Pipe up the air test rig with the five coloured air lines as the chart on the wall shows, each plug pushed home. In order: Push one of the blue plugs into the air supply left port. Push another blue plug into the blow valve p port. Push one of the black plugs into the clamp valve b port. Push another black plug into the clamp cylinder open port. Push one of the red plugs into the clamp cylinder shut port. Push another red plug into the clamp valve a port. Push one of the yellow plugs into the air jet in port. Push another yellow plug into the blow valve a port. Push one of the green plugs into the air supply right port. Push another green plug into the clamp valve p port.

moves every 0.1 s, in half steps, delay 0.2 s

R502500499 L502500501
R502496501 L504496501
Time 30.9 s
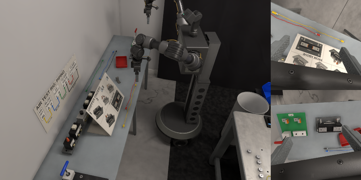C544 R534728738500600500498500400110e599654746 L506737533500600500498500400110e563663505

R502484501e492484498 L504484499e495484505
R504468501e492466498 L502468499e495468503
R504452499e493452496 L502452501e495454505
R504444499e494450492 L504446501e496452507
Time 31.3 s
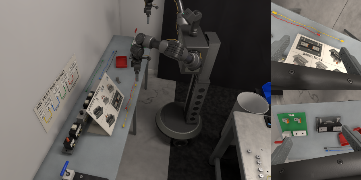C544 R534726738500600500498500400110e599653745 L506735533500600500498500400110e563662505

R502446499e492450491 L504446501e496452507
R502454499e491454495 L502454499e495456505
R502458501e492456500 L502456499e493458504
R502458501e492456500 L502458499e493458504
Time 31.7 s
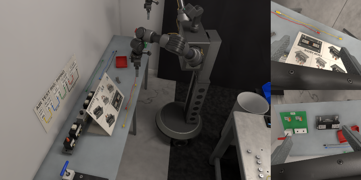C544 R534715738500600500498500400110e599643745 L506724533500600500498500400110e563652505

R504454501e492454498 L502454501e495456505
R504460499e492456500 L504460501e493458504
R504474499e491466504 L504472501e491466502
hold
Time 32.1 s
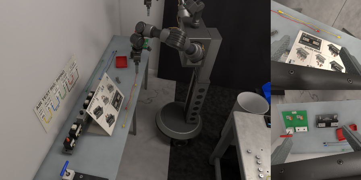C544 R534706738500600500498500400110e599634745 L506715533500600500498500400110e563643505

hold
hold
hold
hold
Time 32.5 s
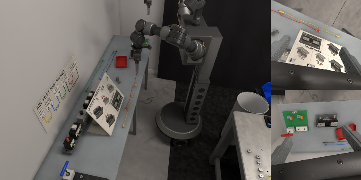C544 R534704738500600500498500400110e599630746 L506713533500600500498500400110e563639505

L504500499
R504498501
R507500506499502502500
R511504513498502501500
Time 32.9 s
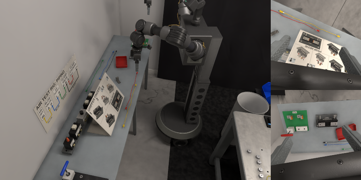C544 R534704738500600500498500400110e599630746 L506713533500600500498500400110e563638505

R517506521497504503500
R523508527495506505500
R530512534492506506500e532518528
R535520537490508505500e537524531
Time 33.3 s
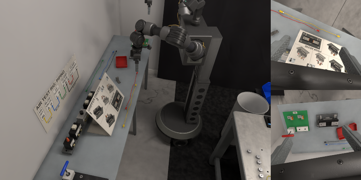C544 R536705741498600499496499400110e601631748 L506713533500600500498500400110e563639505

R539526538490508505500e542530535
R539534538488508507500e544542542
R540542536486506506500e547552547
R541552530483506508500e545562548
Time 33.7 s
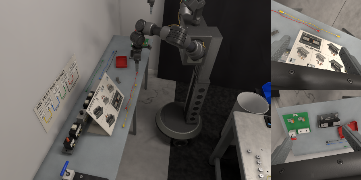C544 R542709748494599492491491401110e610636755 L506713533500600500498500400110e563639505

R540562522481504507500e544572550
R535570510479500509500e538582550
R528576496477496506500
R518584480475494507500
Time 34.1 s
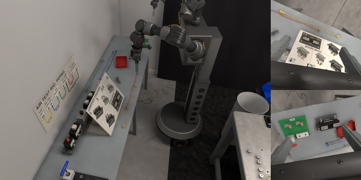C544 R549719754489597480488478403110e621649765 L506713533500600500498500400110e563639505

R509588463475490507500e505604541
R499588446475484507500e491614539
R489584428477480508500e472616534
R481578413476474510500e457618527
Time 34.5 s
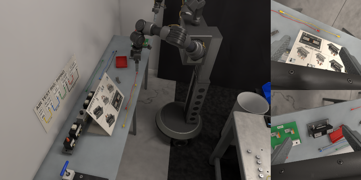C544 R552736749485592463495462408110e627668774 L506713533500600500498500400110e563638505

R475568399478470510500e439610518
R470558387482464512500e420606510
R466546378486460513500e406596502
R470536373488458513500e393580495
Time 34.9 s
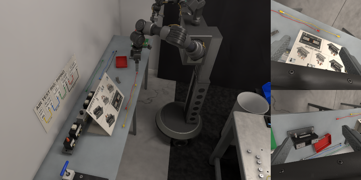C544 R547751731488583446515448416110e620690779 L506713533500600500498500400110e563638505

R473522370492454514500e387556482
R478514373496452515500e379540474
R482508381501452517500e374520466
R490502389506452516500e375502458
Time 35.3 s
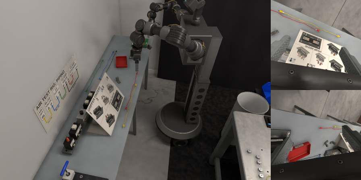C544 R541757706499579438544445429110e601705778 L506713533500600500498500400110e563638505

R495498401510452517500e381486451
R502496413512452518500e390470448
R504496426515454519500e398454444
R506496441520456518500e405442440
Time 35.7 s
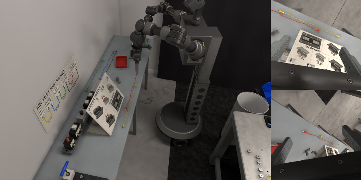C544 R538758685510582443571454446110e577706771 L506713533500600500498500400110e563638505

R506496456522460519500e418438439
R507496469522464517500e430434438
R506494479522466517500e442430442
R505496489523470515500e452428441
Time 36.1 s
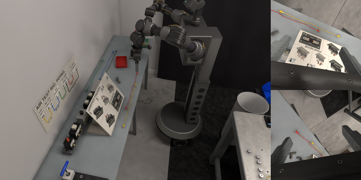C544 R539757674513590459589470465110e559696760 L506713533500600500498500400110e563639505

R501496498523474515500e462432443
R499494504521478512500e471436448
R500494508520480512500e480442455
R500494508518484511500e484452460
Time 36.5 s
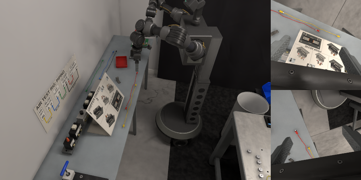C544 R539756672511596476597484480110e550682749 L506713533500600500498500400110e563638505

R499496510516488509500e485464465
R500496508513490506500e489470472
R498496508509492505500e493476479
R501498504505496504500e497486489
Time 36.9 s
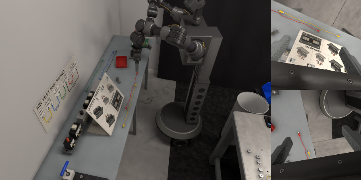C544 R539755674506599488599493489110e546672741 L506713533500600500498500400110e563639505

hold
hold
hold
hold
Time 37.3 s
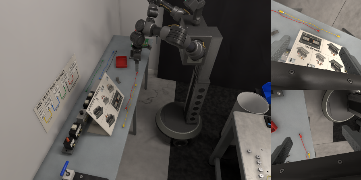C544 R538755674504600492599495491110e546668738 L506713533500600500498500400110e563638505

hold
R504502499
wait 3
B500500498
B500500492
B500500481
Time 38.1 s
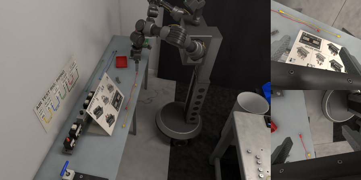C544 R538755674504600492599495491110e546668738 L506713533500600500498500400110e563638505

L503500503 B500500468
B500500456
R505502505 L502500507 B500500446
B500500437
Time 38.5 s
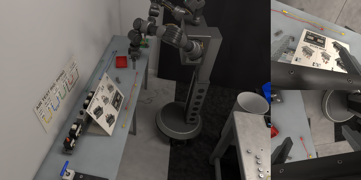C544 R542755680504600491599495485110e552668742 L500713541500600500491500400110e557638508

L501500502 B500500430
B500500424
L504500501 B500500420
R504500501 B500500418
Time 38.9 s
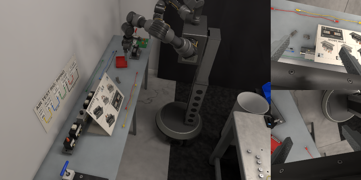C544 R555755696502600491594495467110e574668755 L488713568500600500473500404110e539638523

B500500417
B500500418
B500500421
B500500427
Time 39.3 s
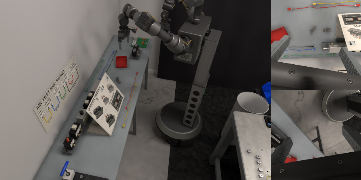C544 R575755713500600490584495446110e607668765 L480713604500600500451500413110e519638548

B500500434
B500500443
B500500450
R499500496 L501500496 B500500462
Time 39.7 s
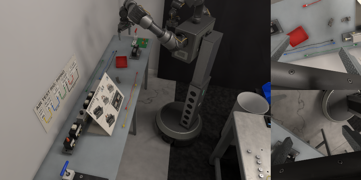C544 R596755723498600491571495430110e639668767 L480713635500600500435500424110e507638574

B500500473
L500500494 B500500486
R499500496 L500502492 B502500499
L500502492 B508500513
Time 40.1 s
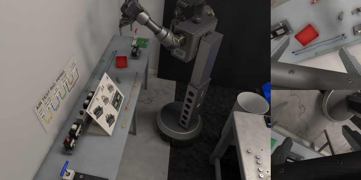C544 R606755726497600491564495423110e656668765 L483713651500600500427500431110e502638589

B518500527
R496502501 L496502499 B528501541
L491506502 B536501553
R491504502 B543502564
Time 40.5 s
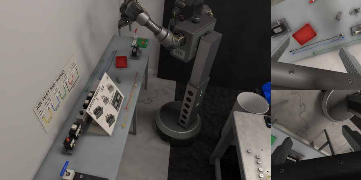C544 R599754727497600491567495426110e649668768 L479712646500600500430500428110e501638588

B549503571
L502502492 B553504577
B554504578
B554504578
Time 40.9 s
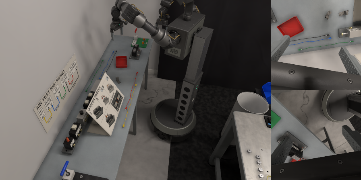C544 R564755732499600490580495440110e611668780 L462713630500600500445500417110e495639576

L501500498 B552504574
B548503569
B543503561
R507498498 B536502551
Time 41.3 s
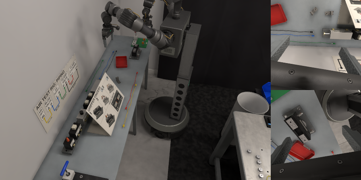C544 R524755728502600490591495459110e559668785 L447713605500600500465500406110e492639561

L509498498 B528501539
B518501524
L509496505 B509501512
R512500503 L509496507
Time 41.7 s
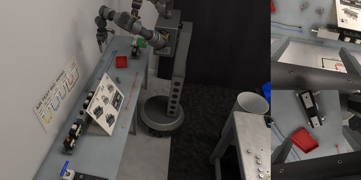C544 R500755721503600491596494471110e523668782 L440714589500600500478500403110e491639550

hold
hold
R501500498
hold
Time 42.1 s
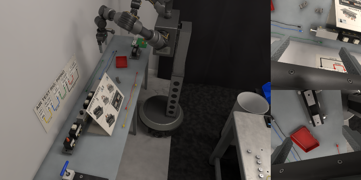C544 R500755721503600491596495472110e518668782 L440713589500600500479500402110e490639549

hold
hold
hold
R495508503500500500497 L503512505500506500497 B500500500
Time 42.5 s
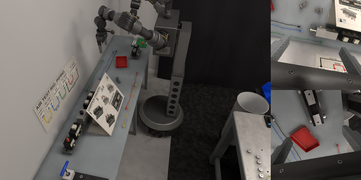C544 R499755720503600491596495473110e518668782 L440713588500600500479500402110e490639549

R482518503 L495530509500514500490
R465532507498498501500 L487560517499524498500
R451544511497498503480 L478582525499534498482
R439556518497498503500 L474604534499546498500
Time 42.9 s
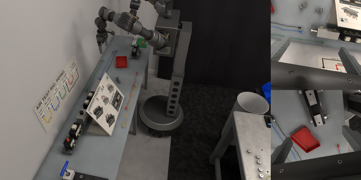C544 R497757721503600491596495473110e517669782 L439717590500600500473500404101e489640550

R430566520497498503470 L472616540499552498490
R424570520496498505500 L471626542499556498500e429576546
R420572519496498505473 L471626542499556498490e429584551
R418572518496498505500 L470626539499556498500e433594552
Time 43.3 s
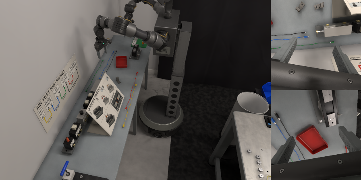C544 R484768724502599488597495475089e514678782 L434738596503600498444500417079e479648555

R418574518496498505490 L470626539496556499489e440594558
R419574521495498505500 L470626539496556499500e445602561
R419574521495496505489 L470626541496558499490e452602565
R421576521496496505500 L468626541498558499500e460606568
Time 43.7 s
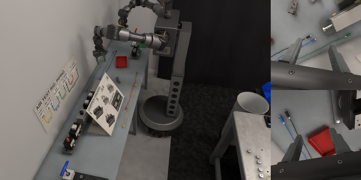C544 R467783728500599486597497476059e509689779 L428763604504600495417500444058e466666565

R422576517496498505490 L468626541498556501490e468606574
R425576514496498505500 L468626541496556501500e477612574
R429574515496498505493 L468624539496556501492e487612584
R438568513496498505500 L471612537498552501500e495606576
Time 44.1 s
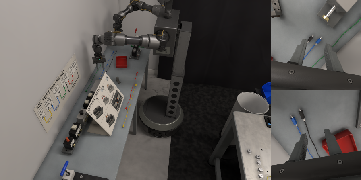C544 R452798732498598482598498478038e503699772 L421788613502600491402500480038e458685577

R447558512496498505497 L474596532497544503500e503592570
R460542507 L483570522497532503500e507570554
R476526504 L490544514499520504500e506548537
R489512501 L494520507499510502500
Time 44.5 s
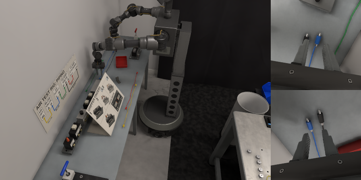C544 R439811735497598480598499480028e497709762 L415809620499599488401501513030e457706592

L499508502499504502497
L502500499
hold
hold
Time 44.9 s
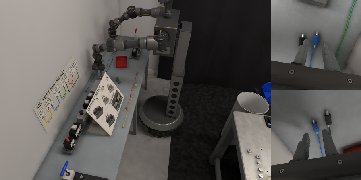C544 R437813735496598480598500480028e495713758 L414813621497599488402500520030e458712597

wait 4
L505500497
hold
hold
hold
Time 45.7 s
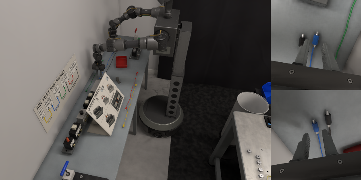C544 R437813735496598480598500480028e495713758 L414813621497599488402500520027e457711596

R502502499 L502502499
R502506499 L502506499
R501510498 L501510496501500498500
R501512498 L501512496
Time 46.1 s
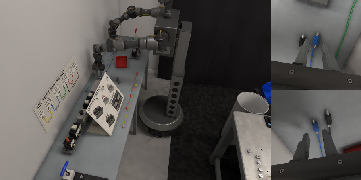C544 R437813735496598480598500480028e495713758 L414814621497599488402499520027e457711596

R501512498 L499512496
R502512499 L499512496
R502512499 L501510498
R502512499 L504510499
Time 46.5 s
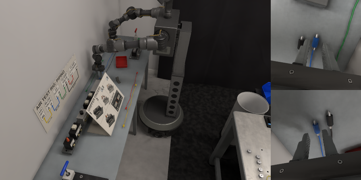C544 R436816735496598480598500480028e494715757 L413816620498599488402500520027e458713597

R502512501 L504512499
R504512501 L504514499
R504512499 L502512501
R502512499 L502512501
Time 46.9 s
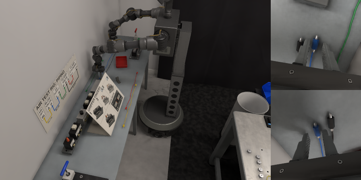C544 R436818735496598480598500480028e494717755 L413818620498599488402500520027e458715597

R502512499 L502512499
R502512499 L505512497
R502512499 L503512497
R502514499 L504512499
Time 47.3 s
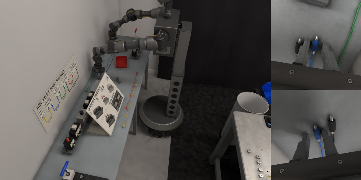C544 R436821735496598480598500480028e494719754 L413821620498599488402500520027e459718599

R502500499 L504500499
hold
hold
hold
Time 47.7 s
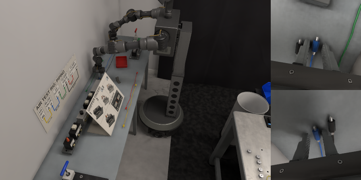C544 R436821735496598480598500480028e494719753 L413821620498599488402500520027e459718599

hold
L502500499
L502498499
R504498501
R504496501
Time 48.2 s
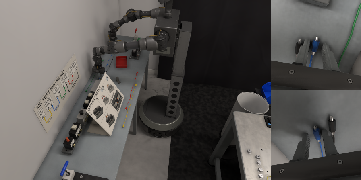C544 R436821735496598480598500480028e494719754 L413821620498599488402500520027e459718599

L504498499
hold
R502500499
hold
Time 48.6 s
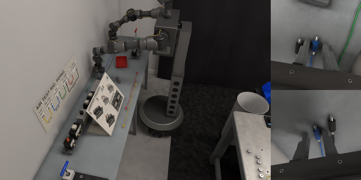C544 R436820735496598480598500480028e494719754 L413821620498599488402500520027e459718599

hold
R504500499498500499472 L502500499500500500472
hold
hold
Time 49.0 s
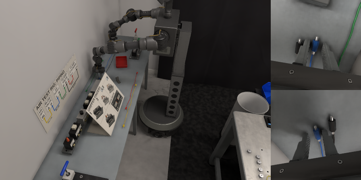C544 R436820735496598480598500480028e494719754 L413821620498599488402500520027e459718599

hold
hold
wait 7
R503484497 L504486501
R502468492 L505468504502502501500
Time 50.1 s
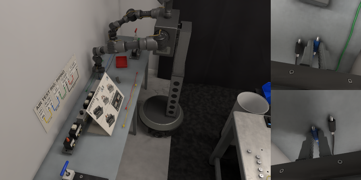C544 R436820735496598479598500480012e494719754 L413821620498599488402500520012e459718599

R501442490502496501500 L504442507501510502500
R504424487500492500500 L505422512501518502500
R501400482500484500500 L506400516501532504500
R505390483500478500500 L505390518503544505500
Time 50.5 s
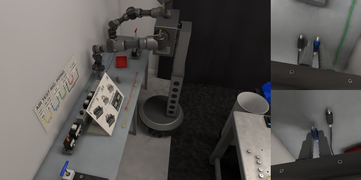C544 R436813734496598480598500482012e494715756 L413813621497599489403499524012e458713596

R507384481500474500500 L507382521502554507500e499400473
R513386483501472498500 L512386522504558507500
R525394486501472498500 L520392531504562507500
R539402488501472498500e515420513 L530402542505562505500
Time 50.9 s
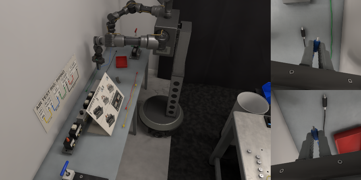C544 R436791730499598479600501496012e494700759 L414791625489599492415495553012e457696589

R556412493500474500500 L541412553505562504500
R568418496500474500500 L549416562507560504500
R576420497498472499500 L555420563507562504500
R578422497499472498500 L557422564510562503500
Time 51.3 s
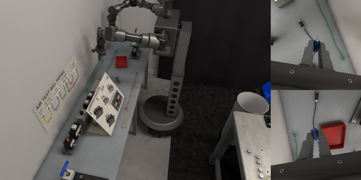C544 R444772728502598480599501515012e498684763 L420772634484599502445489583012e459679584

R578422495501472498500 L559422565510562501500
R578422495501474498500 L559422565508562500500e519446507
R576424495501474498500 L559422565508562500500e519448514
R576422497499474498500 L560422565508562500500e520452516
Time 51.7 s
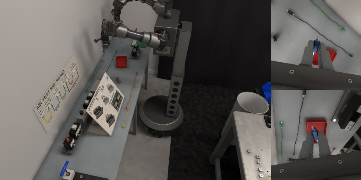C544 R459756728506598481594501533012e507672771 L431756647485598515485483597012e462668582

R578422497499474498500 L560422565509560498500e518458516
R576422495498472499500 L561422563509560496500e519460522
R576422495500472500500e548442507 L559420563509562496500
R576426497501474498500e552432498 L560424561507560496500
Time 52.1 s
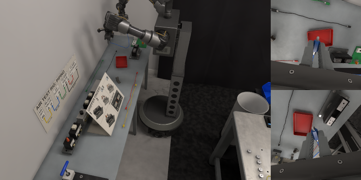C544 R474741728510598482587500550012e516661776 L442741660494597524526478594012e466657585

R570430495501476498500e551436496 L555430555507556496500
R559440496501480498500e542454498 L549440547505548495500
R544458498501486498500e527474499 L536456533503534497500
R528472498499490498500e515484498 L523472521503522497500
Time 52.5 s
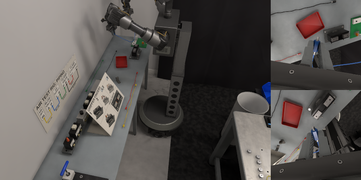C544 R488726727513598485577500564012e527648777 L453726671507595529560472575012e471649590

R513486498 L510488509502510499500
R505496497500498500500 L504498501
hold
L502500499500500500500
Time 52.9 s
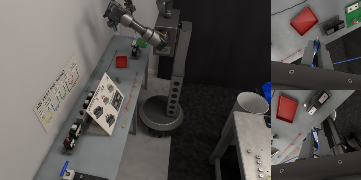C544 R492721727514598485573500569012e532644778 L457721675513595529569470566012e473646594

hold
hold
hold
B499500504
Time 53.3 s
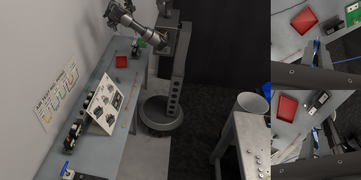C544 R492721727514598485573500569012e532644778 L457720675513595529569470566012e473646594

B497500512
B495500522
R504500495 L505500495 B492500532
L504500493 B490500541
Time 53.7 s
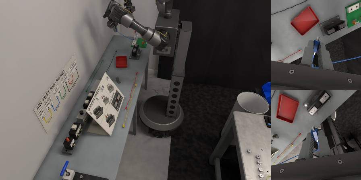C544 R491721725514598485571500570012e531644777 L457721673512595529568470567012e474646593

R502498494 B488499551
B486499558
R503500497 L503500497 B484499565
B483499570
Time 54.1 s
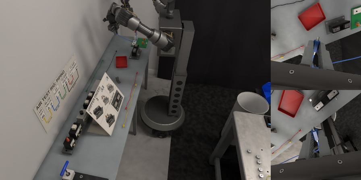C544 R487721712516598487562500578012e521644770 L459721656508595531559470575012e485646580

B481499576
R504500499 B480499580
B479499584
B479498586
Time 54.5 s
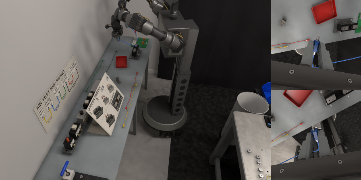C544 R483721690518598491545500589012e505644754 L468721630502595532543470585012e507646562

R502500499 L504500499 B478498589
R504500499 B479498587
B480498583
L503500503 B480498580
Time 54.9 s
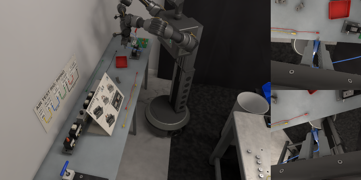C544 R484721664520598496522500598012e490644732 L485721601494595532520470593012e539646545

B481498576
B482499573
B484499565
B485499560
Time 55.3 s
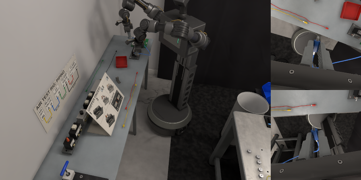C544 R492721640520598500499500600012e482644707 L506721580487595529498470595012e573646537

R501500502 B487499553
L501500502 B489499544
B492499534
B494500525
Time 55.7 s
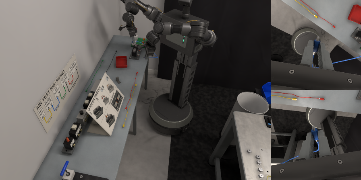C544 R501721625520598504482500598012e479644688 L525721567482595527483470594012e599646536

R499502504 L499502504 B496500515
R499502504 L497502503 B499500507
B504500508
B511500517
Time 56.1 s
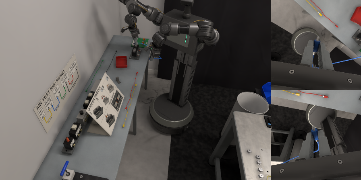C544 R504721619520598505476500597012e479644679 L532721564481595526477470593012e610646538

B519500531
R503502490 B527501544
L506504485 B533501554
B539502564
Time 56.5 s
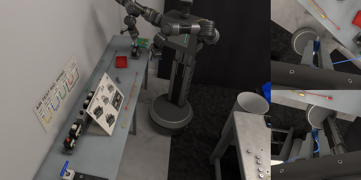C544 R503721611519598505470501595012e476644670 L533720557479595524471471591012e613646535

B543503571
R509500492 L509502492 B547503577
L506500500 B549503579
B550504582
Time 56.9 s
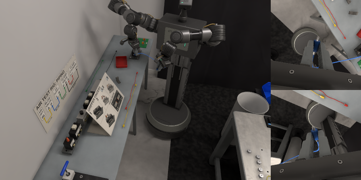C544 R505721575518598510453500588012e468644631 L545721528475595520455470584012e627646523

B550504584
B549504579
B548504576
B544503570
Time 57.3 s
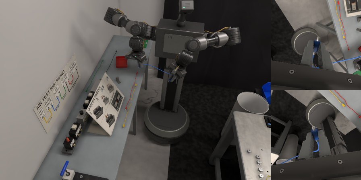C544 R514721537516598513434500575012e467644582 L564720500472595513437471572012e646646513

B538503559
B532502552
L496496513 B525502540
B519501528
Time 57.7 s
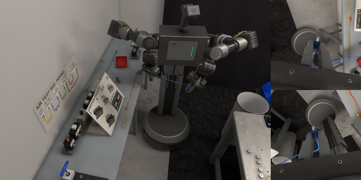C544 R532721503512598517420499560012e476644538 L589721477469595508424470557012e665646507

R501500504 L501500504 B511501516
R499500502 L499500502
hold
L498498508
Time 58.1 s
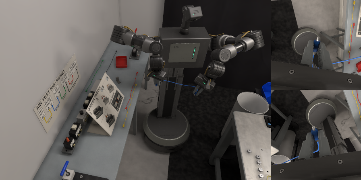C544 R539721493511598517416500555012e482644519 L597721471468595506420470552012e674646506

hold
hold
hold
hold
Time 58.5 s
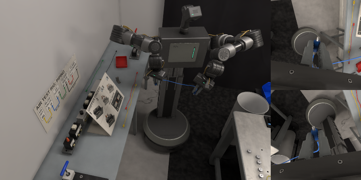C544 R538721494511598517416500555012e482644519 L596720472469595505420471552012e673646506

hold
hold
B500500500
hold
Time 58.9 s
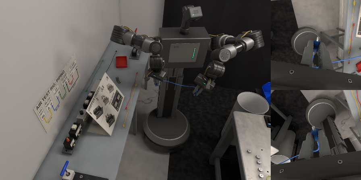C544 R539721493511598517416500555012e482644519 L597721471468595506420470552012e674646506

hold
B503500496
B508500489
B514500479
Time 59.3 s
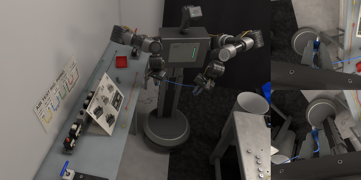C544 R539721493511598517416500555012e482644519 L597721471469595505420470552012e674646506

B520499469
R499504496 L497504495 B525499459
B531498451
R498502499 B537498444
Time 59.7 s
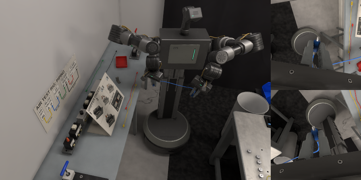C544 R533721491512598516420500560012e478644519 L589720465469595507423470557012e669646497

B542497438
L501502498 B546497432
B550496426
B553496422
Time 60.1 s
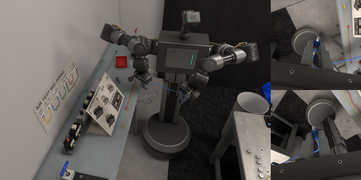C544 R515721487514598514430500572012e467644523 L567720452470595512433470568012e653646472

L498502499 B555495418
B558495415
B559495415
B560494415
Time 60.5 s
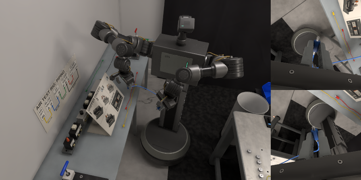C544 R490721485517598511448500586012e452644531 L533721440474595519450470582012e621646441

B560494414
B560494415
B557495420
B556495420
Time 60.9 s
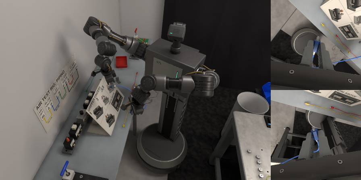C544 R463721488519598506471499596012e436644546 L493721434479595525472470591012e577646415

B554495425
B551496429
B546496436
B542496440
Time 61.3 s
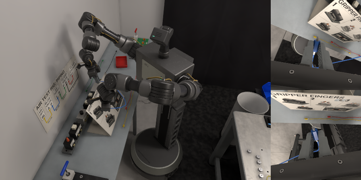C544 R438721500520598501494500600012e426644562 L455721441486595529494470595012e532646401

B538497447
B533497456
B527498464
R509498496 L509498496 B522498471
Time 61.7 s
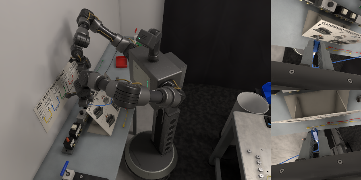C544 R422721511520598498512500599012e421644575 L428721450491595531511470595012e496646398

L508500494 B516498481
B509499489
R501498496 L503500497 B504499496
R501500498
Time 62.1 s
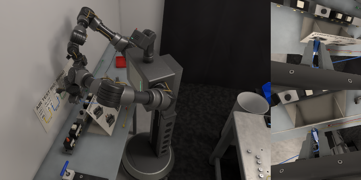C544 R416721518520598496520500598012e418645582 L417721455494595531519470594012e477646398

hold
hold
hold
hold
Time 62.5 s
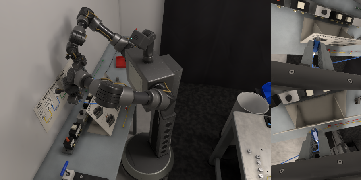C544 R415721517520598496520500598012e418645581 L416721455493595531518470594012e476646398

hold
hold
hold
hold
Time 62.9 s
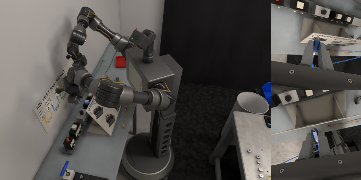C544 R415721517520598496520500598012e418645581 L416721455494595531519470594012e475646398

R493498509 L492498491 B500500500
R486498519e511490512 L478498481
R474498538e520486524 L457498463
R470502556500498500500e519492537 L440502448
R470514568e512510547 L431512435
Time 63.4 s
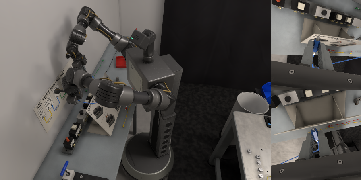C544 R414721519520598496520500598012e419644583 L414720454494595532519470594012e475646398

R474532570 L428530432
R484560556 L436558440
R491586537 L447582454
R496610513500498500500 L465606471
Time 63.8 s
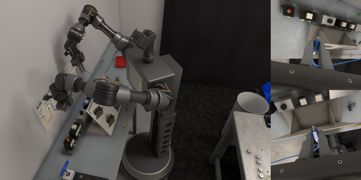C544 R408724531520598496519500598012e421645591 L402723442494595532519470593012e470650402

R498626499 L479624486
R500632494 L496634499
R500634494 L512638510
R502624486499502502500e455592481 L528638525
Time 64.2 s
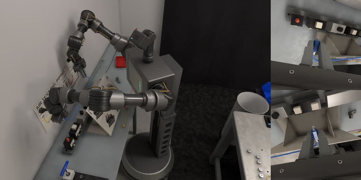C544 R407744536521598496518500598012e415657594 L394742435494595531519470594012e463663402

R503606476e460590474 L540632536
R505580460 L547624547
R507556446 L551618554
R513530433500500500500 L552612558
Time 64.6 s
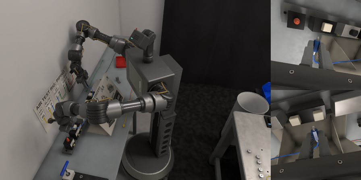C544 R407769533520598496519500598012e406675590 L398770439494595531519470594012e459679398

R520514429 L550608558e486566513
R523504434 L543600552
R523500448 L535586543
R518500468 L527564530
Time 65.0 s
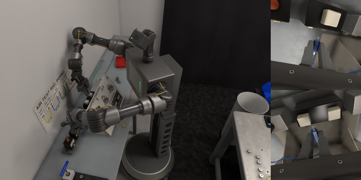C544 R409777521520598497519499598012e401681578 L408793450494595531519470594012e457693398

R510500478 L519542520
R503500488 L510520509
L505508504
hold
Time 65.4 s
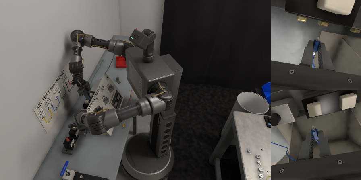C544 R413777513520598496519500598012e399681571 L413807457493595531519470594012e455703401

hold
hold
hold
hold
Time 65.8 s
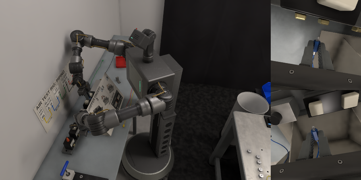C544 R413777512520598496519500598012e399681570 L414808458493595531519470594012e455704402

R498500499 L498498499
hold
L498498499
hold
hold
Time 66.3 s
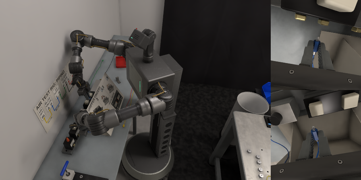C544 R413777512520598496519500598012e399681570 L414808458494595531519470594012e455704402

hold
L498500499
L495502503
L492502506
L490502507499498498500
L490502505
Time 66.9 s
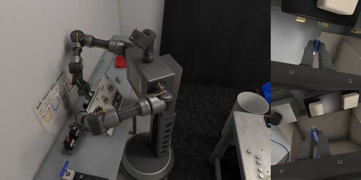C544 R413777512520598496519500598012e399681570 L413808458493595531519470594012e455704402

L488504505
L490504505
L490502505
L489500503
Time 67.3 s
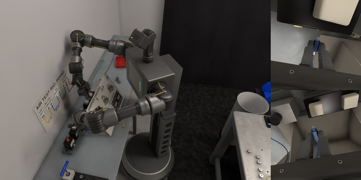C544 R413777512520598496519500598012e399681570 L410808459494595531518471594012e454705405

L487500501
L487500501
L489500503
L487500501
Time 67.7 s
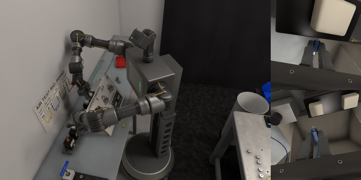C544 R413777512520598496519500598012e399681570 L408809459494595531518471594012e453706407

L485500502
R498500499 L483500501
L479500502
L476500504
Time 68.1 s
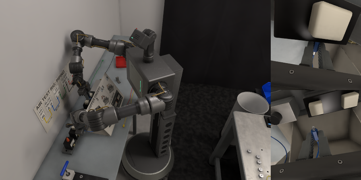C544 R413777512520598496519500598012e399681570 L407809460495595531518470594012e453706409

L472500502
L474500503
L472500504
L467500505
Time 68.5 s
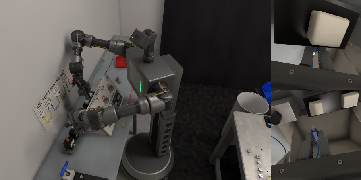C544 R413777512520598496519500598012e399681570 L406809460496595531518470594012e452707411

L463500506
L498504501500500500500
hold
hold
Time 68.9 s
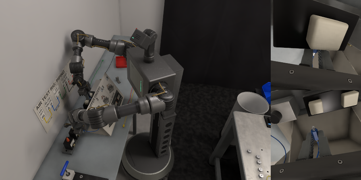C544 R414777512520598496519500598012e399681570 L405809460498595530518470594012e452707413

hold
hold
L496502501
L498502499
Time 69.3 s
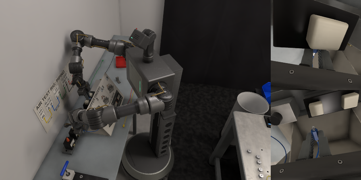C544 R413777512520598496519500598012e399681570 L405809460498595530518470594012e452707412

L504502499
L507502498
hold
L509502498
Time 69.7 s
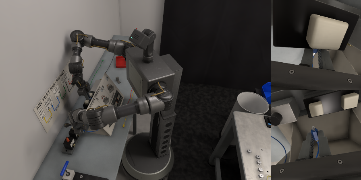C544 R412777512521598496519500598012e399681570 L405809460497595531518471594012e452706411

hold
hold
L502498501500500500500
hold
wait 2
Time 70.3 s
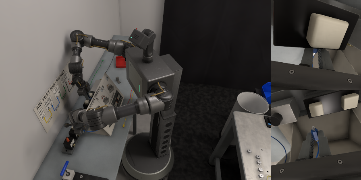C544 R412777512521598496519500598012e399681570 L405809460496595531518470594012e452706410

L500500500
hold
hold
R501500498
L500500500500500500514
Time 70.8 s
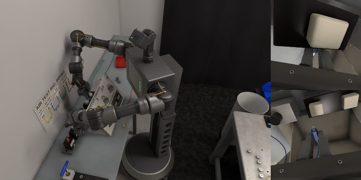C544 R413777512520598496519500598012e399681570 L405809460496595531518470594012e452707411

hold
hold
hold
hold
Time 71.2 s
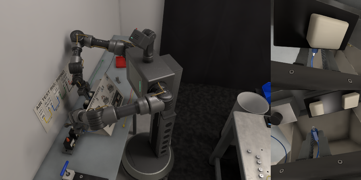C544 R413777512520598496519500598012e399681570 L405809460496595531518470594026e452707411

R501504496 L505494497
R501512488504500499500 L508484494499500498500
R504528472509500498500 L507472483496500499500
R506542456513500498500 L504464470494500500500
R509558440515500498500 L504460449489500503500
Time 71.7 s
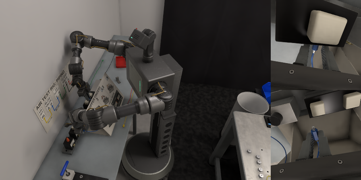C544 R413779511521598498519498598012e399682568 L406807460497595530518471594026e452705410

R508568427518500497500 L505458433482500503500
R510574422520500497500 L505458418479500507500
R510574422520500497500 L505462410477500506500e517454463
R511570426519500499500 L507468410477500506500e519468462
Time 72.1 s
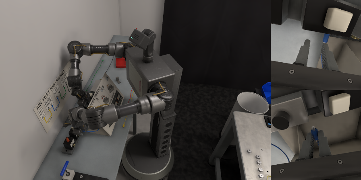C544 R414791499524597509519486597012e398689548 L407799449495598521518480596026e454697405

R508562434517500499500 L507474419478500504500
R506548450513500499500 L505480433482500503500
R504534466509500498500 L503484453487502502500
R501520482 L503494474491500502500
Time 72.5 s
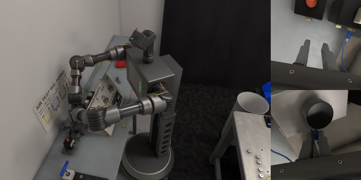C544 R416804485526594522518473595012e404701523 L408793432491599507519495598026e457690399

R500508494502500501500 L501496490
hold
hold
hold
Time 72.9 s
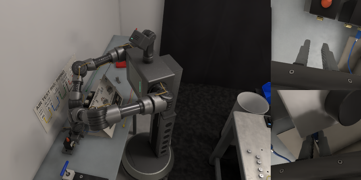C544 R416808481526593525518470594012e409706514 L408791427489599502519500598026e458687397

hold
R498502499
R494504500 L499500502
R491504502
R489502503
R489502503
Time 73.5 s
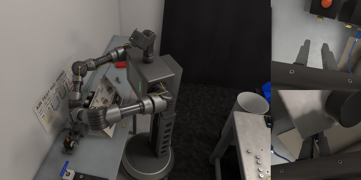C544 R416808481526593525518470594012e409706513 L408791427489599502519500598026e458687397

R487500502
R487500502
R485498502
R483498501
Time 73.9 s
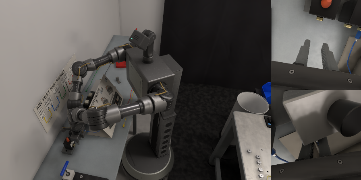C544 R414808482526593525518470594012e409707513 L408791427489599502519500598026e458687397

R480498503
R476500504
R474500505
R472500504
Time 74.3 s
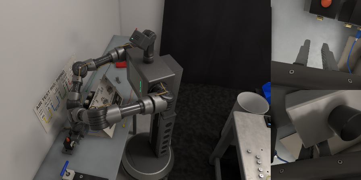C544 R413808482527593524518470594012e409707513 L409791427489599502519500598026e458687397

R474500505
R467500505
R496502501500500500500
R496502501501500504500
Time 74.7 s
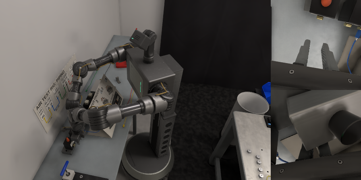C544 R412808482528593524518470594012e409707513 L409791427489599502519500598026e458687397

hold
R496500501499500502500
hold
hold
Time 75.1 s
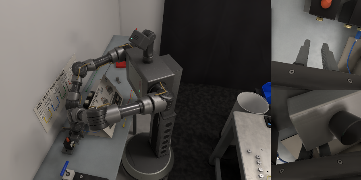C544 R411808482528593525518470594012e409707513 L408791427490599502519500598026e458687397

R501500498501500504500
R505498497
R507498498
R507498498
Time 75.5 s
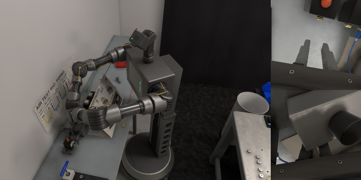C544 R411808482527593524518470594012e409707513 L408791427489599502519500598026e458687397

hold
hold
R502498501500500500500
hold
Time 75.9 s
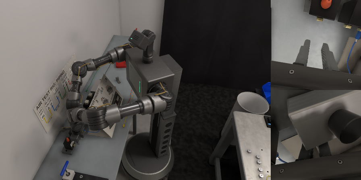C544 R411808482525594525519470594012e409707514 L408791427490599502519500598026e458687397

hold
hold
R502500501
hold
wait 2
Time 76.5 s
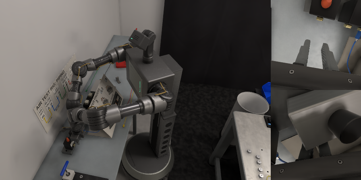C544 R411808482525594524519470594012e409707514 L408791427489599502519500598026e458687397

R500500500
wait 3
R500500500500500500514
hold
hold
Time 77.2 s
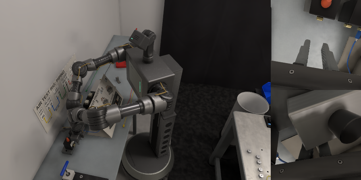C544 R411808482525594525519470594012e409707513 L408791427489599502519500598026e458687397

hold
R502498501
R504488499 L500494500500494500500
R505476497500502500500 L501486498501486498500
R502458499498506501500 L499472498499474496500
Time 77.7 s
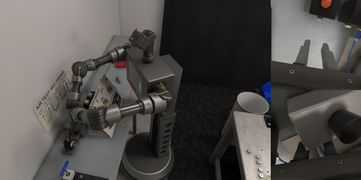C544 R412808482525594525519470594026e409707513 L408791427489599502519500598026e458687397

R499446504496510505500 L499460496500462494500
R493432510497518510500 L497448497500450492500
R490424514499524512500 L497440497501442490500
R484418518498528514500 L497436497501438490500
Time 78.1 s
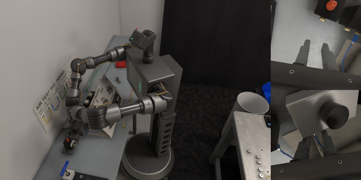C544 R412801482525594522522472593026e407701517 L408787427492600500503500600026e458685398

R479416523498532516500e485422558 L497436495503438490500
R475414528499536518500e492414556 L497436495505438491500
R474414534500540521500e497420555 L497434495505438491500
R473416536502540521500e504420551 L499436498507436491500
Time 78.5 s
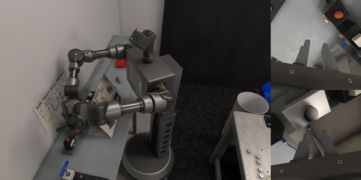C544 R409786485519597517542477588026e403689528 L407774426498600500462500593026e459680399

R471418537503540520500e510422545 L496436499507438491500e506464508
R470416539505540518500e514426537 L494436498509438492500e509460507
R472416540507540519500e523422529 L495434496508438494500e511456505
R472414540509542519500e530420519 L496436499510436495500e516464496
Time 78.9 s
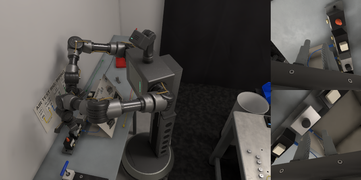C544 R403769492508599513567484572026e403673538 L407761425503600505426499568026e460675400

R472414540511542520500e538414511 L495434496509436496500e517466492
R474418538512540518500e538426505 L495434496509438496500e520468489
R477422535512538516500e538432496 L492436498511440499500e522466488
R481430530513534514500e538442492 L492442500511444499500e521472485
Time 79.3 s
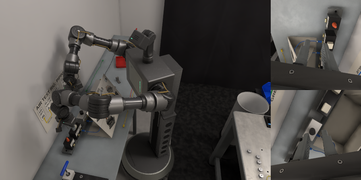C544 R397752501500598517587491549026e409657543 L405748425503599512405500530026e463667399

R485440525511528512500e534452489 L494450498508452500500
R488456520508522509500e526466489 L494464498506464500500
R490468514507516504500e522476490 L496476499504476499500
R494484507503508503500e513486491 L498488499502488499500
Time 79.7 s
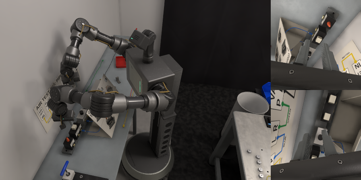C544 R393738507495597525596498527026e416645543 L404737425498598519400499492026e467661396

R497494503 L500496500500496500500
R499500502500500500500
L499500502
hold
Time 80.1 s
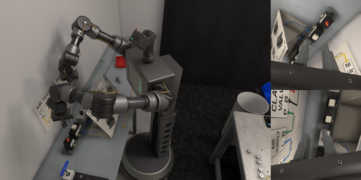C544 R392733509494596528598500520026e419641542 L404733424496598521402500480026e468660395

hold
B499500502
B495500507
B490500515
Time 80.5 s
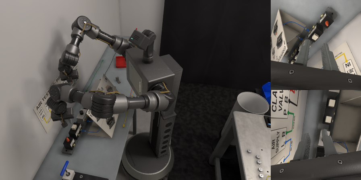C544 R392733509495596529598499520026e419642541 L404733424496598520402500480026e468660395

B484500524
R507496498 L509496498 B478499533
B472499541
B466499548
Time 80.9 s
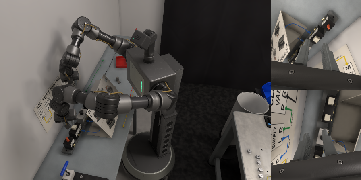C544 R394734505494596528597499524026e421642539 L409734421496598520403500477026e475660395

B461498555
R511496505 L511496505 B457498564
B453497568
L502502499 B449496574
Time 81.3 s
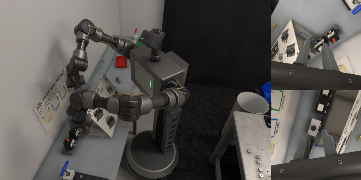C544 R408734492490596527593499536026e430641530 L434734411493598520407500464026e504660393

L504500499500498500500 B446496578
B445496579
R505498504 B442496583
L504498507 B441495585
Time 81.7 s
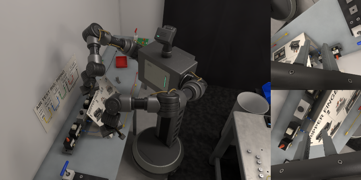C544 R432733475485596525583499555026e445641517 L474733401489598518417500445026e546660399

B440495586
B441495586
B442495584
B442495583
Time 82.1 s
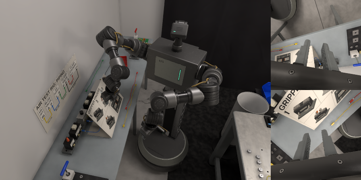C544 R464733464479596520567499574026e466641507 L523733403485598514433500426026e593660417

B443495581
B446496576
B449496572
B453497568
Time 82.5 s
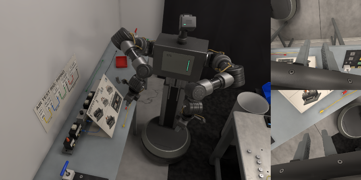C544 R496733462475596514548499588026e490642502 L568733417482598509453500412026e634661446

R501502498 B457497562
B461497555
L493498504 B466498548
B472498539
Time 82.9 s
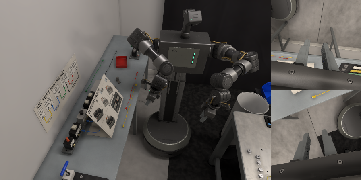C544 R525733463472596509529499596026e509642502 L605733434480598506472500404026e661661477

R500504494 B477499532
L502506494 B483499525
R499504496 B489499517
R496502499 L497502497500502500500 B495499509
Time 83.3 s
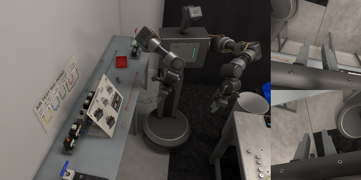C544 R540733469471596505517500599026e521642505 L623733450479598503484500401026e675661498

L497502497 B497499500
B494499490
B488499478
L501500504 B483500465
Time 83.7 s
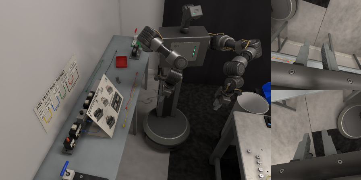C544 R542733471471596505514500599026e522641507 L626733453479598503485500401026e677661504

B478500453
R497498510 B474501443
B469501433
R498500501500502500500 L498502499 B466502424
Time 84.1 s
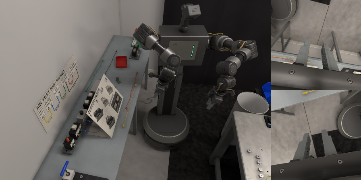C544 R533733481472596507522499598026e515642519 L614733457479598505478500403026e668661504

R502500501 B463503418
B460503412
B458504411
R505498505 B457504410
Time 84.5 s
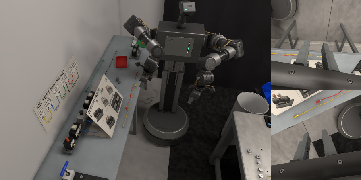C544 R510733508474596513541499591026e501642549 L586733469481598508460500408026e648661505

L503500503 B457504410
B458504413
B460504416
B461504420
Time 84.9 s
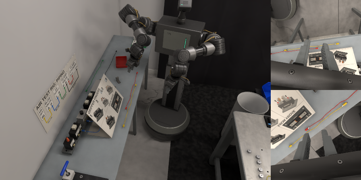C544 R491733549478596519562499579026e491642591 L554733493484598513439500421026e624661512

B464503427
L504496507 B467503435
B471503444
R509500490 B476502453
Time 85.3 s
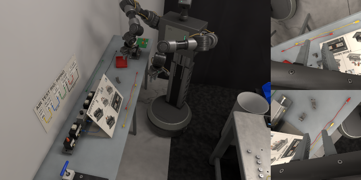C544 R482733590483596523578499563026e490641632 L531733521487598516422500437026e603660524

L508506488 B481502464
R503502488 L505506489 B486501475
L504504493 B492501485
R502500499500498500500
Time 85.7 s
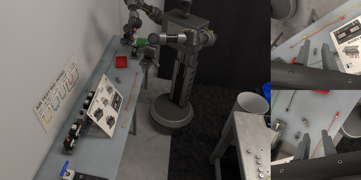C544 R482733617486596525586500551026e496641656 L520733541489598517414500449026e592660534

R502500501 L504500501
hold
hold
hold
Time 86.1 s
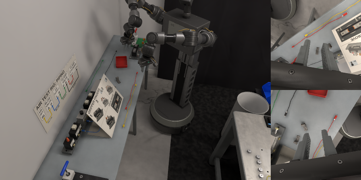C544 R482733621486596525587499549026e498641661 L519733544490598518413500451026e590660536

hold
hold
hold
B502500496
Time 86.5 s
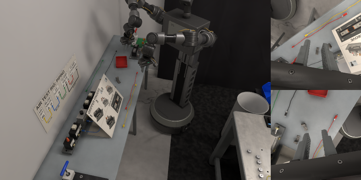C544 R482733621486596526587499549026e498641661 L519733544490598518413500451026e590660536

B505500487
B510500473
L498502501 B515499459
R496504505 L495502505 B520499446
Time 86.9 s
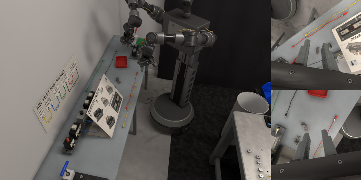C544 R481733622486596526588499548026e497641662 L518733545490598518412500452026e588660535

R494504507 B524499437
B527498430
L503500505 B530498421
R503500503 B531497418
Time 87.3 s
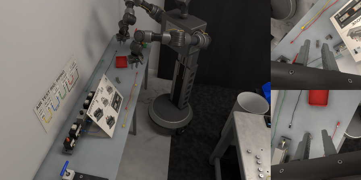C544 R471733636490596527593499536026e492641674 L496733554492598520407500464026e566660536

B532497416
B532497416
L501500504 B531497421
B530497426
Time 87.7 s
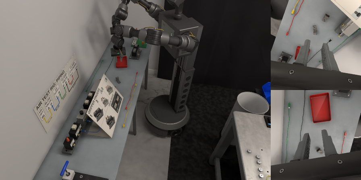C544 R459733663497596529599499514026e488641695 L465733578497598521401500486026e528660544

B527498432
L507500498 B523498442
B519498452
R507498498 B515499464
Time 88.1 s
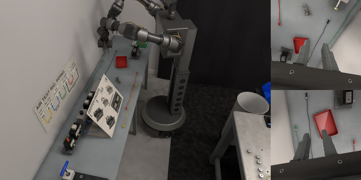C544 R452733690503596529600499492026e488641715 L440733606502598521400500508026e495660560

L507498496 B510499477
R504498495
R505498491 L507500491
hold
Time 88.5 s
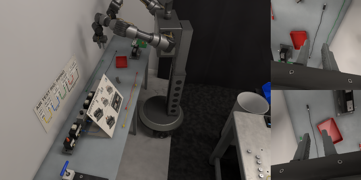C544 R452734705506596528598499481026e490641725 L430733623504598520402500519026e479660570

hold
L502500501
hold
hold
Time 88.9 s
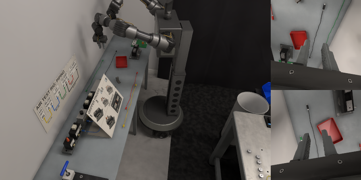C544 R452733704506596529598499481026e490641725 L431733621504598521402500519026e479660569

hold
hold
R503512503 L503512497 B500500500
R501530513 L500530500e493514504
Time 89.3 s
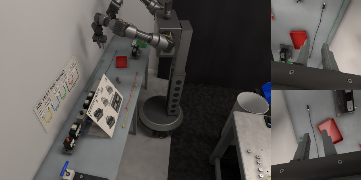C544 R452733705506596528598499481026e490641725 L430733622504598520402500519026e479660570

R497558526 L498558501
R493580538 L495582503
R493604548 L491604502
R493616552 L489618501
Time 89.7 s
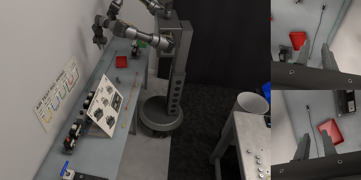C544 R452739707506596528598499481026e488644727 L430739622504598520402500519026e478663569

R493624554e461596541 L492624500
R492626556501500502500e466600540 L494626500
R494626557e470610541 L491626502
R494624557e476610539 L491624504
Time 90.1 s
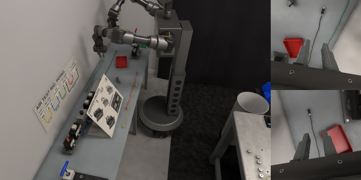C544 R449761717507596528598499481026e481659735 L427761622504598520402500519026e473677569

R492624556e484614541 L491624502
R492622556e489616532 L491624502
R492612550e497610532 L492612500
R494596544e500590521 L494596500
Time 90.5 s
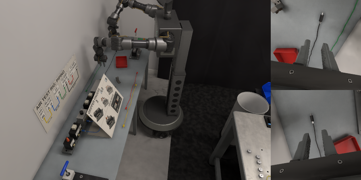C544 R448786728506596529598500481026e476681743 L425786623504598520402500519026e470694573

R496568530e501564511 L496568499
R499542518e500544506 L500544500
R502520509 L501520498
hold
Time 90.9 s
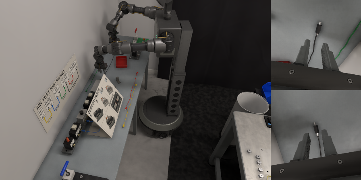C544 R446806737506596529598499481026e476699748 L423806623505598520402501519026e470708580

hold
hold
hold
hold
hold
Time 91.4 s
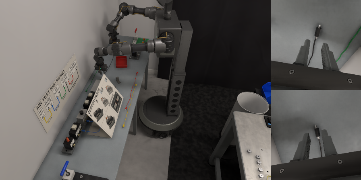C544 R446808738506596529598500481026e476701749 L423808623504598521402500519026e470710581

R503500497 L507500498
hold
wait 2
R502516499500502500500e497526495 L502516499500502500500
R502534499e498544493 L501534498
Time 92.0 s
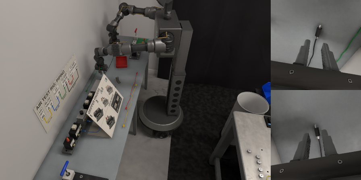C544 R446808738506596529598500481026e476701749 L423808623504598520402500519026e470710580

R504550499e500552492 L501550496500502500500
R501552498 L499550498
R502544499 L501542496
R502528499502500501474 L503528497500500500474
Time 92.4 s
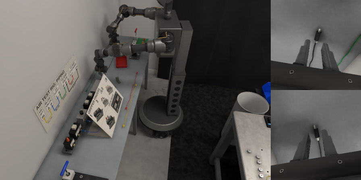C544 R446814738506596529598500480026e476707749 L423814623504598520402500520026e471715583

L504512499
R502504499
L502500499
hold
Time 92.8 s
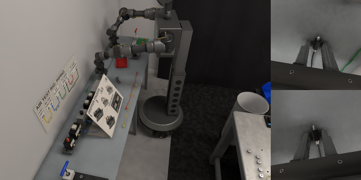C544 R446820738506595529598500480021e476713747 L423820622505598521402500521021e472720586

hold
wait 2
R503486497 L504486501
R502468494500498500500 L505468504500502500500
R499442489499490502500 L506442508500510500500
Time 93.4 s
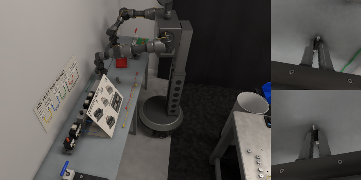C544 R446820738506595529598500480012e476713747 L423820622505598520402500521012e472720586

R498420485499480502500 L509422511500518500500
R497400482499468502500 L510400515500530500500
R495386482501456502500e506410514 L512386516500538500500
R495386480501446504500e512408516 L515384515500546500500e498406516
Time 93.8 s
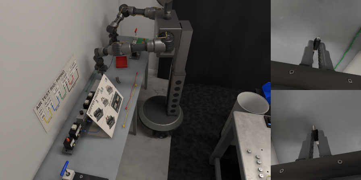C544 R445808735502596529599501489012e476705750 L423808624506598520404500529012e470712584

R498388472499440504500e516410517 L518386511500550500500e503406518
R503396461499438504500 L526396505501550498500e506412514
R506406450498438506500 L535406502501548498500
R510416436498438506500 L545418494500546500500
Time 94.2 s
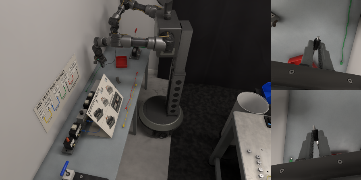C544 R444785731488595527596504526012e479687754 L426785627511598517418499557012e470693584

R514422429497438503500 L550422491500542500500
R516426421497438503500 L555426489500542500500
R519428420495438503500 L555426489501542498500
R519424420495438503500e516448494 L555424491501544498500
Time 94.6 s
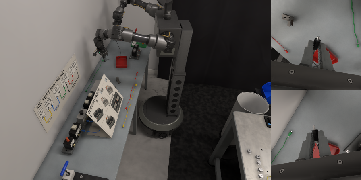C544 R446768719475595518576508564012e483674755 L434769627516598513439499580012e472677582

R518420424495438503500e521448500 L552420494498544499500
R517412426495436503500e525448501 L549414495498546499500
R516410430494438500500e527456508 L544410498500544500500
R513414439494444500500e526460505 L537414500501542498500
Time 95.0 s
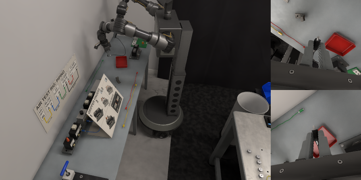C544 R449753703468595503542511590012e486664754 L444753625519598507466500594012e477662580

R510426449496452501500 L531426501501536498500
R509444463498466501500 L523446500500528500500
R505464474498478499500 L515464500500518500500
R504482485498488499500 L508482500
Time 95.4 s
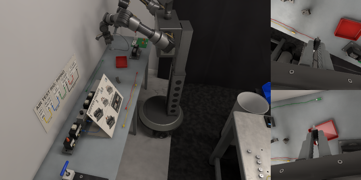C544 R451737692469594488506514599012e492655755 L451737625520598502493500600012e485648582

hold
L502502499500500500500
hold
hold
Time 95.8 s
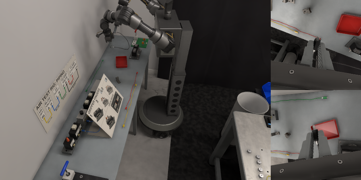C544 R452733689470594485499515599012e493653756 L452734625521598501499500600012e488644583

hold
hold
L502500499 B498500505
B495500513
B491500523
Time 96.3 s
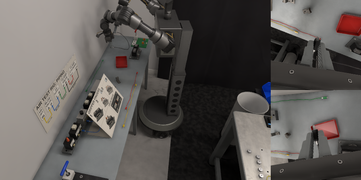C544 R452733689470594485499515599012e493653756 L452734625520598501499500600012e488644583

R505498495 B487500533
L508498494 B482499542
R505498495 L508498494 B479499550
R505498497 B476499558
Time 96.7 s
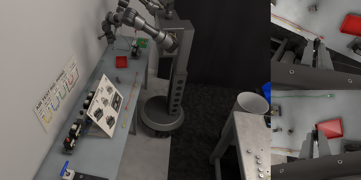C544 R453733680472594483492515598012e490653750 L458734616521598502491500600012e495644578

B474499563
L504500501 B470498571
R504500499 B469498576
B466497582
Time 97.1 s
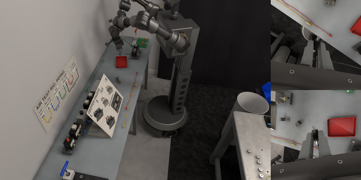C544 R459733658475594479475515596012e484653735 L475734596520598506475500597012e517644565

L507500498 B466497582
L506500500 B465497583
B465497584
B465497583
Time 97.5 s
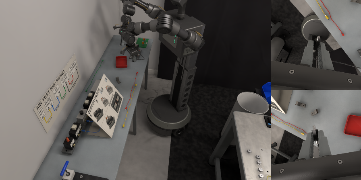C544 R474733630481594473453515587012e480653711 L505734573518598510452500588012e551644554

B466497583
B467497580
B469498576
B470498571
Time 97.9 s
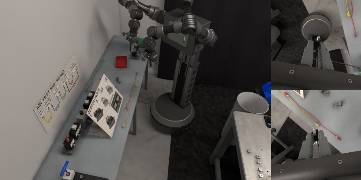C544 R496733607488594469434515573012e482653687 L539734560515598514433500574012e589644552

B473498565
B475498560
L505504491 B479499551
R506502487 B483499542
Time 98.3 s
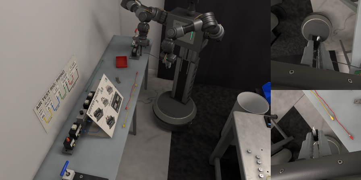C544 R517733594494594467420516558012e489653666 L569733556512598516419500559012e621644556

B487499534
B490499525
R496500507 L494500507 B494499514
B498499506
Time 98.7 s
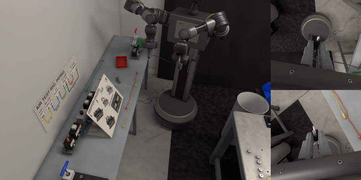C544 R531733585498594467414515549012e495653653 L587734553509598518413499549012e641644562

B505499504
L502504494 B512499507
B520500511
B527500516
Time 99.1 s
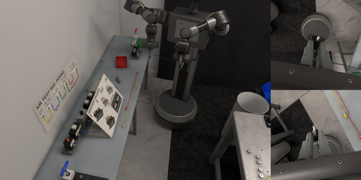C544 R532733585498594466413515548012e496653652 L588733554510598518412500548012e643644563

B535500520
B542501523
B548501526
B553501527
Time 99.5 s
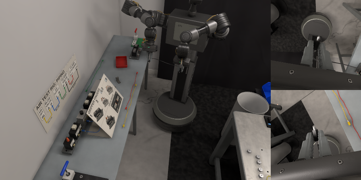C544 R530733571499594467412515544012e492653638 L587733542509598518411500545012e642644554

B558502529
B563502532
B566502532
L505502497 B570503532
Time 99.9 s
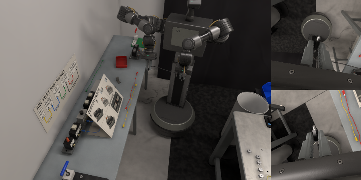C544 R528733543502594467409515538012e485653609 L587733518508598519407500538012e640644536

B573503535
B573503533
B572503532
B573503532
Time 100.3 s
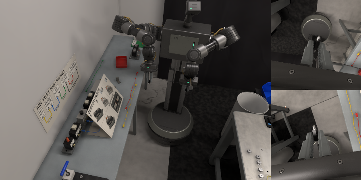C544 R528733508505594467406515529012e479653570 L589733488506598519404500529012e641644512

B572503531
B569503529
B567502528
B563502526
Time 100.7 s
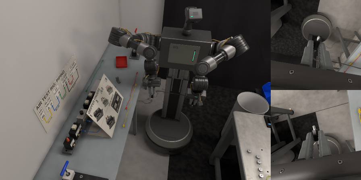C544 R531733472508594468403515520012e477653529 L594733458504598520402500520012e643644487

B558502525
B554502524
B547501519
B541501516
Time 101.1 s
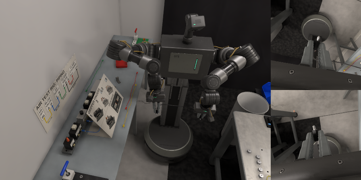C544 R536733441511594469402515512012e478653493 L600734433502598520401500512012e647644465

R501500504 L501500504 B533501514
B527501512
B519501508
B512501504
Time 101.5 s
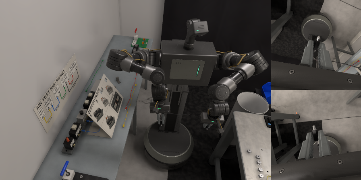C544 R541733422512594469401515507012e480653470 L605734417501598521400500507012e651644450

hold
hold
hold
hold
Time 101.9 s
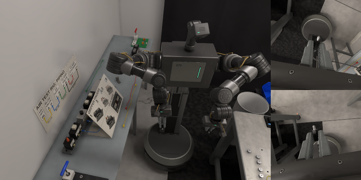C544 R542733417513594469401515507012e481653463 L606734413501598521400500506012e652644445

hold
hold
hold
hold
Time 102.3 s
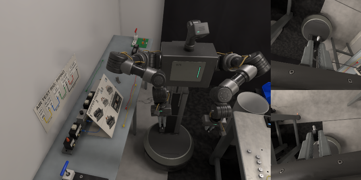C544 R542733418513594469401515506012e481653463 L606733414501598520400500506012e652644445

hold
B500500499
B501500496
B502500490
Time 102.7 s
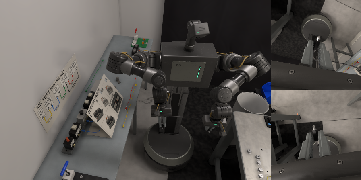C544 R542733418513594469401515506012e481653463 L606733414501598520400500506012e652644445

B504500482
B506500475
B507500468
R498502499 L498502499 B508500461
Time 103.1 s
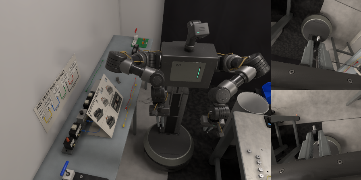C544 R538733418511594469402515509012e479653464 L602733412501598520400500509012e650644443

B510500455
B512499450
R502500501 B513499444
B514499438
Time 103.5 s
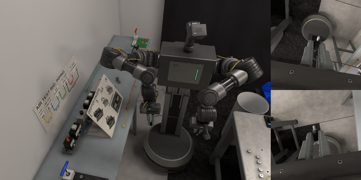C544 R524733422508594468403515520012e471653473 L587733408504598520402500520012e638644435

B515499434
L499500502 B516499429
B517499424
R501500502 B518498420
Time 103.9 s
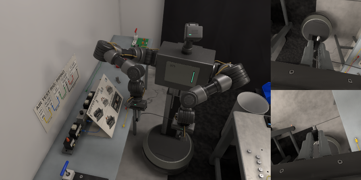C544 R503733430502594467408515537012e460653489 L562734406507598519407500537012e619644423

B519498416
B519498414
R500502500 B520498413
L501500504 B520498411
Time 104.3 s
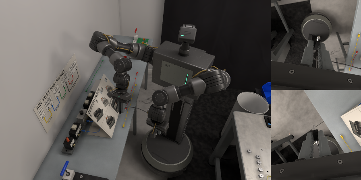C544 R478733447495594467419515557012e450653513 L531734409511598517418500557012e590644414

B521498409
B520498409
B521498408
B521498408
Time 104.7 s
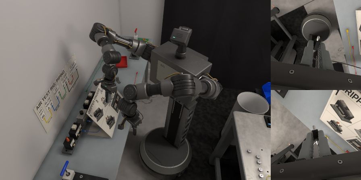C544 R456733469487594470436515575012e445653544 L497734420515598514434499576012e556644412

B521498411
B520498412
B520498414
B519498416
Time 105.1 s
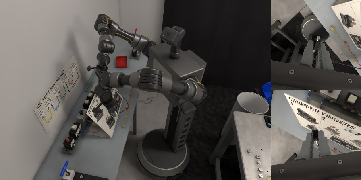C544 R440733500480594474457515589012e448653574 L467734442518598509456500590012e522644418

B518498419
B518498422
B517498428
B516498433
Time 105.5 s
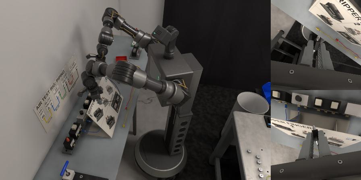C544 R432733530474594480479515597012e458653600 L445734467520598505479500598012e492644431

B514498438
L505500497 B514498441
R504500499 B512498447
L504500499 B511498453
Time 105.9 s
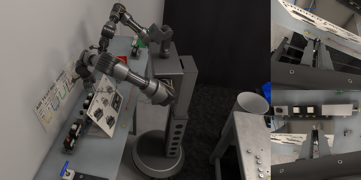C544 R431733555470594485499515599012e471653620 L432734491520598501498500600012e470644447

R503500497 B509499460
B508499465
B507499470
B506499476
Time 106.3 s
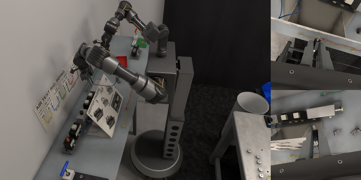C544 R434733572469594489512515598012e482653632 L426734508520598498511500599012e457644461

R502500499 B504499484
R501500498 L503500497 B502499491
L504500495
hold
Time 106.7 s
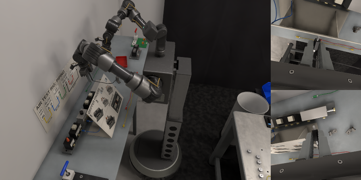C544 R435733580468594491517515597012e488653637 L423734517520598497517500598012e451644468

hold
R504500499
hold
hold
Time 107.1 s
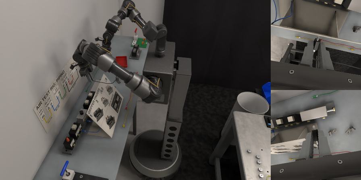C544 R435733579468594491518515597012e489653637 L424734516520598497518500598012e451644468

hold
hold
R502488499 L501488498 B500500500
R500472500 L496472501
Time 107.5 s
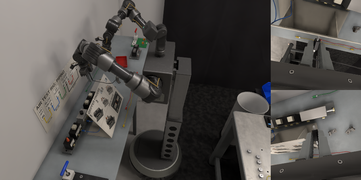C544 R435733580468594491518515597012e489653637 L424734517520598497518500598012e451644469

R497452510 L488452497
R492442521 L482442489500502500500
R478440541 L468440474
R463454562 L453452462e506500523
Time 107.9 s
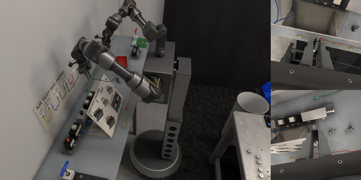C544 R435727581468594491518515597012e491651637 L421727516520598497518500598012e453642470

R445484582 L437484453500498500500e484526520
R433518589 L431520451498496499500e472542519
R430554578 L438556455498496499500e459556507
R439578553 L457580467500496500500e451566490
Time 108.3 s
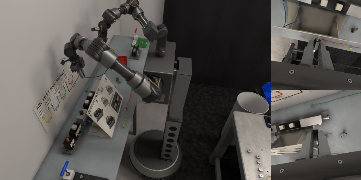C544 R426719594468594491518515597012e495650640 L411720509520598497518499598012e454640472

R459602528501502502500 L482606476499496502500
R481612507 L498618485
R505618495e473562509 L505622495e454584481
R525618493 L504620501500502500500e459590492
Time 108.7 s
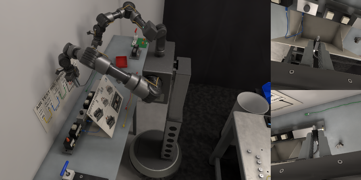C544 R415736604469595491519515597012e490659643 L403737503521598497515500599012e446652469

R540618493500500500500 L504618507500506500500e466588503
R546614490 L509616513500508500500e471588506
R548606478 L526610520499510502500e477582508
R546598463 L543606525500510500500
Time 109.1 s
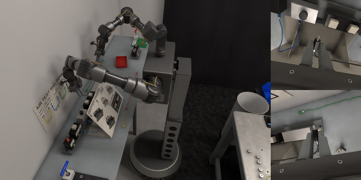C544 R419759603468594492519515597012e487671646 L403761503521598496517500598012e438668466

R544592448 L558600531502510501500
R540588441 L565596535502508501500
R538592438 L564596537
R538600440 L558598537500500500500
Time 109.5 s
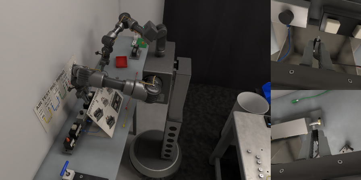C544 R428779595468594492519515597012e483683646 L412782509520598495524500597012e434683468

R534600447e461570462 L545592538500496500500
R528592452 L532580540500494500500
R517574455 L525560543499492502500
R508554457 L520540541499492502500
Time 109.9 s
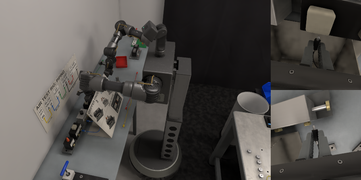C544 R434798584468595492519515597012e475696640 L422800516521598495523500597012e433696472

R502528471 L511518528
L505506512502498501500
hold
hold
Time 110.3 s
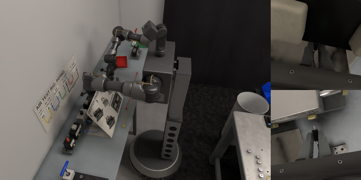C544 R435807577468594492519515597012e470705633 L424808523520598495519500598012e435704479

hold
R500500500 L502500499
R496502501
R491504502
R489504503
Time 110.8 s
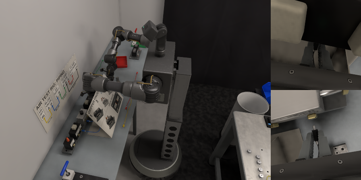C544 R435807577468594492519515597012e471706633 L424807523520598496519500598012e435704479

R489502503500502500500
R491500502
R491500502
R491500502
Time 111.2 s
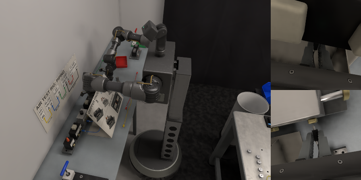C544 R433808578468594492519515597012e470706633 L424808523520598496519500598012e435704479

R487500501
R485500502
R482500503
R480500503
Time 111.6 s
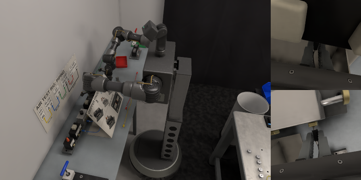C544 R432808578469595492519515597012e470706632 L425807523520598496519500598012e435704479

R478500504
R474500505
R474500505
R472500504
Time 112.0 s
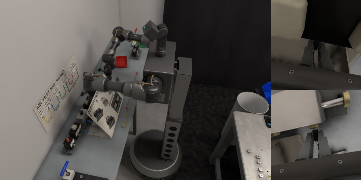C544 R430808579470595492519515597012e470706632 L425807523520598496519500598012e435704479

R467500505
R498504501500500500500
hold
hold
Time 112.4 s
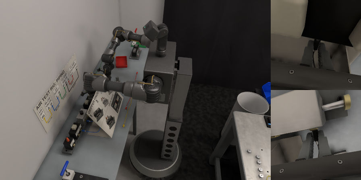C544 R430808579471595491519515597013e470706631 L425807523520598496519500598012e435704479

R498502499
hold
hold
R502502499
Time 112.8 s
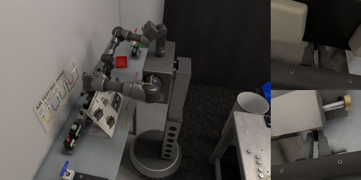C544 R430808579472595491519515597012e470706632 L425807523520598496519500598012e435704479

R509502498
hold
hold
hold
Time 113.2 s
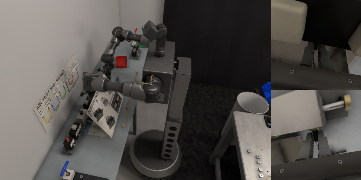C544 R430808579471595491519515597012e470706632 L424808523520598496519500598012e435704479

R504498499500500500500
hold
hold
hold
R504498499500500500514
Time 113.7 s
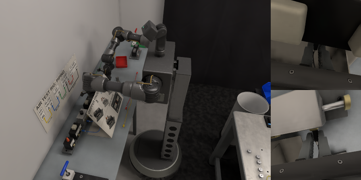C544 R430808579470595491519515597012e470706632 L424808523520598496519500598012e435704479

L504502501
L502504501
L500504500
L494500500
L491498502
L491500502
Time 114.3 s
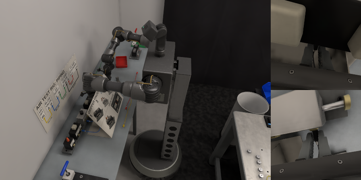C544 R430808579470595491519515597012e470706632 L424808523520598496519500598012e435705480

L492500500
L490500499
L487500502
L487500502
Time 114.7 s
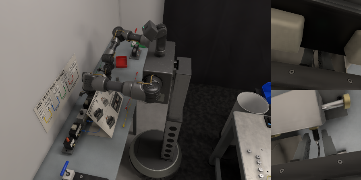C544 R430808579470595491519515597026e470706632 L422808524521598496519500598012e435705481

L484500504
L480500503
L478500504
L474500505
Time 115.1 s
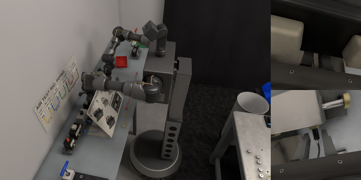C544 R430807578470595491519515597026e470706632 L421808524522598496519500598012e436706483

L476500504
L472500504
L498502499501500504500
L500500500
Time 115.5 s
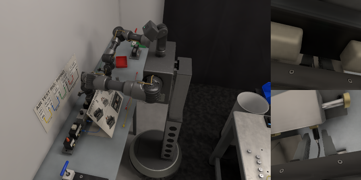C544 R431807578470595491519515597026e470706632 L420808524523597496520500598012e437707485

hold
L500500500
hold
hold
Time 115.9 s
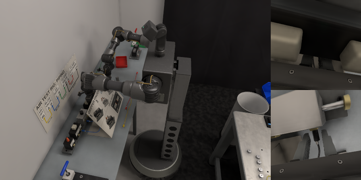C544 R430808579471595491519515597026e470706632 L420808524522597496520500598012e436706484

L504498499501500504500
L509498498
L511498497
hold
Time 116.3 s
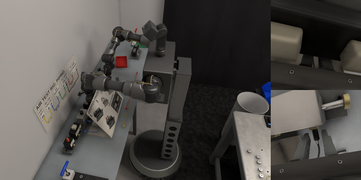C544 R430808579470595491519515597026e470706632 L420808524521598496520500598012e436706483

hold
L511498497499500498500
hold
hold
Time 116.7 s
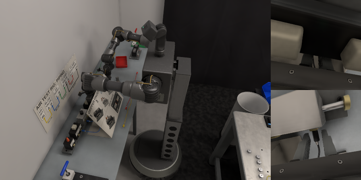C544 R430808579471595491519515597026e470706632 L420808524519598496520500598012e436705482

R507498498
hold
hold
hold
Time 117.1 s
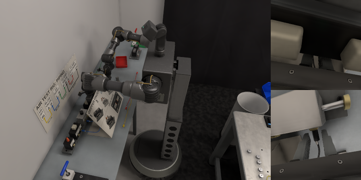C544 R430808579471595491519515597026e470706632 L420808524520598496519500598012e436705482

L509498498
L504498499
L498498499
L494498500
L489498501
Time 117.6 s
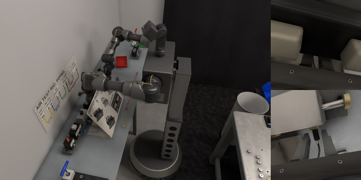C544 R430808578471595491519515597026e470706632 L420808524520598496520500598012e436706482

L485498502
L480498503
L476500504
L470500504
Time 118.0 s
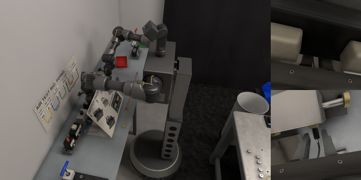C544 R431807578470595491519515597026e470706632 L420808524522597495520500598012e437706484

L498502499501500502500
hold
hold
hold
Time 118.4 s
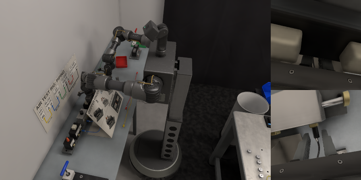C544 R431807578470595491519515597026e470706632 L420808524522597495520500598012e437707486

hold
hold
L500500500501498504500
hold
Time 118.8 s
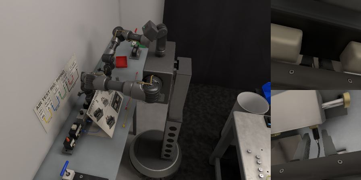C544 R431807578470595491519515597026e470706632 L420808524522597496520500598012e437707484

L502498499
hold
L502498499499500502500
hold
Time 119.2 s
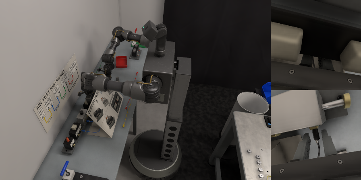C544 R430808578471595491519515597026e470706632 L420808524521598496519500598012e436706483

hold
L502498499500500500514
hold
hold
hold
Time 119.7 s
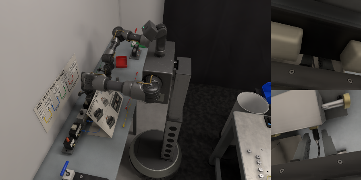C544 R430808579471595491519515597026e470706632 L420808524521598496519500598012e436706483

R502496501 L502494499
R504488501 L502480499
R509480505500504500500 L502454499499496502500
R514474508501508498500 L504428499501490502500
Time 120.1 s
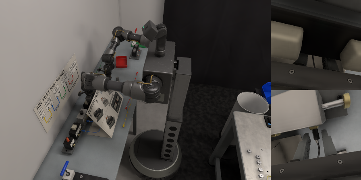C544 R430807579471595491519515597026e470706632 L420808524521598496519500598026e436706483

R520470516501510496500 L504404501502482501500
R527468520499514496500 L504382499500474500500
R539470530500520494500 L504370501501468498500
R551472541500526492500 L506368502501466498500
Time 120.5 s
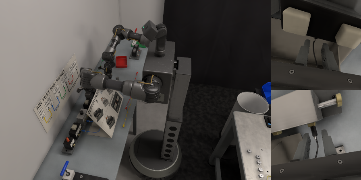C544 R432803580471595493523514596026e471702634 L420795524520598498513500599026e434697478

R560474551499532487500 L506368502501464498500e510412474
R566478552499536487500 L508370500498464499500e516408480
R570482555498538487500 L518382501498464499500e521410479
R573488558498540487500 L539402501500464500500e518428468
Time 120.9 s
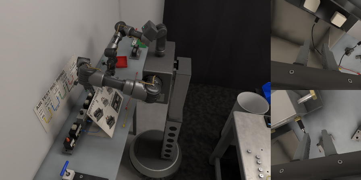C544 R441797588476597497540513591026e476697640 L420769525520598503490499600026e434680470

R573492558496540486500 L566430500501464498500e510454457
R575496557495540488500 L592458499501464498500e502482451
R573498556495538488500 L613482499501464498500
R573500556493540488500 L627494499500464500500
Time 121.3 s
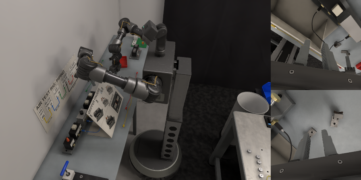C544 R455794599484599500564510576026e484694649 L427748525519598508465499594026e438665463

R573502558493540488500e573498552 L629506499500462500500
R573502558491540489500e579498550 L623520500501464498500
R573506556490540491500e590504551 L610540500501464498500
R570512553490540491500 L591564501501464498500
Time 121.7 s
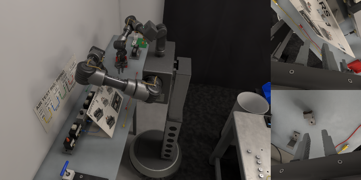C544 R469794611492600499583508555026e498694660 L449746525516598512443499582026e437666455

R571520551490540491500e602536544 L570590501501464498500
R566524552490540493500 L552612500501464498500e483588539
R566528552490540493500 L542624499501464498500e483598537
R564532552489540495500 L537628500500462500500
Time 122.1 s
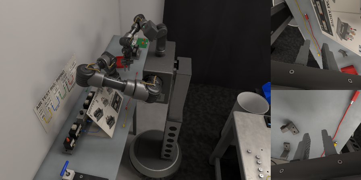C544 R483796622497600493595505530026e517697670 L468758525512598516424499565026e434675460

R562536545489538495500 L536630498500462500500
R553534540488534497500 L536630498500464500500
R545530533490528497500e570518503 L534622497500466500500
R537526529492524498500 L532610499499470502500
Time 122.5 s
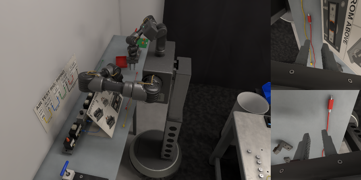C544 R496802632498599486600502503026e539702675 L475782525509598519410500544026e432695469

R531520523494520498500 L525586499501476502500
R522516517496516501500 L517560499501482502500
R516512511498510501500 L511534499500488500500
L507516498
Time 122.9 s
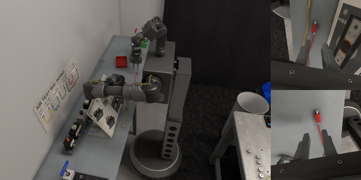C544 R503807638497598480599500485026e551704676 L481804525504598520403499524026e435717473

hold
hold
hold
hold
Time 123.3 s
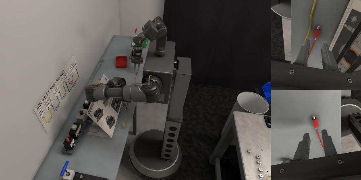C544 R505808640496598479598500481026e554704675 L482809525503598520402500519026e436722474

hold
R500502500
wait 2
R501500498
hold
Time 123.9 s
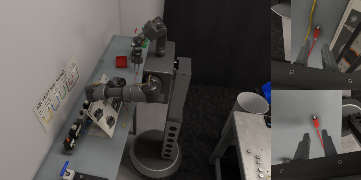C544 R505809640496598479598500481026e554704675 L482809525504598520402500519026e436721474

hold
R504516499500502500500 L500516500500502500505e500510492
R504534499 L498534501500502500507e502524486
R504550499 L496548501e505538481
R504552499 L496550501e506540479
R504542499 L500542500e505536481
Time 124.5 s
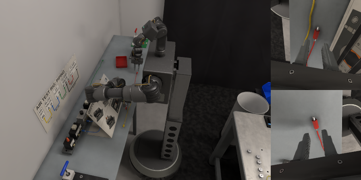C544 R505812639496598479598500480026e552705675 L482812525504598520402500520033e436724473

R502526499500500500474 L502528501502500501467e504522487
R502512499 L502514499
hold
hold
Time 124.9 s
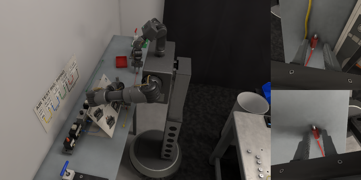C544 R505820639496598479598500480026e547708675 L481820526504598520402500520033e438730471

hold
hold
hold
hold
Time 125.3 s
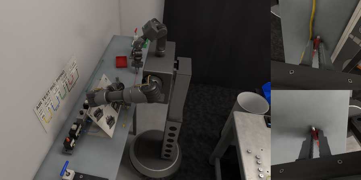C544 R505820639496598479598500480012e547708675 L481820526504598521402500520012e438730470

R501486496 L499488502
R500470494 L501472504500502500500
R495442490500496500500 L500444508500506500500
R492420485500492500500 L496420507499508502500
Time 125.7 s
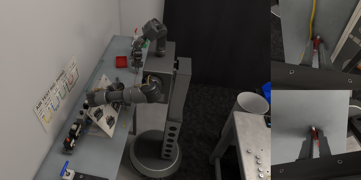C544 R505820639496598479598500480012e547708675 L481819526504598521402500520012e438730470

R483396479500484500500 L490394505499514502500
R479382473500478500500 L486380504499518502500e480384505
R473374471501474498500 L480374505499524502500e485374496
R473372471501474498500 L478374504499526502500
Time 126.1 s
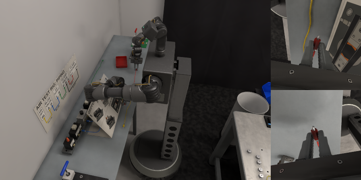C544 R503805636496598479599500485012e552704676 L480805527504598521403499526012e435717473

R472372473501472498500 L479374502502526501500
R472376473501472498500 L479376500502524501500
R477390479501474498500 L482390499501522502500
R480406482498478499500e457452492 L484408499499520502500
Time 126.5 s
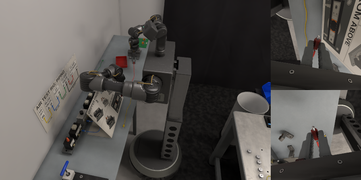C544 R498780631500598479600500503012e549699676 L475780528507598520409498541012e433693471

R484416485498480499500e467436493 L485418500500518500500
R479402486498478499500e461410483 L482404499500520500500
R475388485501474498500e459396478 L476390495501524502500
R466388482501472498500e455386468 L466392488501526502500
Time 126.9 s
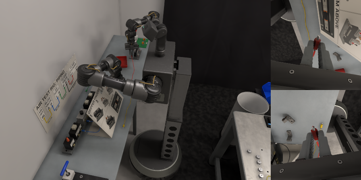C544 R493760628503598480598500519012e542689675 L471760528508598519416496554012e435676465

R455404483500472500500e453388460 L453408482501526502500
R435430488500472500500e438402453 L431432478502526501500
R417454493500474500500e421424450 L413454477502526501500
R401482497500476500500e404450450 L396482472501526502500e504492457
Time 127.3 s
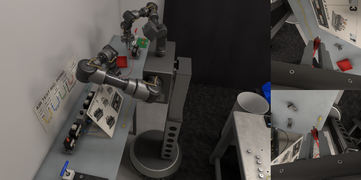C544 R487739625508598481593500536012e535669669 L465739526510598519426495567012e439662455

R389496502500478500500e396464448 L384496471501524502500e502498470
R389506504499478502500e394476443 L382506470501524502500e503496482
R390508506499478502500e395484437 L384510471503524503500e506488500
R401522505501478502500e399498438 L393524474503524505500e501496513
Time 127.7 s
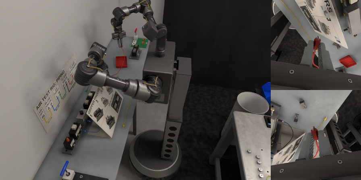C544 R468732624512598482586499552012e518656660 L445733521513597518439494579012e440659446

R412538502501476502500e402512441 L404540479503522505500e491514523
R426564496501474502500e410528449 L420566483501524504500
R436586492499472502500e416548459 L434588485501526502500
R448604485499470502500e421564465 L446604485501526502500e471570527
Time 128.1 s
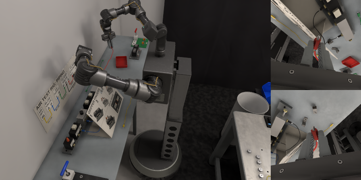C544 R447736625514598484576499564012e499655648 L423737516515597518453491588012e440659447

R455612477499470502500 L455612483501526502500
R460614466501468502500 L461614485501528502500
R465612457501470502500e430582455 L468612489503528503500
R476606439501470502500e437580453 L488606505503528503500
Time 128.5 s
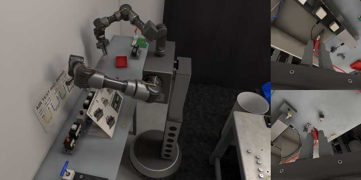C544 R435755622517598487562500579012e484665640 L411755513518597516469490595012e435670452

R490600424500472500500e448576456 L512598524501528502500
R510588407499472502500e458564459 L540588549501528502500
R525580397499474502500 L561584563501528502500
R533566397499476502500 L571586570504526501500
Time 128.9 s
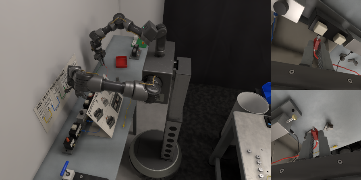C544 R429775611519598491544499590012e472679632 L407776513520597514488488599012e433683459

R535562398500480500500 L573594571504526501500
R531554413500482500500 L562592561504524501500
R526546432498484499500 L549580547502520501500
R521532456498488499500 L535562531502514501500
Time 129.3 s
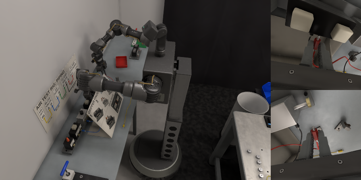C544 R434790591520598495529499596012e466689624 L419794527522597512507486599012e433695470

R518522474500492500500 L522540517502510501500
L511520505
R507504496 L506508500500502500500
R502500499
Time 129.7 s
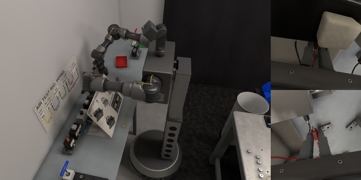C544 R438797581521598496520500598012e463694618 L426806534523597511518485597012e435704479

hold
hold
hold
hold
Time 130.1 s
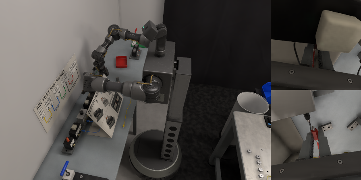C544 R439797580521598496520499598012e462694618 L426808534523597510519485597012e435705479

R504500499
R504500501
hold
hold
hold
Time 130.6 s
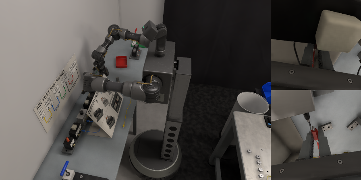C544 R439797580521598496520499598012e462694618 L427807534523597510519485597012e435705479

hold
L502502499
L501504498
L496504499
L494502500
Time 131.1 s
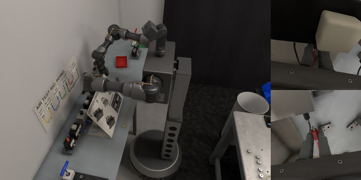C544 R439797580521598496520499598012e463694618 L426808534523597510519485597012e435705479

L491500502
L489500501
L489500501
L489500501
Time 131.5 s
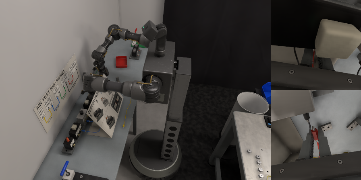C544 R439797580521598496520499598012e463694618 L425808534523597510519485597012e435705480

L482500503
L478500504
L474500505
L469500506
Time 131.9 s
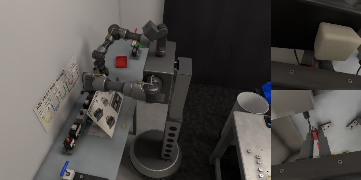C544 R439797580520598497520499598012e463694618 L425808534525596510519485597012e436706482

L498502501500500500500
L498500499501500504500
hold
hold
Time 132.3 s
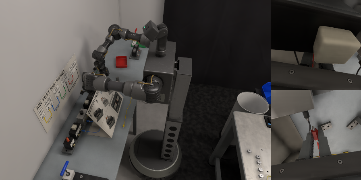C544 R439797580521598496520499598012e463694618 L424808535526596509519486597012e436707483

hold
hold
L502498499501498504500
L507498498
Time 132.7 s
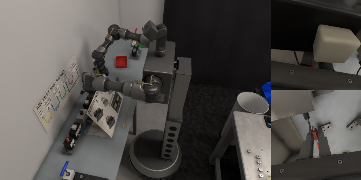C544 R439797580521598496520499598012e462694618 L424808535525596509519486597012e436706482

L509498496
hold
L504500499
hold
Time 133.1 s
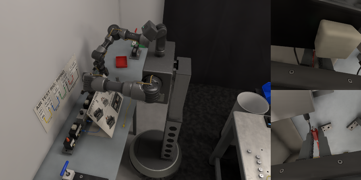C544 R439797580521598496520499598012e462694618 L425808534523597510519486597012e435705480

hold
hold
hold
L501500498
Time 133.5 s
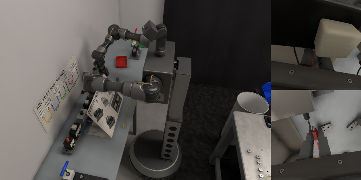C544 R439797580521598496520499598012e462694618 L425808534523597510519486597012e435705480

L498500499
L496500501
L496500501
L498500501
L496500501
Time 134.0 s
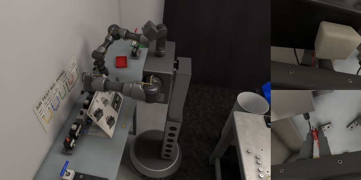C544 R439797580521598496520499598012e463694618 L424808534523597510519486597012e435706481

hold
hold
hold
L496502501
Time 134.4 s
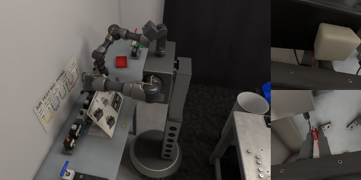C544 R439797580521598496520499598012e462694618 L424808534524597510519486597012e436706481

L494500500
hold
hold
L496498501
L495498503
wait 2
L495500505
L495502505
L495502503
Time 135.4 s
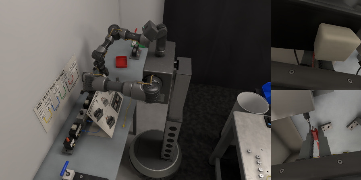C544 R439797580521598496520499598012e462694618 L424808534524597509519486597012e436706481

L494502500
L494502498
hold
L493502496
L493500494
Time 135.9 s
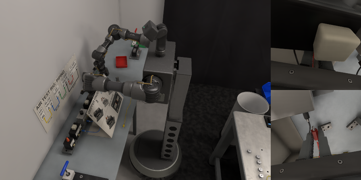C544 R439797580521598496520499598012e463694618 L424808535524597510519485597012e436706481

hold
L493496496
L493496496
L492494498
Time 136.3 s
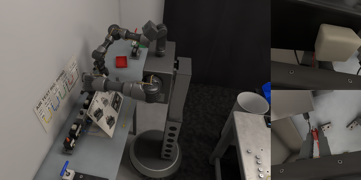C544 R439797581521598496520499598012e463694618 L424808534524597510519485597012e435706481

L494494500
L495494503
L495496505
L496498507
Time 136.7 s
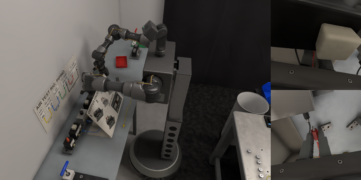C544 R439797580521598496520499598012e463694618 L424807534524597510519486597012e435706481

L495498509
L495500509
L495500509
L496504507
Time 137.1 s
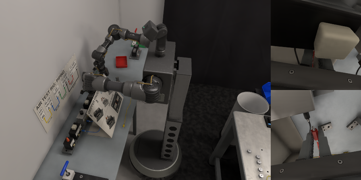C544 R439797580521598497520499598012e462694618 L424807535524597509519486597012e436706481

hold
L495506503
hold
L494508500
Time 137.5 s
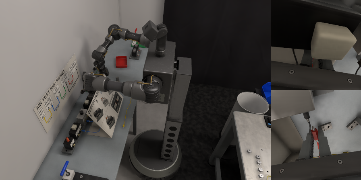C544 R439797580521598496520499598012e462694618 L424808535524597510519486597012e436706482

L495506496
L493506496
L493504494
L497498497
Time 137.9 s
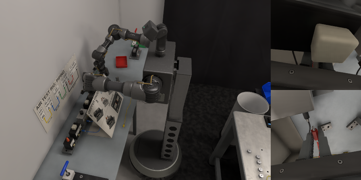C544 R439797580521598496520499598012e463694618 L424809535523597510519486597012e436707482

L498496499
L496496501
L496496501502500501500
L496498501
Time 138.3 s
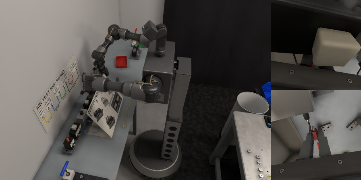C544 R439797581521598496520499598012e463694618 L424809535524597510519486597012e436707482

L493498502
L493498502500500500500
L491498502
L489500501
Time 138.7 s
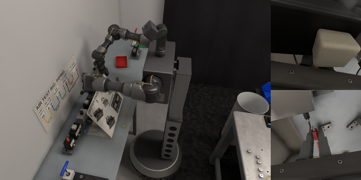C544 R439797580521598496520499598012e462694618 L424809535525596510519485597012e436707482

L487500502500500500500
hold
L485500502500498500500
L483498501
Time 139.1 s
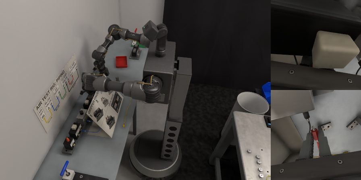C544 R439797580521598496520499598012e462694618 L424809535527596510519485597012e436708483

hold
L480500503
L479500502501498502500
L479498500
L485500500
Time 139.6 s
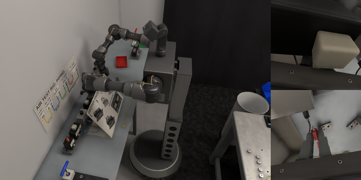C544 R439797580520598496520499598012e463694618 L424809535527596510518485597012e437708484

L487498501
L490498499
L491498502
hold
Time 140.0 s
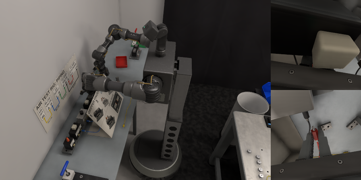C544 R439797580521598496520499598012e463694618 L424809535526596510518485597012e436708483

L493500502
L494500500
hold
L494502500
L492502498
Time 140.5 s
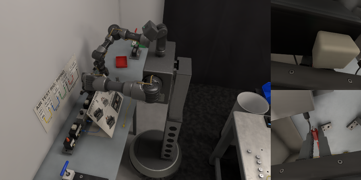C544 R439797580521598496520499598012e462694618 L424809535527596510518485597012e436708483

hold
L493500496
hold
hold
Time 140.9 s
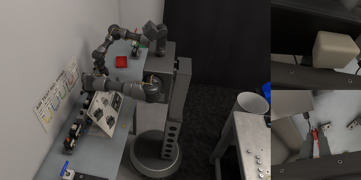C544 R439797580521598496520499598012e463694618 L424809535526596510518485597012e436708483

L493498496
L493496496
hold
L492494498
L492494500
L494494500
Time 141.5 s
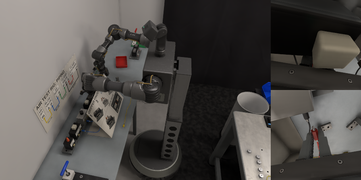C544 R439797581521598496520500598012e463694618 L424809535526596510518485597012e436708483

hold
L493494502
L493494504
L493496504
L495498505
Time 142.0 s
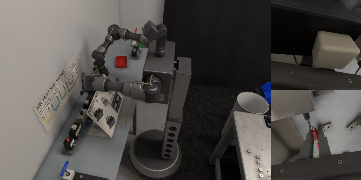C544 R439797580521598496520499598012e462694618 L424809535527596510518485597012e436708483

hold
L495500505
L495502505
L495504505
L493504502
L496506501
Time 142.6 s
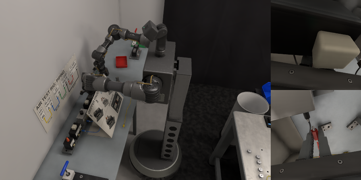C544 R439797580521598497520499598012e462694618 L424809535527596510517485597012e436708483

hold
L494508500
L494506498
L493506496
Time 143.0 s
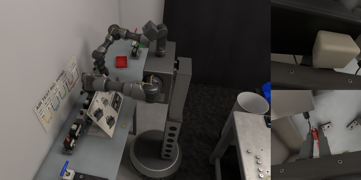C544 R439797580521598496520499598012e462694618 L424809535526596510518485597012e436708483

L493506494
L493504494
L493500496498500501500
L491500495
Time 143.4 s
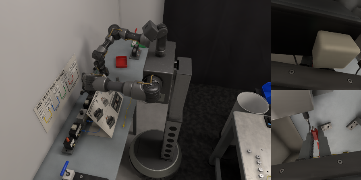C544 R439797581521598496520500598012e463694618 L424809535526596510518485597012e436708483

L489500495
hold
L486498498
L486498498500498500500
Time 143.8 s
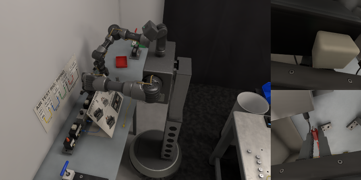C544 R439797580521598496520499598012e463694618 L424809535526596509519485597012e436708483

L484498499
L482498499
L480500498
L479500500501500502500
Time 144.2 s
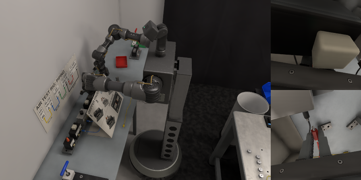C544 R439797580520598496520499598012e463694618 L424809535526596509518486597012e437708484

L477500500501498504500
hold
L498504499500500500500
hold
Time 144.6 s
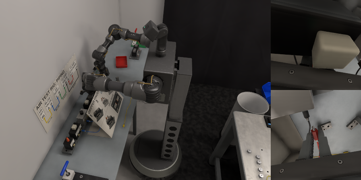C544 R439797580520598496520499598012e463694618 L424809535526596509518486597012e437708484

hold
hold
hold
L496504501
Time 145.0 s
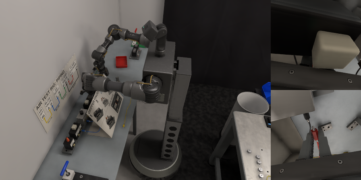C544 R439797580521598496520499598012e462694618 L424809535526596509518485597012e436708483

L492504500
L487502501
L483502501
L478500504501500502500
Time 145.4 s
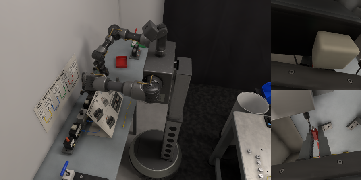C544 R439797580521598496520499598012e462694618 L424809535526596509518485597012e436708484

L474500503
L468500503
L463500504
L496504501500500500500
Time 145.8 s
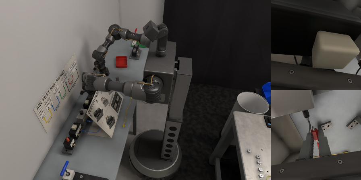C544 R440797580520598497520499598012e463694618 L424809535526596509518485597012e437708484

hold
hold
hold
hold
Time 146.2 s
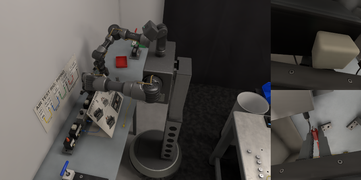C544 R439797580521598496520499598012e463694618 L423809535526596509518486597012e436708483

hold
L502502499
L509502498
hold
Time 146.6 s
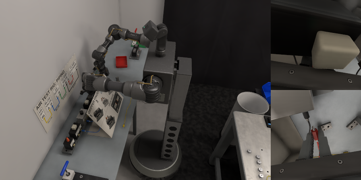C544 R439797580521598496520499598012e462694618 L423809535526596509518486597012e436708483

L511502499
hold
hold
hold
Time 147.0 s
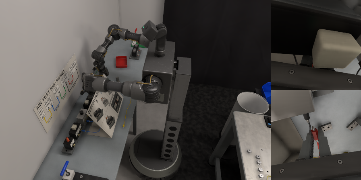C544 R439797580521598496520499598012e462694618 L424809535526596509518485597012e436708483

L501500498
hold
hold
L500500500
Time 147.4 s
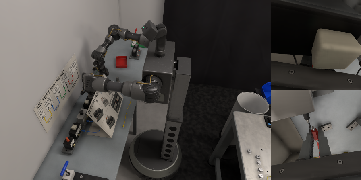C544 R439797580521598496520499598012e463694618 L424809535527596509519485597012e436708483

L498500499
L496500501
L496502501
hold
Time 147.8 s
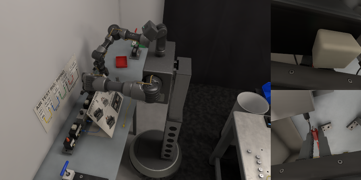C544 R439797580521598496520499598012e463694618 L424809535526596509519485597012e436708483

L498502499
hold
L496502499
hold
L496502501
hold
L496502499
L497502497
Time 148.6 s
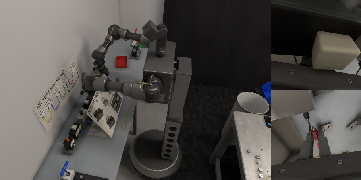C544 R439797580521598496520499598012e462694618 L424809535526596509518485597012e437708483

L496500499
L496500501
hold
hold
L497500503
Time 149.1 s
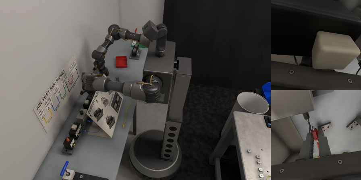C544 R439797580521598496520499598012e463694618 L424809535526596509518485597012e436708483

L497502503
L498504501
L496504501
hold
L498506501
L496506499
L497506497
L495504496
hold
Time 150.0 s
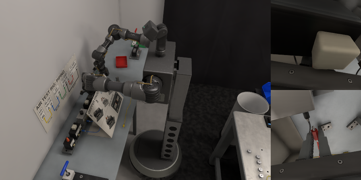C544 R439797580521598496520499598012e462694618 L424809535526596509518485597012e437708484

L497504495
L495502495
L495500495
L495498496
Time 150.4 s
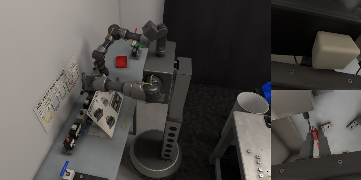C544 R439797580521598496520499598012e463694618 L424809535526596510519485597012e436708483

hold
L497498497
L496496499
L496494501
L496496501
L495496503
L497496503
L496496505
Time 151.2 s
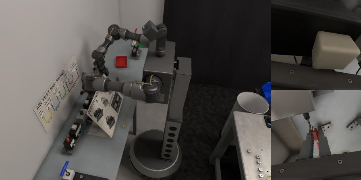C544 R439797580521598496520499598012e462694618 L424809535526596509518485597012e436708483

L496498505
L498500506
L498500508
L498502508
L498504506
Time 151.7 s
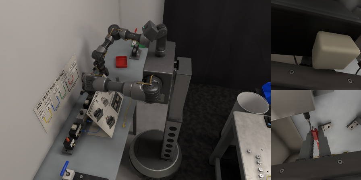C544 R439797580521598497520499598012e462694618 L424809535526596510518485597012e437708484

L498506506
hold
L498508506
L497508503
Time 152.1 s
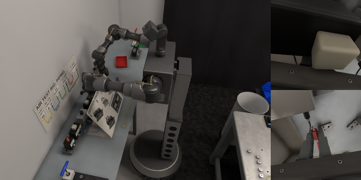C544 R439797580521598497520499598012e462694618 L424809535526596509518486597012e437708484

L498506501
L498504499498500499500
L497502497496500499500
L497498495496500501500
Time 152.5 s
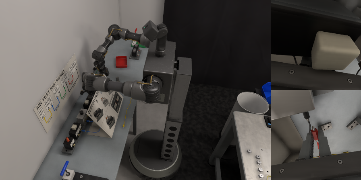C544 R439797580521598496520499598012e463694618 L424809535526596509518486597012e437708484

L495496495
L497496495498500499500
L497496497502500499500
hold
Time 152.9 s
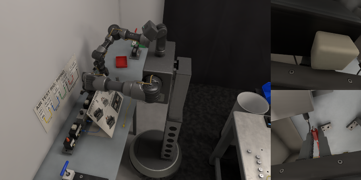C544 R439797581521598496520500598012e463694618 L424809535526596508518487598012e437708484

L495496495
L494494492
L495494495
L494494492
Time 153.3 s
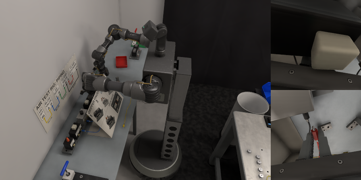C544 R439797581521598496520500598012e463694618 L424809535526596508519487597012e437708484

L495492490
L493490490
L492490491
L491494495
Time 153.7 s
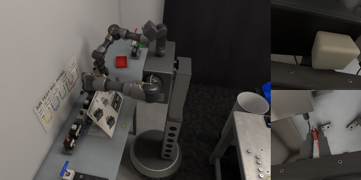C544 R439797581521598496520500598012e463694618 L424809535527596509519486597012e436708483

L490496497501500502500
L490498499
hold
L487498501
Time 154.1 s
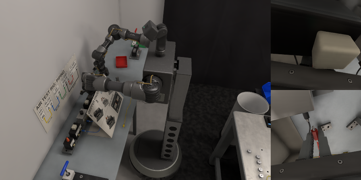C544 R439797580521598496520499598012e463694618 L424809535527596509519486597012e437708484

L487498501
L485498500
L484498499
L483498501501500502500
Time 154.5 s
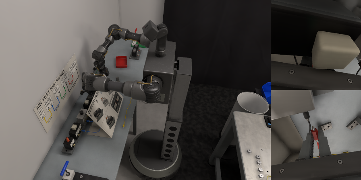C544 R439797580521598496520499598012e462694618 L423809535526596509519486597012e437708484

L481500501501500504500
L498502499500500500500
hold
hold
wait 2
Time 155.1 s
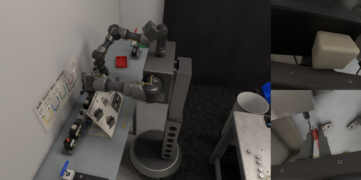C544 R439797580521598496520499598012e462694618 L423809535526596509519486597012e436708483

L506504500501500502500
L513500498503500505500
L516486496
L509468496
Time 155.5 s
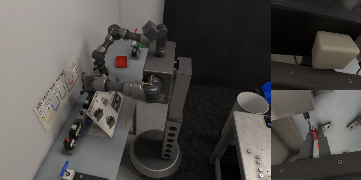C544 R439797580521598496520499598012e462694618 L424809535525596509519486597012e436708483

L503456497
L502458499500498500500
L502474499
hold
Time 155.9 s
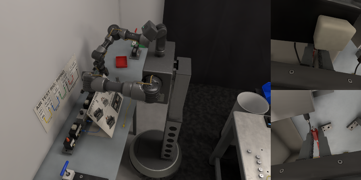C544 R439797580521598496520499598012e462694618 L425804534524597511519485597012e435704479

hold
hold
hold
L506512500489502495500
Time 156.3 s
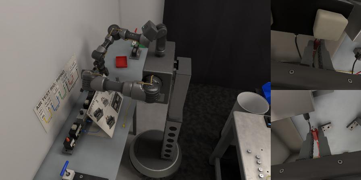C544 R439797580521598496520499598012e463694618 L425801534524597511518485597012e434702478

L509524498479502488500
L508532502473502484500
L503530503477502487500
L501522504485502494500
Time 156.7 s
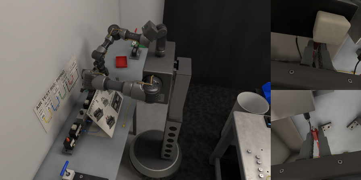C544 R439797580521598497520499598012e462694618 L426803534528596504519490598012e437704485

L500514500
L501508496
hold
hold
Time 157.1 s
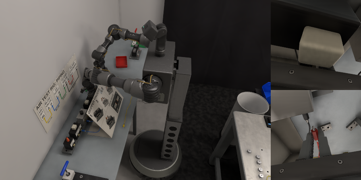C544 R439797581521598496520500598012e462694618 L425807535533594494519500598012e443710499

L501502498
hold
L499502498
L495502496497500495500
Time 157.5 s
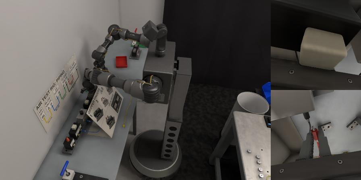C544 R439797580521598496520499598012e462694618 L425808535532594494519500598012e444710499

L490504497
L501502498501500498500
L501502496499498496500
hold
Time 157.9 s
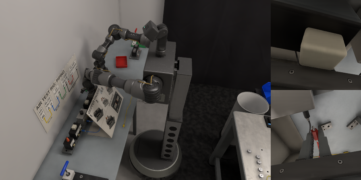C544 R440797580520598497520499598012e462694618 L425808535532595494519500598012e444711500

hold
hold
hold
L507498491497500497500
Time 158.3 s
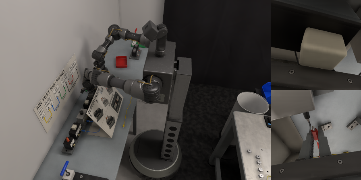C544 R439797580521598497520499598012e462694618 L425808535532595494519499598012e443711498

L509490490498500501500
L506470485500500506500
L498450479501500511500
L489436466501498511500
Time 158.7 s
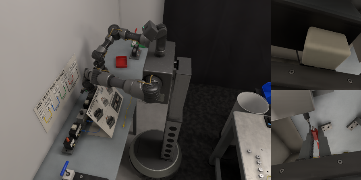C544 R439797580521598496520499598012e463694618 L426808534533594493519501598012e443710498

L483436458502500509500
L474448461502500507500
L467464470503500505500
L465480484
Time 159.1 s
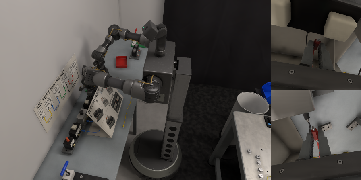C544 R439797580521598496520499598012e462694618 L423797528526597494518501598012e437699486

L466490496499500502500
L479498502
hold
hold
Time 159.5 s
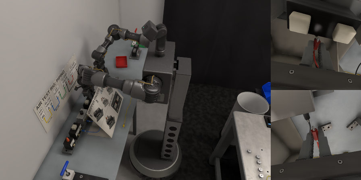C544 R439797580521598496520499598012e463694618 L416791524524597495518500598012e436695483

hold
hold
hold
hold
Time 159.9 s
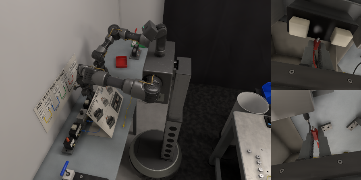C544 R439797580521598496520499598012e463694618 L415792525523597495518501598012e437695485

hold
L504502499
hold
hold
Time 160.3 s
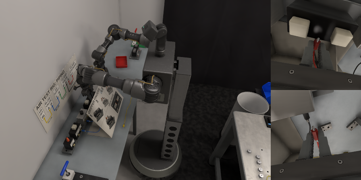C544 R439797580521598496520499598012e463694618 L415792525523597495518501598012e437695485

hold
L493496502501500504500
L484496506502502507500
L477498506
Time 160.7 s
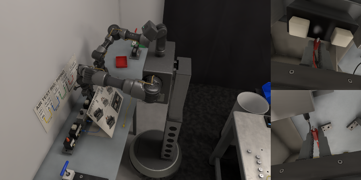C544 R439797580521598496520499598012e463694618 L415792525523597495518501598012e437695485

L482504503
L489504501
hold
hold
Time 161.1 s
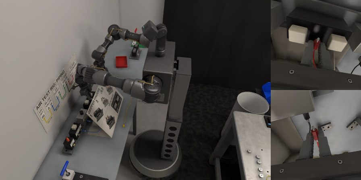C544 R439797580521598496520499598012e463694618 L411792526520598495519501598012e437696487

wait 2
L502500499
hold
L503500497
hold
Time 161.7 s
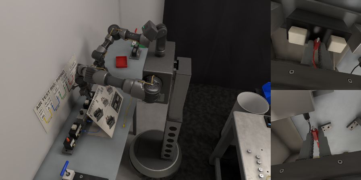C544 R439797580521598496520499598012e463694618 L410792526520598496519500598012e438696488

hold
hold
L502500499502500501507
L504504501
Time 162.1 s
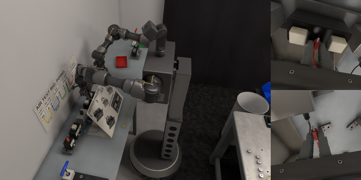C544 R439797580521598496520499598012e463694618 L410792526520598496519500598012e437696487

L504510501
L504514499500498500500
L502514499
L504514499
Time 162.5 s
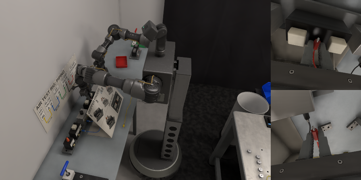C544 R439797580521598496520499598012e463694618 L410793526520598496519500598012e437697487

L504518499
L504520499
L505522497
L502500499
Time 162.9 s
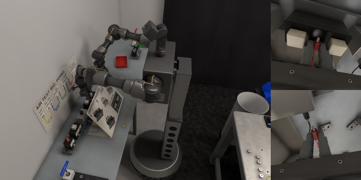C544 R439797580521598496520499598012e463694618 L410794526520598497518500598013e438698487

hold
hold
L505502497
hold
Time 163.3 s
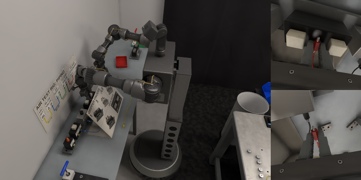C544 R439797580521598496520499598012e462694618 L410794526520598496518500598013e438698488

hold
hold
L509494496500500500490
L518488495
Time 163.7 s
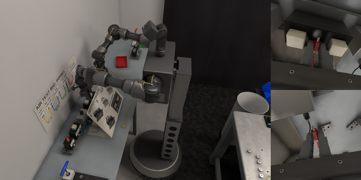C544 R439797580521598496520499598012e463694618 L410794526520598496518500598013e437698487

L538488492
L555494491501502498500
L560504501
L556516514
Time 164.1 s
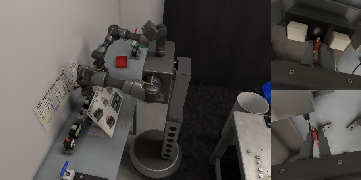C544 R439797581521598496520500598012e463694618 L415793525520598496519500598012e436696484

L547540532
L533558545499500502500
L520564541
L509558527501500504500
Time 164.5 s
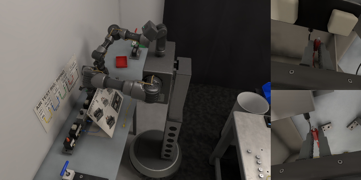C544 R439797580521598496520499598012e463694618 L424798529521598496519499598012e435697481

L503542511503500505500
L501528502503500505500
hold
L502506499
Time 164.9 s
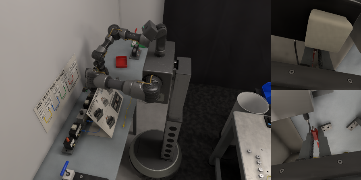C544 R439797581521598496520500598012e463694618 L426808534519598497519500598012e438706489

hold
hold
hold
hold
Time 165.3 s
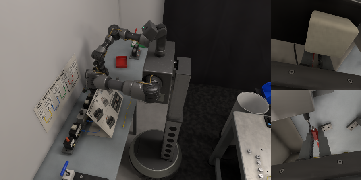C544 R439797580521598496520499598012e462694618 L426809534518598497519499598012e438708488

L501498498
L498498499499498502500
L494498500
L491500502
L491500502
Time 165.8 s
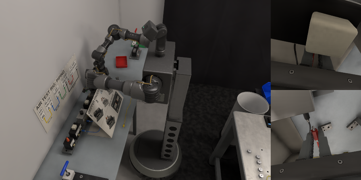C544 R439797580521598496520499598012e463694618 L425809534518598497519500598012e438707488

L492500500499500502500
L490500499
hold
L502500499500500500500
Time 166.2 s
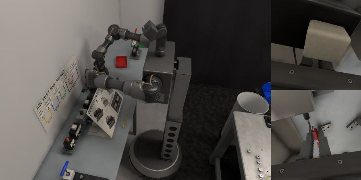C544 R439797580521598496520499598012e463694618 L424809535518598497519500598012e439708490

hold
L503500497
hold
hold
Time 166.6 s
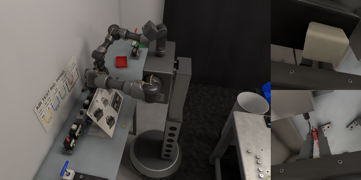C544 R439797580521598496520499598012e463694618 L423809535517598497519500598012e439708490

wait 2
L501500498499500502500
L496500499
L492500500
L487500501499498502500
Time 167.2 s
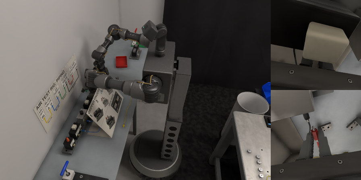C544 R439797581521598496520499598012e463694618 L423809535517598497519500598012e439708490

L483500501
L479500502
L477500502501500504500
L475500501
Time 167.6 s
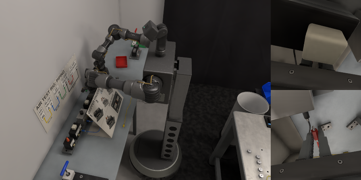C544 R439797580521598496520499598012e463694618 L423809535518598496519500598012e440708492

L474500503
L470500504
L498502499500500500500
hold
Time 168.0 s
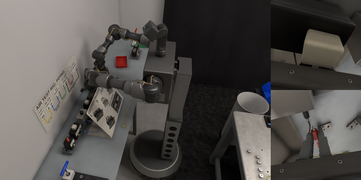C544 R439797580520598496520499598012e463694618 L422809535519598496519500598012e441709494

hold
hold
hold
hold
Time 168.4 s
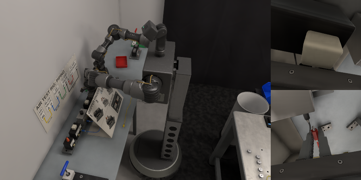C544 R438797580521598496520499598012e462694618 L422809535520598495519501598012e441709493

L504502499
L509502498
L511502497
hold
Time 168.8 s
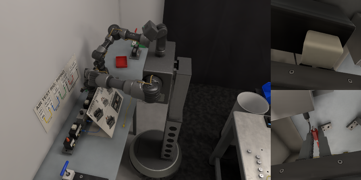C544 R439797580521598496520499598012e462694618 L422809535519598496519501598012e440709493

hold
L504498499500500500500
hold
hold
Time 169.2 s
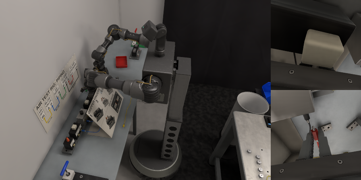C544 R438797581521598496520499598012e462694618 L422809535518598496519500598012e440708492

hold
L502500499
hold
hold
hold
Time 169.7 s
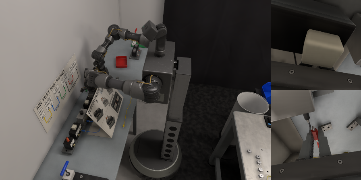C544 R439797580521598496520499598012e463694618 L422809535519598496519500598012e440708492

L504500499500500500514
hold
hold
L502500499
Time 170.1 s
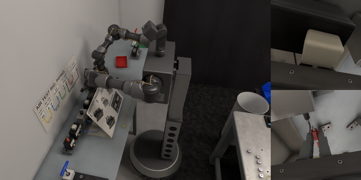C544 R439797580521598496520499598012e463694618 L422809535519598496519500598014e440708492

hold
R500502494 L505492495
R499506483 L510482495
R493512465498500501500 L507468481
R488518447496500501500 L502456463
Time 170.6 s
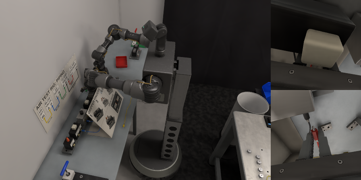C544 R439797580521598496520499598012e462694618 L422808535519598496519500598026e440708492

R482524431493500502500 L495448436
R479530415493498502500 L491446414
R477532414493498502500 L491452402
R479528421493500502500 L492462404502500501500
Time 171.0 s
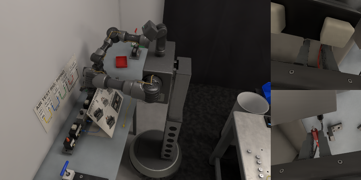C544 R436801571520598494520502598012e460698612 L422800529518598496519500598026e436701483

R484522439 L494474419
R491514458497500503500 L497482445
R496508478 L500490471
R500504494
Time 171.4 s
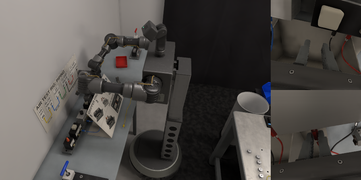C544 R432806556520597490519506598012e457705600 L420793510518598497519499598026e432693463

L502500499
hold
hold
hold
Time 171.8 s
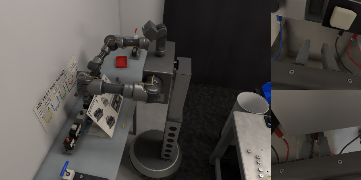C544 R431807553519598489519507598012e456706597 L420791507518598497519500598026e431692460

hold
hold
hold
hold
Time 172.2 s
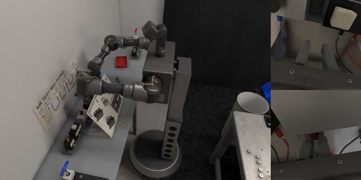C544 R431807553519598489519507598012e456706597 L420791507518598497519500598026e432692460

R498504501
R495506503
R493504502
R491502504
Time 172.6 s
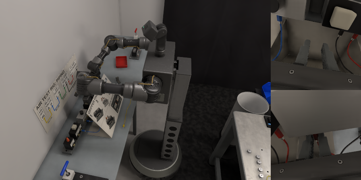C544 R430808553519598489519507598012e456706597 L420791507518598497519500598026e432692460

R489500503
R489500501
R489498503500500500500
R491498502
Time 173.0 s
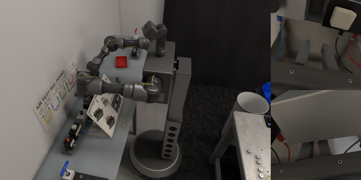C544 R428808554519598489519507598012e456707596 L420791507518598497519500598026e431692460

R491498502
R502500499
hold
hold
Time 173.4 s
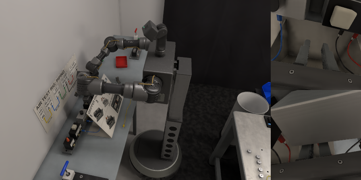C544 R427808554520597489518507598012e456707594 L420791507518598497519500598026e432692460

hold
hold
hold
R500498500
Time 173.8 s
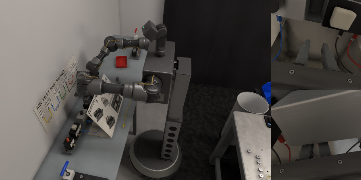C544 R427808554519597489519507598012e456707595 L419791507518598497519500598026e431692460

R496498501
R491498502
R487498502
R482498503
R478498504
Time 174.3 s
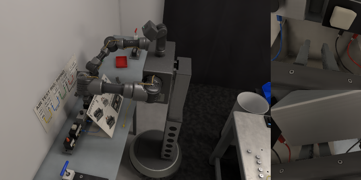C544 R427808554521597489518507598012e456707594 L420791507518598497519500598026e431692460

R474498505
R474498505
R474498505
R469498508500502506500
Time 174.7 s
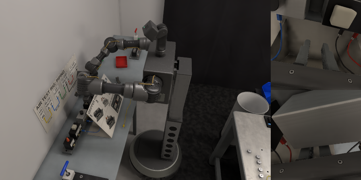C544 R426808554522597489518507598012e456707592 L420791507518598497519500598026e432692460

R498502499500500500500
R500502500
hold
hold
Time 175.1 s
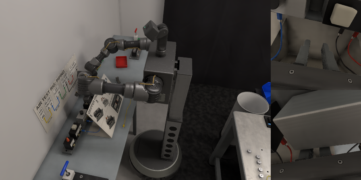C544 R426808554523597489519507598012e456708591 L420791507518598497519500598026e432692460

hold
hold
R505502497
R511502497
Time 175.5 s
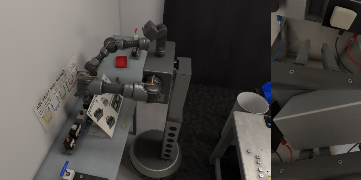C544 R426808554522597489519507598012e456708591 L420791507518598497519500598026e431692460

hold
hold
hold
R504498499500500500500
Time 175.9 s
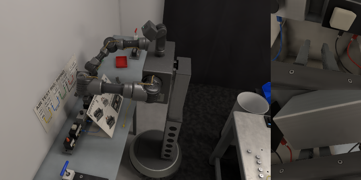C544 R426808554521597489519507598012e456707593 L419791507518598497519500598026e431692460

hold
hold
hold
R504500499
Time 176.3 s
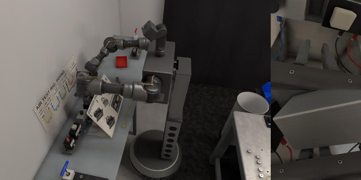C544 R426808554521597489519507598012e456707593 L419791507518598497519500598026e431692460

hold
hold
hold
R502500499
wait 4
R502500499500500500514
hold
hold
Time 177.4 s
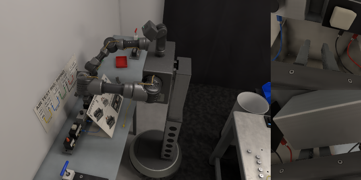C544 R426808554521597489519507598012e456707592 L420791507518598497519500598026e431692460

hold
R506496502 L496490501499492502500
R510484501 L479468507501478502500
R506468500500504500500 L468448510501460504500
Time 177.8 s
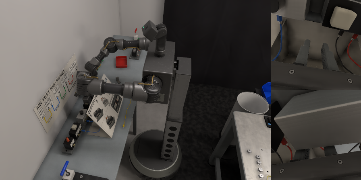C544 R426808554522597489519507598026e456707592 L420791507518598497519500598026e432692460

R496450501501510502500 L469442508500444508500
R485430500501518504500 L480440505499436512500
R482412499504526507500 L494432498498436514500
R488404499506536508500 L507422496496444515500e509446477
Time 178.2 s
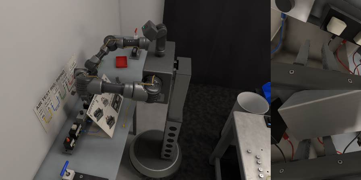C544 R426803554521597489521507597026e456704595 L414783508515599501495500600026e432689458

R499402502506544508500 L516414494494456515500e516420488
R515408513507550510500 L517410492492468514500e521412500
R532420526509554511500 L510406495491480516500e527408508
R549440541510556509500e526454563 L506412493491486516500e529416515
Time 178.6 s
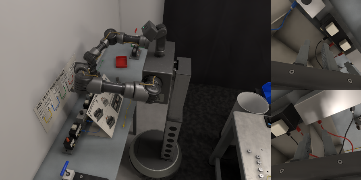C544 R423785554513598488543505590026e457692601 L414768508504600503458499591026e433678452

R562462559510556507500e533454568 L505426489490488514500e529426515
R569482572513554506500e535466568 L525446478490480514500e527438508
R573496579513552506500e534468562 L562466464490468514500e531438501
R575500580513550504500e533472553 L593482450488456513500e528446496
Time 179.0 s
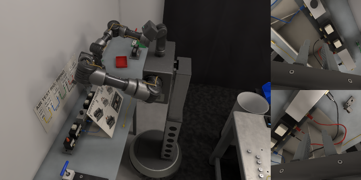C544 R431771561502600492573504568026e463682615 L415751506493600497447499585026e439661453

R577496574515550504500e531474544 L601492444487452511500e526454503
R578490570516550502500e529464531 L591500445487452511500e524460517
R576482569515550500500e530456525 L571510449485454510500e518476526
R572474568515550498500e532458526 L556520456485456508500e503496532
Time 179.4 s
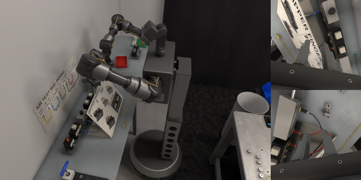C544 R445771577496600502592503539026e470676627 L430746497486598486426499568026e445649452

R569470565515548498500e532454519 L546530463486456506500
R560466559513544498500e532446511 L540536470486458504500
R551464548511538497500 L538540476487462502500
R541466537509530496500 L530538484489470503500
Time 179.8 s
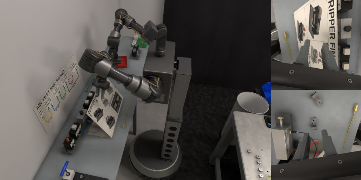C544 R459766590498599512600501506026e476667632 L442749488486595473409499542026e447646458

R532474528507522496500 L515534492491480502500
R520484518505514497500 L501526498496488501500
R510494507502508499500
hold
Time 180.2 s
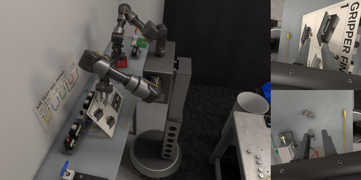C544 R468759599503598519599500484026e482660635 L447756485491592463402499522026e444653465

L502500499500500500500
R502500499
hold
B492500500
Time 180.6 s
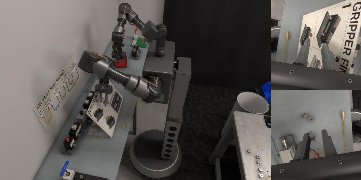C544 R469759600504598520598500481026e483659636 L446758485492592462402500519026e443654465

B478500499
B462500499
B451500498
B445500498
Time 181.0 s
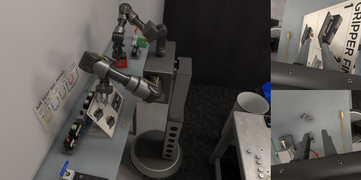C544 R471759600505598519598499481026e487659635 L448759485493592462402500519026e447654465

B445500498
B452500498
B464500498
B482500499
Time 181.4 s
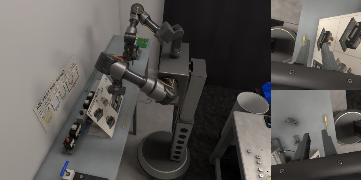C544 R495758595504598520598500481026e508659631 L472757481492592462402499519026e468654461

hold
hold
hold
hold
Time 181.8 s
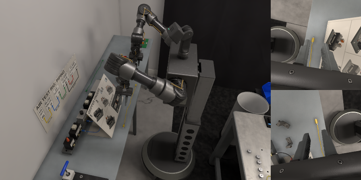C544 R504758594504598520598500480026e518659630 L481758479492592462402499520026e477654460

hold
R506512500 L507512498
R500532500 L500532500
R498560499 L498560499
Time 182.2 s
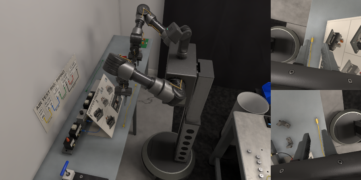C544 R504758594504598520598499480026e518659630 L480758479492592462402500520026e477654460

R496580499 L498580501
R500602500 L501602498
R501616498e459594490 L502616499e471600529
R502622499e462600487 L504624499e477606529
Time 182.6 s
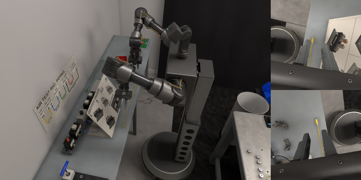C544 R503769594505598520598499480026e513667629 L480768479492592462402500520026e473663463

R501624498e470602487 L502624499e482608526
R501612498 L502610501
R501596498499500504500e490594499 L500594500
R502568499 L502568499
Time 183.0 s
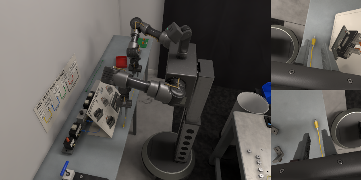C544 R503792594505598520598499480026e506687627 L480792479492592462402500520026e468683468

R502544499e506556508 L502546499
R502520499 L504522499
hold
R501500498
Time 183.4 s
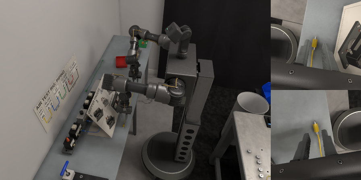C544 R502807594504598519598500480026e505701627 L480807479492592462402500520026e467697471

hold
L502500501
hold
R502500501
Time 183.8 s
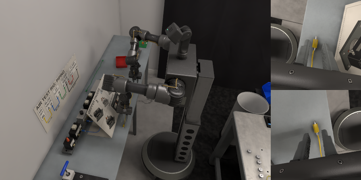C544 R502808594504598519598500480026e506703628 L480808479492592462402500520026e467698470

L499500502
hold
L501500502
hold
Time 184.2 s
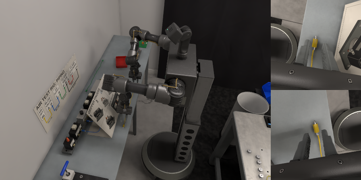C544 R502808594504598519598500480026e506703628 L479808479492592462402500520026e467698471

hold
hold
R502512501 L501514498
R503524503 L501526498500498500500e498534491
R504538507502500499500 L501540496500496500500e497552482
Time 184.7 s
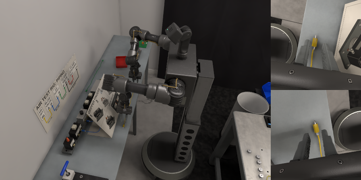C544 R502808594503598519598500480026e506703628 L479808480492592462402500520026e468698471

R502544509 L501546496500496500500
R503544505 L501544496
R501534502e509534507 L500532500500498500500
R504524501e512534510 L504524501
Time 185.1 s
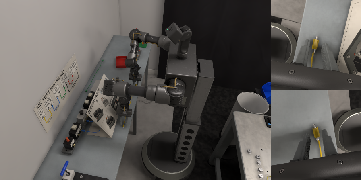C544 R503816595504598520598500480026e506708627 L479816479493592462402500518026e467706469

R504516501500500500474e510528507 L504516501500500500474
R502510499 L504510499
hold
R501500498
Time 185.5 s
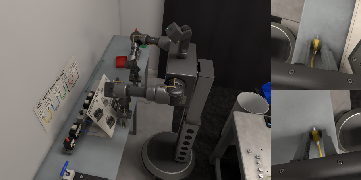C544 R503820596504598520598500480021e507714628 L479820479494592461401500517016e468710470

hold
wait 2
R501486496 L502488501
R500468494500498500500 L501470504500502500500
R499442489500494500500 L502442509500512500500
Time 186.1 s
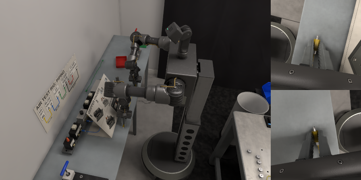C544 R503820596504598520598500480012e507715628 L479820479494592462401500517012e468711470

R501422488500492500500 L504420514500524500500
R501400484499486498500e490420493 L503400518500540500500
R499390481499480496500 L501390519499554502500
R497384482500476494500e490386476 L496386522499566502500
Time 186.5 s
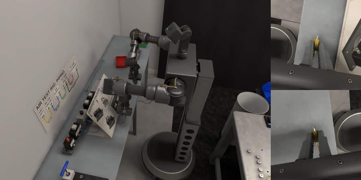C544 R502810594503598520599500483012e507708629 L479810481491592463403500525012e467702470

R497388482500476494500e498386479 L491388523500570500500
R488390484500474494500e505382474 L480392526498574499500
R480396484502474494500e510390474 L466396530498574499500
R471404485502476494500e513404475 L454404537500574500500
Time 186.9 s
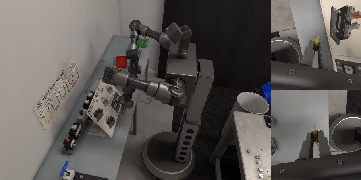C544 R501788591503598520600497498012e505686626 L478788485475592470422499563012e470682472

R465408484499476496500e518420480 L445408540500574500500
R463412485499476496500 L440412541500574500500
R463410485501476496500e521424471 L438412543500574500500e514442415
R463410485501478496500e524418461 L440410543502576501500
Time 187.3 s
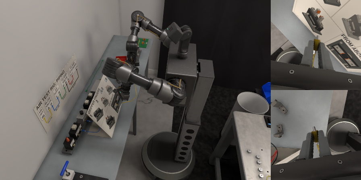C544 R496768588503598521599493515012e508667622 L470768492464592485463500593012e473663464

R463410485501478496500e524424461 L442410544502576501500
R463410485501476496500 L444410542502576501500
R463410485501476496500 L442410544499576502500
R462414487503476497500e522442452 L444412544499576502500
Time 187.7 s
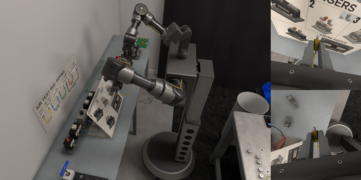C544 R488750585503598522595491531012e513651616 L457750501462592505513500599012e476653447

R462414487503478497500e527436441 L446414543500574500500
R466420488503480497500e524446444 L452420538502568501500
R472430488501482498500e516464459 L460432530502558501500
R481452493501486498500 L473450521501542502500
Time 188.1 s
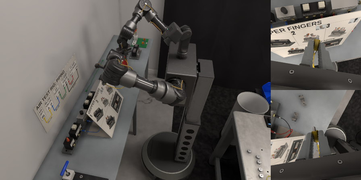C544 R480732582502597523588487546012e519638607 L446732510469592523560500580012e479649436

R488470497 L483468516500528500500
R496488501500496500500 L493486510500514500500
hold
R502500499
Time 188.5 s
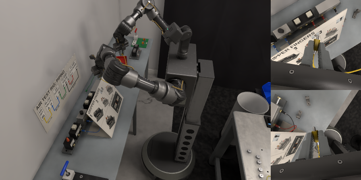C544 R475721580501597524583486554012e522633601 L439721514477592532582500557012e481647435

hold
hold
hold
hold
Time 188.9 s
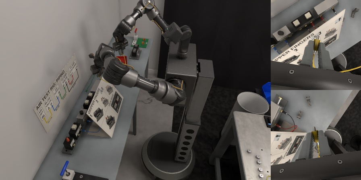C544 R475721581501597524582486555012e522632601 L439720515478592533583500555012e481647435

R503502503 L504502499
hold
hold
hold
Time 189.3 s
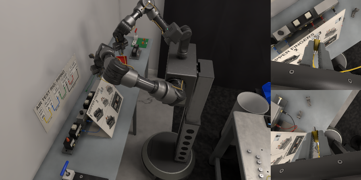C544 R475721581501597524582486555012e522632601 L439721515478592533583500555012e481647435

hold
B504500506
B510500517
B517500530
R493504494 L495504495 B524501542
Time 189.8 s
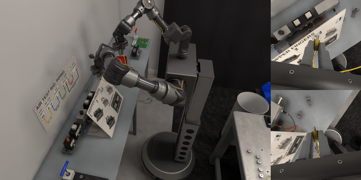C544 R474721580500597524582486556012e521632601 L438720514478592532583500556012e481647435

R494504492502500499500 B531501553
R496502493 B536502562
L500502494 B541503570
B544503576
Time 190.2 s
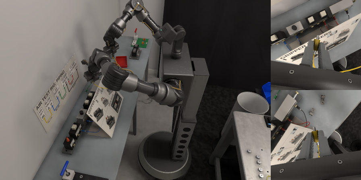C544 R454721566497597524574486565012e502633594 L428721496474592529575500566012e480647425

B547503579
R501500496 B547504580
B548504582
B547504578
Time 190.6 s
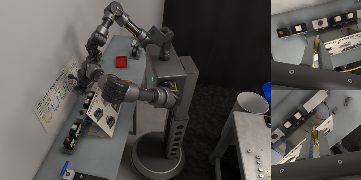C544 R426721537492597523558485580012e468632575 L416721462468592523559500581012e482647405

B545503574
B541503569
B536503561
B531502552
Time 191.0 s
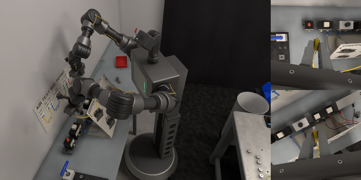C544 R404721500487597521539485591012e436632546 L411721426464592516539500592012e490647385

R507498506 B524502540
L502496507 B518501529
L496500505498500499500 B511501517
R496502505 L494500507
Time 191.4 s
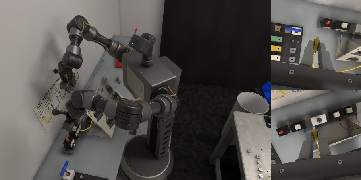C544 R397721476484597519525485596012e419633523 L414721402462592510525500597012e496647372

R500500508498500499500
hold
L507496504
hold
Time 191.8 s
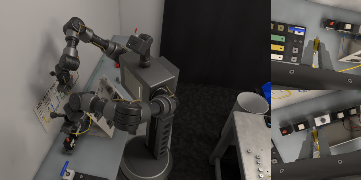C544 R394721473484597518524486596012e415633519 L412721400462592509524500597012e497647371

hold
hold
hold
hold
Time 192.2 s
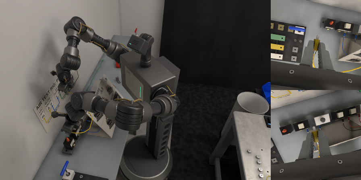C544 R395721473484597518523486596012e415633519 L413721400462592509524500597012e497647371

hold
hold
hold
R499510496 L492510500
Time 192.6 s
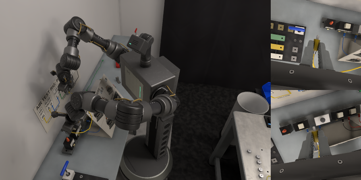C544 R395721473484597518523486596012e415633519 L413721401462592509524501597012e497647371

R498522491 L481522501
R497542482 L465542505
R491560473500498500500 L448558506500498500500
R491580466 L434580506
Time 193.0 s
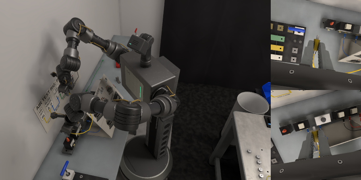C544 R395724472484597518524486596012e415634518 L411724401462592509524500597012e495648371

R490590462 L426590506
R493594460 L421596507499498502500
R493592460e484560446 L421592509
R493594460500498500500 L423594509499498502500
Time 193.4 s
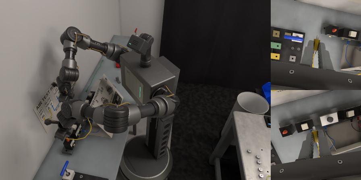C544 R393740465484597519523485596012e410643510 L398739402463592509523500597012e483658375

R493596459500496500500 L425594508499498502500
R495596459e483582451 L427596508
R502592463e482584460 L436594505500498500500
R519590468499496502500 L462592502
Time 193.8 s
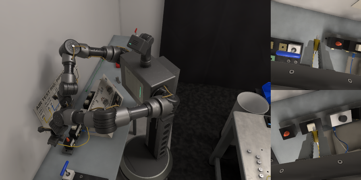C544 R392759457484597519521485596012e407657498 L383758403462592508522500598012e470674384

R537586471499494502500 L492586498499498502500
R551584473499492502500 L531582492
R559584469500492500500 L556574487499498502500
R556592470500494500500 L563570485502498501500
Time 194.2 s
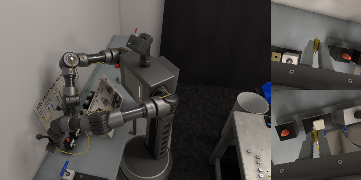C544 R396777451483597518519485597012e405672489 L376776404462592508521500598012e462689392

R548596476e512588464 L553564488
R539594488498502499500e507588475 L539558494501498498500e517524476
R529584500498504499500 L523548498e505520489
R520564512500504500500 L515534500
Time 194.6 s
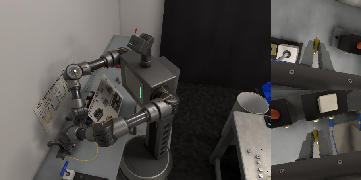C544 R407795445483597518516484598012e408687480 L388790401461592508519500598012e467696382

R512546516500504500500 L510522501
R507522510 L505508497
hold
hold
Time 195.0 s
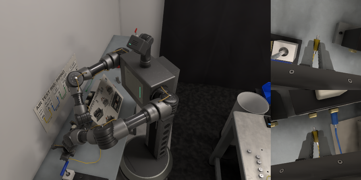C544 R410807447483597519519485597012e409699479 L390796401462592507519500598012e468699380

hold
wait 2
R499498498 L500498500
hold
L498498499
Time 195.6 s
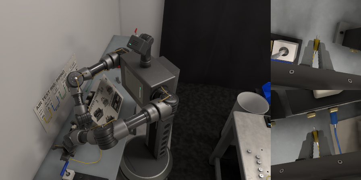C544 R410808448483597518519485597012e409700479 L391797401462592507519500598012e468700380

hold
R500498500
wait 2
R495502503
R491504504
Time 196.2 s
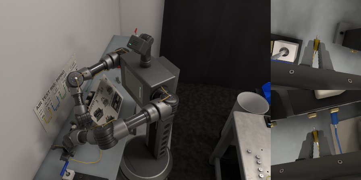C544 R410807447483597518519485597012e409700479 L390796401462592507519500598012e468700380

R488504505
R490504505
R490502505
R488500505499500502500
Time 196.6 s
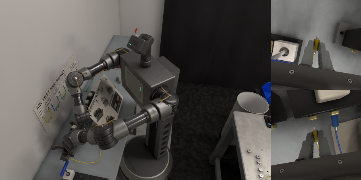C544 R408808448483597518519485597012e408700479 L390796401462592507519500598012e468700380

R487500502e494506507
R489500503e491512510
R489500503e491512508
R487500502e494508507
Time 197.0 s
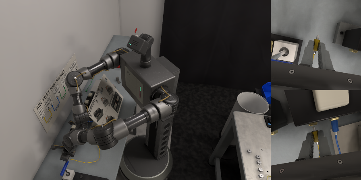C544 R406808449483597518519485597012e407701481 L390796401462592507519500598012e468700380

R484498504
R482498503
R480498505
R476498504
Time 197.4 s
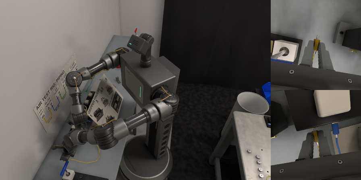C544 R405808449484597518518485597012e406703482 L391796401462592507519500598012e468700380

R474498505
R469498506
R472498504
R467498505
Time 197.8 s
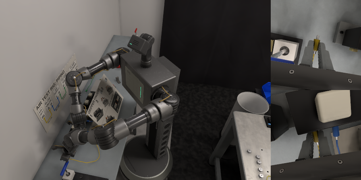C544 R403808449485597518518485597012e405703483 L391796401462592507519500598012e468700380

R496502501500500500500 B500500500
R496500501501500504500
hold
R496500501499500502500
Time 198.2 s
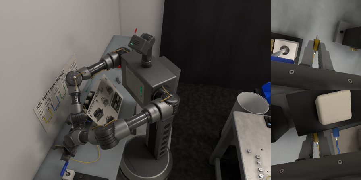C544 R403808449486597518518485597012e405703484 L391796400462592507519500598012e468700380

hold
hold
R500498500501500504500
R504498499
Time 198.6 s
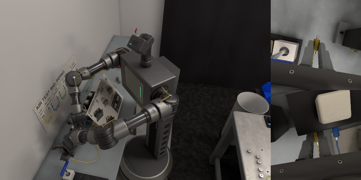C544 R403808449485597518518485597012e405703483 L391796401462592507519500598012e468700380

R506498500
hold
hold
R502498501500500500500
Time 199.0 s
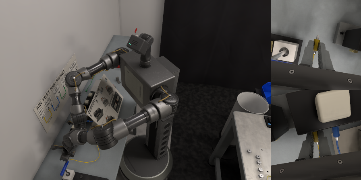C544 R403808449483597518519485597012e406703482 L390797401462592507519500598012e468700380

hold
hold
hold
R500500500
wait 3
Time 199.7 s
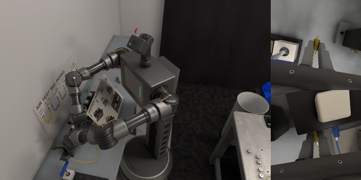C544 R403808449482597518519485597012e406703482 L390797401462592507519500598012e468700380

R502500501500500500514
hold
hold
hold
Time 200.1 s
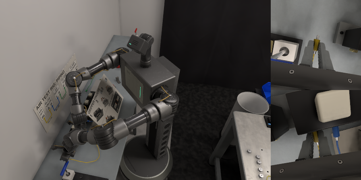C544 R403808449482597518519485597012e406703482 L391796401462592507519500598012e468700380

R500496500 L501500502
R502484499 L504502507
R505468497 L509504513
R504446499498500499500 L512506518
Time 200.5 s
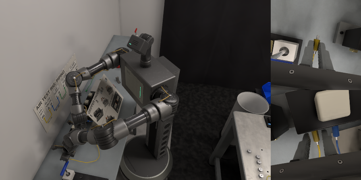C544 R404808449482597518519485597026e406703482 L391797401462592507519500598012e468700380

R502426499496500499500 L514508523
R498402499496500499500 L520512533
R499392502496500501500 L524514540
R502390509494500500500e495400532 L526518547
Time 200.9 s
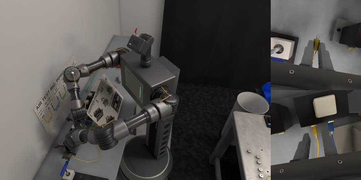C544 R404796449483597517518487597026e404695484 L393798405462592507519500598012e468700380

R507398519492500500500e497396539 L529520552
R510410538492500500500e490408555 L532520555
R517424559492500500500 L531518552
R521438581494502500500 L527518549
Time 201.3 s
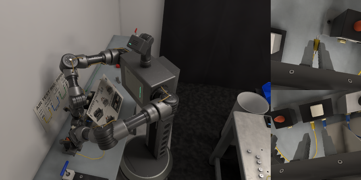C544 R405775451482598512518492598026e403677491 L398802414462592507519500598012e468702381

R524448592494502500500 L525516544
R523456588494500500500 L521514535
R520464574494500500500 L517510528
R516474554 L513508520
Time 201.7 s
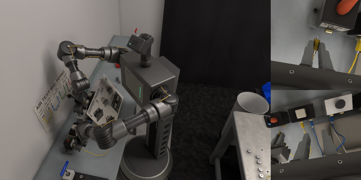C544 R409763467481598506519497598026e399665506 L404805423462592507519500598012e467704383

R511484534 L510506515
R504492516500500500500 L506504508
hold
hold
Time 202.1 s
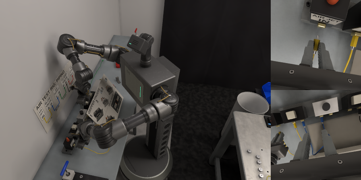C544 R412758476481598504519500598026e397660517 L406807427462592507519500598012e466706384

hold
hold
R502500501 L498500501
L493502502499502502500
L489504503
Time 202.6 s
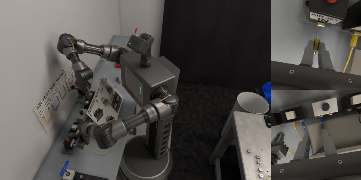C544 R412758477481598504519500598026e397659518 L406807427462592507519500598012e466706385

L487504502
L489502503
L489502503
L489500503
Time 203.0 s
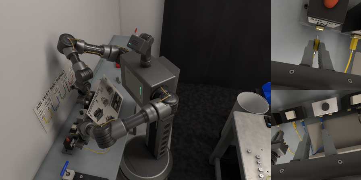C544 R412758477481598504519500598026e397659518 L404808428461592508520500598012e465707386

L487500502500502500500
L489498503
L487500502
L486500504
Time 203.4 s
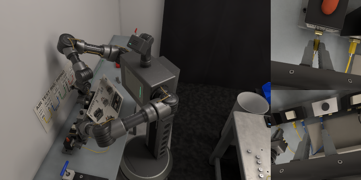C544 R412758477481598504519500598026e397659518 L402808428462592508520500598012e464707387

L484500504
R498502501 L480498505
L478498504
L476498506
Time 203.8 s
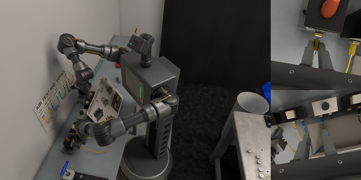C544 R412758477481598504519500598026e397659518 L401808429463592508521500598012e464707389

L471498506
L473498507
L469498508
L496502501500500500500
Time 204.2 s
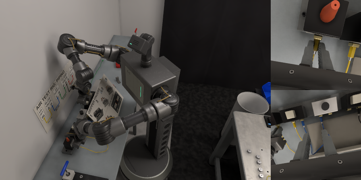C544 R412758477481598504519500598026e397660518 L400808429464593507521500598012e463708391

hold
hold
hold
L498502501
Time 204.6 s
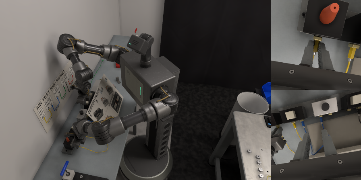C544 R412758477481598504519500598026e397660518 L399808429465593507521500598012e463707391

R501500498
L498502499
L502502499
L507502498
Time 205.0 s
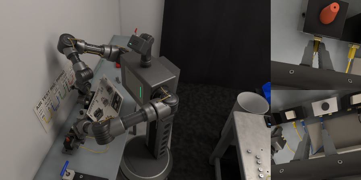C544 R412758477481598504519500598026e397660518 L399808429464593507521500598012e462708391

L509502498
hold
hold
L502498501500500500500
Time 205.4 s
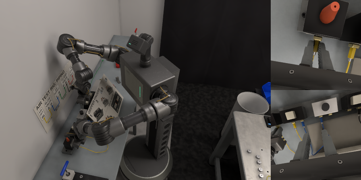C544 R412758477481598504519500598026e397660518 L399808429463593508521500598012e463708390

hold
hold
hold
hold
L500500500
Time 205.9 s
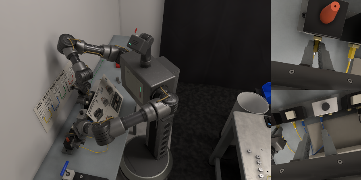C544 R412758477481598504519500598026e397660518 L399808429463593508521500598012e463708390

hold
hold
hold
L500500500500500500514
hold
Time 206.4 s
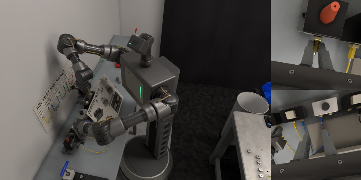C544 R412758477481598504519500598026e397660518 L399808429463593508521500598012e463708390

hold
hold
R501498498 L504494499
R502492494501504498500 L509482496499498498500
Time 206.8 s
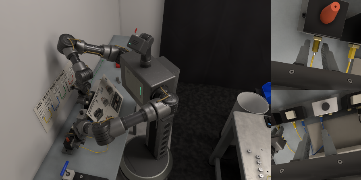C544 R412758477481598504519500598026e397660518 L399808429463593508521500598026e463708390

R505484491499506496503 L515464492499492496500
R508480486499510496500 L522442481500482494500
R509474482497512495507 L534424468498470491505
R511466476498516493500 L549406454499454487500
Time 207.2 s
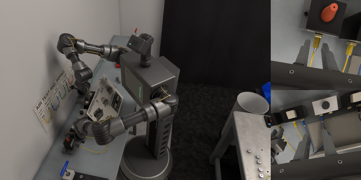C544 R412756475483598504522500598026e397659518 L401804428465593506517500599026e463705389

R513460470496518491504 L562402445500440485504
R514454465496522491500 L570400437501432482500e528420468
R515450461497524489505 L575402434504428480503e532420469
R516446459495526488500 L577400433505428481500
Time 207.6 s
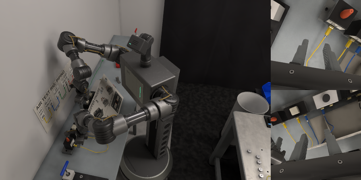C544 R415750470488599504533500595037e399656518 L411785419472596496484500599034e467692383

R516444457493526488505 L579400433507426481504e550412464
R517442455493528488500 L577402435509426484500e557404468
R519442455493528488505 L576400437511426484503e568404467
R519442455493528490500e524468494 L577400441515426485500e579414462
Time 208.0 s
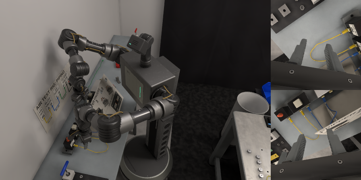C544 R418739462497600502549500587047e401651517 L426766406487599490439500579041e475676376

R518442453491526489505e530460498 L577400441516426488503e588420461
R518440453491528489500e526464497 L576400438517426490500e598426462
R517442455490526491505 L576398438517426492504e605438459
R515446456490526491500 L573400440518426495500e612442465
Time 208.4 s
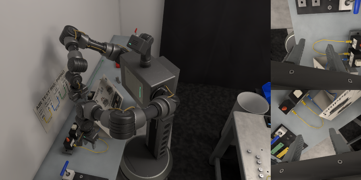C544 R421727453505600496565500576057e406645516 L441746394499600496409500540047e490659368

R512448458490524491503 L570400443520426497503e618452467
R512452464492522491500 L570400443519426499500e621462470
R511458468493518494500 L566404444518430501500e618466480
R510468474495516496500 L558414448516438502500e606472486
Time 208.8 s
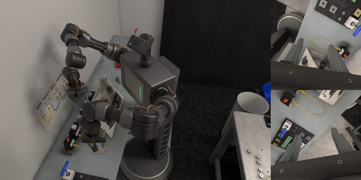C544 R424716444509599489577500564065e409641515 L455727382500600509400500491054e512647361

R506474479494512498504 L548428457512450503503
R504480485494510498500 L533450472508464502500
R501486490497508497500 L518470482504476501500e537492502
L506486493
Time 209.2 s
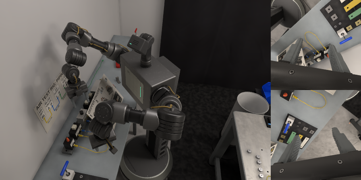C544 R426710439510598484583500556069e411639514 L466710372492598517412501453057e533642357

R498498499
hold
hold
hold
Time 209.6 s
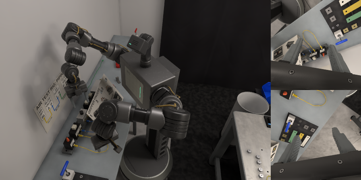C544 R426708438511598483585500553069e412639514 L468708371490598517415501447057e538641358

hold
L500500500 B500500499
B498500495
B496500489
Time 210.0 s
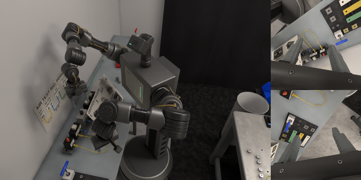C544 R426708438511598483585500553069e412639514 L468708371490598517415501447057e538641358

B494500482
B492500475
L499498504 B490500468
R499500504 B487500461
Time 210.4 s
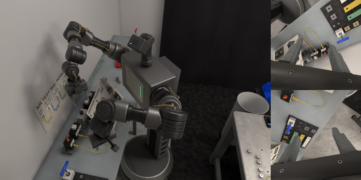C544 R425709442510598483587500550069e413639517 L465708374491598518413501450057e535641358

B485501454
B484501449
B482501444
L503500503 B479501439
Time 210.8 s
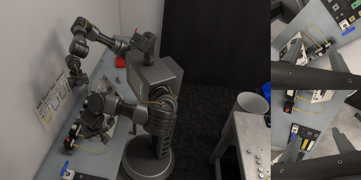C544 R424709458508598481592500539069e421639532 L455708385493598519408501461057e525641361

L509498505 B478501435
R513494506 B477501429
B476502425
L501500502 B474502421
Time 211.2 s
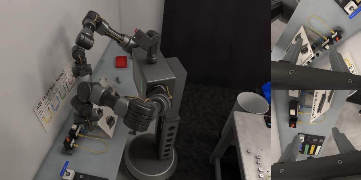C544 R426709481505598480597499522069e436639555 L443708404497598520403501478057e509641367

B473502419
B473502417
B473502414
B471502411
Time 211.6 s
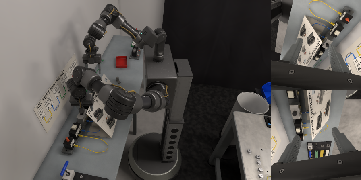C544 R435708510500598479600500500069e461639579 L434708431501598520400501500057e490641379

B471503411
B471503410
B470503411
B471502414
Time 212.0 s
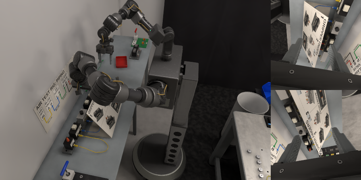C544 R453708538495598480597500474069e494639598 L431708462506598519403501526057e473641397

B472502414
R504500495 B472502414
B472503415
B473502419
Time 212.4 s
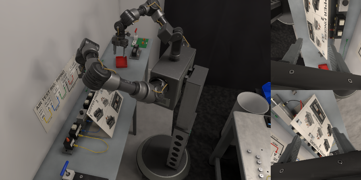C544 R476708560490598482587500451069e531639608 L437708492511598517413501549057e461641420

B475502425
B477502429
B478502431
B479502436
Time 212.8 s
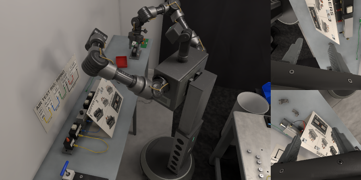C544 R503708576486598485573500432069e568639609 L449708518514598514427501568057e455641442

L501502496 B481502442
B483501448
R501500496 B484501453
B486501459
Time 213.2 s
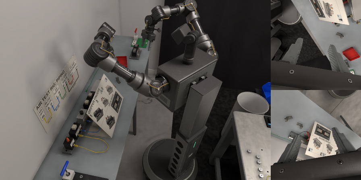C544 R525708583484598487560500420069e596639604 L461708536516598511440501580057e454641461

B489501464
R499502498 L499500496 B491501471
R498502499 B493501477
B495501484
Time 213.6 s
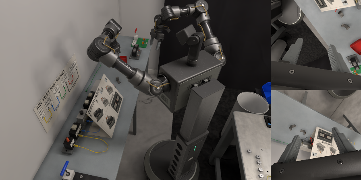C544 R539708584482598489551500414069e614639597 L471708545518598509450501586057e455641473

R499500496 L499502496 B498501491
B500501494
R501502498 B505501490
B510501480
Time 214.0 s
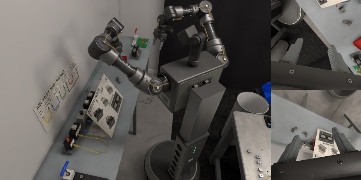C544 R543708585482598490547500412069e620639594 L473708548518598508453501588057e456641478

L510500507500500500500 B516500469
R510504509499500502500 B522500459
B528499450
L503502505 B533499440
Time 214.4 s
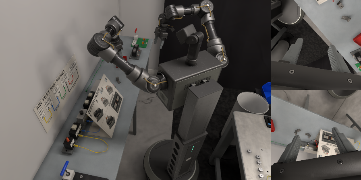C544 R547708591482598491543500409069e624639596 L475707558519598508458501591057e454641486

R502502501 B537498430
B541497425
B544496419
B548496416
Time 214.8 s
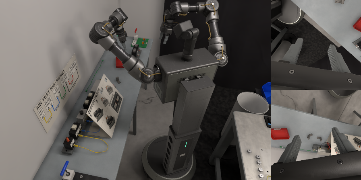C544 R559708609480598495528500404069e636639603 L483708588520598505472501596057e452641519

L514502510 B550496414
B552495412
R503500497 B552495410
B552495412
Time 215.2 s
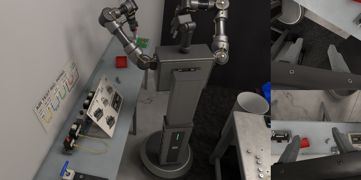C544 R584709634479598499505500400069e657640608 L505708631520598500495501600057e459640569

B551495415
B550495415
B548495421
B545496427
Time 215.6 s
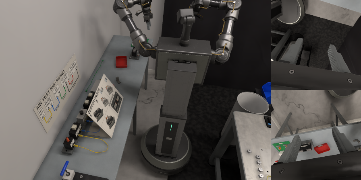C544 R615708651480598504480500402069e680640608 L538708668520598495521501598057e478640621

L502498494 B542496433
B538496438
B534497445
B529497456
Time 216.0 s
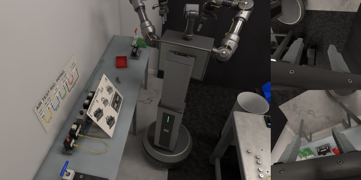C544 R645708660481598508459500409069e699640604 L573708693518598491541501591057e505640660

L499500496 B524498464
R497500497 B519498471
B513498481
B507499488
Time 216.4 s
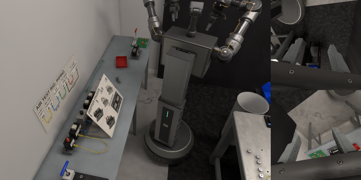C544 R664708662482598511448500415069e711640599 L597708704516598488553501585057e528640683

L495498495
R497500495
hold
hold
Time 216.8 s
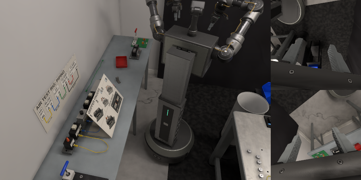C544 R667708663483598511446500416069e714640599 L601708706516598488555501584057e533640688

hold
hold
hold
hold
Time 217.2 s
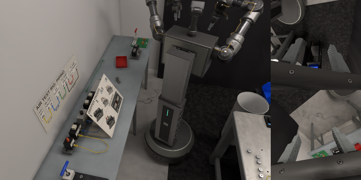C544 R668708662483598511445500416069e714640598 L602708706516598488555501584057e533640688

hold
B501500501
B502500505
B505500511
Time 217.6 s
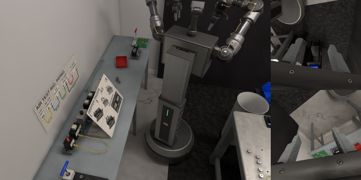C544 R667708662483598511445500416069e714640598 L602708706516598488555501584057e533640688

B508500518
B511500525
R499502502 L499502502 B514500532
B516501537
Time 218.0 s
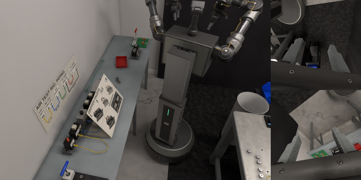C544 R666708666482598511448500415069e715640602 L599707708517598489553501585057e532640689

B519501543
B521501549
B524501554
L502502499 B527502560
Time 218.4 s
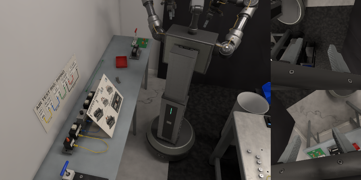C544 R659708678481598509456500410069e714640618 L588708713518598490544501590057e524640687

B529502565
R499502502 L500502500 B531503570
B533503573
L499500498 B535503577
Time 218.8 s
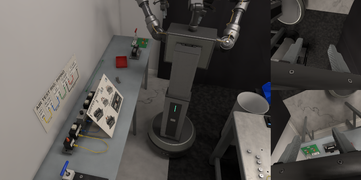C544 R647708696480598506471500404069e710640644 L571708719519598493529501596057e512641684

R500502500 B536504578
B538504582
B539504582
B540504583
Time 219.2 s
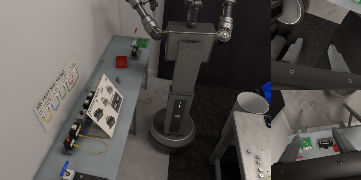C544 R624708716479598502492500400069e698640678 L545708722520598498508501600057e496641675

B542505586
B543505588
B543505587
B544505587
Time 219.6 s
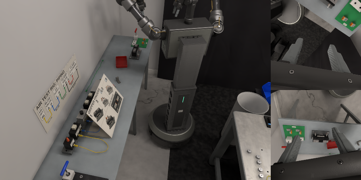C544 R594708733479598497517500401069e676640713 L517707719520598503483501599057e480641662

B544505587
B543505587
B543505587
L494500484 B543505586
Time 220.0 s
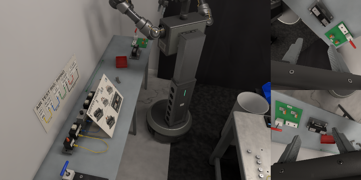C544 R560709744481598491542500409069e642639744 L488708711518598507458501591057e467641643

B543505585
B542505585
B541504582
B540504579
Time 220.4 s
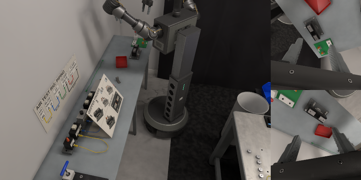C544 R522708741484598487564500423069e602639765 L462708691516598512436501577057e459641621

B540504578
B537504574
B536504572
B534503567
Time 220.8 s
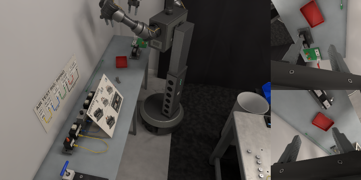C544 R490709734488598483581500441069e561639775 L444708671513598515419501559057e458641601

B533503561
L507498504 B531503558
B529502554
R501500502 B526502548
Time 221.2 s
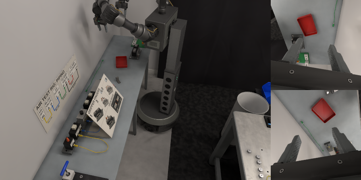C544 R464709719492598481591500459069e524639775 L432708647509598518409501541057e461641583

B524502544
B522502540
L502500501 B520501536
B517501528
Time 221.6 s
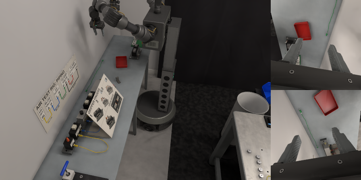C544 R447709706495598480597500474069e496640769 L427708630506598519403501526057e465641571

B514501525
R505498504 B512501522
B509501517
R501500502 L499500502 B506501513
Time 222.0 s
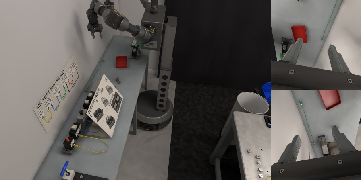C544 R438709697497598480599500483069e478640764 L424708619504598520401501517057e468641563

L499500502 B503501507
hold
hold
hold
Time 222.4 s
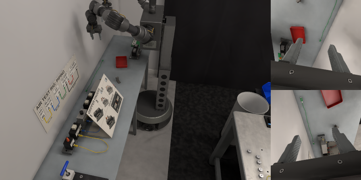C544 R434709694497598480599500486069e473640762 L423708616504598520401501514057e469641561

hold
hold
hold
hold
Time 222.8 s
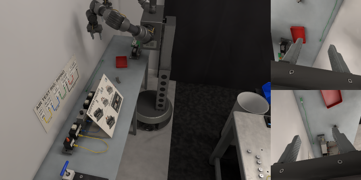C544 R435709694497598479599500486069e472640762 L424708616504598520401501514057e469641560

hold
R500512500 L499510498 B500500500
R496526499 L493526490
R492550498 L485552481
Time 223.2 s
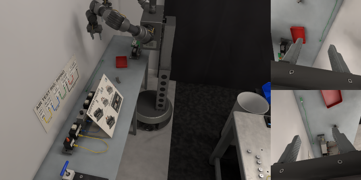C544 R435709694497598479599500487069e472640762 L424708616504598520401501514057e469641560

R488568497500502500500 L477572473500502500500
R487588496 L473592465
R485600496500502500500 L470604460500502500500e478554475
R485610496500502500500 L468612458
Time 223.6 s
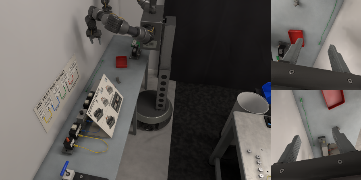C544 R433719694497598479599500486069e468645762 L421719612504598520401501514057e467646558

R485612496e462564493 L468612458501502502500e472574475
R485612496500502500500e465566492 L468610458
R485612496e465570490 L468612458499502502500e474580480
R485612494500502500500e468576489 L468612458499502502500e475578487
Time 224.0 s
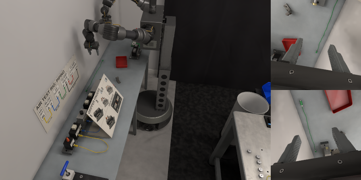C544 R430741693497598480599500485069e460657762 L414741604504598520401501516057e461658553

R485612496499504502500e472576488 L468610460e476582489
R485614496e475578487 L468610460500502500500e477582493
R484612498e477578485 L468610458500502500500e477576502
R485612496500502500500e480580482 L468612458e477566508
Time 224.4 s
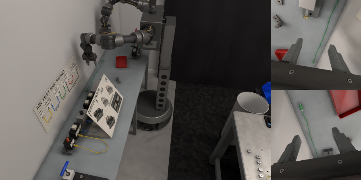C544 R427764692496598480599500483069e454672759 L408763595504598520401501517057e456674550

R485612496e483582479 L466612457501502502500e481572507
R485612496500502500500e487580480 L466610457
R485606496499502502500 L468608460499502502500
R487594496499502502500 L471598465
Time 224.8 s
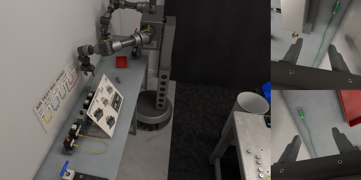C544 R424786691497598480598500482069e450688755 L402786587505598521402501519057e451689552

R490580499 L475586470499502502500
R492558498500502500500 L481560480
R494538498 L487538488
R498518499 L494518492
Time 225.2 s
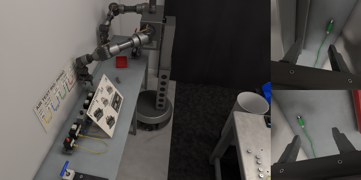C544 R421805690496598480598500481069e449703751 L396805580505598520402501520057e447702557

L499506498
R500500500
hold
hold
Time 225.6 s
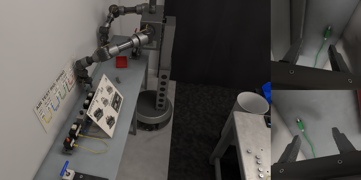C544 R421808690496598480598500480069e449707750 L395808578504598520402500520057e446706559

hold
R493514502500500500497 L496514499
R486528504499500502496 L494530498500500500503
R482538505 L492540498
R481538507500502500500 L490538497
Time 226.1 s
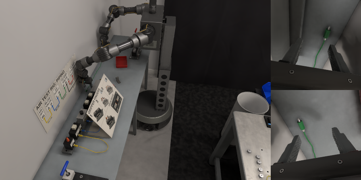C544 R420810690496598480598500480067e449708749 L395810578504598520402500520057e445707559

R488524505 L494524500
hold
hold
hold
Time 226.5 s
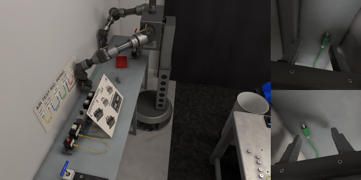C544 R417816691496598480598500479065e449713747 L393816578505598520402500520060e444712563

R500500500
hold
hold
hold
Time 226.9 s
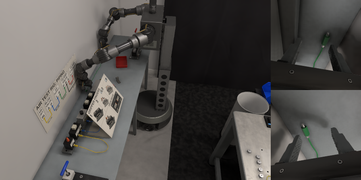C544 R417816691496598480598500479065e449713747 L393816578504598520402500520060e444712563

hold
hold
L501500498
R500502500 L501502498
R502506501 L501508498
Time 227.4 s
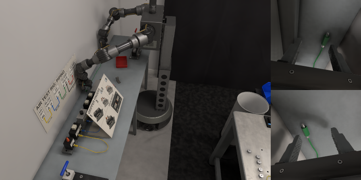C544 R417816691496598480598500479065e449713747 L393816578504598520402500520060e444712563

R502510501e501504498 L500512500
R500512500e501506496 L500512500
R500512500e501506496 L499512502
R500512500e502504494 L499510502
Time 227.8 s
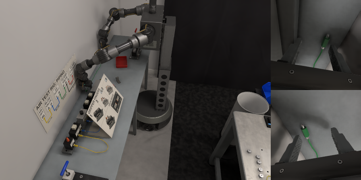C544 R417817691496598480598500479065e449714747 L393817578504598520402500520060e444713564

R502514501 L501512502
L502508501
R502506501
hold
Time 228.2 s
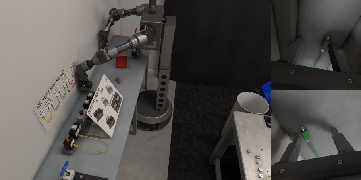C544 R417820691496598480598500479065e449715746 L393820578504598520402500520060e443715565

hold
hold
R500498500500500500460 L500500500501500502460
R500498500500500500460 L500500500501500502460
R500498500499500502460 L500500500500500500460
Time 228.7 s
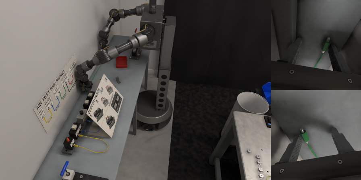C544 R417820691496598480598500479065e449715746 L393820578504598520402500520060e443715565

R500500500499500502460 L500500500500500500460
R499500502498500499460 L500498500500500500470
R500500500498500499468 L500498500
R500500500500500500500
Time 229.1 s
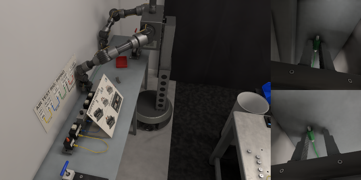C544 R417820691495598480598501479026e449715746 L393820578503598521402499520013e444715564

hold
hold
hold
hold
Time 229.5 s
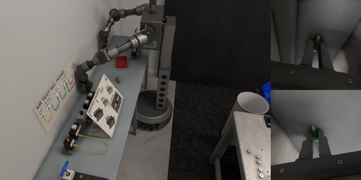C544 R417820691495598479598500479012e449715746 L393820578504598521402499520012e444715564

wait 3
R502502501
hold
hold
R501488498 L501486504
R503472497501498498500 L504470509
R507446496500492500500 L513446520500506500500
R518428497500486500500 L527428530500512500500
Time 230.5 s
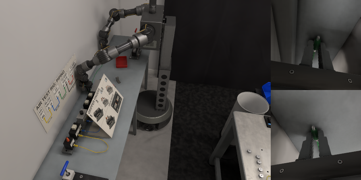C544 R417819691495598479598500479012e449715746 L393819578503598521402499520012e444715564

R527410501500476500500 L541410547500522500500
R537404509501470498500e498416529 L553402561501530498500e513420475
R544402513501462498500e504410530 L561400571501536498500e511422482
R551404519501458498500e509410536 L568404576501538498500
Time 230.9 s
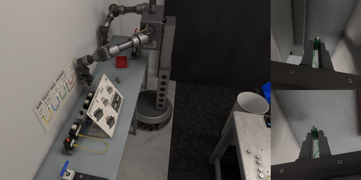C544 R421804690498598479600501491012e449705750 L399804585505598520404499530012e446705558

R556412524498454499500e513422535 L574412575501542498500
R562420530499450498500 L578420576501546498500
R570430539501446498500 L584430578499550498500
R576440547501440498500 L591440582499554498500
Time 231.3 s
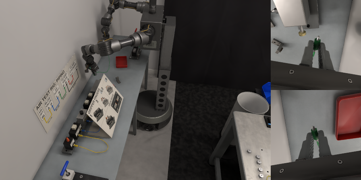C544 R431786694504598479598501520012e450688757 L412786600510598518416499554012e449690554

R582448555501436498500 L597448584499560498500
R584454562501434498500 L599454584501562496500
R588456565501432498500e532442542 L599454584501562496500e475458557
R588454563501432498500e535440539 L601456585501562498500e471454571
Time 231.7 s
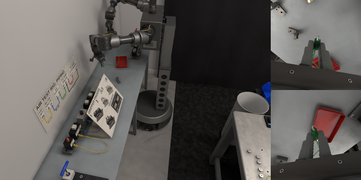C544 R446774704512598483582500558012e454675765 L430774615516598512442500581012e448682558

R588454563501432498500e536442535 L601454583501562498500
R588456565501434498500e538448536 L601456583501562498500
R579462558501440498500e535454531 L591460576499556498500
R565468550501448498500e531462523 L576468563499548498500
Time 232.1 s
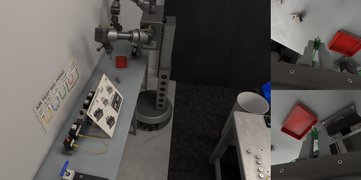C544 R463765716518598490547500588012e461664773 L449765632520598504480500598012e443673571

R546476536501462498500 L555476547501536498500
R531484521500474500500 L535484531501524498500
R516492509 L517492513
L507498504501504498500
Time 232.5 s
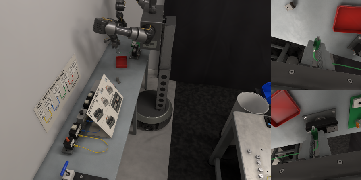C544 R475759725521598496517500598012e467656779 L463759643520598497511500599012e439665588

R500500500501500498500
hold
R500500500
hold
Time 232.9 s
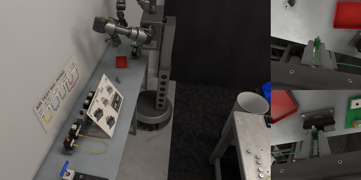C544 R476759726521598497514500599012e469655779 L465759644521598497514500599012e439664591

B499500498
B497500494
B495500488
B492500481
B489500474
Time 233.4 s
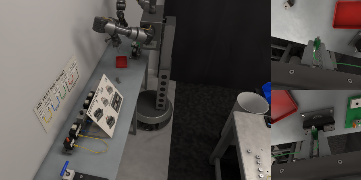C544 R477759726521598497514500599012e470655780 L465759645521598497514500599012e439664592

L501498502 B485500468
B482501462
R504498501 B480501455
B478501449
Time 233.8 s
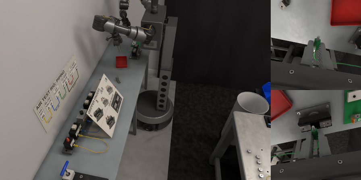C544 R485759731521598496521500598012e482655784 L467759650521598495521500598012e437664599

B475501445
L501500502 B472501439
B471502435
B469502430
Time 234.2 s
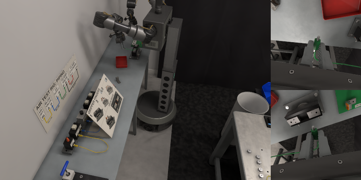C544 R503759738520598493535500594012e507655791 L474759661520598492535500594012e437664614

B466502426
B464502423
B463503418
B462503415
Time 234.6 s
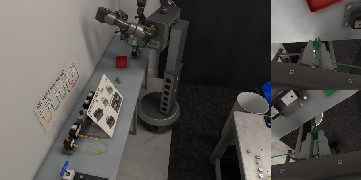C544 R528759743519598489553500585012e544655795 L484759674518598488553500585012e440664635

B462503414
R502500499 B462503414
B461504411
B459504410
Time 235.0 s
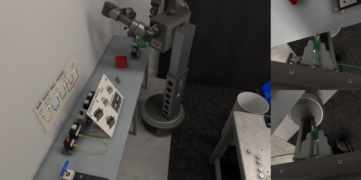C544 R562758742515598485572500570012e588655789 L503758685515598485572500570012e449664659

R505500495 B460504413
B460504413
B460504412
B461503415
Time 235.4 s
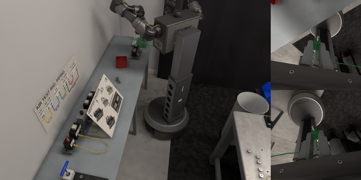C544 R595759733511598481587500549012e633655771 L523759693510598481587500549012e465664681

B463503418
B463503418
B464503421
B466503425
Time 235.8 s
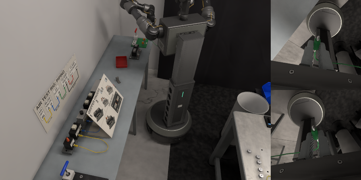C544 R624759716506598479597500526012e670655743 L544758695505598479597500526012e485664698

B468503427
B470503432
R510506509 B472502439
B474502444
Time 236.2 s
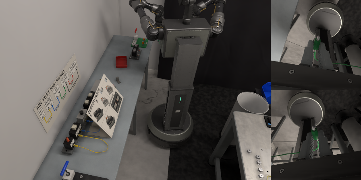C544 R644758694502598479600499504012e698655711 L562758691501598479600500504012e508664709

B476502448
B479502453
L497500497 B482502461
B485501466
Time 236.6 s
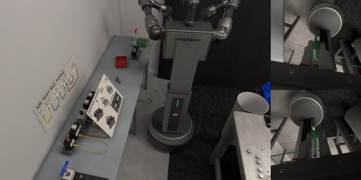C544 R659759676497598478599500487012e714656683 L577759688497598479599500487012e526664713

B487501472
B490501478
B493501483
R498500499 L499500498 B497501490
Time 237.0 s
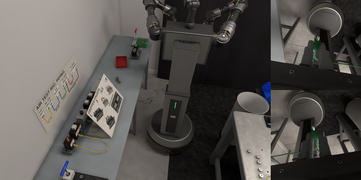C544 R664758663495598479597500477012e720656665 L584758683495598479597500477012e536664714

B498501496
B494501499
B487501502
B480501506
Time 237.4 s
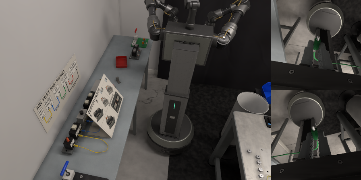C544 R665758660495598479597500474012e721656660 L586758681494598480597500474012e539664714

B472501513
B465500517
B458500522
B452499523
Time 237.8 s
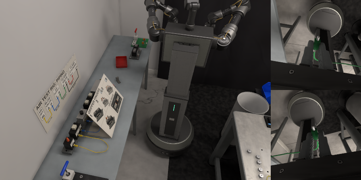C544 R664759653494598479596500474012e720656652 L585759675494598479596500474012e537664707

L501502498 B445499524
B440498526
L502498492 B436498526
B431497526
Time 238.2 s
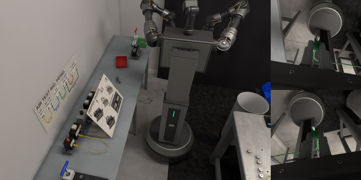C544 R656759637495598479597500478012e712656638 L576759656495598479597500478012e527664685

B428497525
B427497525
B425497524
B424496523
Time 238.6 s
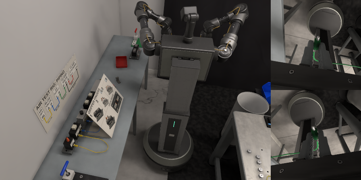C544 R646758612497598479599500484012e702656618 L565758626497598479599500484012e515664653

B423497522
B425497519
B426497518
B427497519
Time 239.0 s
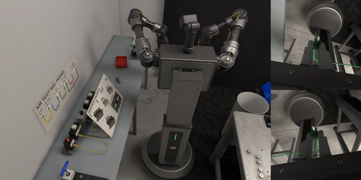C544 R637758585498598478600500491012e692656595 L555758593498598479600500491012e503664617

B432498516
B436498515
L505502504 B439498515
B444498514
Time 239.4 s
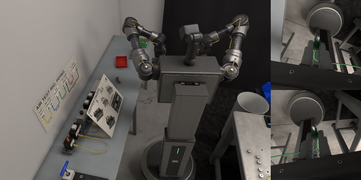C544 R630758558500598479600500496012e685656571 L548758561499598479600500497012e494664582

B450498511
B457499509
B463499507
B470499506
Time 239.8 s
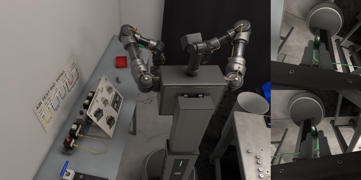C544 R626758536501598479600500501012e680656552 L544758535500598479600500501012e489664554

B477499505
B485499502
B493499500
hold
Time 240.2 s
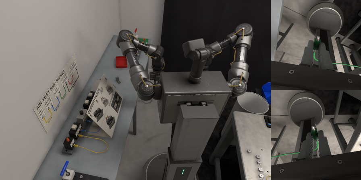C544 R624758524501598479600500504012e678656541 L542758521501598479600500504012e487664539

hold
hold
hold
hold
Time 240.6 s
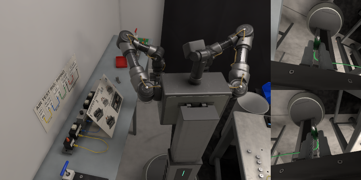C544 R625758522501598479600500503012e678656539 L543758520501598479600500503012e488664537

hold
hold
hold
hold
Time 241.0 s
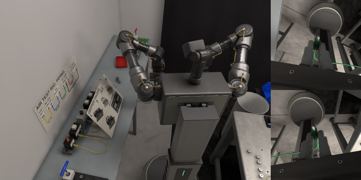C544 R624758522501598479600500503012e678656539 L542758520501598479600500504012e487664537

hold
B500500500
B501500502
B503500508
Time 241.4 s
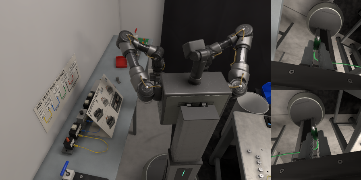C544 R625758523501598479600500504012e678656539 L542758520501598479600500504012e487664537

B506500517
B509500527
B512500535
L498502501 B516501543
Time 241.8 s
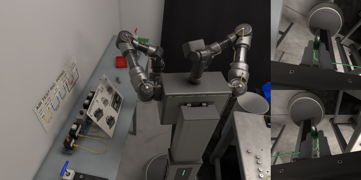C544 R623758524501598479600500505012e676656542 L541758520501598479600500505012e486664536

R499502502 B518501551
R499502502 B521501558
B523502564
B526502572
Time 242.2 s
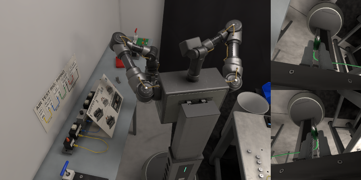C544 R613758534504598479599500516012e664656557 L532758521503598479599500516012e475664531

B527502578
B529503581
L501500498 B531503587
B532503588
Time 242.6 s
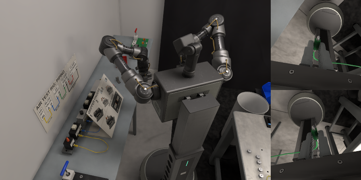C544 R595758547507598480594500533012e640656579 L517758520507598480594500534012e460664520

B533504589
B534504592
R496498491 B534504591
B534504590
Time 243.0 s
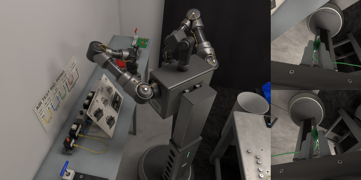C544 R567759560512598482583500555012e602655600 L498758515511598482583501555012e441664498

B533504588
B533504585
R503500497 B533504584
L500502494 B531504579
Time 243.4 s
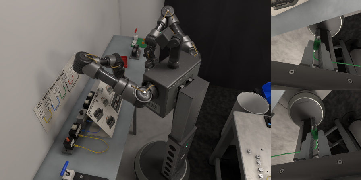C544 R534759564516598486566500575012e558655613 L480758503516598486566500575012e429664473

B530504576
B528503570
B527503565
B524503561
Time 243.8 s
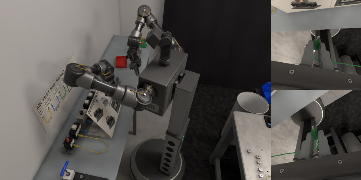C544 R504759561519598490546500589012e515655614 L466759488519598490546500589012e424664447

R504500499 B522503555
L502500499 B519502548
B516502541
B513502535
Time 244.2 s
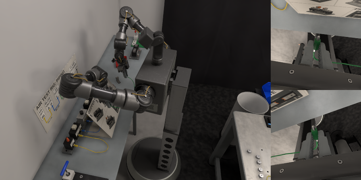C544 R482759555521598494529500596012e483655608 L458759476520598494529500596012e424664427

B511502529
R505500504 L505500504 B508502521
B504502513
hold
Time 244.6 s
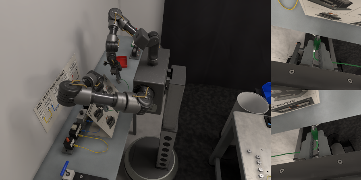C544 R470759548521598496519500598012e465655602 L454759467521598496519500598012e425664416

hold
R502500501
hold
hold
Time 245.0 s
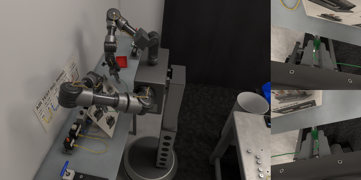C544 R468759548521598496517500598012e462655601 L453759467521598496517500599012e425665414

hold
hold
R500498500 L500498500 B500500500
R500486500 L500486500
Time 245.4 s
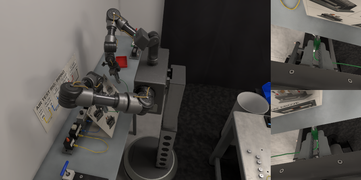C544 R468759547521598497517500599012e462655601 L453759466521598496517500599012e426665414

R500468500 L501468498
R501442498 L502442499
R502418499 L504418499
R502392499e568426511 L502392501
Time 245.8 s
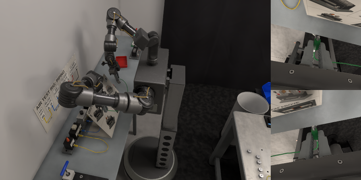C544 R467756548521598497517500599012e463653602 L453756466521598496517500599012e427662413

R502378501e578422510 L500380500
R491380504e574432509 L491380502
R476398510501502498500e557452504 L479396502
R448424521e535468495 L453422505
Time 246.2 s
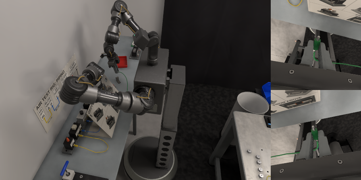C544 R467736547521598496517500599012e476640604 L453736466521598497517500599012e435649408

R422450534e512480487 L427450508498502499500
R396474545500500500500e488494476 L403476512e510472536
R381492551e470502466 L392492515500502500500e507474550
R376502556e459506455 L386500513e498484558
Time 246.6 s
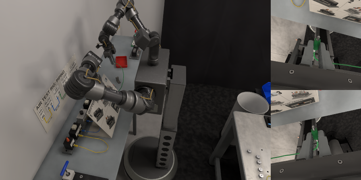C544 R459720551521598496518500598012e484633603 L446719467521598496517500598012e442640407

R376504556 L384504513
R381506553 L385508511
R388512551e438534449 L389516510
R410534545 L405536506499502502500
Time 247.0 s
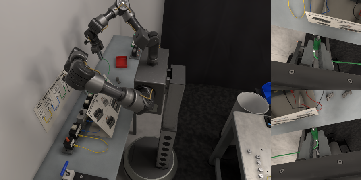C544 R436718562522597495518501598012e477634596 L424718470522598496518500598012e442637418

R435560538502502501500 L426560504
R464590525 L450588500
R485610515e461578541 L471610498499502502500
R501626504501500502500 L487628496499502502500
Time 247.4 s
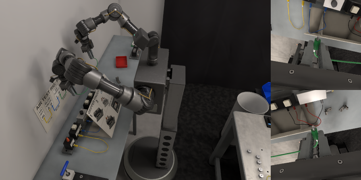C544 R417724570522598496519500598012e465641588 L405724472522598496519499598012e436642430

R503630503 L495634496
R501634498e465596534 L500636500
R497630495 L505632504
R497624482 L515626513
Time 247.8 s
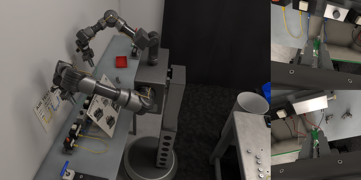C544 R416747572521598496519500598012e458657595 L401748471521598496520500598012e427657430

R498614470e469586493 L526616524
R504598451e472582488 L539604538
R509582438e476572483 L548600549
R514558429e480550476 L554598557
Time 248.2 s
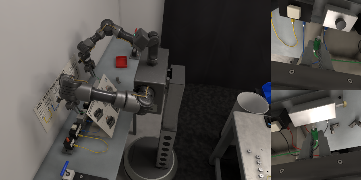C544 R415772569521598496519500598012e451675597 L404773474521598496520500598012e421674431

R518540428e482532468 L552598558
R519522435500502500500 L546594551
R517510447 L534582541
R513502462 L523562529
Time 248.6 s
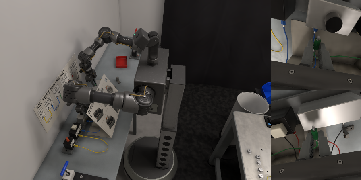C544 R417786556521598496519500598012e446687592 L413793485521598495520500598012e418688440

R512502472 L512542522
R508500488 L505522512
hold
hold
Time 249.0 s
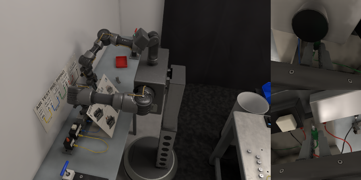C544 R420787548521598496520500598012e445688588 L418806491521598496520500598012e419700447

hold
hold
L496502501499502502500
L493504502
L491504502
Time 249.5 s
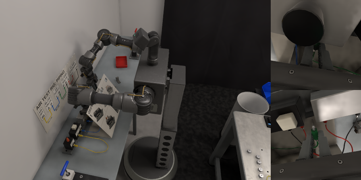C544 R420787547521598496520500598012e445688588 L419807492521598496520500598012e419700448

L489500501
R501500498 L487498501e501508498
L487498501e499512498
L487500501
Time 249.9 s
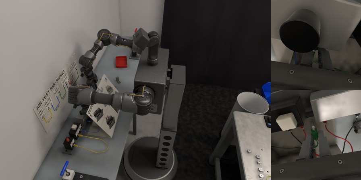C544 R420787548521598496520500598012e445688588 L417808492520598495521500598012e419701449

L489500501
L491498502
L500500500500500500500
L500500500501500502500
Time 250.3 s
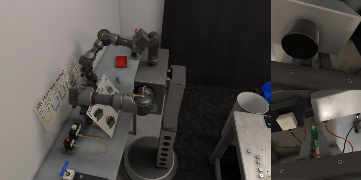C544 R421787547521598496520500598012e445689588 L415808492521598495521500598012e419703449

hold
hold
hold
hold
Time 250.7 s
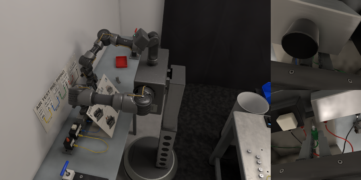C544 R420787547521598496520500598012e445689588 L415808492520598496521500598012e419703448

hold
L496498501
L491498502
L485498502
L482498503
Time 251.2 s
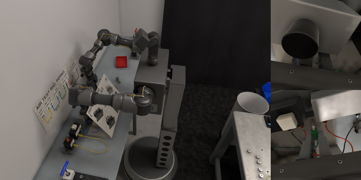C544 R420787547521598496520500598012e445689588 L415808492521598496521500598012e419703449

L478498504
L476498506
L471498506501498504500
L471500506
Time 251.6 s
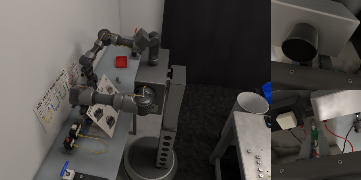C544 R421787547520598496520500598012e445689588 L414808493522597495521500598012e419703450

L469498506
L467498507
L496502501500500500500
hold
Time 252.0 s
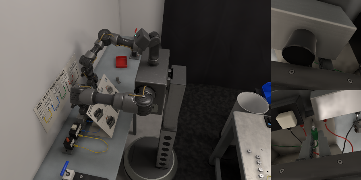C544 R421787547520598496520500598012e445689588 L413808493523597495521500598013e420704451

hold
hold
hold
hold
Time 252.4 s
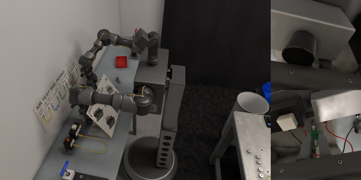C544 R420787547521598496520500598012e445689588 L413808493523597495520500598012e419703451

L504502499
L509502498
L511502499
hold
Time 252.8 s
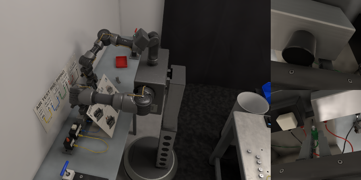C544 R420787547521598496520500598012e445689588 L413808493522597495520500598012e419703451

hold
L502498499500500500500
hold
hold
hold
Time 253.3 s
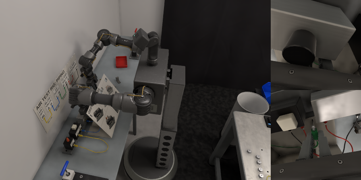C544 R420787547521598496520500598012e445689588 L413808493522598495520500598012e419703450

L500500500
hold
hold
hold
L501500498500500500514
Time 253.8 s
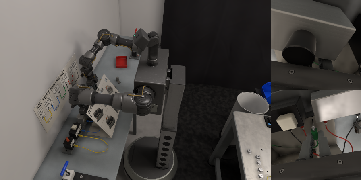C544 R420787547521598496520500598012e445689588 L413808493522597495520500598012e419703450

hold
hold
hold
hold
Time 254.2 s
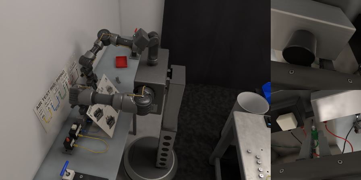C544 R420787547521598496520500598012e445689588 L413808493522597495520500598022e419703450

R501496488500504500500 L504494499
R504490470500508500500 L509486498501500498500
R509490455 L507474490
R510496449500500500500 L503464476
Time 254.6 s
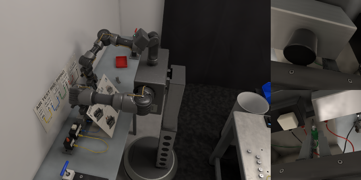C544 R420787546521598496522500598012e445689588 L413808493522597495520500598026e419703450

R509510432500496500500 L497458460
R506522406500494500500 L494458446
R505540393 L492458433
R504556399 L492462425
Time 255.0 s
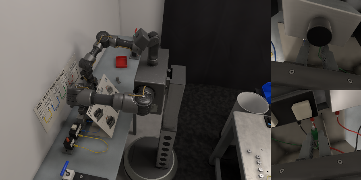C544 R422787535521598495522500598012e443689582 L414801487522597495520500598026e418698445

R504570420499498502500 L492468425500500500500
R504574443 L493474431
R504564466499500502500 L494482446
R504548478 L496486462
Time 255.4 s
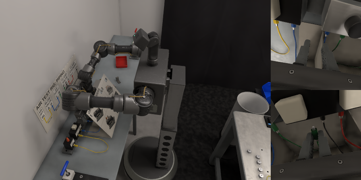C544 R423799516521598496520499598012e440699565 L412794473522597496520500598026e418691431

R501528488 L500492477
hold
hold
hold
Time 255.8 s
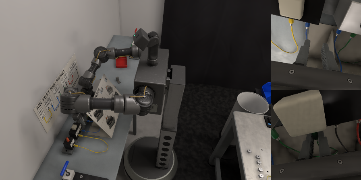C544 R423807512520598496520500598012e440707558 L411791466522597496520500598026e418689423

hold
L500500500
R498500501
R495502503
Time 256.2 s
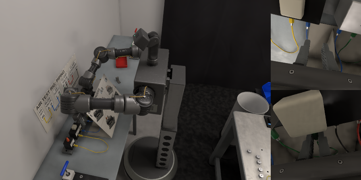C544 R423807512520598496520500598012e440707558 L411791466522597496520500598026e418689423

R493504504
R491504504
R489502503
R487500502
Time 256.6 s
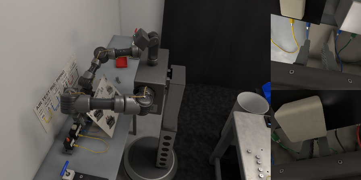C544 R422808513520598496520500598012e440707558 L411791466522597496520500598026e418689423

R489500503
R489500503
R502498501
hold
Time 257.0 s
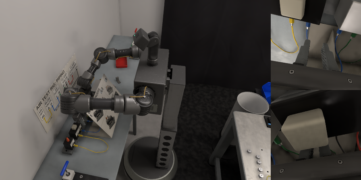C544 R420808513521598496520500598012e440708557 L411791466522597496520500598026e418689423

hold
hold
hold
hold
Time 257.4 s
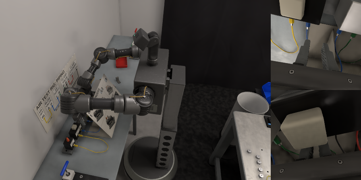C544 R420808513520598496520500598012e440708557 L411791466522597496520500598026e418689423

R498502499
R496502501
R496502501
hold
hold
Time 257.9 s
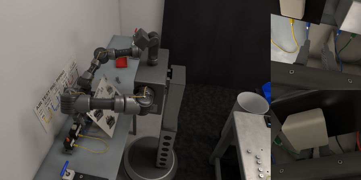C544 R420808513520598496520500598012e440708557 L411791466522597496520500598026e418689423

hold
hold
R498500501
R496498501
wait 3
R493500502
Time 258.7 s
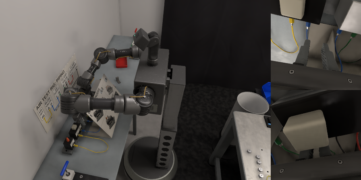C544 R420808513521598496520500598012e440708556 L411791466522597496520500598026e418689423

R489500503
R485498502
R482498503
R480498505
R476500506
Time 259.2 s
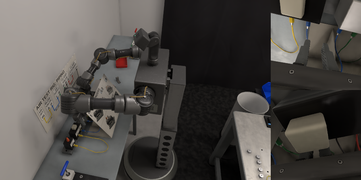C544 R419808513522598496520500598012e440708555 L412791466522597496520500598026e418689423

R473500507
R474498505
R471498506
R467498507500502506500
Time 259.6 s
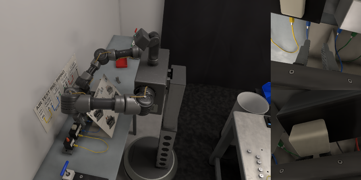C544 R418808513523597496520500598012e440708554 L412791466522597496520500598026e418689423

R462500508
R462500508
R496502501499500498500
hold
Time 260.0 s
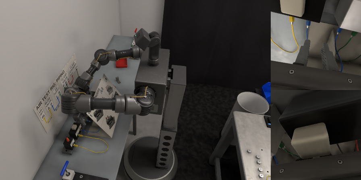C544 R417808513522597496520500598012e440709553 L412791466522597496520500598026e418689423

hold
hold
hold
hold
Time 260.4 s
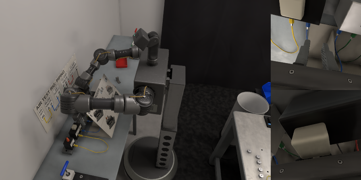C544 R417808513522597496520500598012e440708554 L411791466522597496520500598026e418689423

R501502498
R505502497
R507502498
hold
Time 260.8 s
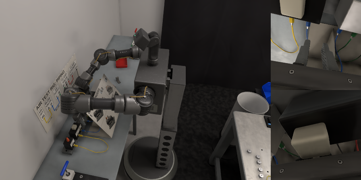C544 R417808513522597496520500598012e440709553 L412791466522597496520500598026e418689423

hold
hold
hold
R500500500500500500500
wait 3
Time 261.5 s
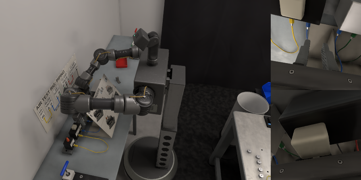C544 R417808513522597496520500598012e440708554 L411791466522597496520500598026e418689423

R502500501500500500514
hold
hold
hold
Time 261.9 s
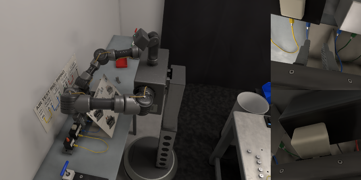C544 R417808513522597496520500598014e440708554 L411791466522597496520500598026e418689423

R502494499 L500496500
R505484497499500498500 L496486501
R505466497 L491476502500498500500
R502440499 L487468502
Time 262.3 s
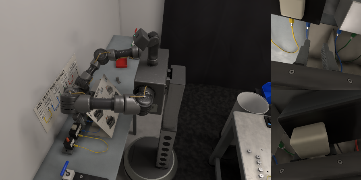C544 R417808514522597496520500598026e440708554 L411791466522597496520500598026e418688423

R502416501 L484462504
R499396502 L486456504
R499384502 L487450502
R498376499 L491446502
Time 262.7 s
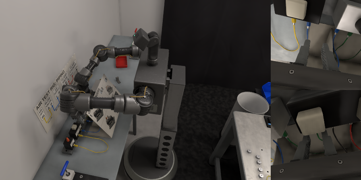C544 R418797513523597495520500598026e440701557 L409785466522597496519500598026e419685423

R501374498e514400502 L496444501
R501378498e520398497 L500446500
R500376500e525396493 L498448499500502500500
R500376500e530400488 L496450499
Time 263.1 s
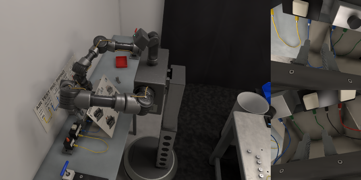C544 R417774513523597495520500598026e441684560 L407775467522597496519500598026e420678423

R500380500500500500540 L496456501500500500540
R500396500501500498540 L495464503500500500540
R500414500501500498540e530438482 L498470501500500500540
R498440499501500498540e526450480 L496476501500500500535
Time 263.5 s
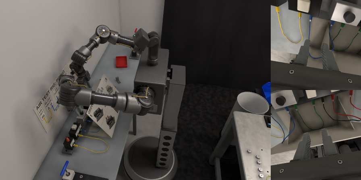C544 R417749513523597495520500598026e447664558 L406765467522597496520500598030e422671422

R500462500500500500540 L498482499
R500484500500500500540
R499496502500500500540
R499502502500500500537
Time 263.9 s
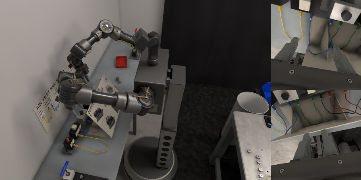C544 R417736513523597495520500598028e452654555 L406760467522597496520500598079e423668422

hold
R501500498 L500500500
hold
hold
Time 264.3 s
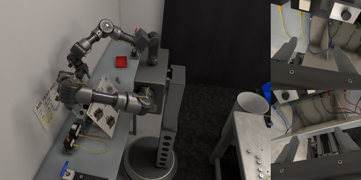C544 R417735514523597495520500598080e452653555 L405760467522597496520500598079e423668422

hold
hold
hold
hold
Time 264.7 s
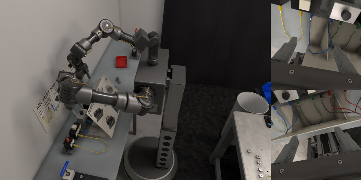C544 R417735513523597495520500598080e452653555 L405760467522597496520500598079e423668422

hold
hold
hold
hold
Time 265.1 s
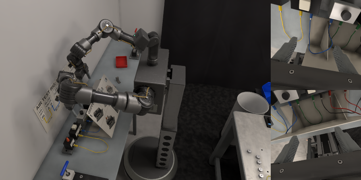C544 R417735513523597495520500598080e452653555 L405760467522597496520500598079e423668422

hold
hold
hold
hold
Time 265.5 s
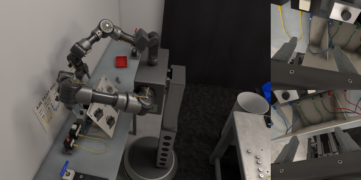C544 R417735513523597495520500598080e452653555 L405760467522597496520500598079e423668422

done
